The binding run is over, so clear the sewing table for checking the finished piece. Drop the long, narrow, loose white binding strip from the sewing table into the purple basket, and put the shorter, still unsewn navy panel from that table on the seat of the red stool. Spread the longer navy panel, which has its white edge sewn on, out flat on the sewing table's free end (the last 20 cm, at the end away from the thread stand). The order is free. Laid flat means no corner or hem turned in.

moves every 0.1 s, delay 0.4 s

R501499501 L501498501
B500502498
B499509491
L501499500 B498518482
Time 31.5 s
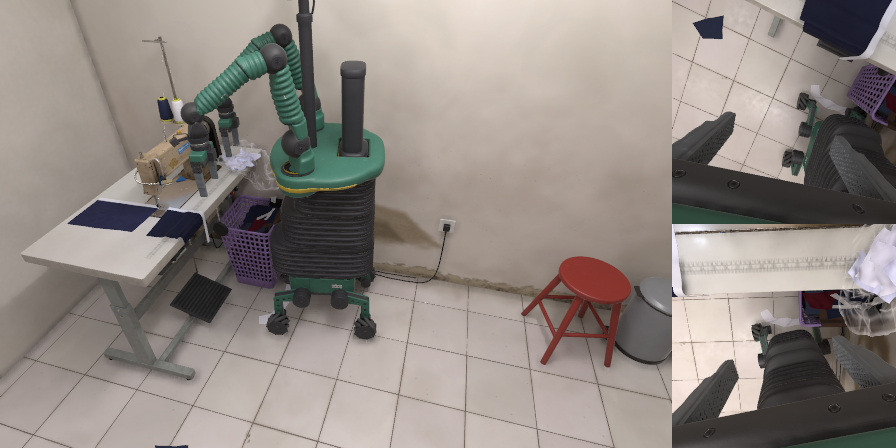C537 R381696656500600500509500600110e441588686 L381685563500600501508499600110e445584593

B498527474
B497535466
B496543458
B496549452
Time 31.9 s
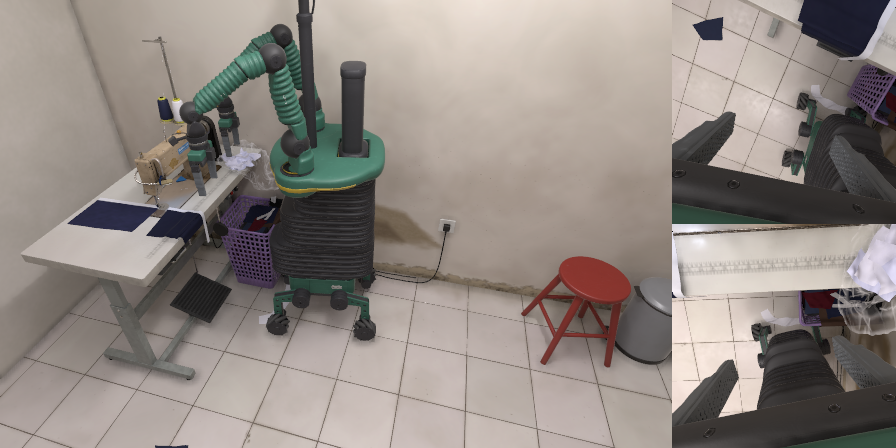C537 R381696657500600500511500599110e442588685 L379685563501600500510500600110e444584592

B497555446
B497560441
B496564437
B496567434
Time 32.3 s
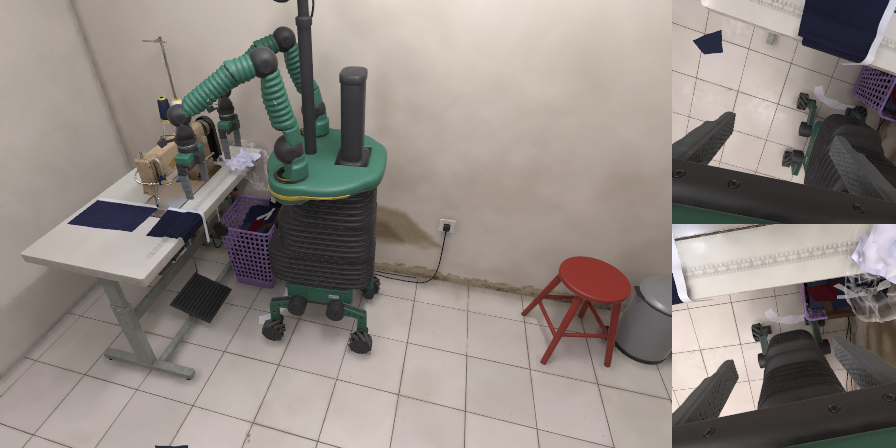C537 R383696650500600500522500598110e445588673 L370685557501600501521499598110e438584580

B497568432
B497569432
B496568433
B496566435
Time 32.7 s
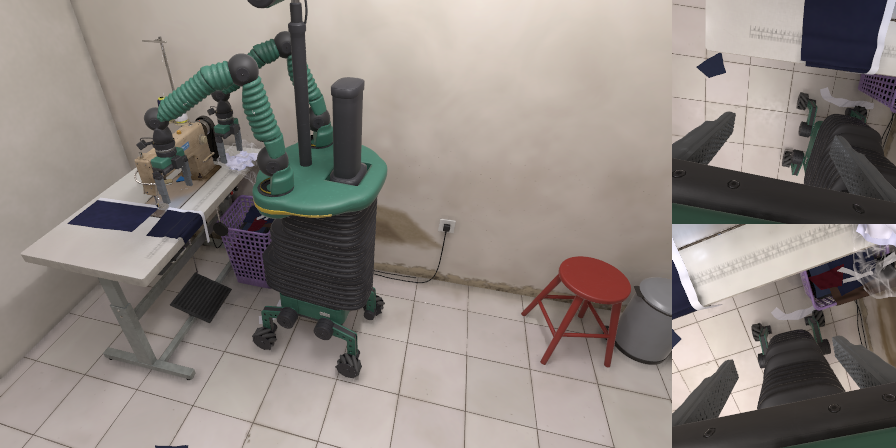C537 R383696640500600500540500592110e449588652 L354685551501600500538499592110e426584562

B497562439
B497558443
B497553448
B497547454
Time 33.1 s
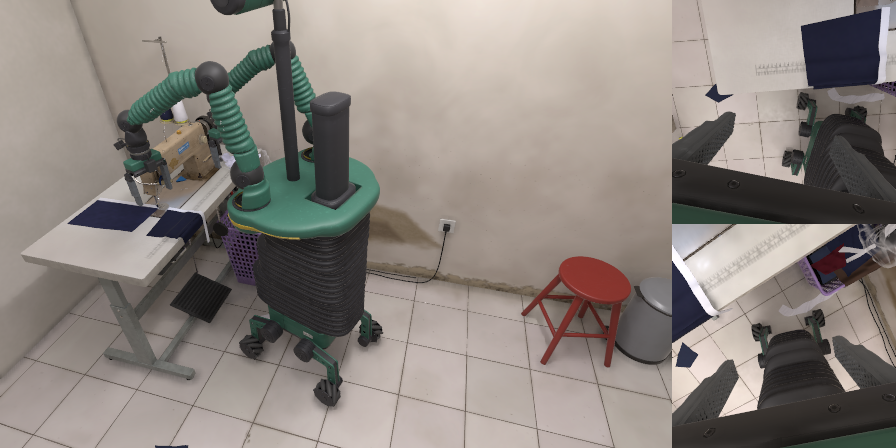C537 R382696629500600500558500582110e449588627 L334685548501600500557499582110e407584544

B497539461
B497531469
B498523477
B499514486
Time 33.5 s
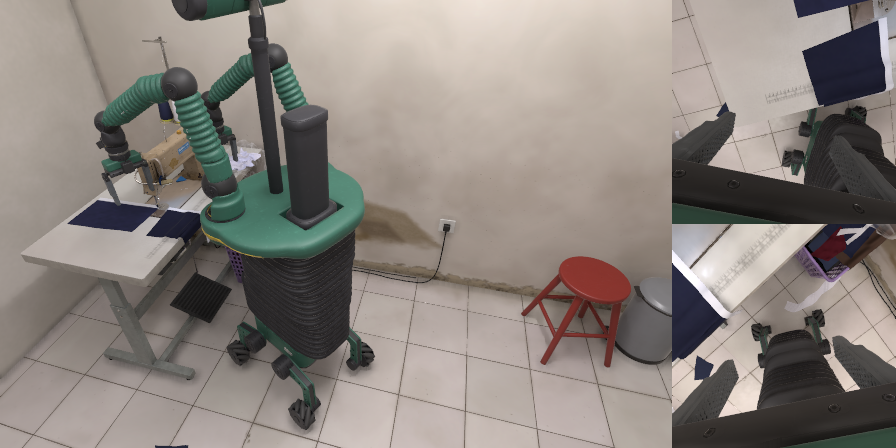C537 R378696620500600501571499571110e445588607 L318685548501600500570499572110e389584532

B499506494
hold
hold
hold
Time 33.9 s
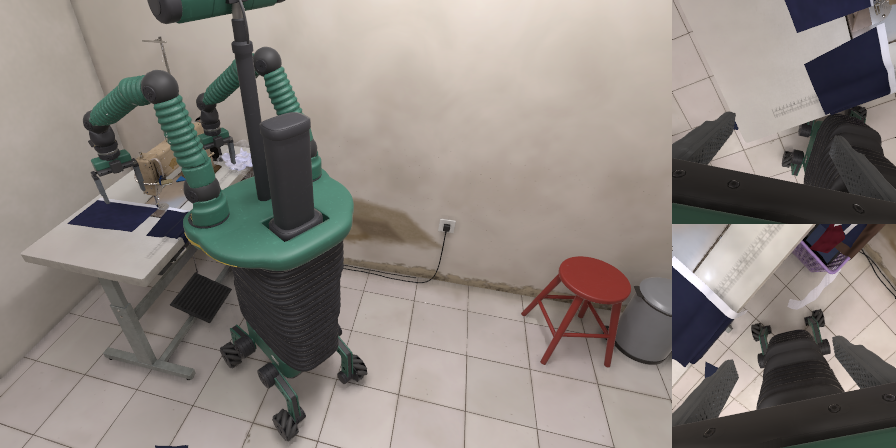C537 R376696616500600501577499564110e441587596 L310685550501600500576499565110e378584527

hold
hold
hold
Re502500508
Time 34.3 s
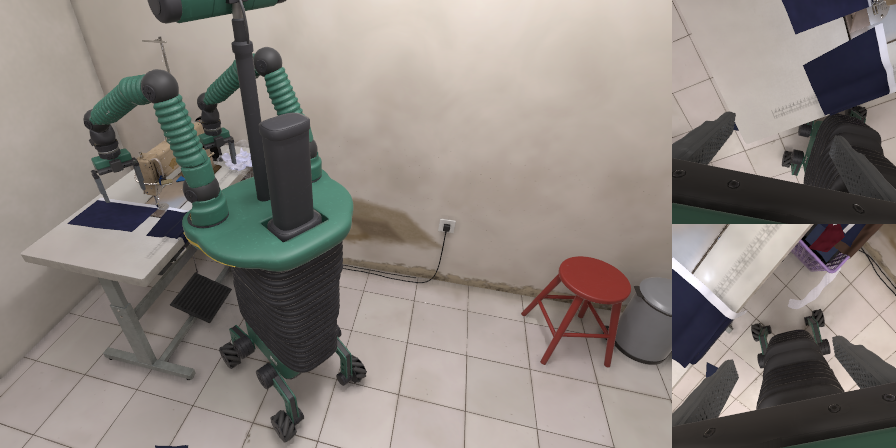C537 R377696617500600500577500564110e440587594 L310685551501600500576499565110e377584526

Re504501513 L502498500
Re504501514
Re504501514
Re504502515
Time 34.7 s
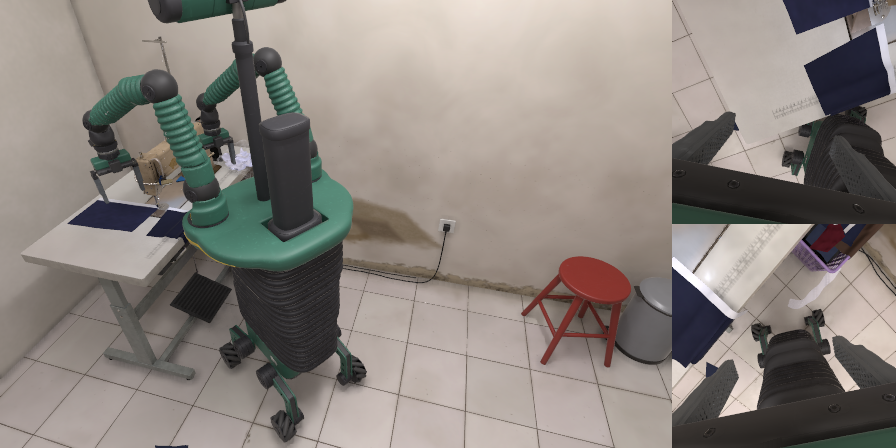C537 R376696616500600500577499564110e440588594 L310685550501600500576499565110e376584526

Re504503516
Re504503517
R502499500e504504519
Re505505521
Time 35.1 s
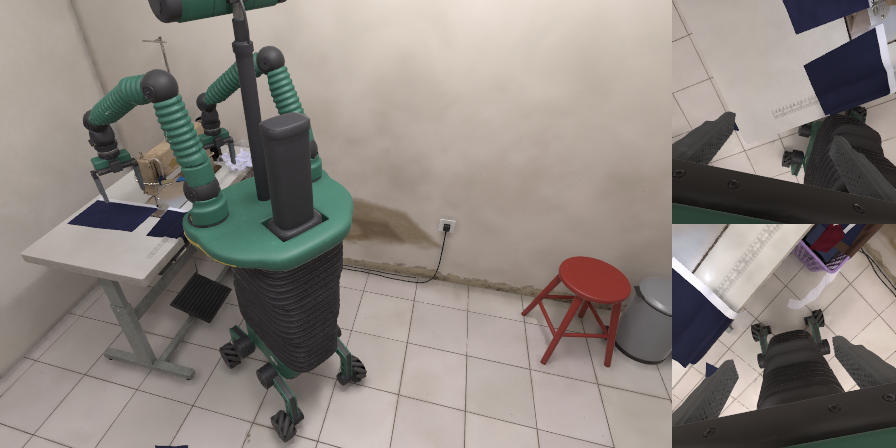C537 R376696616500600500577499564110e442588600 L310685550501600500576499565110e376584526

Re505507523
Re505508526
Re504511528
Re504513531
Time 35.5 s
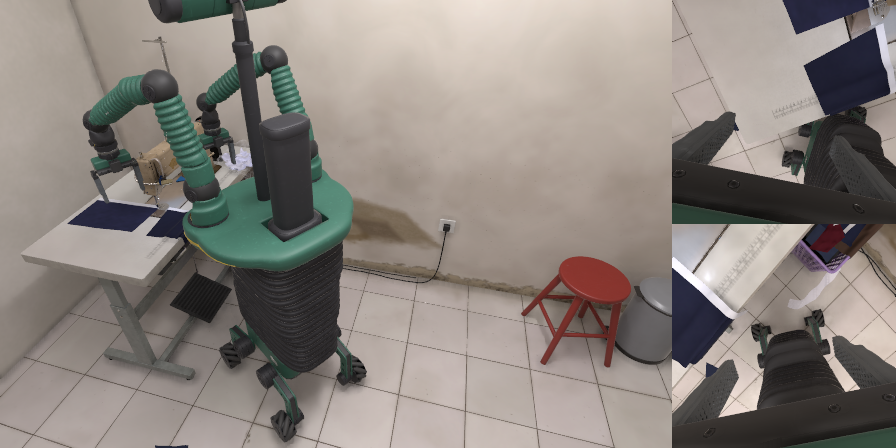C537 R377696616500600501577499564110e444589607 L310685550501600500576499565110e376584526

Re504517533
R501501499500500500460e502518531
R499508496501497501460e497514520
R496516491502494503460
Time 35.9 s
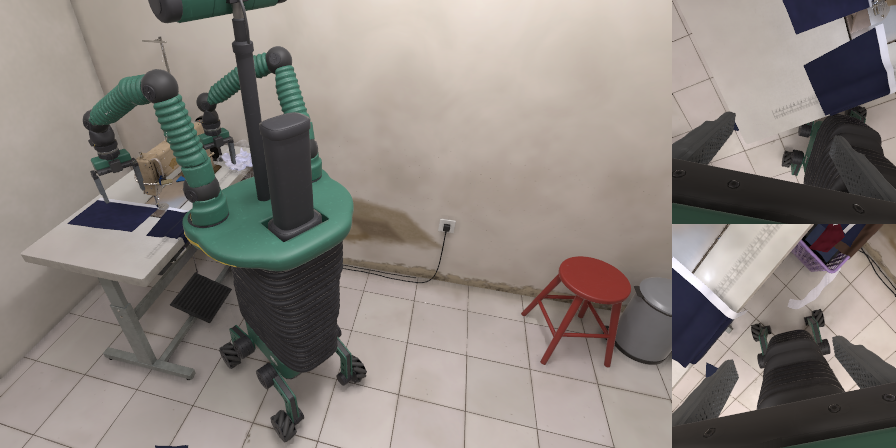C537 R377696616500600501577499564110e446592617 L310685550501600500576499565110e376584526

R492527485503491504460
R489535482503488505472
R486541479504486506500e470513501
R484544478504486506500e466516498
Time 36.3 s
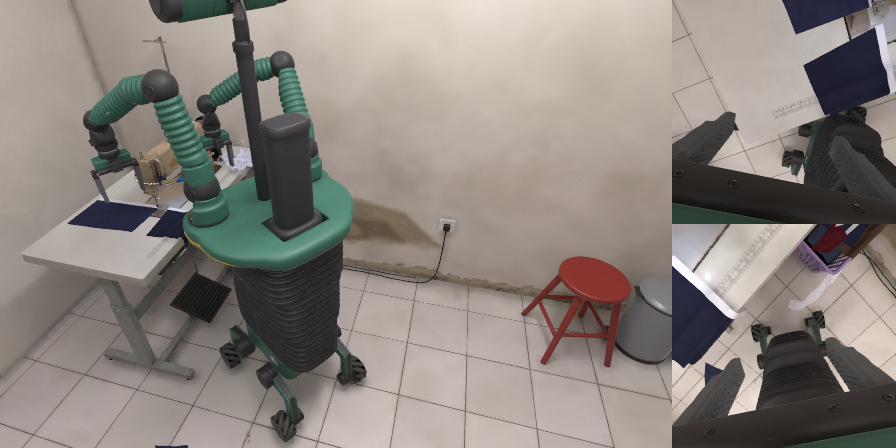C537 R376699615499600501575500566087e447599629 L310685551501600500576499565110e376584526

R484545479505485507500e464517495
R484544482505485508500
R486545486506488510500
R489546490507491511500e464518485
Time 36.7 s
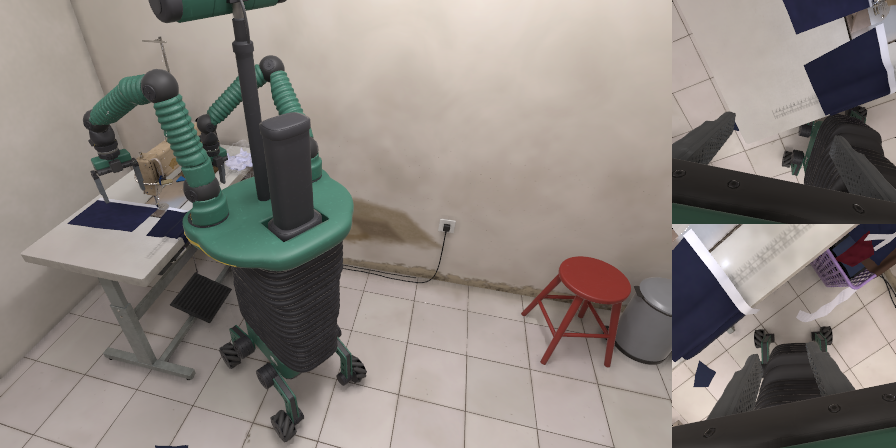C537 R370715608492600506562500578052e437603629 L310685550501600500576499565110e377584526

R493547495507495514500e466528492
R496548499507498516500e468542504
R498547500507500517500
R498543500507500516500
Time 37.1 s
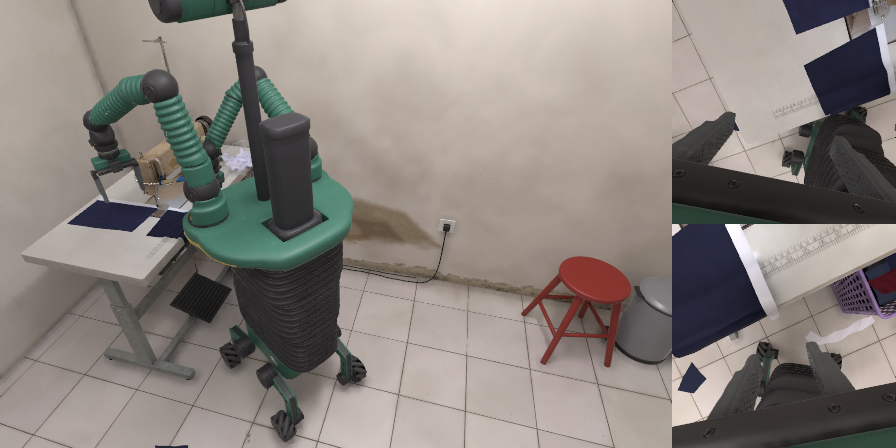C537 R364732602482598510548500588052e422610626 L310685550501600500576499565110e377584526

R499533499505500513500
R499522500503500509500
R500510501502500505500
hold
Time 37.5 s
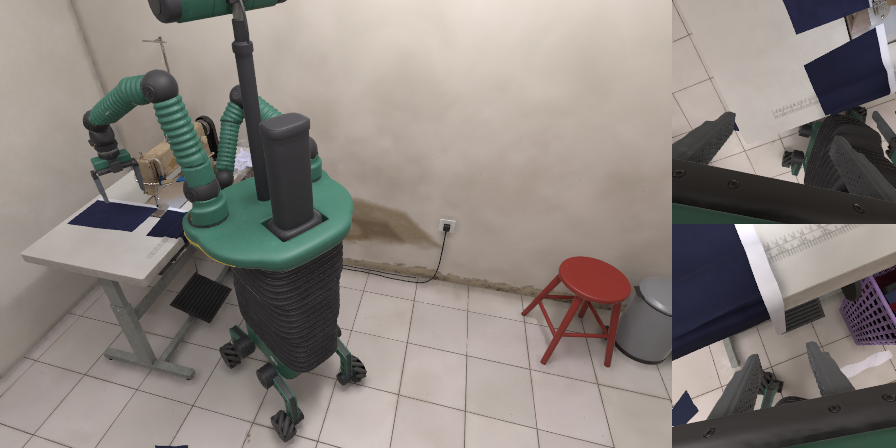C537 R361755600460590520544499590052e408627626 L310685550501600500576499565110e377584526

hold
hold
hold
hold
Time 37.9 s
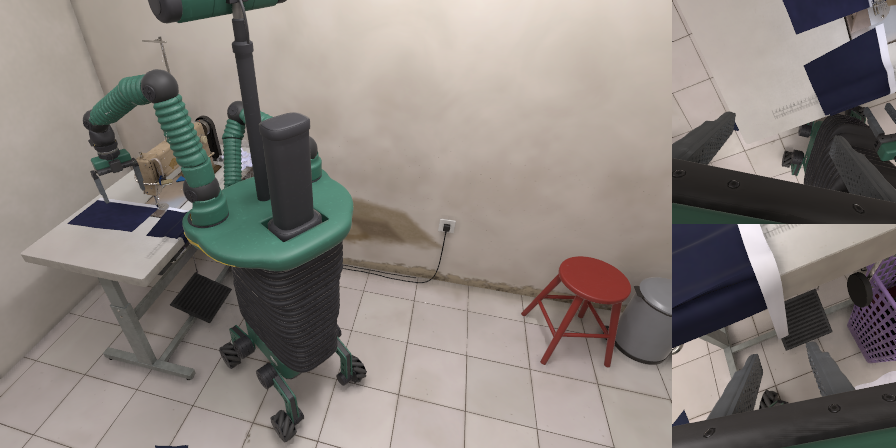C537 R361764600451584523544500590052e402643629 L310685550501600500576499565110e377584526

R502498501
R502497501
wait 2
R500500500
R494503503501500501500
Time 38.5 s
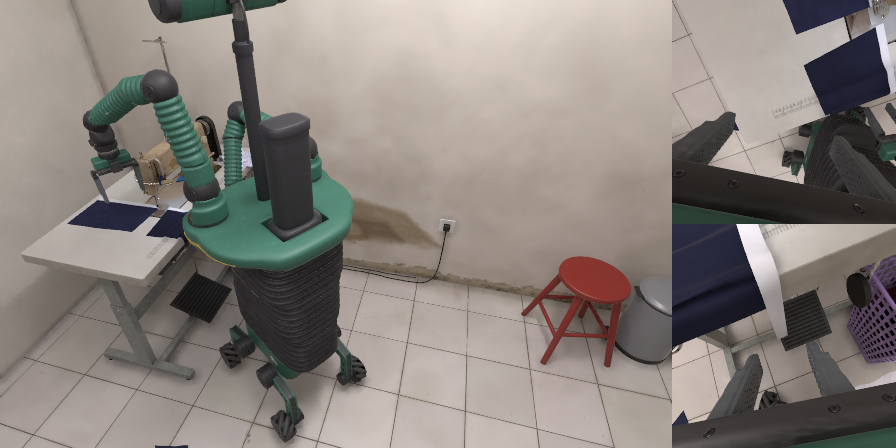C537 R361764600451584524544500590052e402644629 L310685550501600500576499565110e377584526

R488507506501500503500
R481511509501500504500
R478514511502500504500
R480513510502500503500
R485509508501500503500
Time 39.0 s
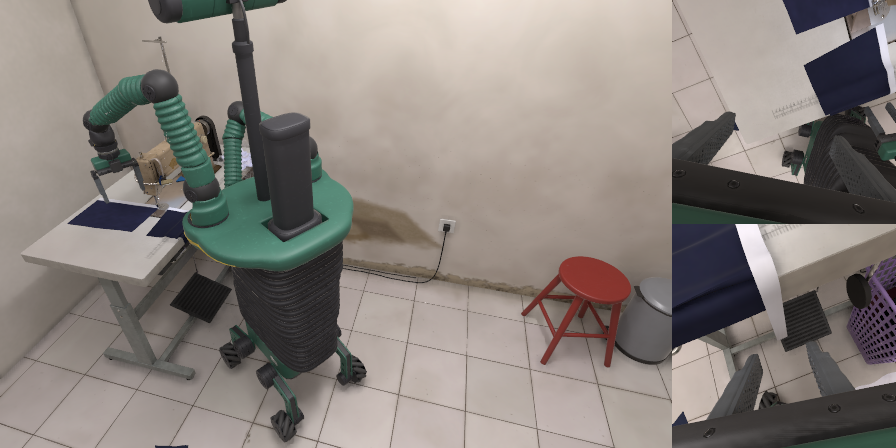C537 R360764601451584524544500590052e402644629 L310685550501600500576499565110e377584526

R492504504
hold
R501499500
hold
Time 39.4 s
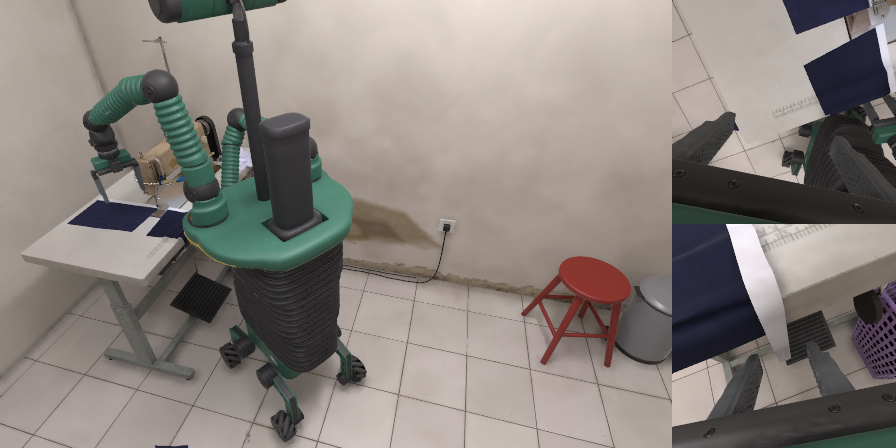C537 R351770605447580526544500590052e401651629 L310685550501600500576499565110e377584526

R501498500500500500460
R501498500500500500460
R501498500500500500460
R501499500500500500463
hold
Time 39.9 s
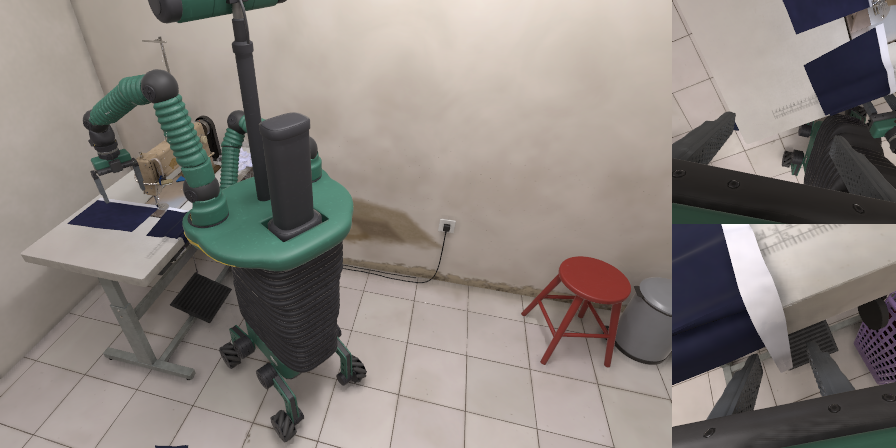C537 R349772606445579526544500590052e401653629 L310685550501600500576499565110e377584526

hold
hold
hold
R502498500
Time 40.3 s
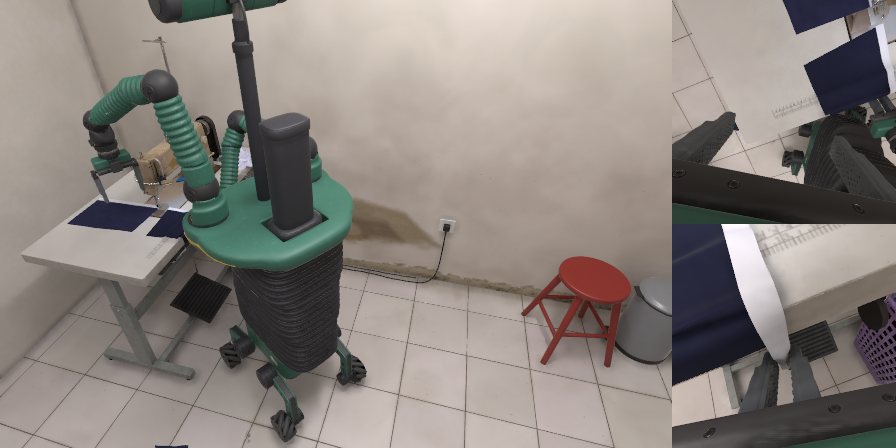C537 R349772606446580526544500590008e401653629 L310685550501600500576499565110e377584526

R510496504500503499500
R519493508499507498500
R527490512498511497500e507487507
R533488517497513496500e510483509
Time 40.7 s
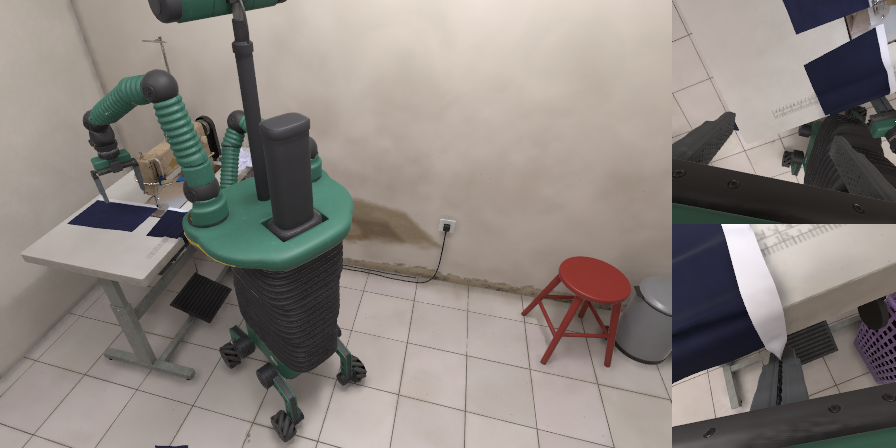C537 R349772606446580526544500590002e401653629 L310685550501600500576499565110e377584526

R536486523497515495500
R535485528497515496500
R531484534498514497500
R528482540499514498500
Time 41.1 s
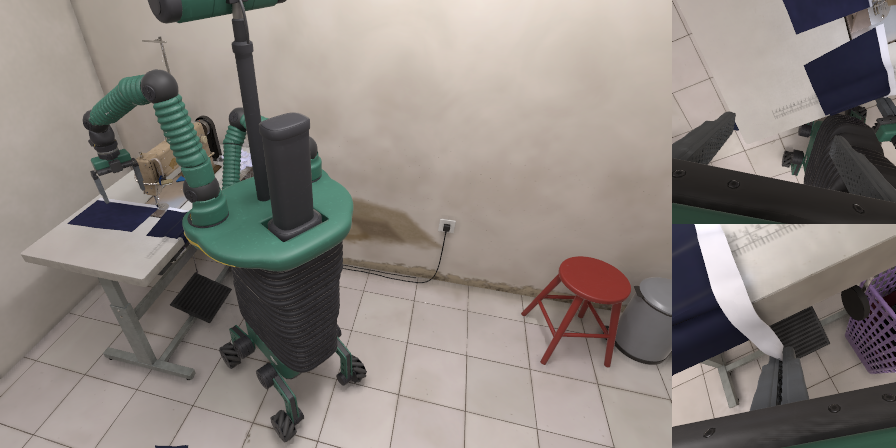C537 R356769609450581530552501585002e402650631 L310685550501600500576499565110e377584526

R527481543499514498500
R526482543498514498500
R525484544499514498500
R523485546499513499500e527476506
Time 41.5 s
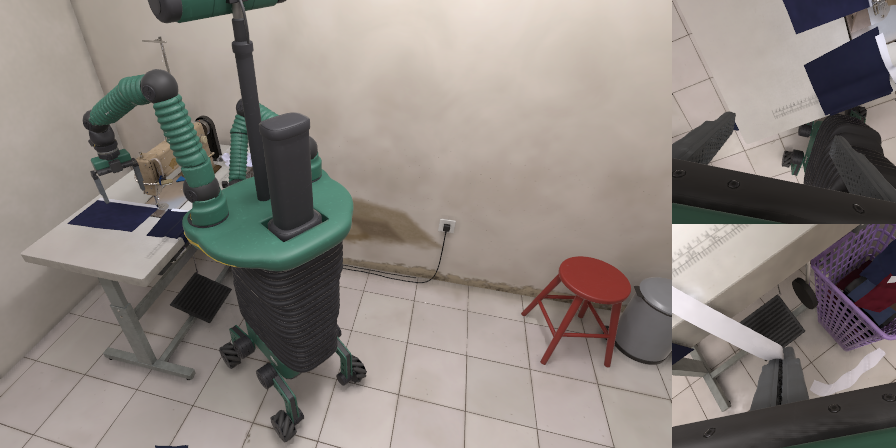C537 R370764620461585535568501573002e411641638 L310685550501600500576499565110e377584526

R521487548499511499500
R519488549499510499500
R517490549500510499500
R515493548500510500500
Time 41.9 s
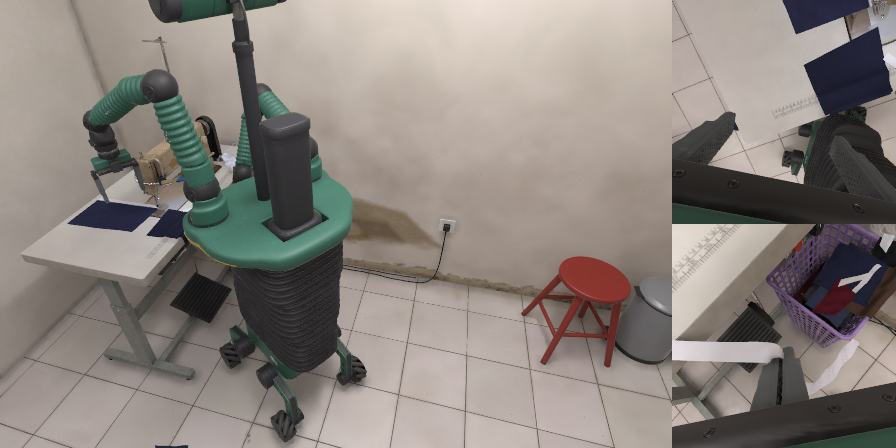C537 R381757639471587540582500558002e424631644 L310685550501600500576499565110e376584526

R512494545500509500500
R511494542500507500500
R509496536500505500500
R508501530500504500500
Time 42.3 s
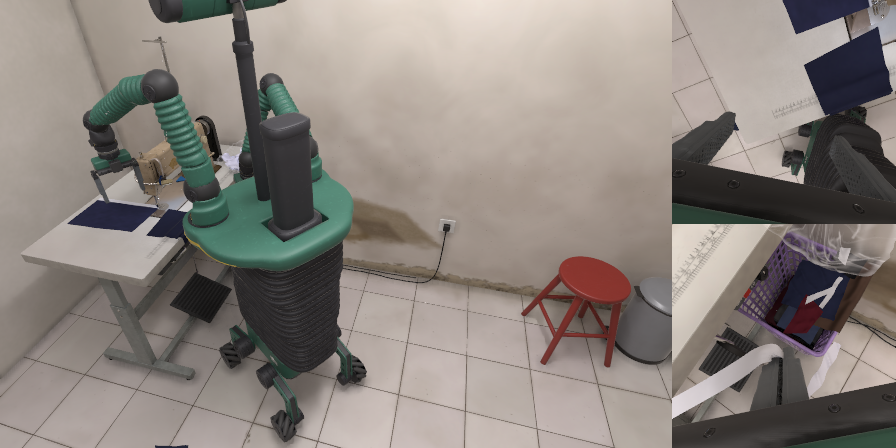C537 R389752659479588543590500544002e434623646 L310685550501600500576499565110e376584526

R506508524500504500500
R505514520501504500500
R503520513501503501500
R502524508501502501500
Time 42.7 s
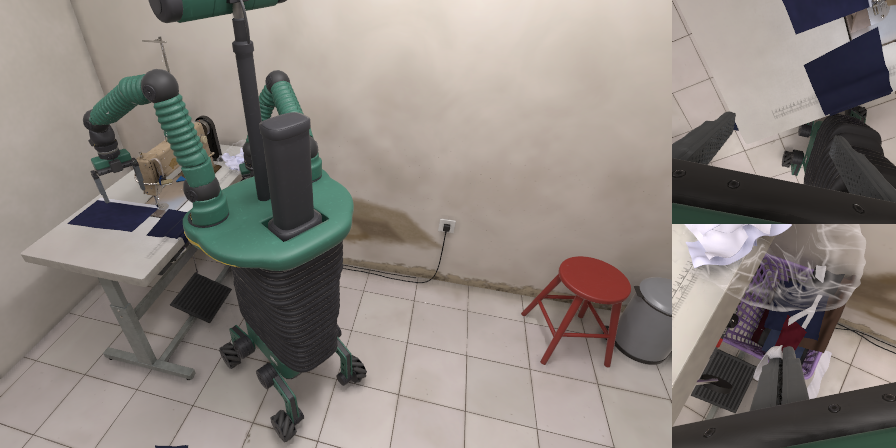C537 R393751677484588544594500535002e440621647 L310685551501600500576499565110e377584526

R501526505e495526510
R501526504501501500500
R500526503501502500500
R501527504501502501500
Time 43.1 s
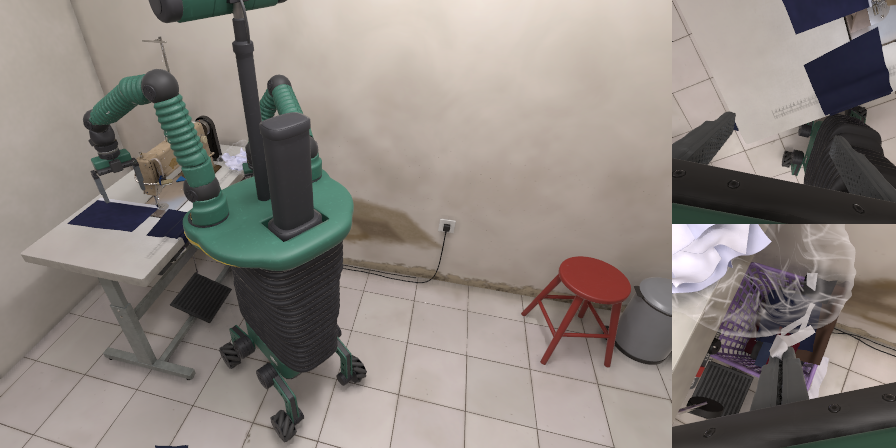C537 R395757686486588545595500530002e440627651 L310685551501600500576499565110e377584526

R501527505501502501500
R502527506
R502527506501502500500
R502528507502502501500
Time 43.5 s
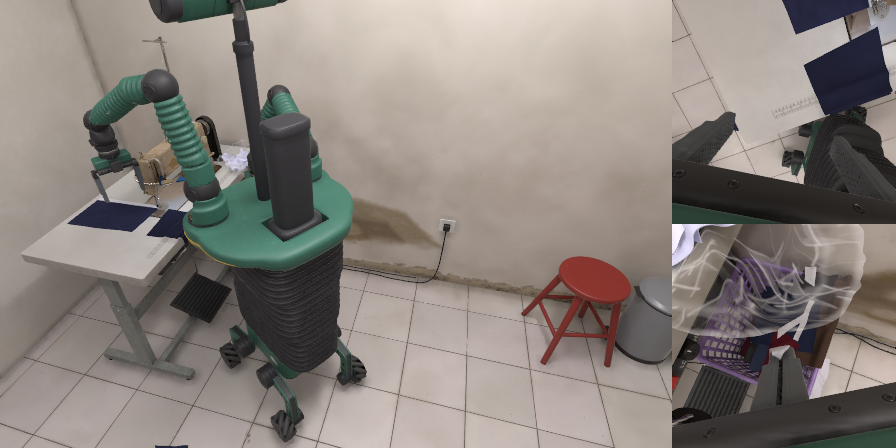C537 R395769688487588546596500528002e438639655 L310685551501600500576499565110e377584526

R501529508
R501531509501501501500
R501533510500502500500e494533497
R501533511500502500500e493533495
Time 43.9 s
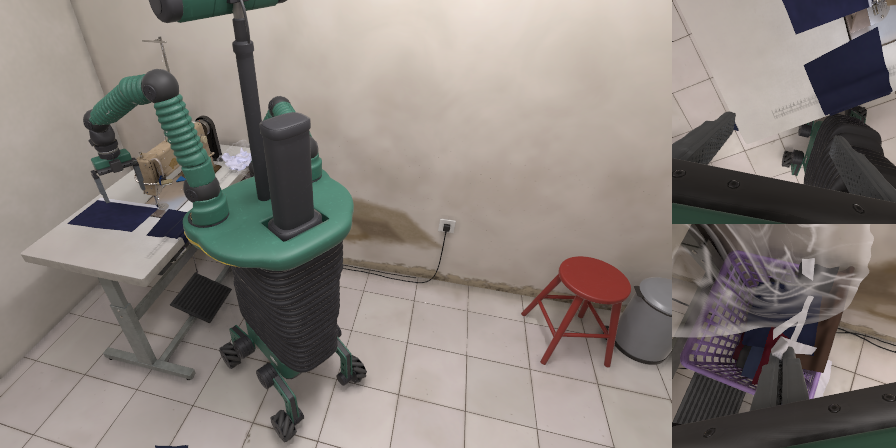C537 R396781691488587548597500525002e437651658 L310685551501600500576499565110e377584526

R500528510500502500500e494528494
R499521508
R499510504
hold
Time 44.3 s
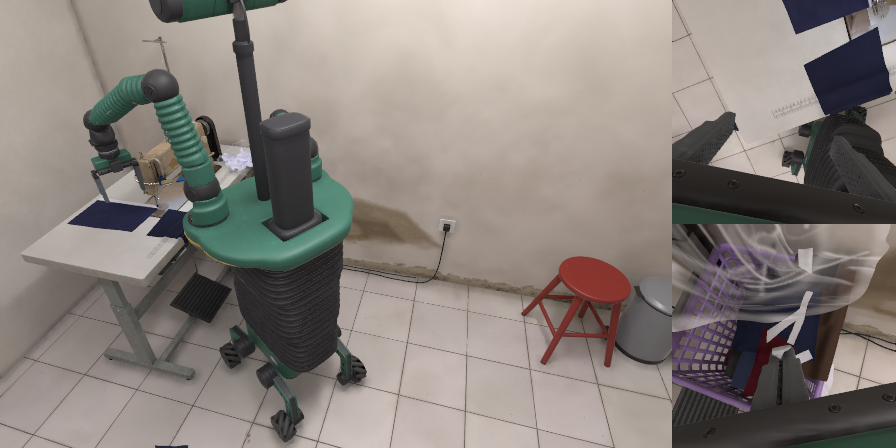C537 R396795695489586549597500523002e436665658 L310685551501600500576499565110e377584526

hold
hold
hold
hold
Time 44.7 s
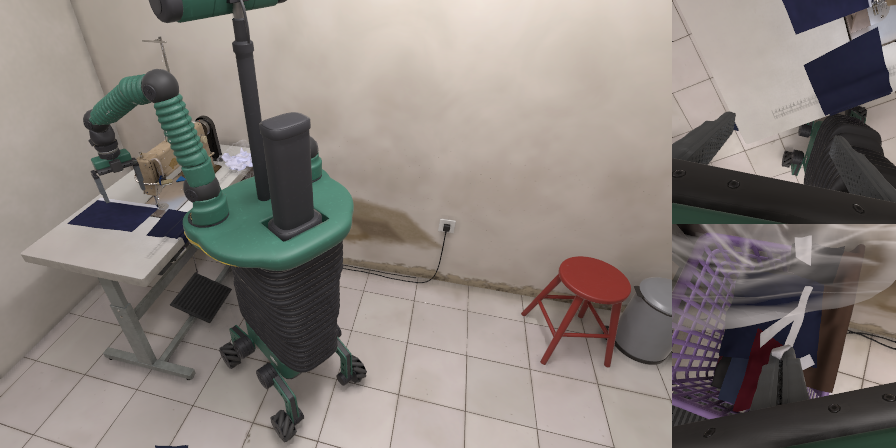C537 R396805698490587549598500521002e434675656 L310685551501600500576499565110e377584526

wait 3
R500499499500500500540
R500499499500500500540
R501498499500500500540
R501498500500500500537
hold
hold
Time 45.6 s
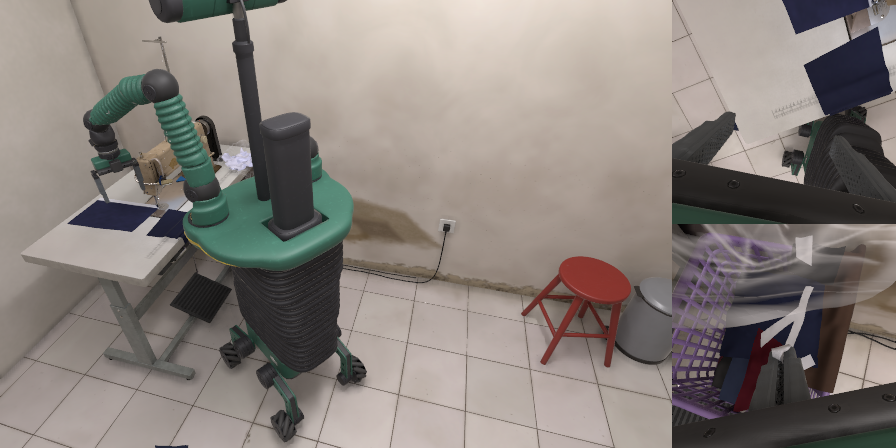C537 R396805698489587549598500521004e434675656 L310685551501600500576499565110e377584526

hold
hold
R501499496499500500500
R501499492495500499500
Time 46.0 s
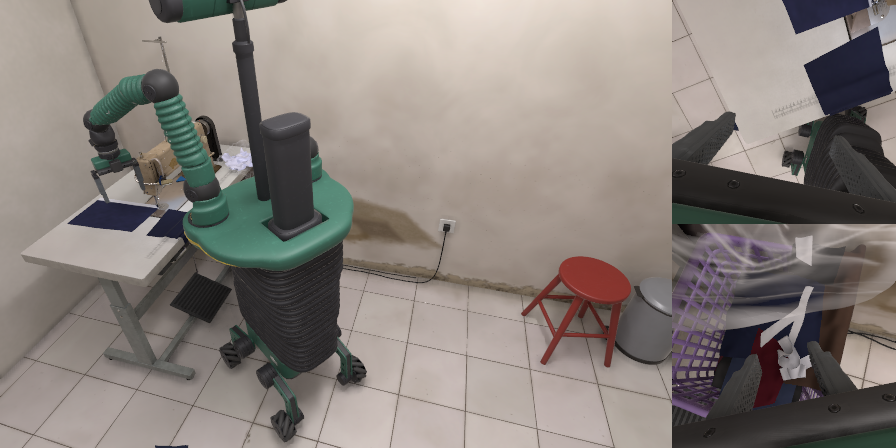C537 R396805698490587549598500521054e434675656 L310685551501600500576499565110e377584526

R501498487491499498500
R500497483489498498500
R501497481488498497500
R501497484489499497500
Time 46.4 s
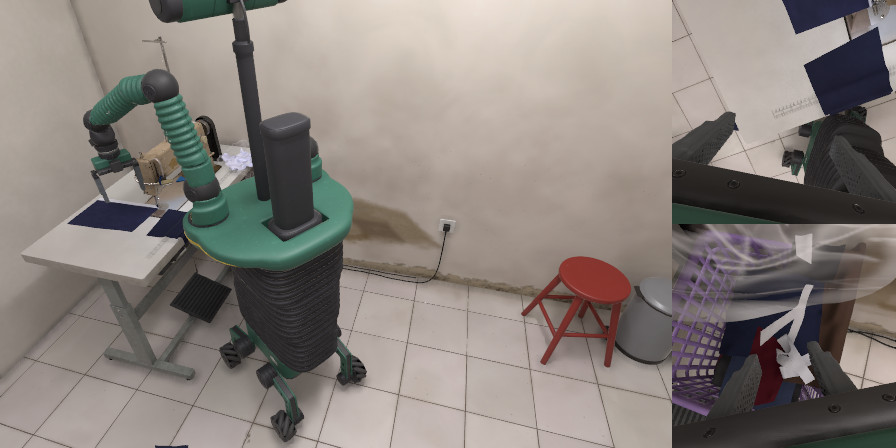C537 R396805698490587548598500521054e434675656 L310685551501600500576499565110e377584526

R501496489493499498500
hold
R501498498499500500500
hold
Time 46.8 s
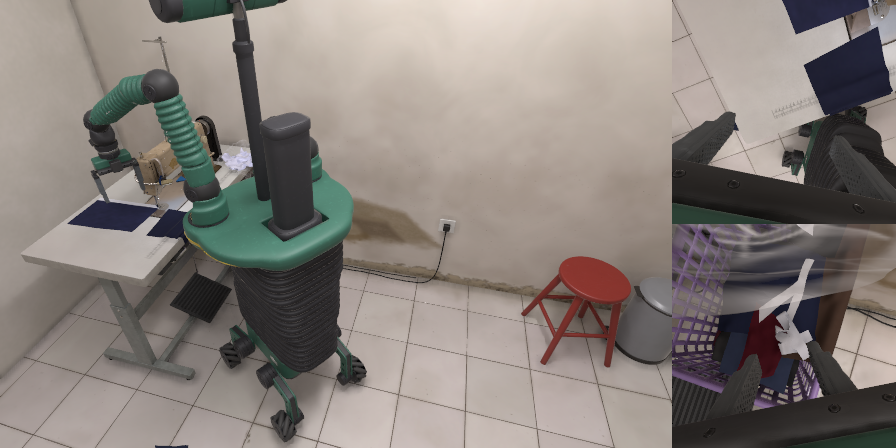C537 R396805692492593535597500523054e431670655 L310685551501600500576499565110e377584526

hold
R501491495500500500540 L495503503502501501500
R502482491500499500540 L488509508504503502500
R501472486500498500540 L479517515506506503500
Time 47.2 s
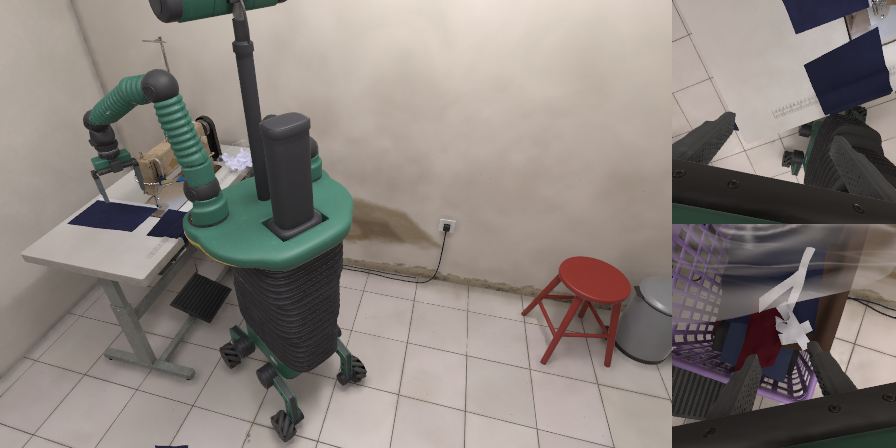C537 R396804689493595529597500524054e428667654 L310685551501600500576499565110e377584526

R500465482500497500540 L472524520508507504500
R500460479500496499527e500461497 L467528523509508505500
R499459475499495499500e500459494 L466530524510509505500
R497459470499494500500e501460492 L466530525511509506500
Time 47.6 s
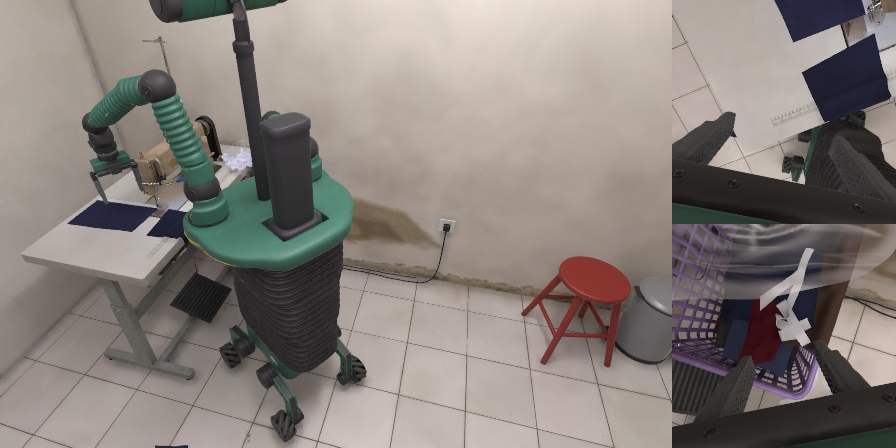C537 R396799687492595529597500525076e429664655 L307688553499600504578498562110e374585527

R496459466500494500500 L466529525511509506500
R494459463500493499500 L466528526511509506500
R492460462499493499500 L466528527511509506500
R489461460499492500500 L466528529511509506500
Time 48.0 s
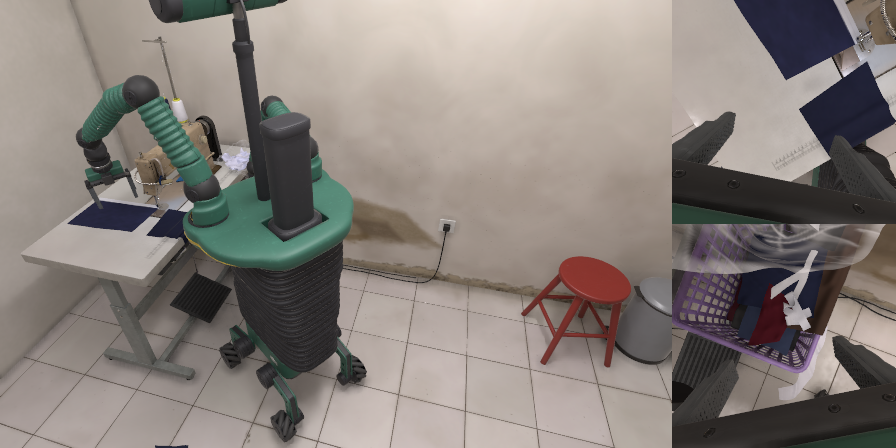C537 R395783678491595528595500531110e431648654 L293701563496598517585495552110e360589531

R486463459499491500500 L466528530511509506500
R483466458499489499500 L466528529511508506500
R480468456499488499500 L466528528511508507500
R479470455499487499500 L467526526511508506500
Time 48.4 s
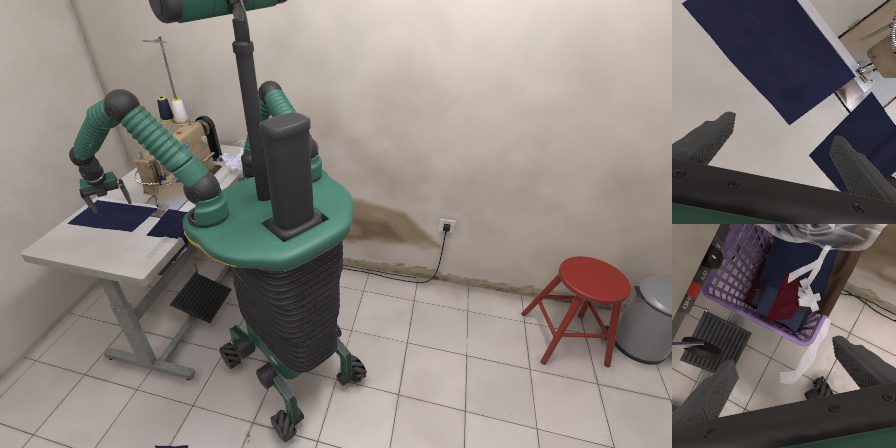C537 R392766663488595527592500540110e431631649 L278714574492594532592494539110e344599532

R480471456499488499500 L470523523510508506500
R480471457499488499500 L478518518508506505500
R480471457498488499500 L486511513506504504500
R479472457498488499500 L494504507
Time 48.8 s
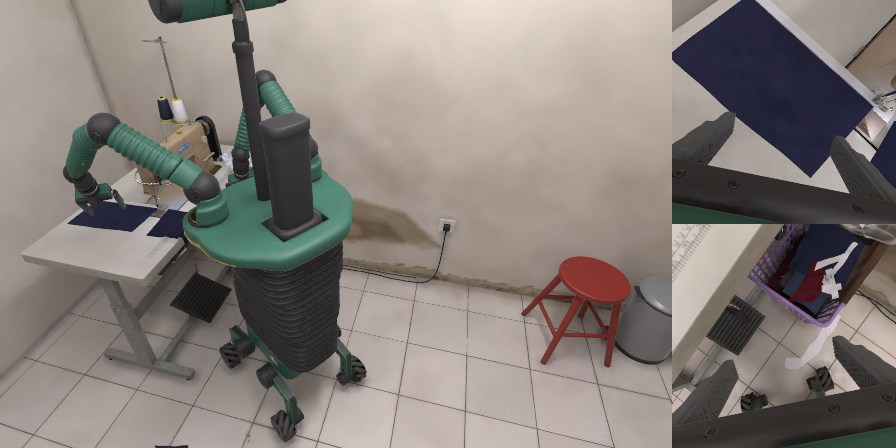C537 R385753647485596525585500553110e428618639 L266725585491589545596496528110e327615529

R477474458499488500500 L499499503
R471479460499488500500
R466484462499488500500
R461491464500490501500
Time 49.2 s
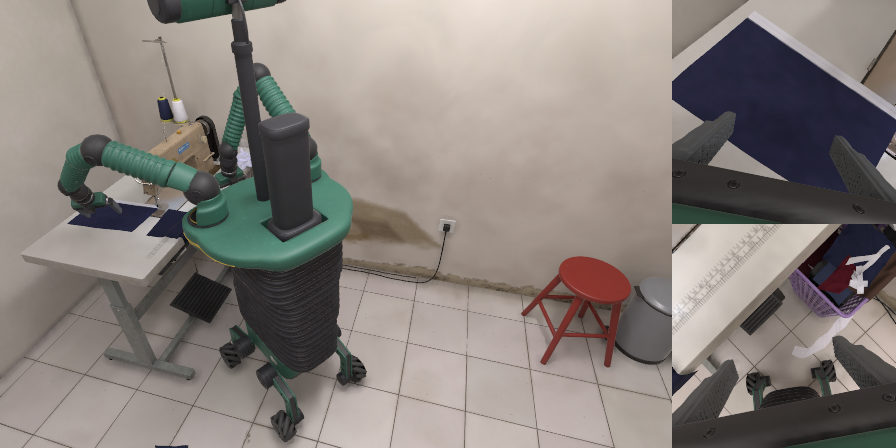C537 R374740627482596520573499569110e425608627 L255734593491583556598499518110e318630527

R458497467500492502500e474518495
R456500469500493502500e472522495
R455500471501492502500e472524492
R454501471501491503500e473525489
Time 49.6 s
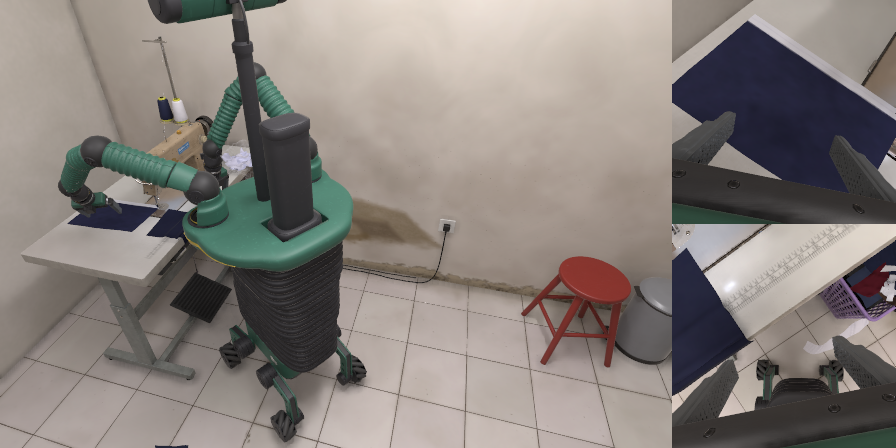C537 R361732610479596516560500580110e422606620 L255734593491582556598499518110e318631527

R455503473501492503500e473527488
R457509483501495503500e474531490
R460514494
R469515502500499502500
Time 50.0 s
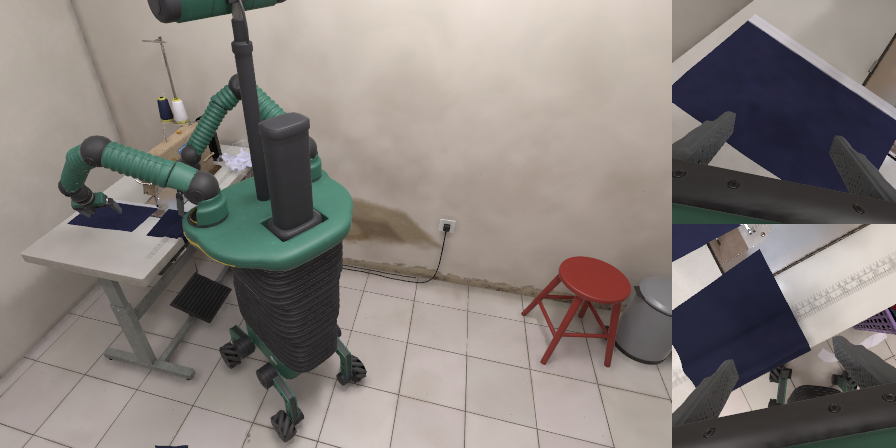C537 R342733597476596515550500586110e411614617 L255734594490582556598499518110e317631527

R480512505
R491506504
hold
R500498501
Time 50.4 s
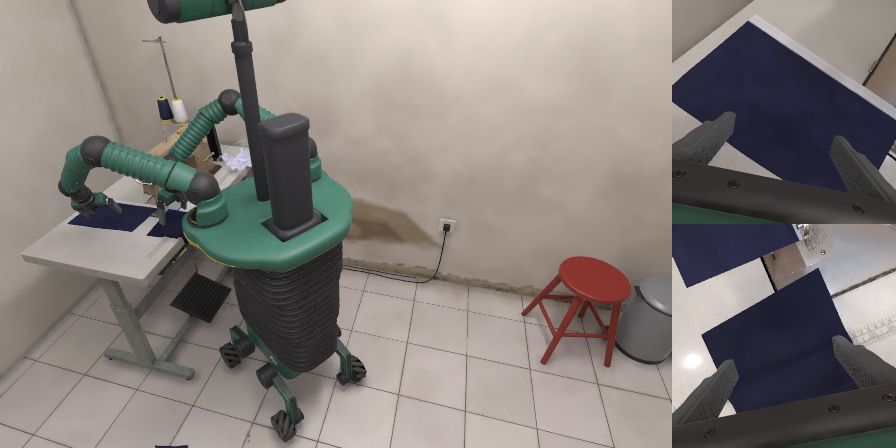C537 R324738591473595514545500589110e400627613 L255734593490582556598499518110e318631527

hold
hold
hold
hold
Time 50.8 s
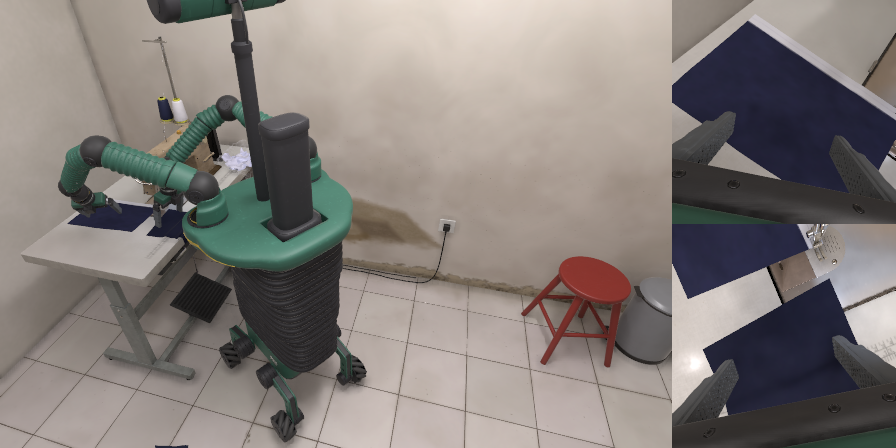C537 R320740592472595513544500590110e397632612 L255734594490582556598499518110e318631527

L502496500
hold
L502497500
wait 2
L502506505
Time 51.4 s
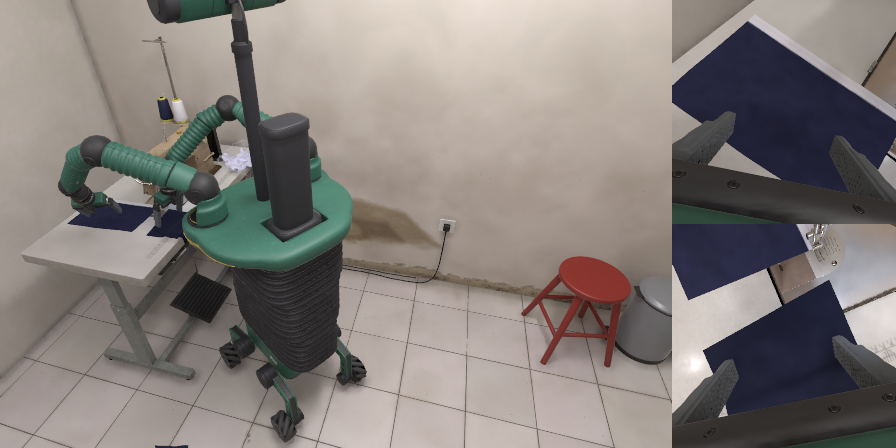C537 R320740592472595514544500590110e397632612 L255734594490582556598499518110e318631527

L503515510
L503521513
L503522512
L503519507
L503513502
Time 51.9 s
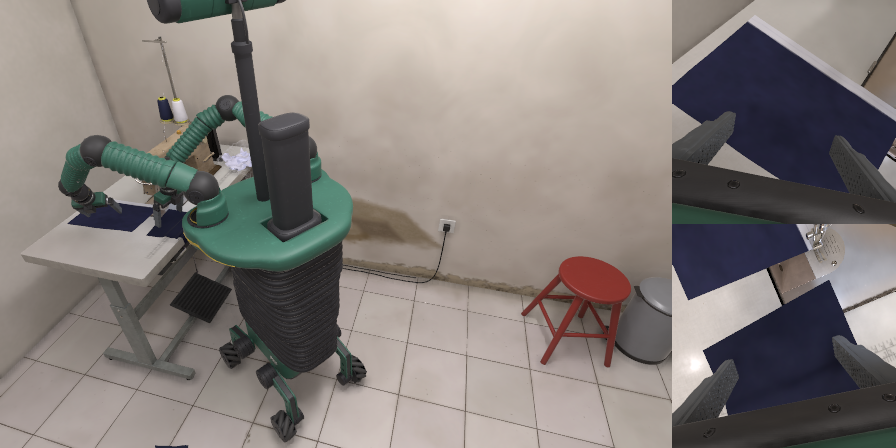C537 R320740592472595514544500590110e397632612 L255734594490582556598499518110e317631527

L502505500
hold
L501503500500500500500
hold
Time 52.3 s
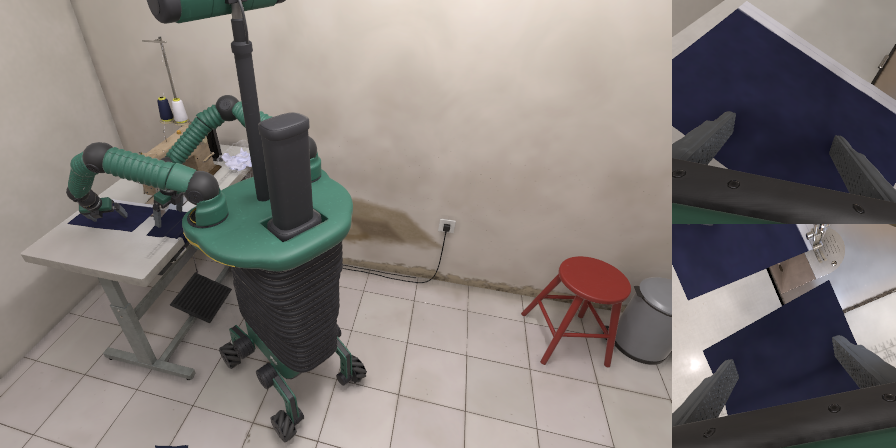C537 R320740592472595514544500590110e397632612 L256745599491582556598499518110e315638530

L501503499
L500503494
L499503488
L497503483
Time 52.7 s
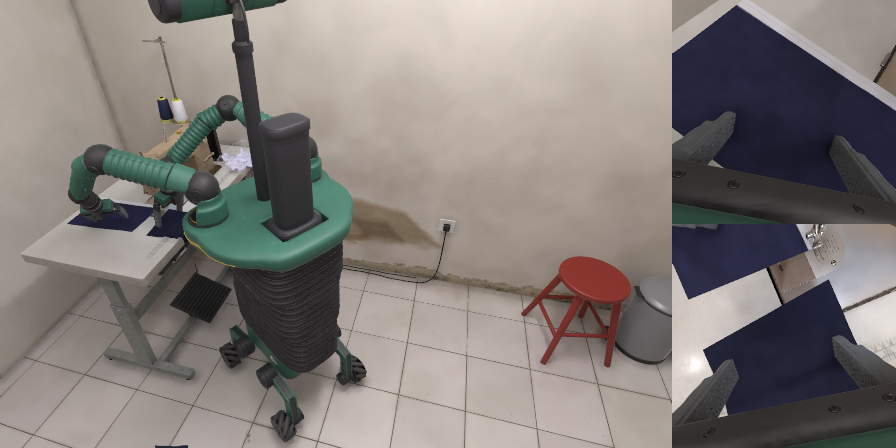C537 R320740592472595514544500590110e397632612 L256745599490582557598499518110e315639530

L496503481
L496503480
L495503478
L494503474
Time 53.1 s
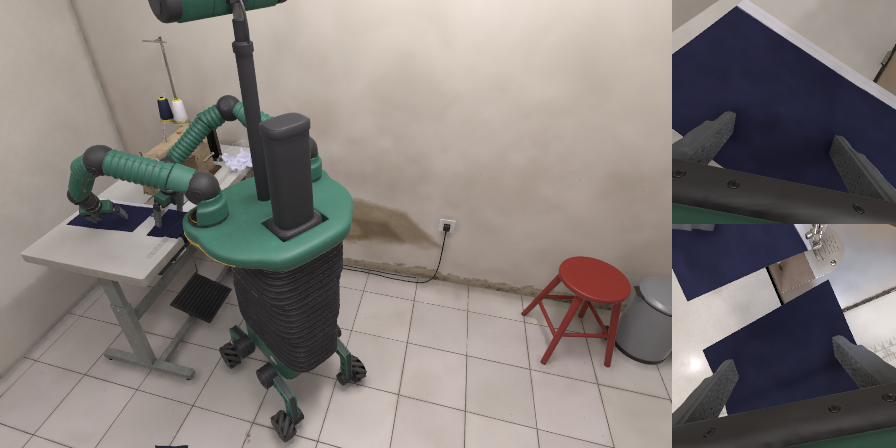C537 R320740592472595514544500590110e397632612 L256745597490582557598499518110e315640528

L493504469499501500500
L492504465499502500500
L492505464499502500500
L491505463499502500500
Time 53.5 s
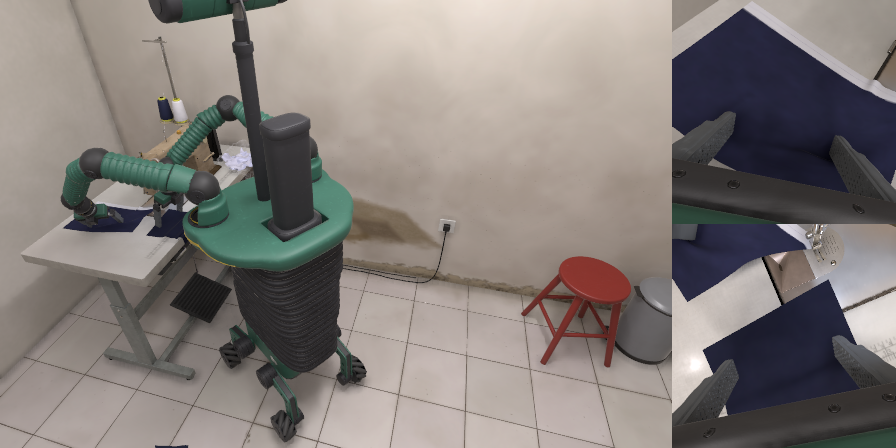C537 R320740592472595514544500590110e397632612 L254745590490581557598499518110e314640524

L491504463499502500500
L491504462499502500500
L492504462499502500500
L493504463499503500500
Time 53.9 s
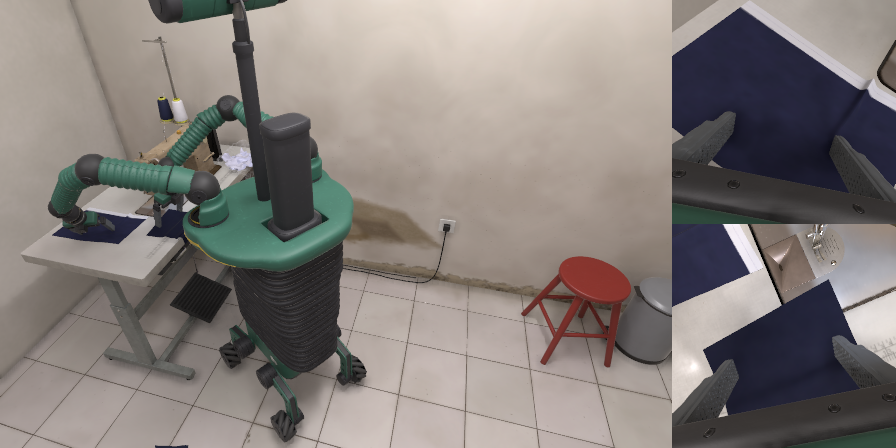C537 R320740592472595514544500590110e397632612 L250745579491581557599499516110e314642517

L494504466
L495504474499502500500
L497502480
L499495489
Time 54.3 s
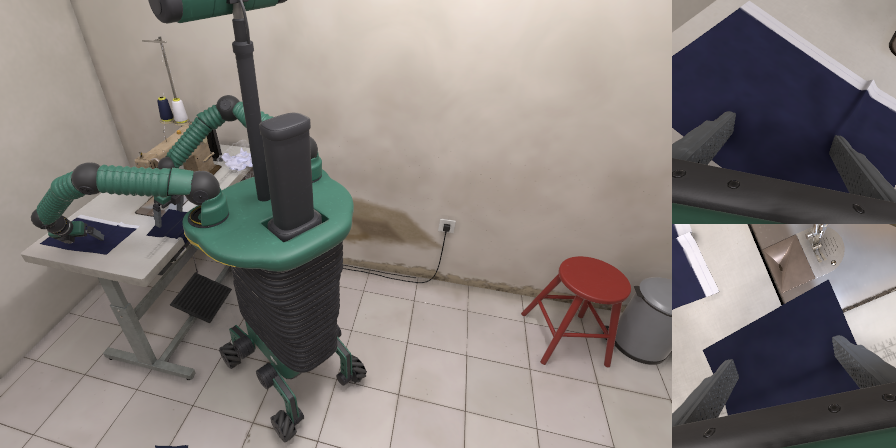C537 R320740592472595514544500590110e397632612 L246745562493581558599499513110e314645510

L501487496
L506477505499502500500
L514473512499504500500
R502497501500500500500 L524479522500506500500
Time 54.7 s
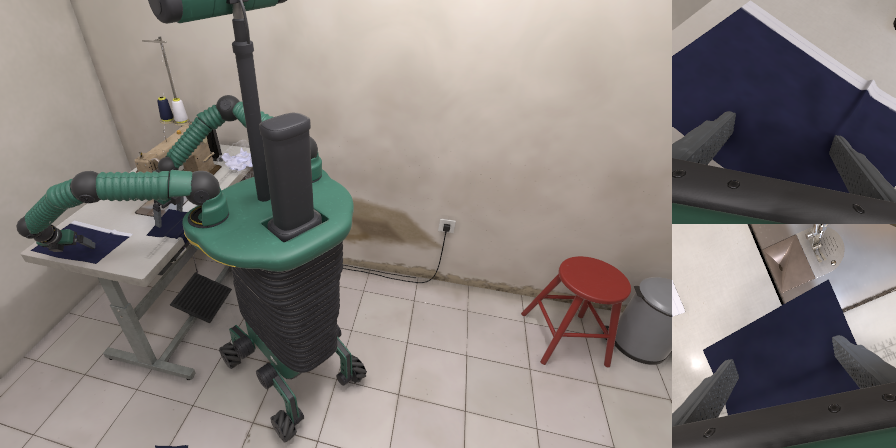C537 R320740592472595514544500590110e397632612 L243745551495581558599499510110e314649506

R502498501 L532487530500508500500
L536492532500510500500
L535493530500510500500e504483512
L528494523500508500500
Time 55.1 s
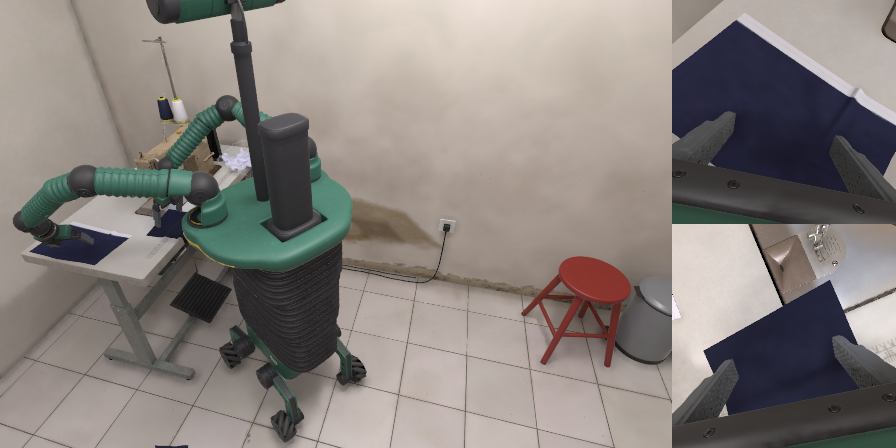C537 R320740592472595514544500590110e397632612 L244740551496582557600499508110e315642506

L520495515500505499500
L511496508
hold
hold
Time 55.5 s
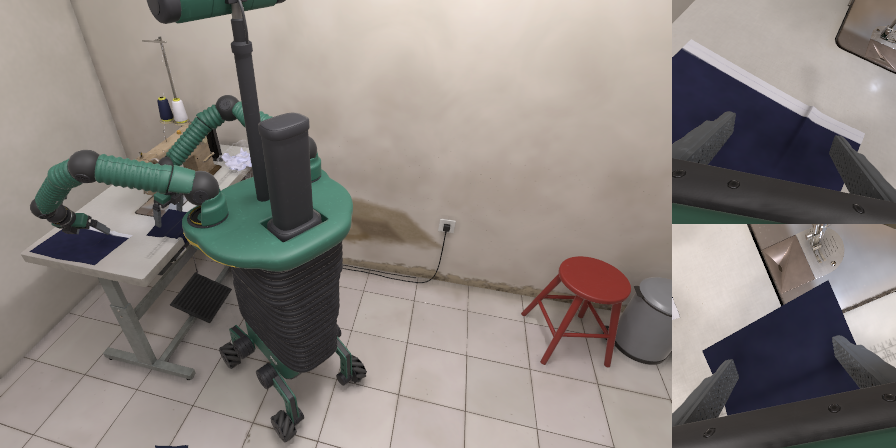C537 R320740593472595514544500590110e398632613 L257735563502582557600500497110e318632509

hold
L503504503500501500476
L504509508
L504515513
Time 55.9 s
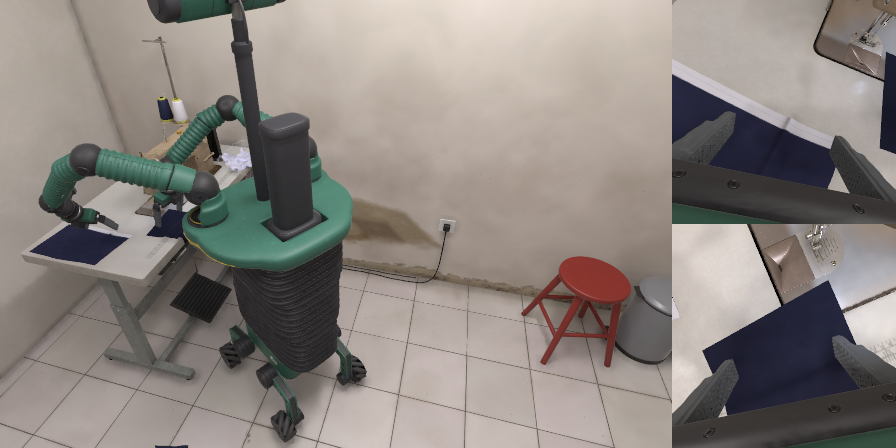C537 R320740593472595514544500590110e397632612 L263734569506582557600499491110e319630511

L504517516500500501500
L504517513
L502514507
L502511502
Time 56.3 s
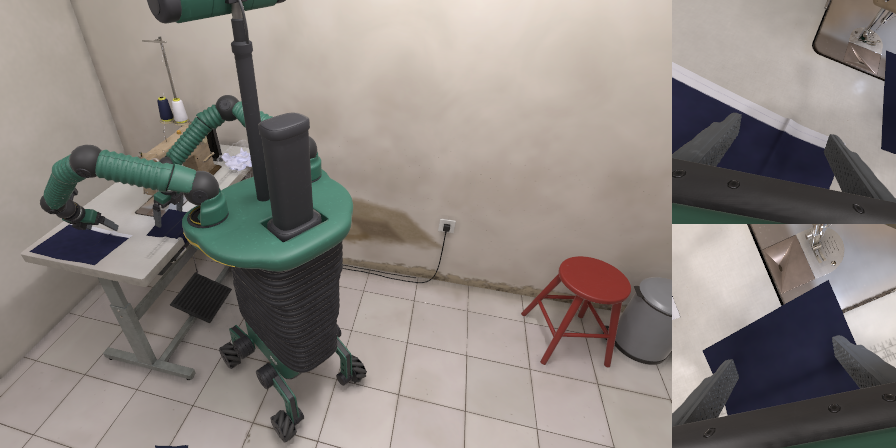C537 R320740593472595514544500590110e397632612 L264736571507582557599498490091e318631512

L501508501
L501504500
hold
hold
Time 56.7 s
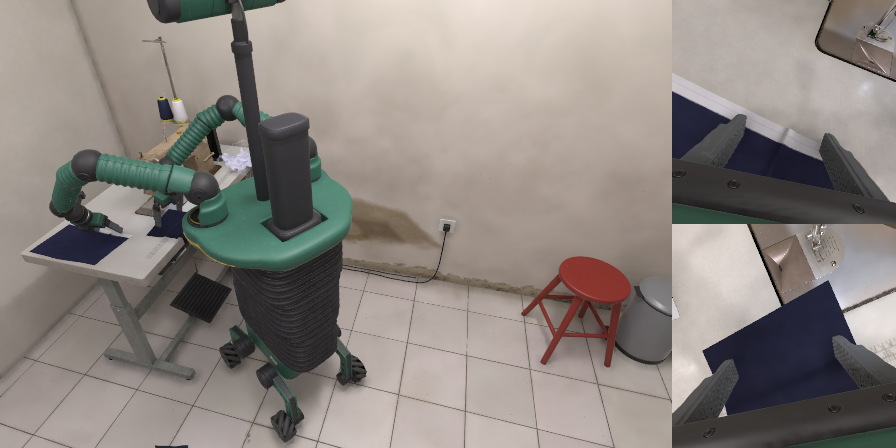C537 R320740593472595514544500590110e397632612 L265743576507582557599499489086e316636514

hold
L500499500500500500500
hold
hold
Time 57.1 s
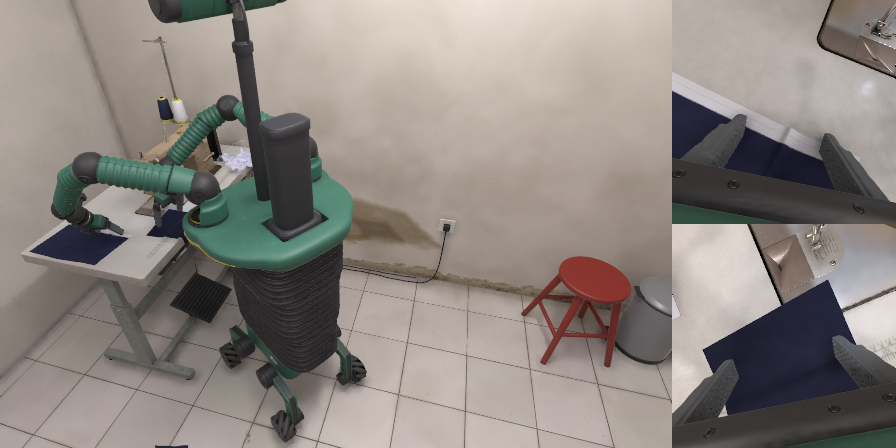C537 R320740593472595514544500590110e397632612 L265745576507582557599499490086e315638514

hold
hold
L501498500
hold
hold
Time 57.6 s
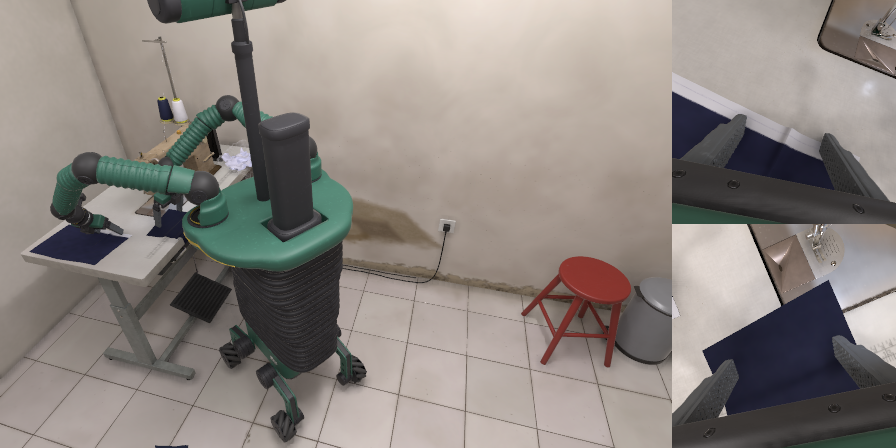C537 R320740593472595514544500590110e397632612 L265745576507582557599499489086e315638514

hold
R502506497500500500460 L501498500500500500516
R503514496500500500460
R503515496500500500460
R502511497500500500460
R501505499500500500460 L503494499
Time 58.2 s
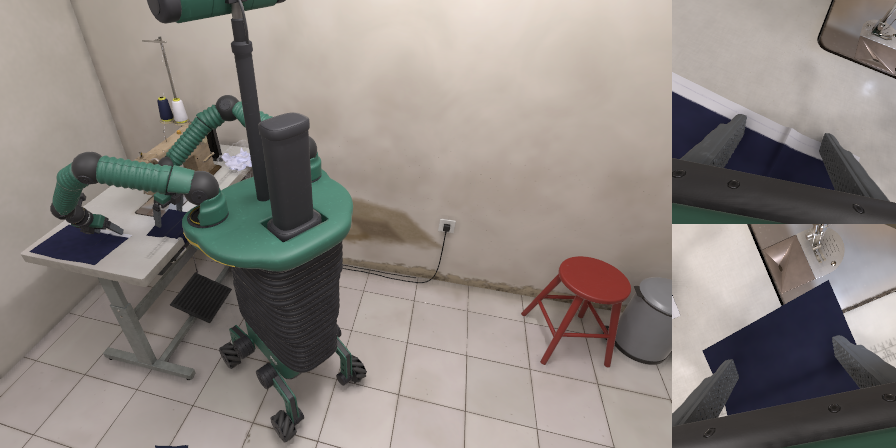C537 R320740593472595514544500590110e397632612 L265745576507582557599499489086e315638514

R502502500500500500490 L504487498
R502502501500500500490 L505478496499499500500
R502502501500500500490 L507471493499497500500
R502502501500500500490 L512472487498492500500
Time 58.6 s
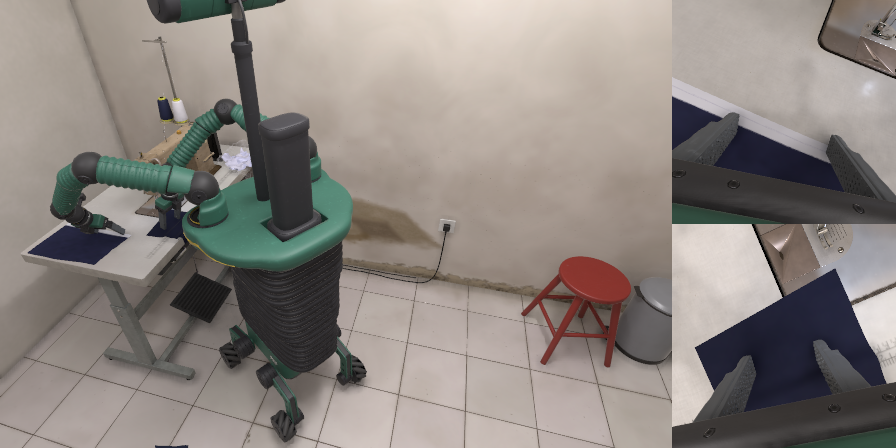C537 R320746591472595514544500590062e396635611 L264745576507582557599499489102e315638514

R502502500500500500490 L518475481498487499500
R502502500500500500490 L521477476497484498500
R503501500500500500490 L522476474497483498500
R504494500500500500491 L523476474497483498500
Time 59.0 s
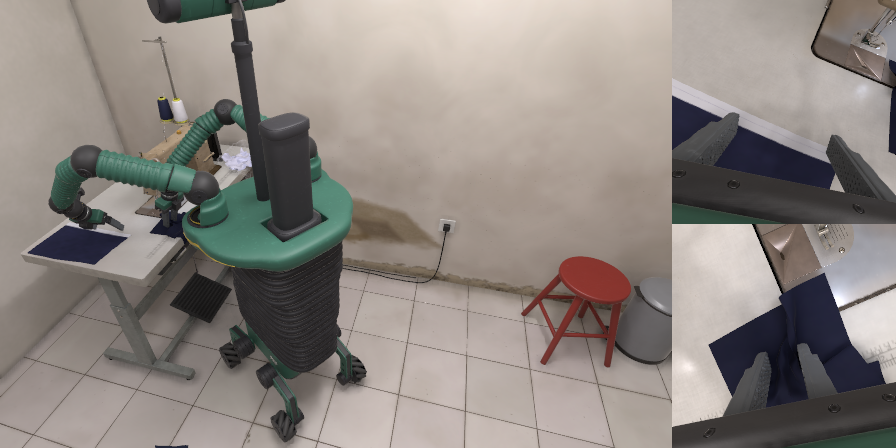C537 R320746591472595514545500590026e396635611 L266737574505582557600499492102e318630513

R505485500500500500494 L524477473497483498500
R506470499 L524476473497483498500
R509460498e513477505 L524475474497483499500
R510454498e515475505 L523476474497483499500
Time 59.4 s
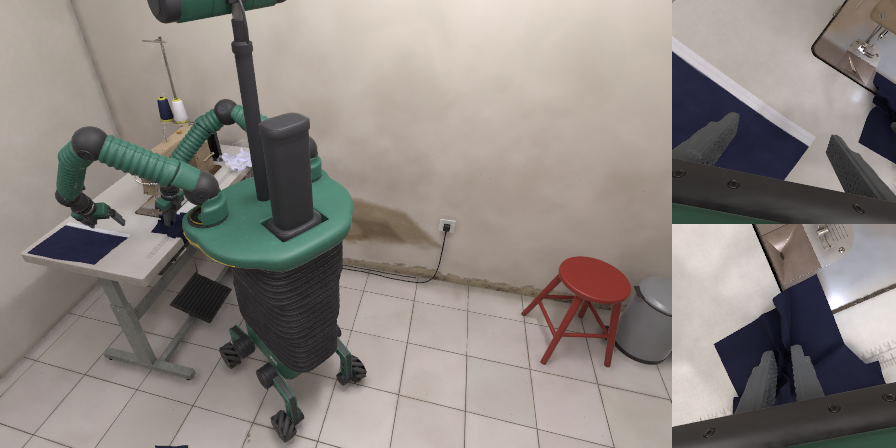C537 R320746591472595514545500589012e396635611 L274727565494585553599498514102e329614507

R510453499e516475504 L523477474497483498500
R512452500e519473503 L523477475497483498500
R516452501500500499500e521473503 L522477474497484498500
R522454504499504497500e523475503 L521477475497485498500
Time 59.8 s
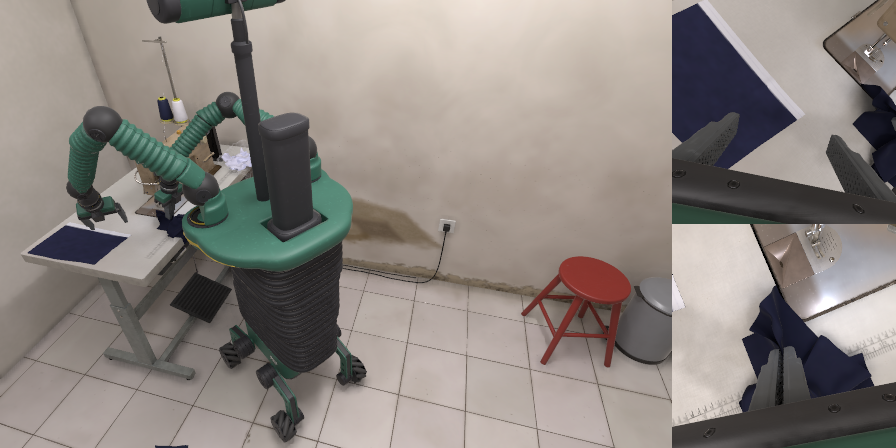C537 R322735591472595514545500589003e399627612 L283718553482587546592498539102e344599506

R526457508498510496500e523477503 L520478476497485499500
R530460511497513495500 L517483481498488499500
R533461512496513494500 L513488486499492499500
R533463512496513494500 L507493493
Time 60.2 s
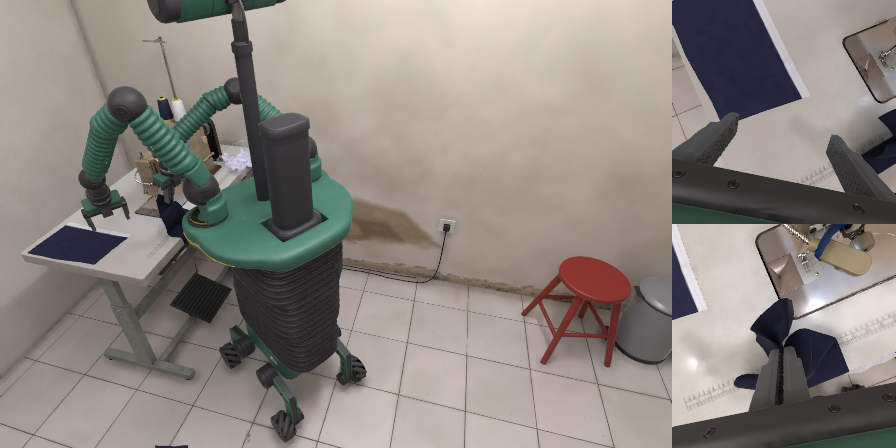C537 R327716591472595514545500590003e408615614 L293709542473589537579498561102e362589511

R531466511497512495500 L503497498
R526473508498509496500
R519482506499506496500
R511490503499504497500
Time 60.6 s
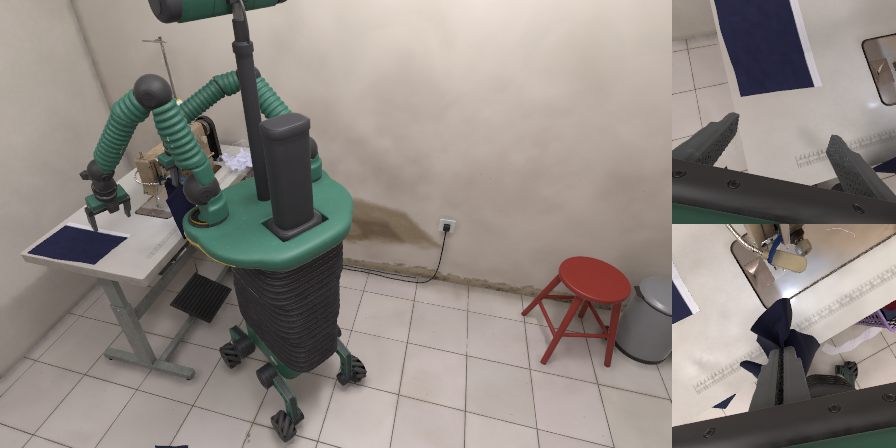C537 R339699595480597514558501581003e420605615 L299702534468590529567500574102e376584518

hold
hold
hold
hold
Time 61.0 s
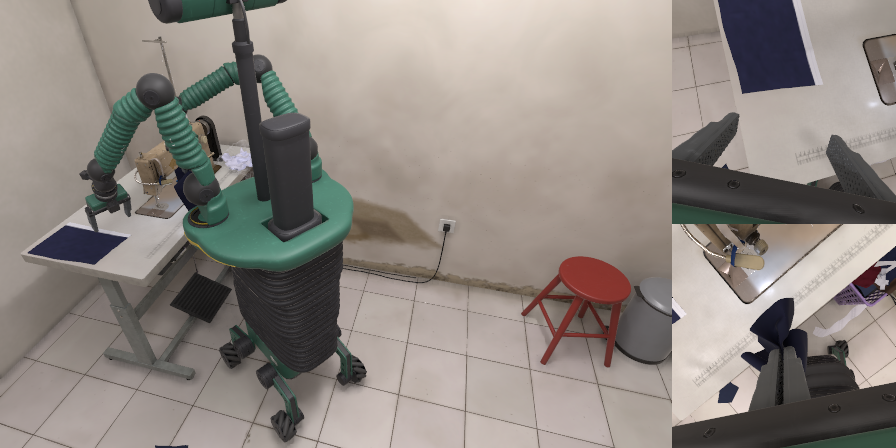C537 R349688598486598513569500573003e429598614 L300702534469591529566499575102e376584518

hold
hold
R502499501
hold
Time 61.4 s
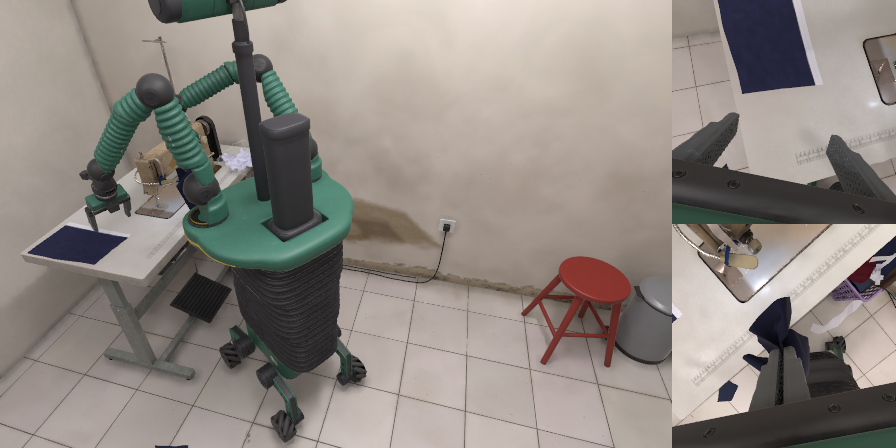C537 R350687599488598512570499572003e430597614 L300702534469591529566499575102e376584518

R502498500
hold
hold
hold
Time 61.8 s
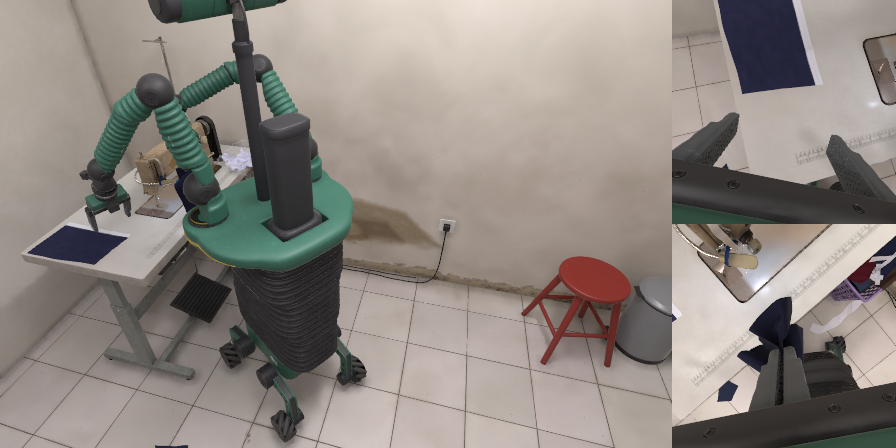C537 R350688599488598513570499572003e430598614 L300702534469591529566499575102e376584518

hold
hold
hold
hold
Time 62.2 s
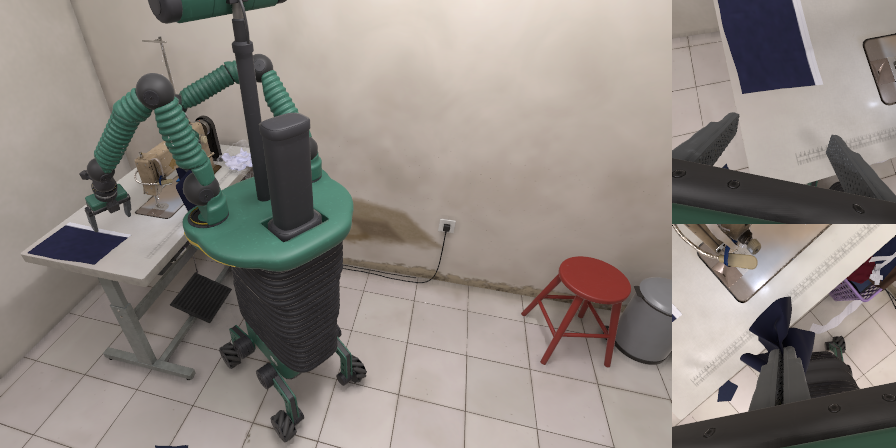C537 R350687599488598513570499572003e430597614 L300702534469591529566499575102e376584518

hold
hold
hold
hold
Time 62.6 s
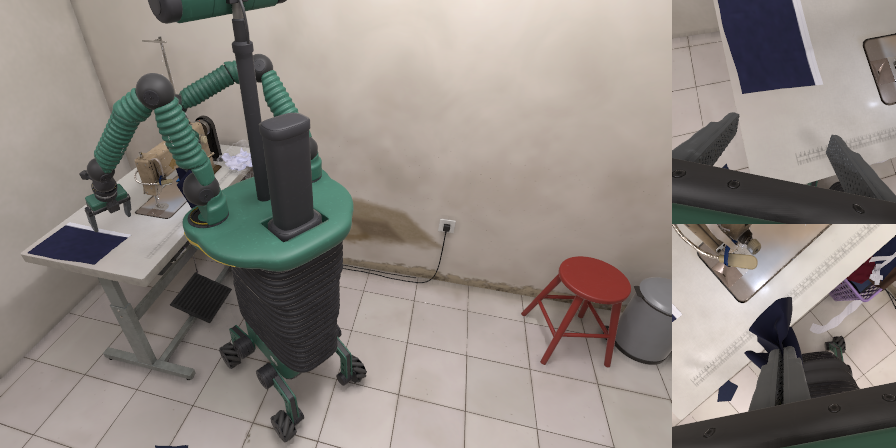C537 R350687599488598513570499572003e430597614 L300702534469591529566499575102e376584518

hold
hold
hold
hold
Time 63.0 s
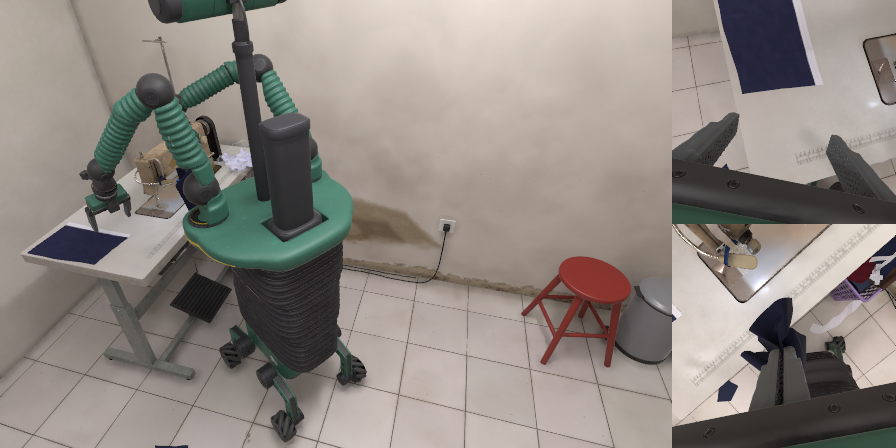C537 R350687599488598513570499572003e430597614 L300702534469591529566499575102e376584518

hold
hold
hold
hold
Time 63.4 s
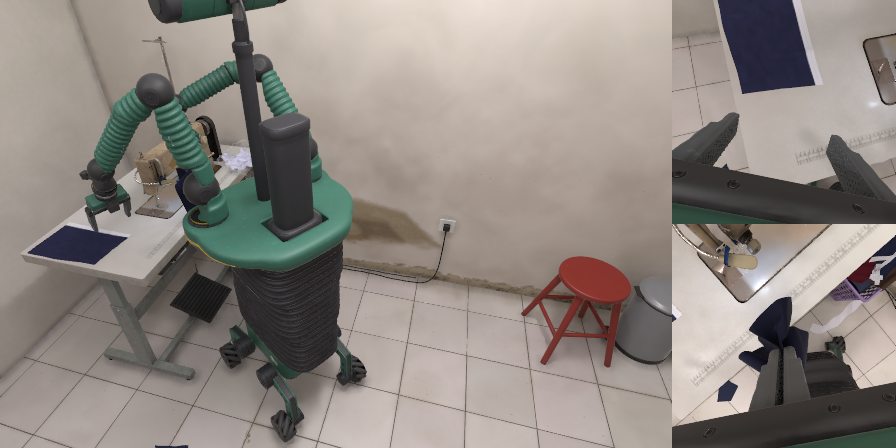C537 R350687599488598513570499572003e430597614 L300702534469591529566499575102e376584518

hold
hold
hold
hold
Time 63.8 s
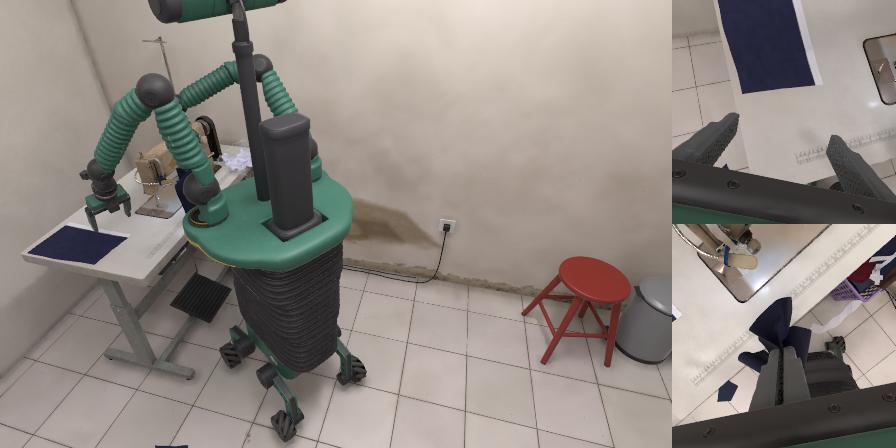C537 R350687599488598513570499572003e430597614 L300702534469591529566499575102e376584518

hold
B498498499
B493492495
B486483489
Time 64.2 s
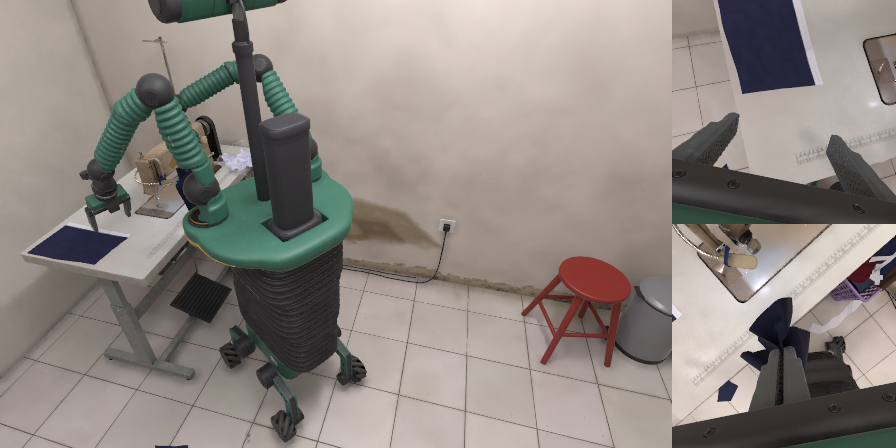C537 R350687599488598513570499572003e430597614 L300702534469591529566499575102e376584518

B478473483
B471465478
B466459474
B462455471
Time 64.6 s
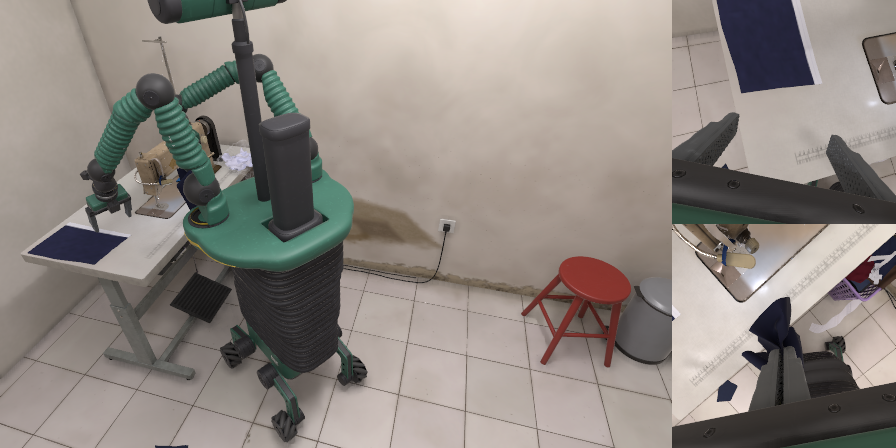C537 R351688599488599513570499571003e432597614 L300702534469591529567499574102e378584518

B460453469
B459453469
B460454470
B464457472
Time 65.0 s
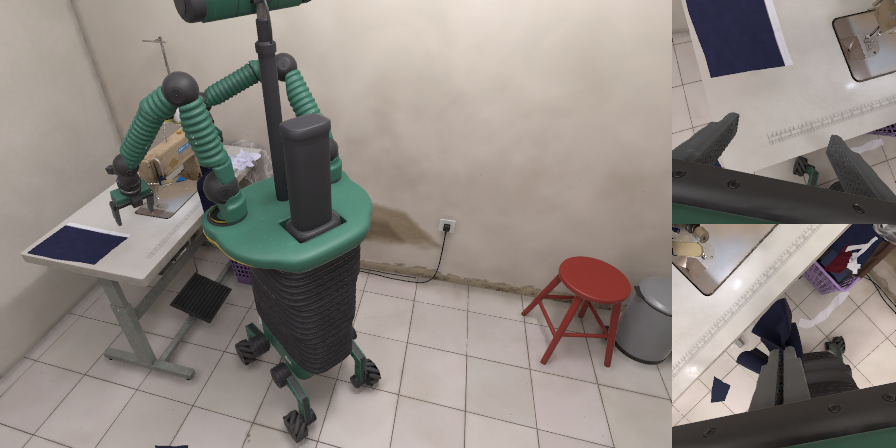C537 R375687605489598513575499566003e457597614 L320702543471591531572499570102e397584523

B469463476
B475470481
B482478486
B490488492
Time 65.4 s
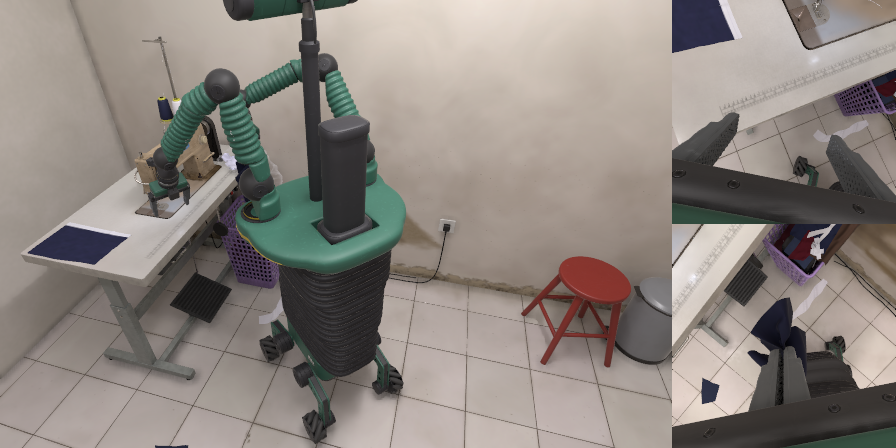C537 R409687610490598514581500559003e490597611 L349701554474591533578500563102e421584526

B496494495
B497491490
B493480479
B488468467
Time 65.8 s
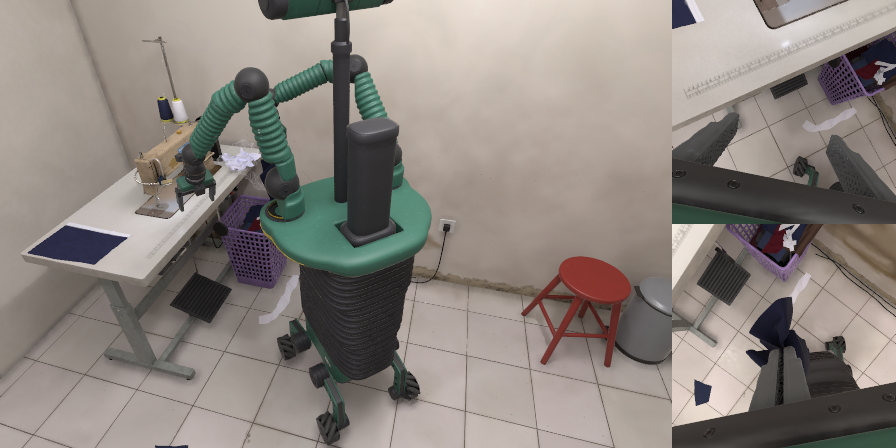C537 R430687611490598515584500555003e511598608 L367701559475591534581500558102e438584526

B484457456
B481450447
B479445441
B477443437
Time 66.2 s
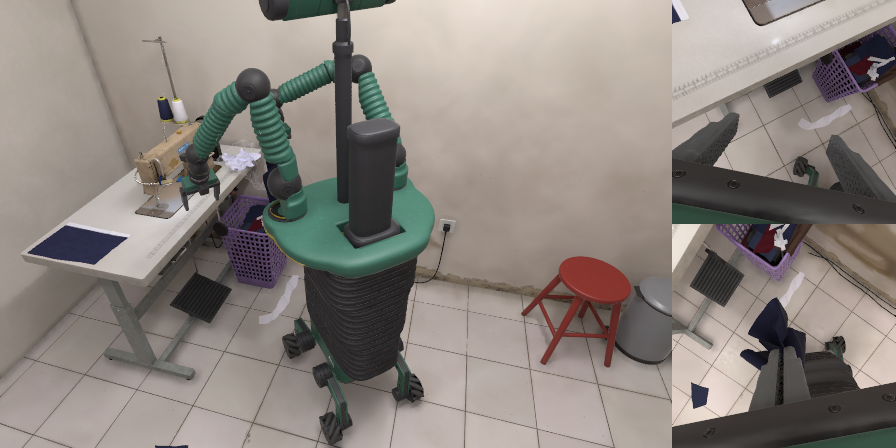C537 R437688613493599515586498551003e520598607 L371703564478591536584498555102e443584529

B476443436
B477445438
B479448443
B482453449
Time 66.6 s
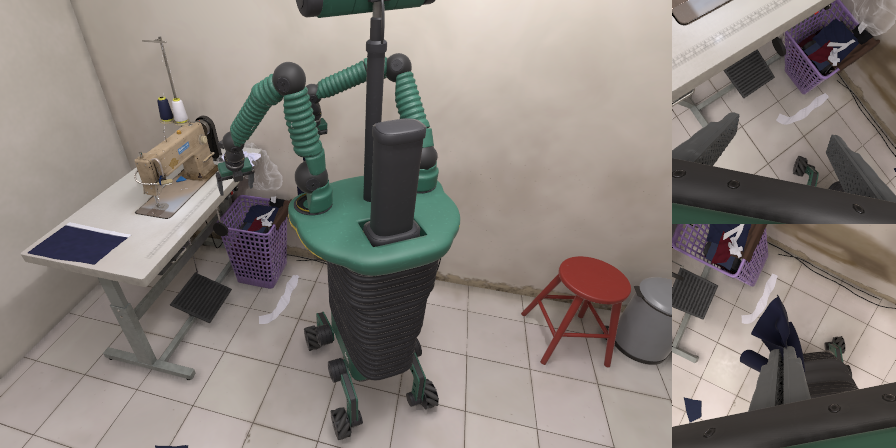C537 R476687625494598516593500537003e555597605 L403701586483591539591500541102e467584541

B485461458
B489471469
B493482481
B498492491
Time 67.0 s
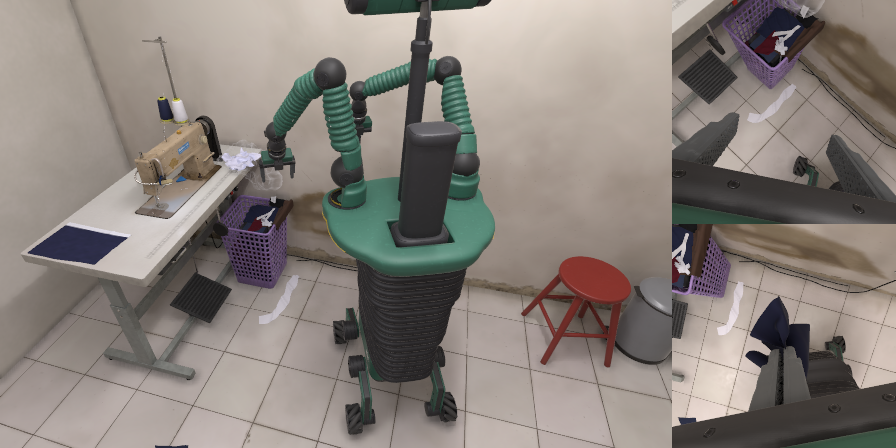C537 R519687629497598517598500519003e592597596 L440701605491591541597500523102e493584549

B501491490
B502480479
B503467465
B504455453
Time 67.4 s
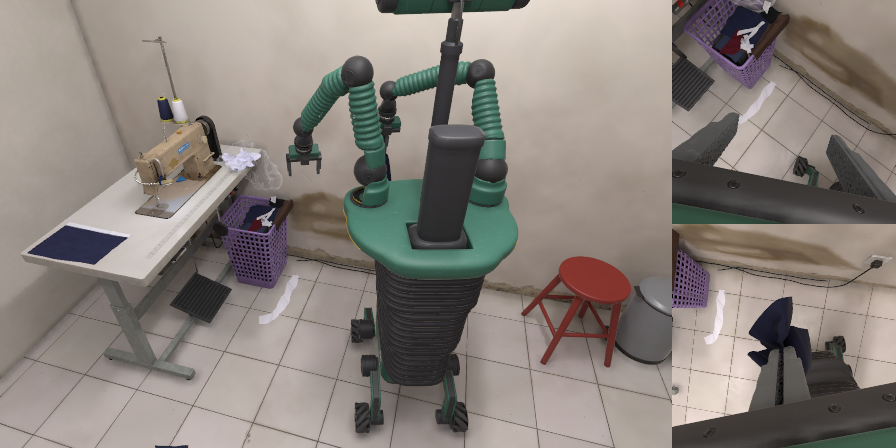C537 R544687629498598517600500509003e611598589 L463701612494591542599500514102e509584551

B505446443
B505441437
B504440434
B504441435
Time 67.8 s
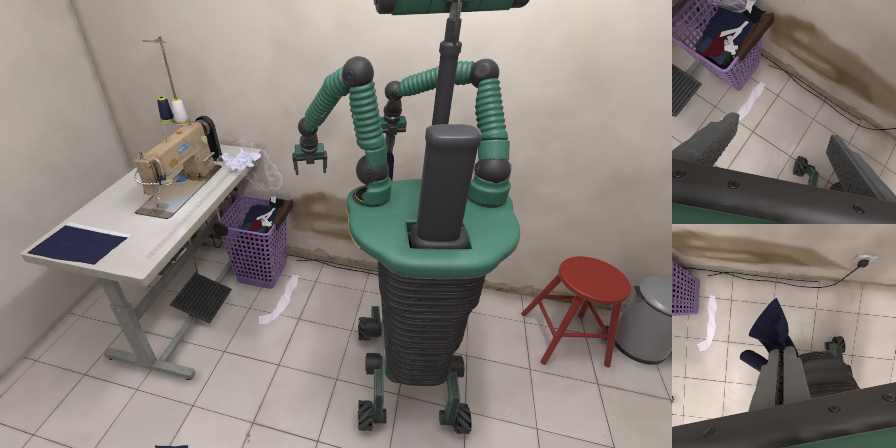C537 R553688631502598517600498503003e624597586 L472703620499591542600498507102e519584555

B504445439
B504452446
B503461457
B503472470
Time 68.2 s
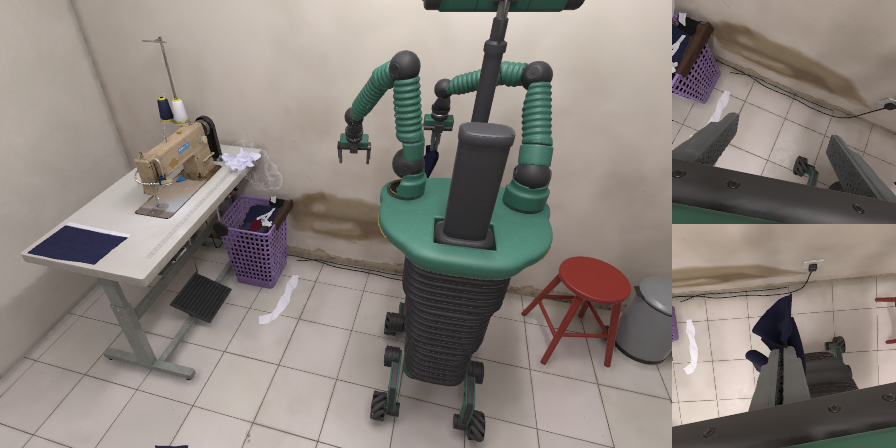C537 R603688633503599517599500484003e660597575 L520701637505591542599500488102e551584565

B502486484
hold
hold
hold
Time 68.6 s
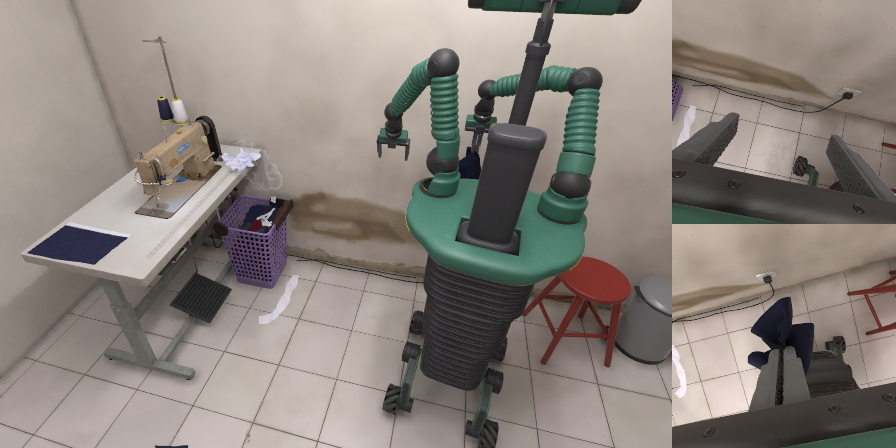C537 R640687627505599516595500468003e687597562 L560701644512591540596500472102e577584569

L500498499500500500500
hold
hold
hold
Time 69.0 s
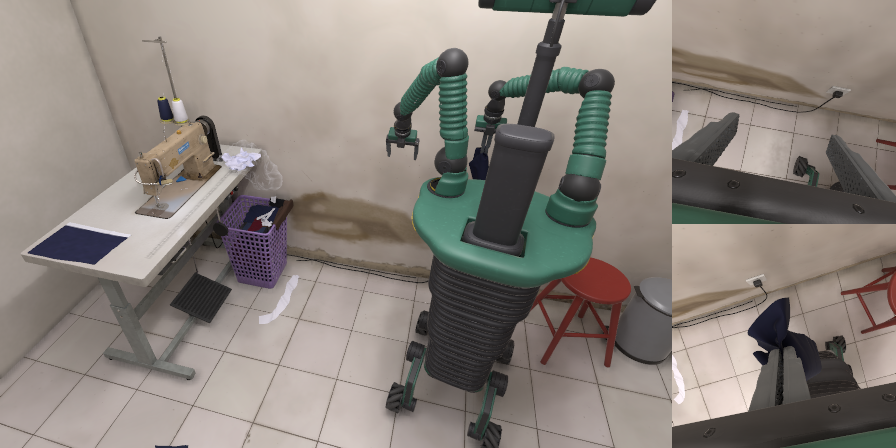C537 R646687626506598516594500465003e691598560 L566702645513591540595500469102e581584570

hold
hold
hold
hold
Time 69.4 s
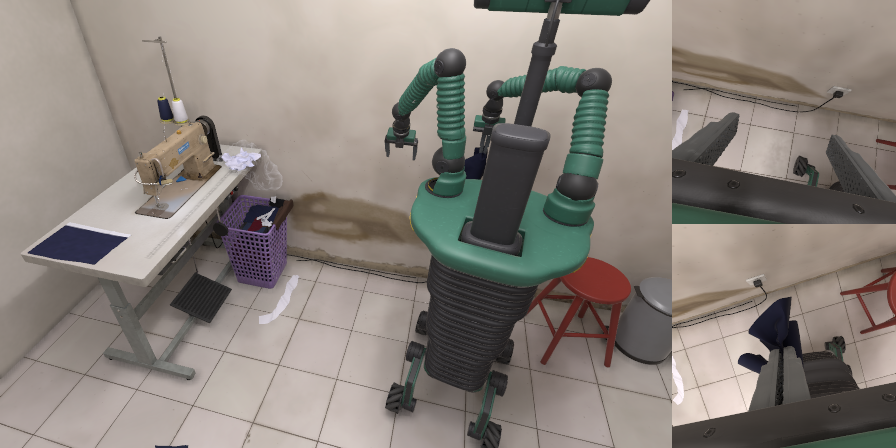C537 R646687626507598516594499465003e691597559 L565701645513591540595499470102e582584569

hold
hold
hold
hold
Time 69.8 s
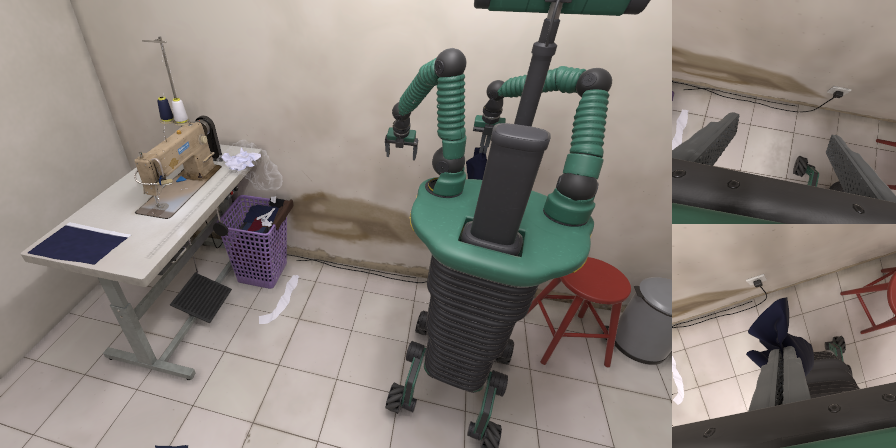C537 R645687626507598516594499465003e691597559 L565702645513591540595499470102e582584569

hold
hold
R509502496500501500500
R519507494500503500500
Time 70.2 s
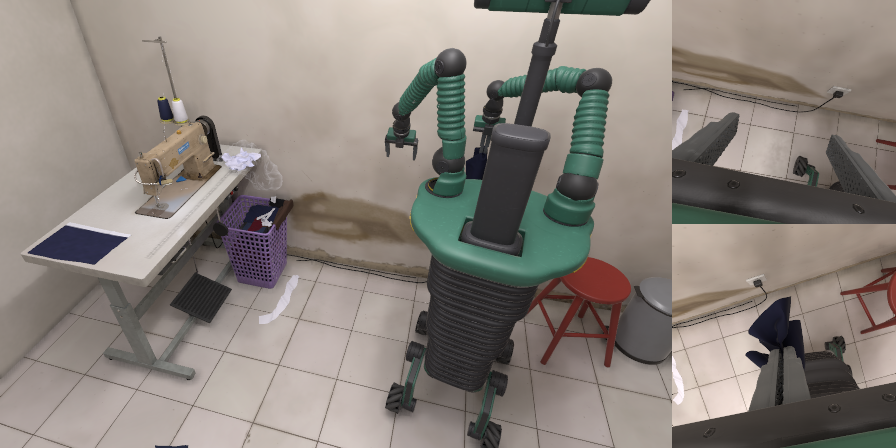C537 R645687626507598516594499465003e691597559 L565701645513591540595499470102e582584569

R531513490501505500500
R540517486501507500500
R546520483501507500500
R549521483500507499500e514495483
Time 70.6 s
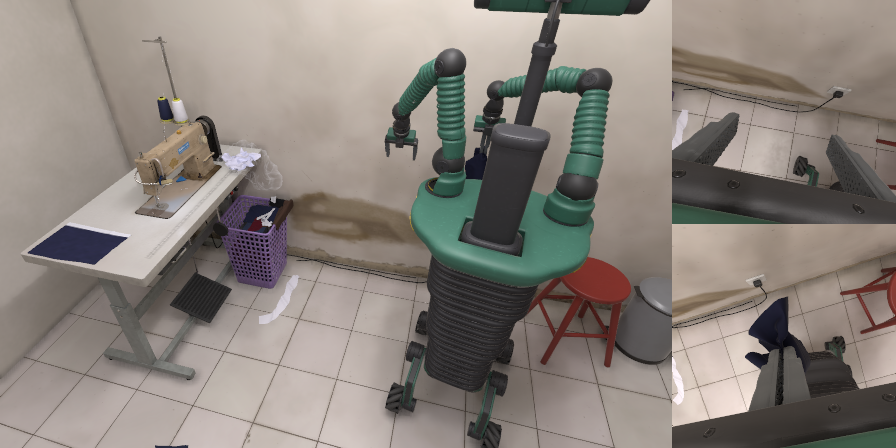C537 R646688626507598516594499465003e692597559 L565702645513591540595499470102e582584569

R551522484500508499500e514497486
R551522484500508500500e513497487
R551521483501508499500e511497487
R551521482501508499500
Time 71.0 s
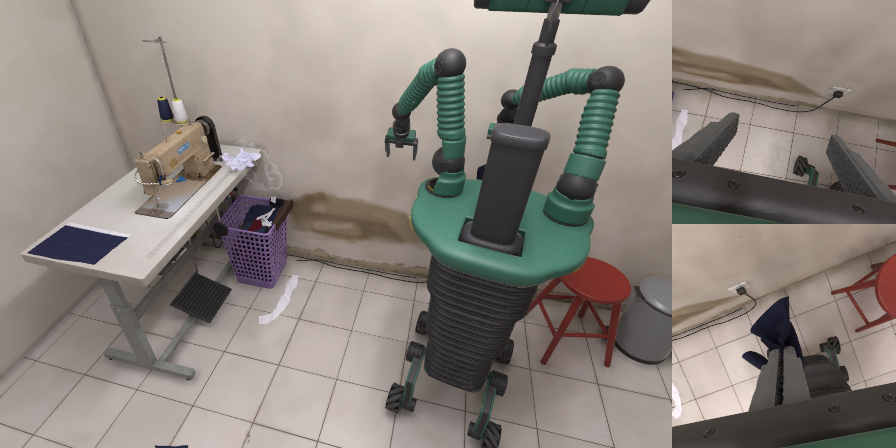C537 R662695620508598516590500457003e696594551 L565701645513591540595499470102e582584569

R551521483501508499500
R551521484500508499500
R550521484500508499500
R550521483501508499500
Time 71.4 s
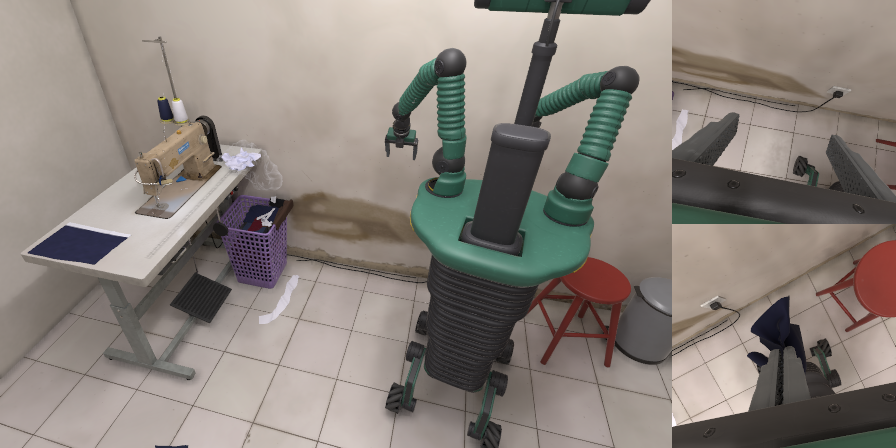C537 R681704615510598516585499448003e701592545 L565701645513591540595499470102e582584569

R550522482501508499500e519508498
R549523483501508499500e522510500
R549524483501508499500
R550523484501508499500
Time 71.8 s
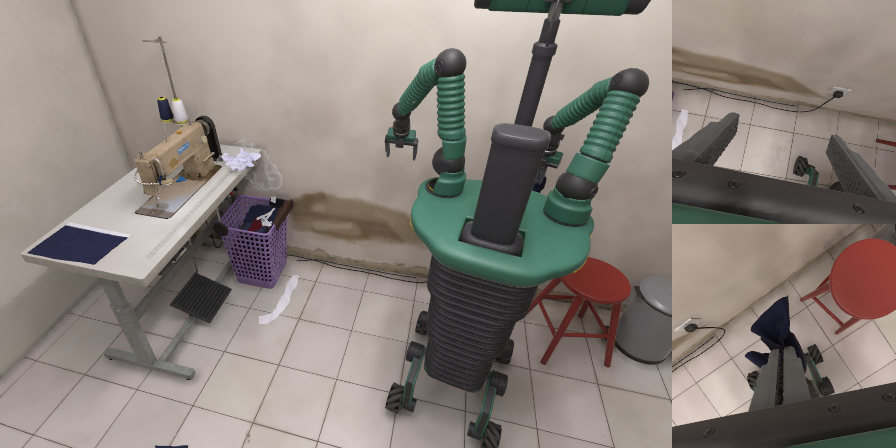C537 R705715607513598515578499437003e707593542 L565701645513591540595499470102e582584569

R551523484501508499500
R551523484501508499500
R551522485501508499500e525519499
R552520486501508498500e526520496
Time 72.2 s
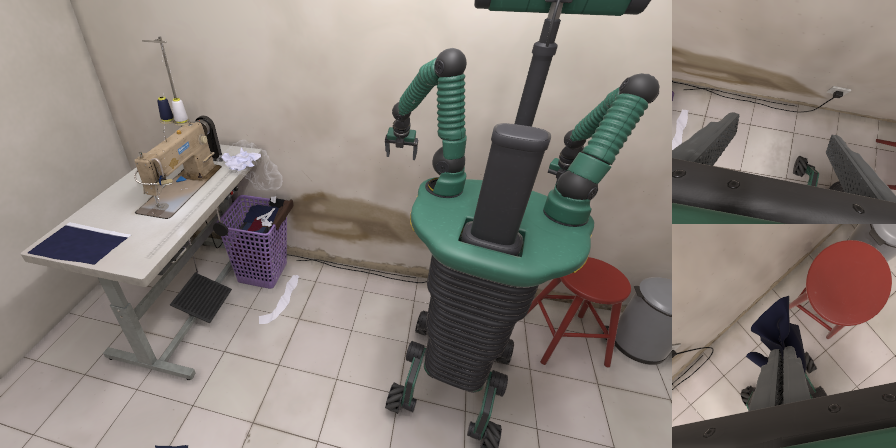C537 R726726600515598514570499428003e715597542 L565701645513591540595499470102e582584569

R551520485501508498500
R550520485501508499500
R550521486501508499500
R550522486501508499500
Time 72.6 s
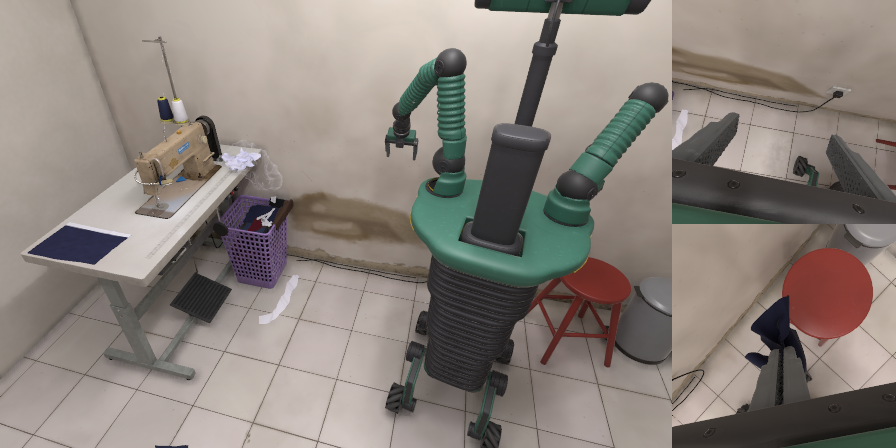C537 R744735594517598513562500422003e726604542 L565701645513591540595499470102e582584569

R548522486501507499500
R545521485501507498500e522528490
R535516488501506498500
R525509492500504499500
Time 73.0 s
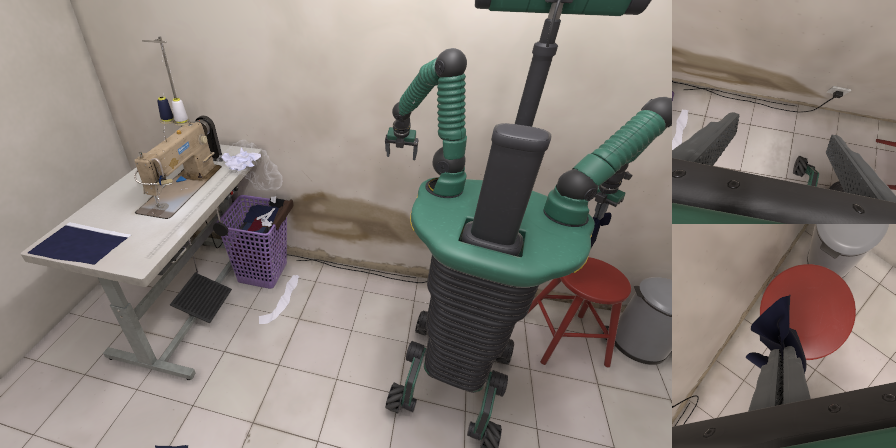C537 R768746587519597512552500414003e737614539 L565701645513591540595499470102e582584569

R513503497500502499500
hold
hold
R500497500
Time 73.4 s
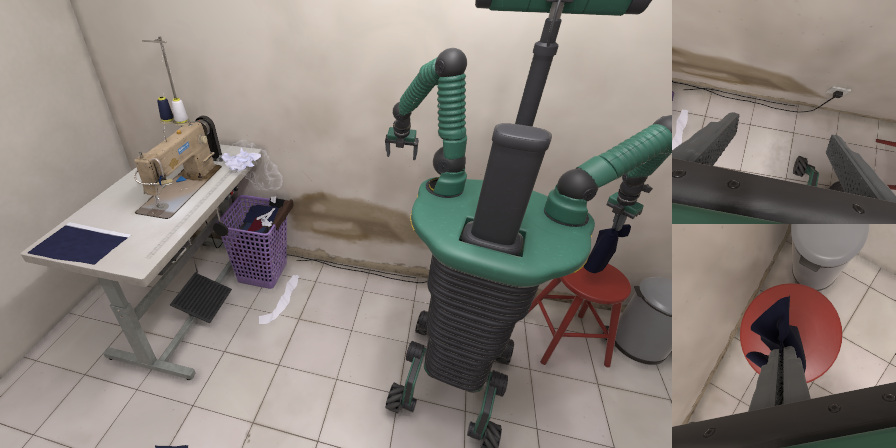C537 R786755581521597511543500410003e746626534 L566701645513591540595500470102e582584569

hold
hold
hold
hold
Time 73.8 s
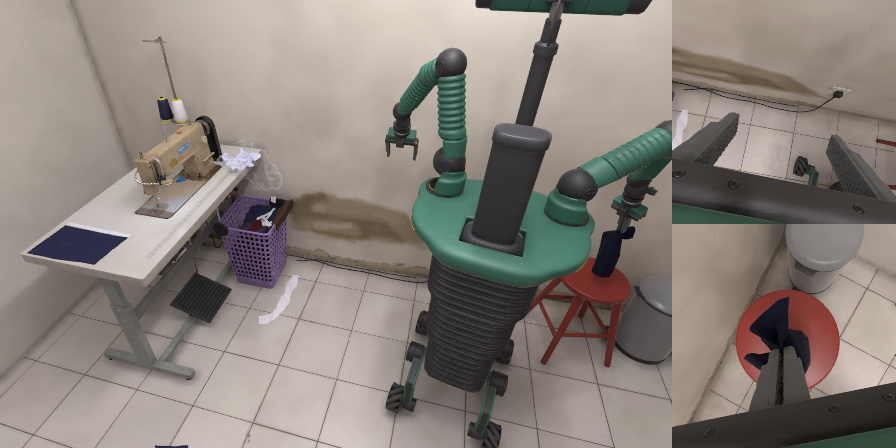C537 R790757580522597510541500409003e748628534 L566701645513591540595500470102e582584569

hold
hold
hold
hold
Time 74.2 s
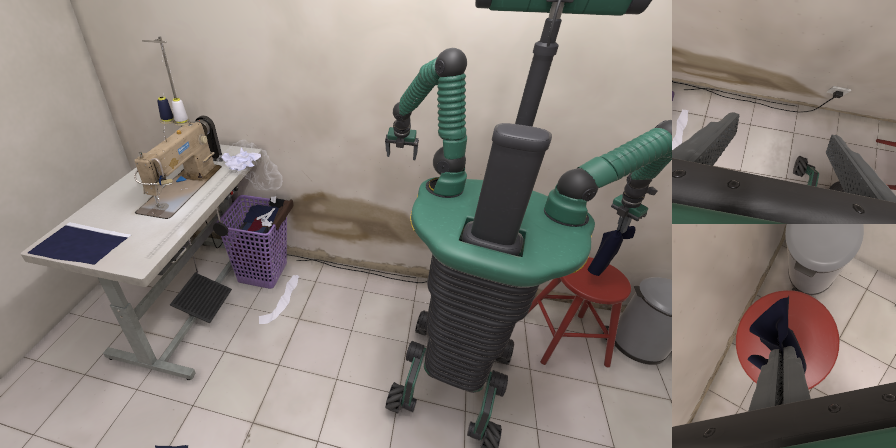C537 R790756580522597510541500409003e748628534 L566701645513591540595500470102e582584569

hold
hold
hold
hold
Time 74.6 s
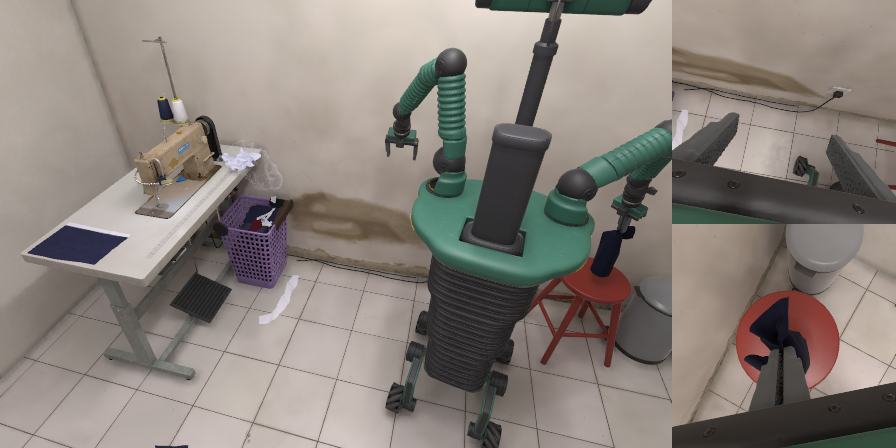C537 R790756580522597510541500409003e748628534 L566701645513591540595500470102e582584569

hold
hold
hold
hold
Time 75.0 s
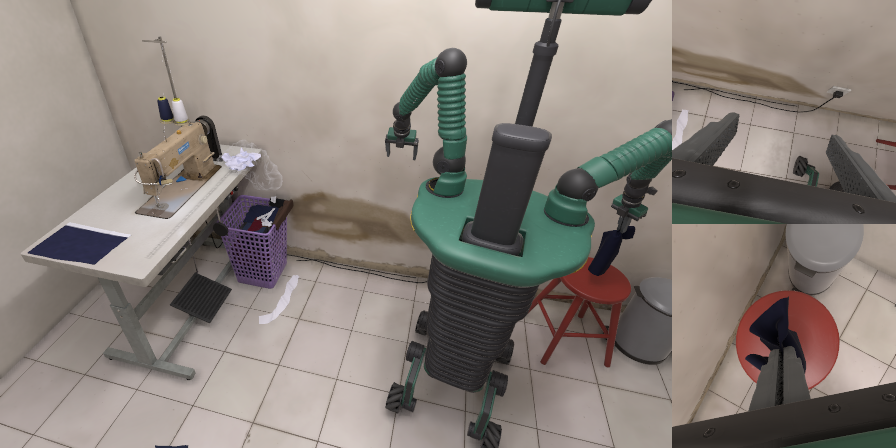C537 R790756580522597510541500409003e748628534 L566701645513591540595500470102e582584569

hold
hold
hold
hold
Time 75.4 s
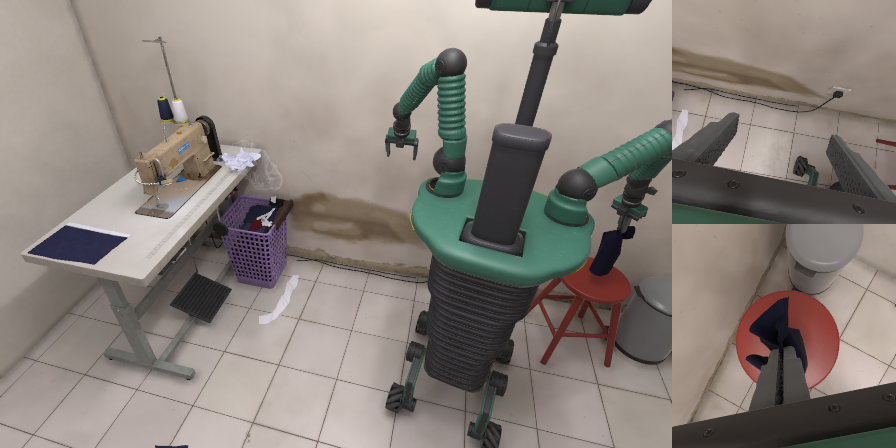C537 R790756580522597510541500409003e748628534 L566701645513591540595500470102e582584569

hold
hold
hold
hold
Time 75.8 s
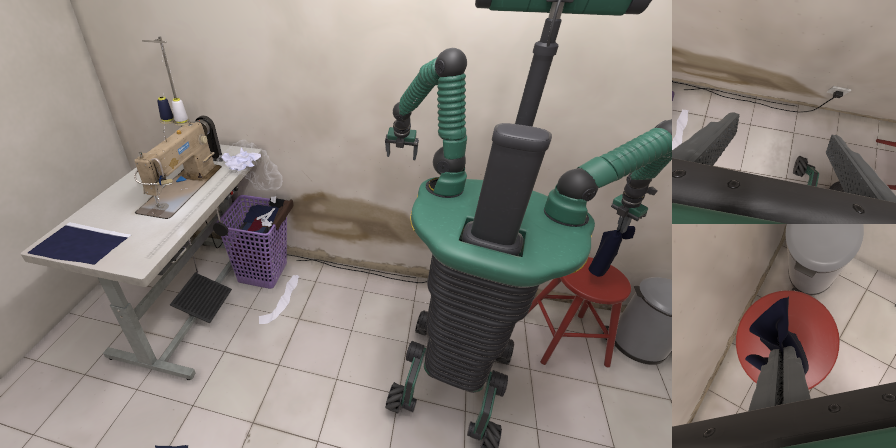C537 R790756580522597510541500409003e748628534 L566701645513591540595500470102e582584569

hold
hold
hold
hold
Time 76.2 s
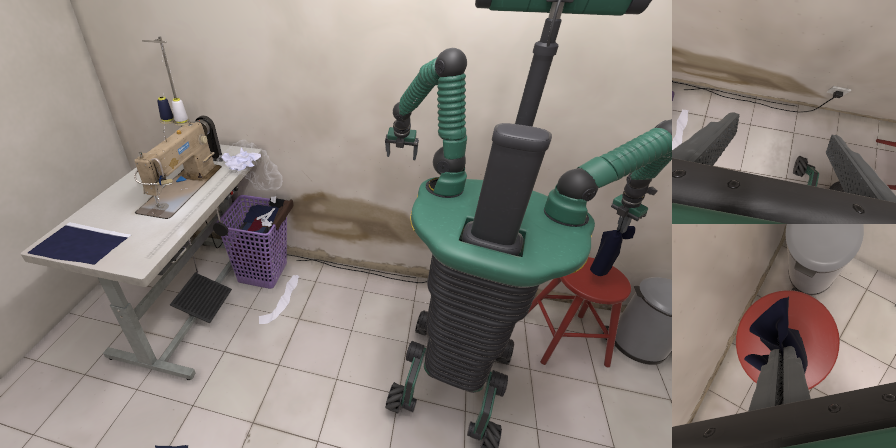C537 R790756580522597510541500409003e748628534 L566701645513591540595500470102e582584569

hold
hold
hold
hold
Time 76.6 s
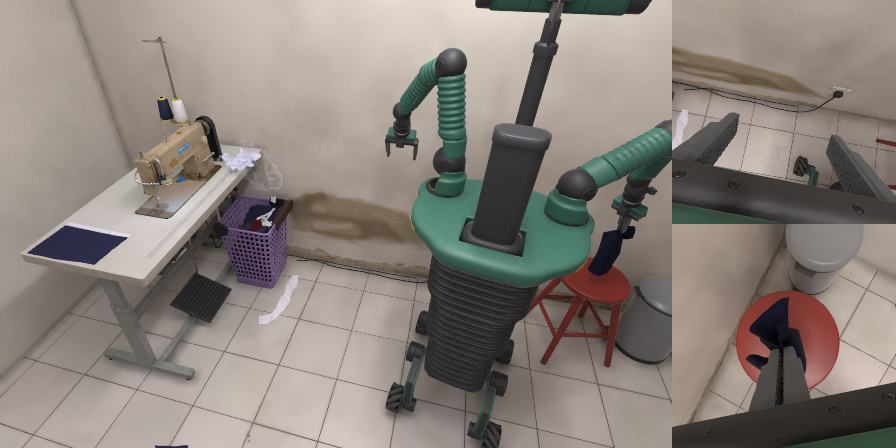C537 R790756580522597510541500409003e748628534 L566701645513591540595500470102e582584569

hold
hold
hold
hold
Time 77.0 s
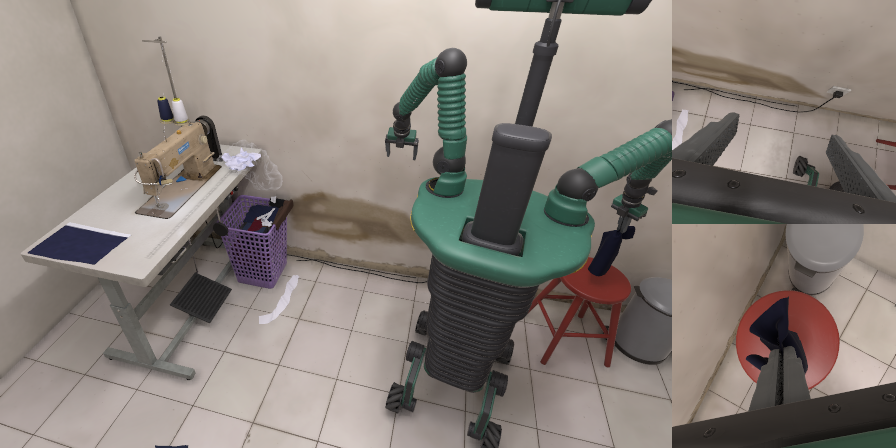C537 R790756580522597510541500409003e748628534 L566701645513591540595500470102e582584569

hold
hold
hold
hold
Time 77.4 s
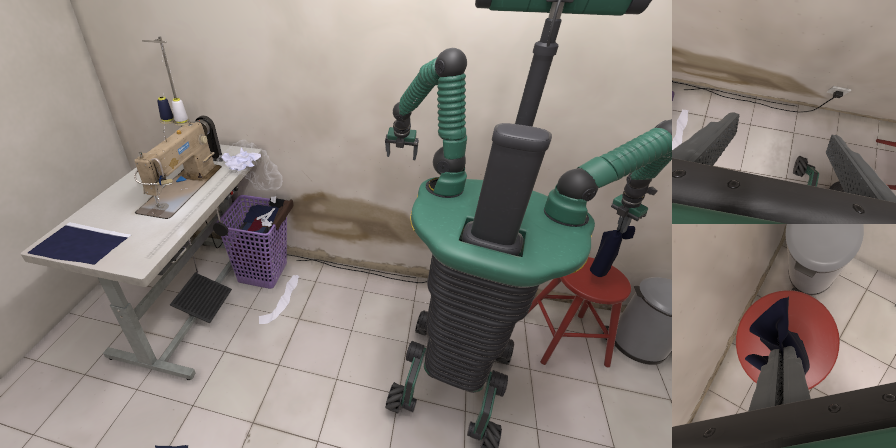C537 R790756580522597510541500409003e748628534 L566701645513591540595500470102e582584569

hold
hold
hold
hold
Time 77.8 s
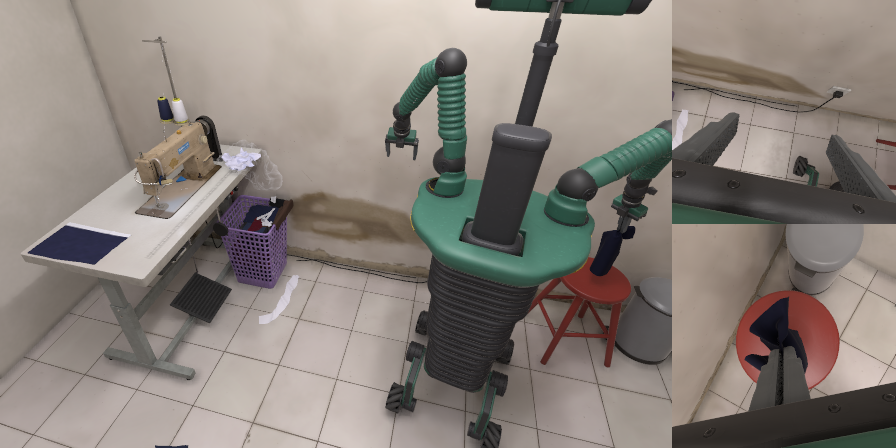C537 R790756580522597510541500409003e748628534 L566701645513591540595500470102e582584569

hold
hold
hold
hold
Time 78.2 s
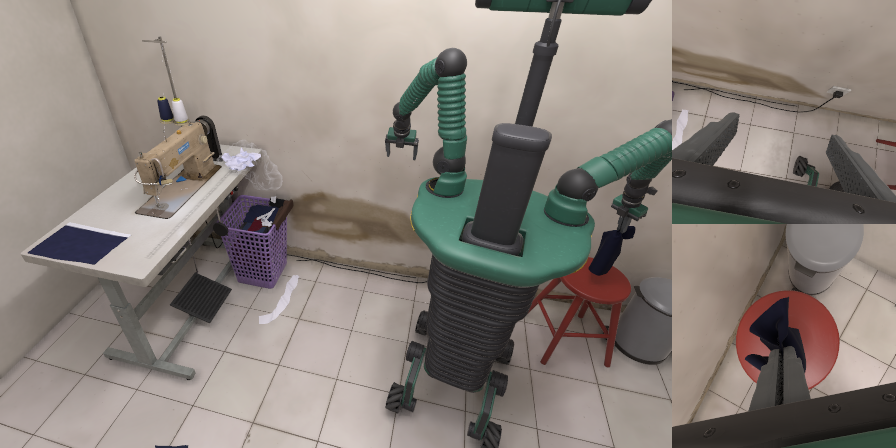C537 R790756580522597510541500409003e748628534 L566701645513591540595500470102e582584569

hold
hold
hold
hold
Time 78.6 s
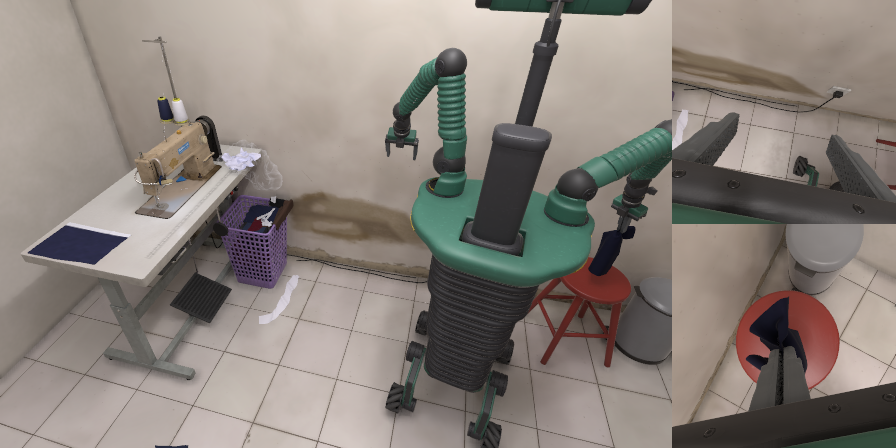C537 R790756580522597510541500409003e748628534 L566701645513591540595500470102e582584569

R496507498501500499500
R493516497501500497500
R492518498501500497500
R493516499501500497500
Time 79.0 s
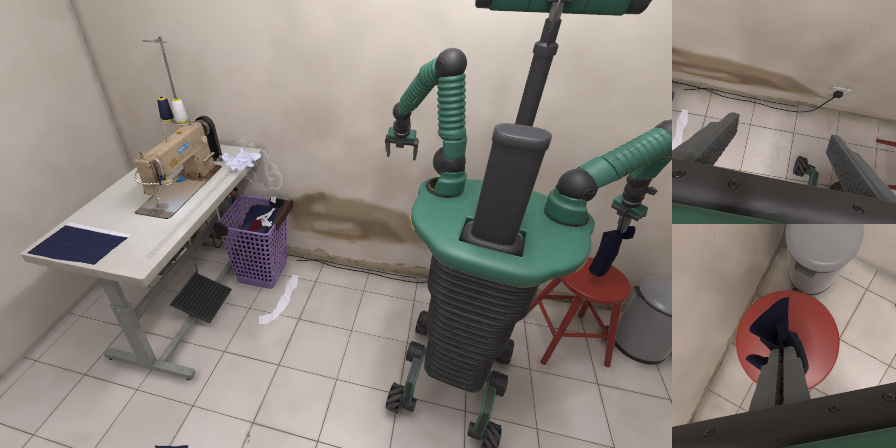C537 R790756580522597510541500409003e748628534 L566701645513591540595500470102e582584569

R492518497501500498500
R490517497501500498500
R492516498501499497500
R497520501502499495500
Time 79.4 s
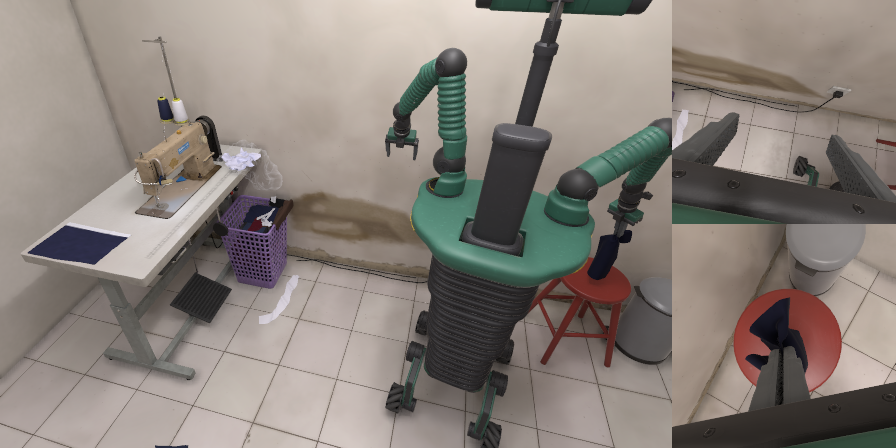C537 R788762579525596511541500409003e746629541 L566701645513591540595500470102e582584569

R501532501502501494500
R505538502502501495500
R509539504502501495500
R511539506501502496500e494547510
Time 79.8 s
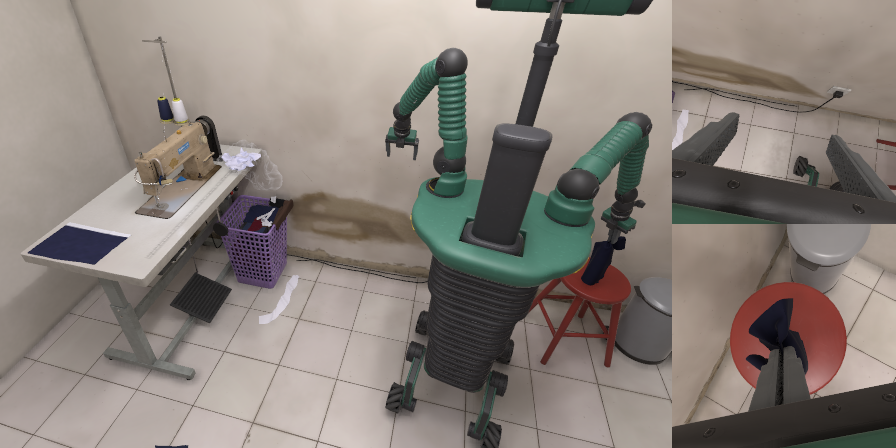C537 R784770578527595513542501409003e734634564 L566701645513591540595500470102e582584569

R512538506501503497500
R512537507501503497500
R512536506501502497500
R511537505502502497500
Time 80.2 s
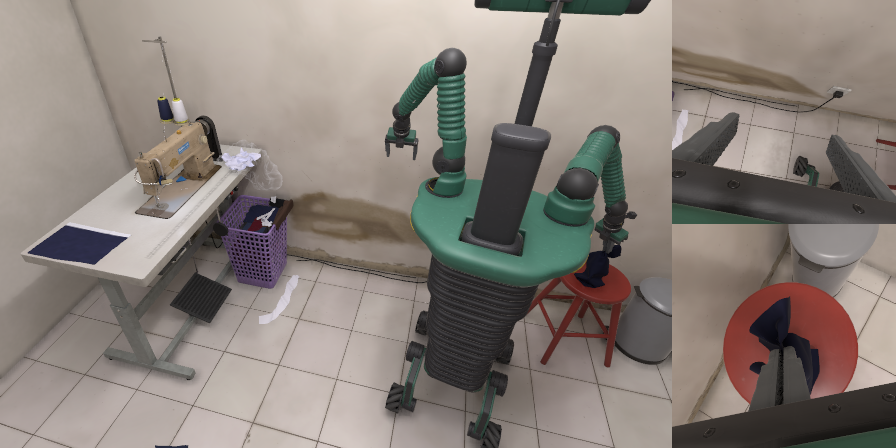C537 R786785580533593516541501409003e727653577 L565701645513591540595500470102e582584569

R510537505502502497500
R509531504501502497500
R508522503
R504512501501501499500
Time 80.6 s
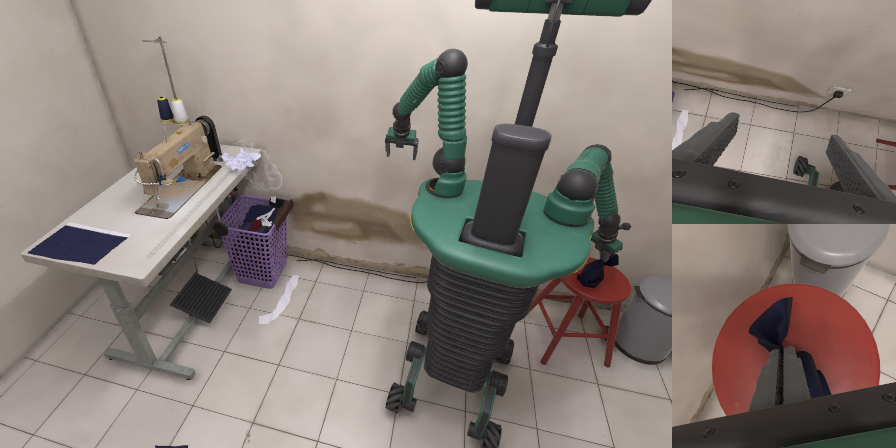C537 R791802583537591515538500408003e728671576 L566701645513591540595500470102e583585569

hold
hold
hold
hold
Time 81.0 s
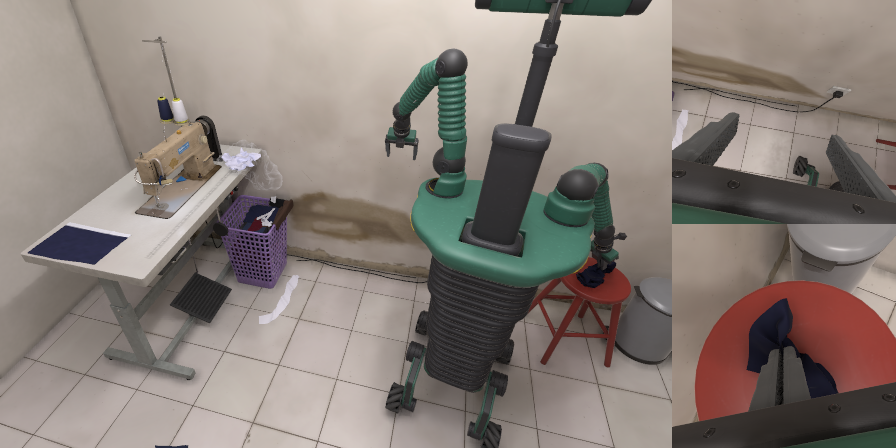C537 R795814586540590516537500407003e729686571 L566701645513591540595500470102e583585569

R500499499500500500540
R500499499500500500540
R500498499500500499540
R499498499500500499534
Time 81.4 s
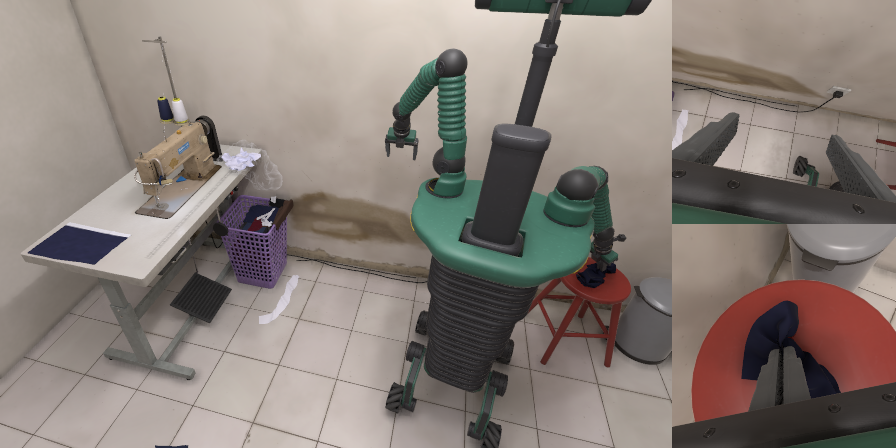C537 R796816586541590516536501407003e729687570 L566701645513591540595500470102e583585569

hold
hold
R500498500
R500491499
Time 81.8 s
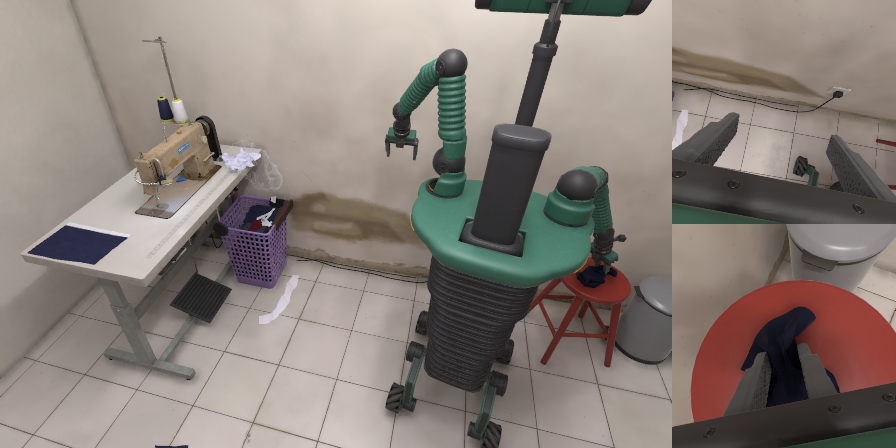C537 R796816586541590516536500407040e729687570 L566701645513591540595500470102e583585569

R498482497
R495471496
R493462494500501501500e491465517
R487456492499501502500e495455514
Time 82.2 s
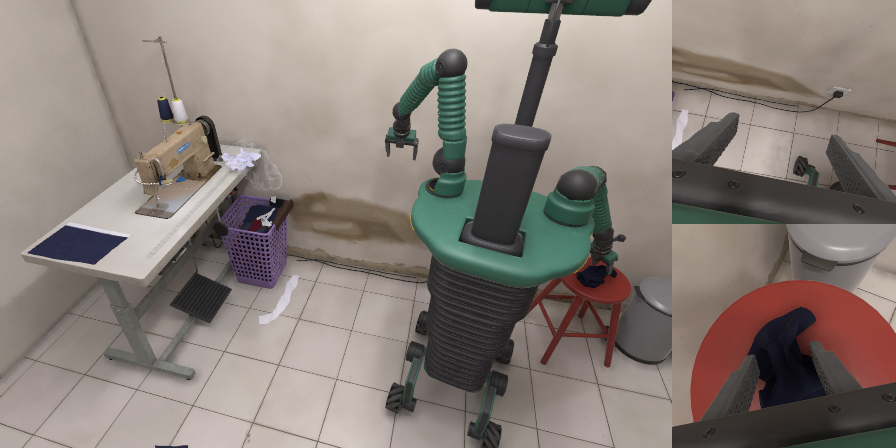C537 R796816586542589516536500407060e728688571 L566701645513591540595500470102e583585569

R481454488498500504500e500448508
R476454485497500506500e501443502
R473454484497500507500e501441497
R472454484497500508500e503441490
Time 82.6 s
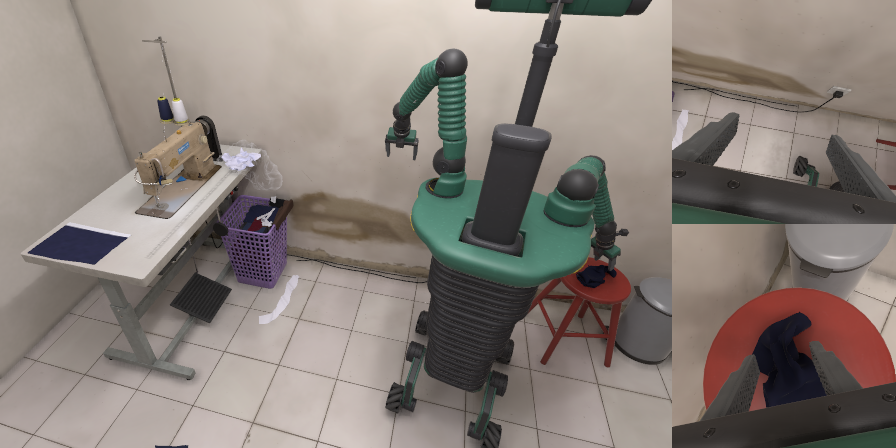C537 R794805584542589516536500407060e726677577 L566701645513591540595500470102e582584569

R473454484497500508500e505441483
R475457484497500507500e506444477
R477460485497500507500
R481468487498500506500
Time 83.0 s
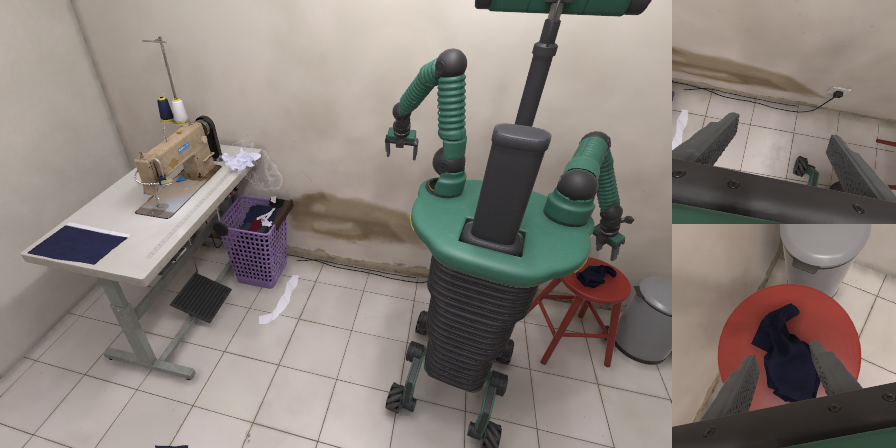C537 R785786579536592513536500407060e724655579 L566701645513591540595500470102e582585569

R487476492499500504500
R493487496499500502500
R497495498
hold
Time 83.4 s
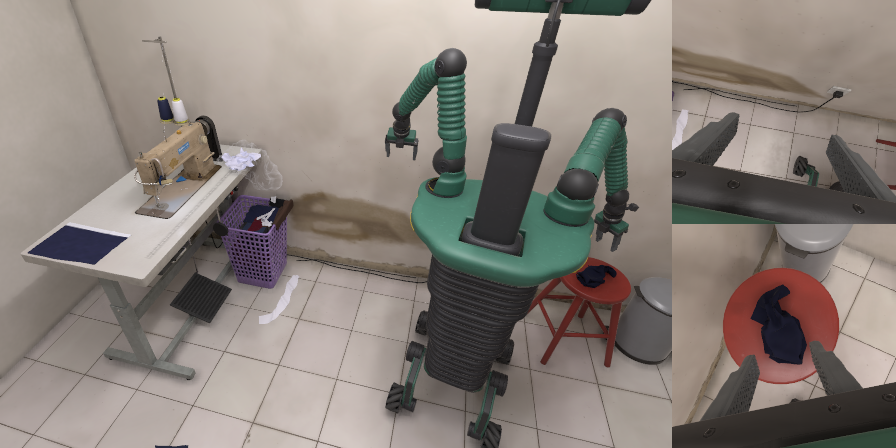C537 R775768573527596510536500407060e725631571 L565702645513591540595499470102e582584569

hold
hold
hold
hold
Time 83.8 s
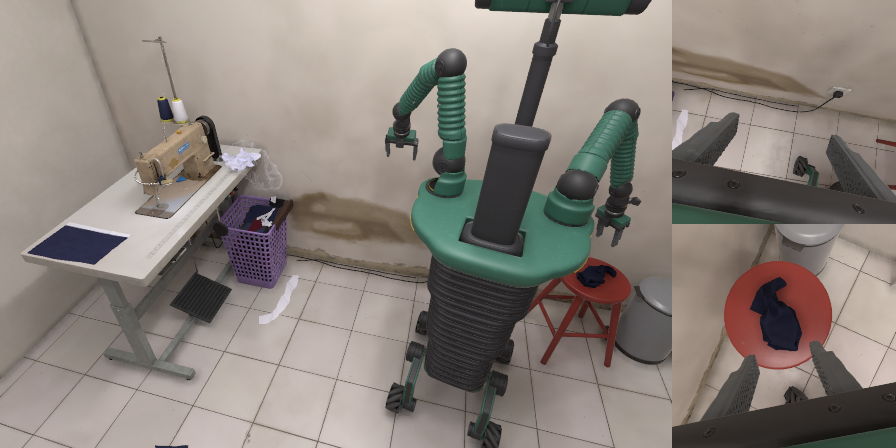C537 R771762571524597509536500407060e726623565 L565701645513591540595499470102e582584569

R499499500
hold
hold
R499499499
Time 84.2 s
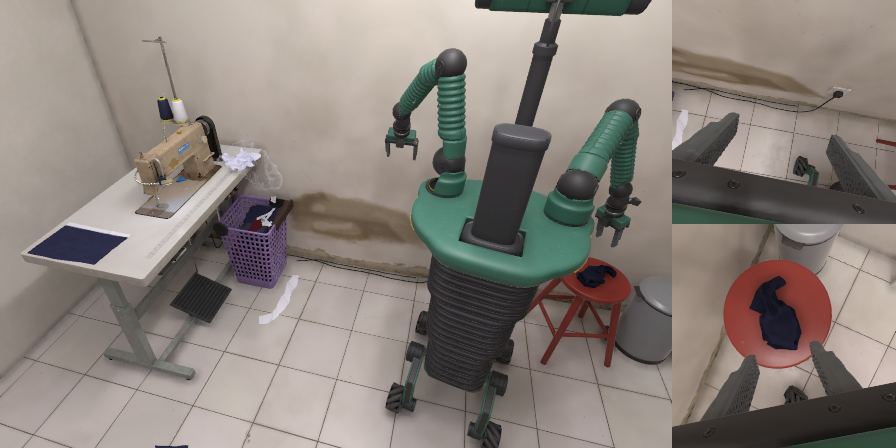C537 R771762570524597509535500406060e726623565 L566701645513591540595500470102e582584569

hold
hold
hold
hold
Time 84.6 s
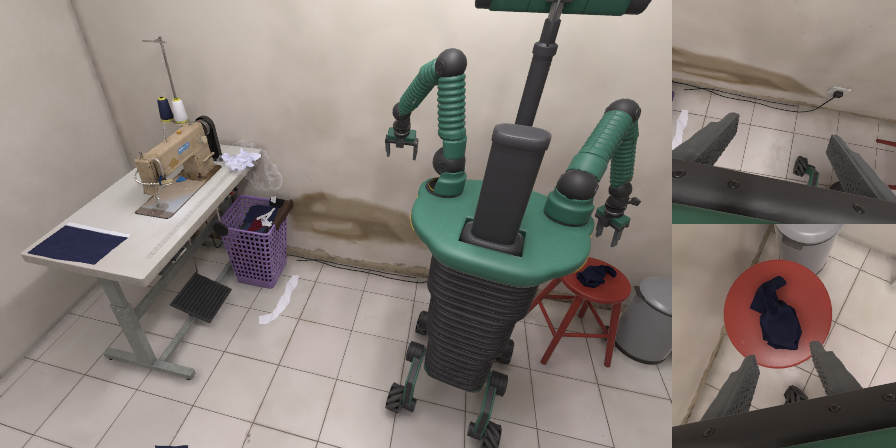C537 R771762571524597509535500407060e726623565 L566701645513591540595500470102e582584569

hold
hold
hold
hold
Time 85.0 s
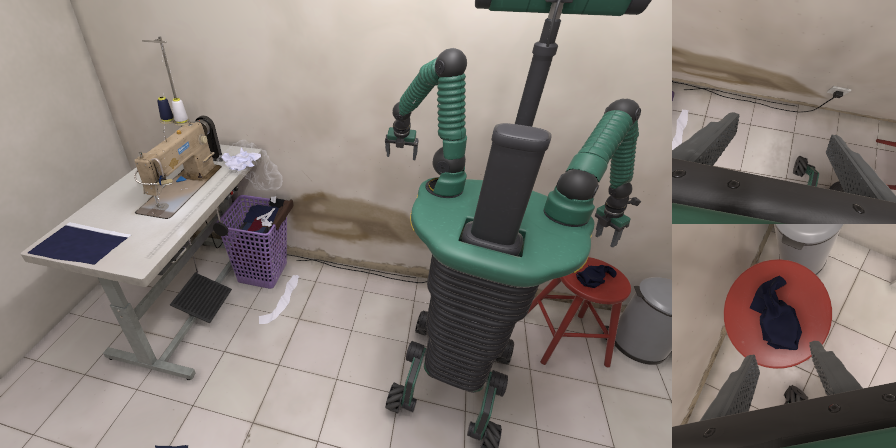C537 R771762571524597509536500407060e726623565 L566701645513591540595500470102e582584569

done
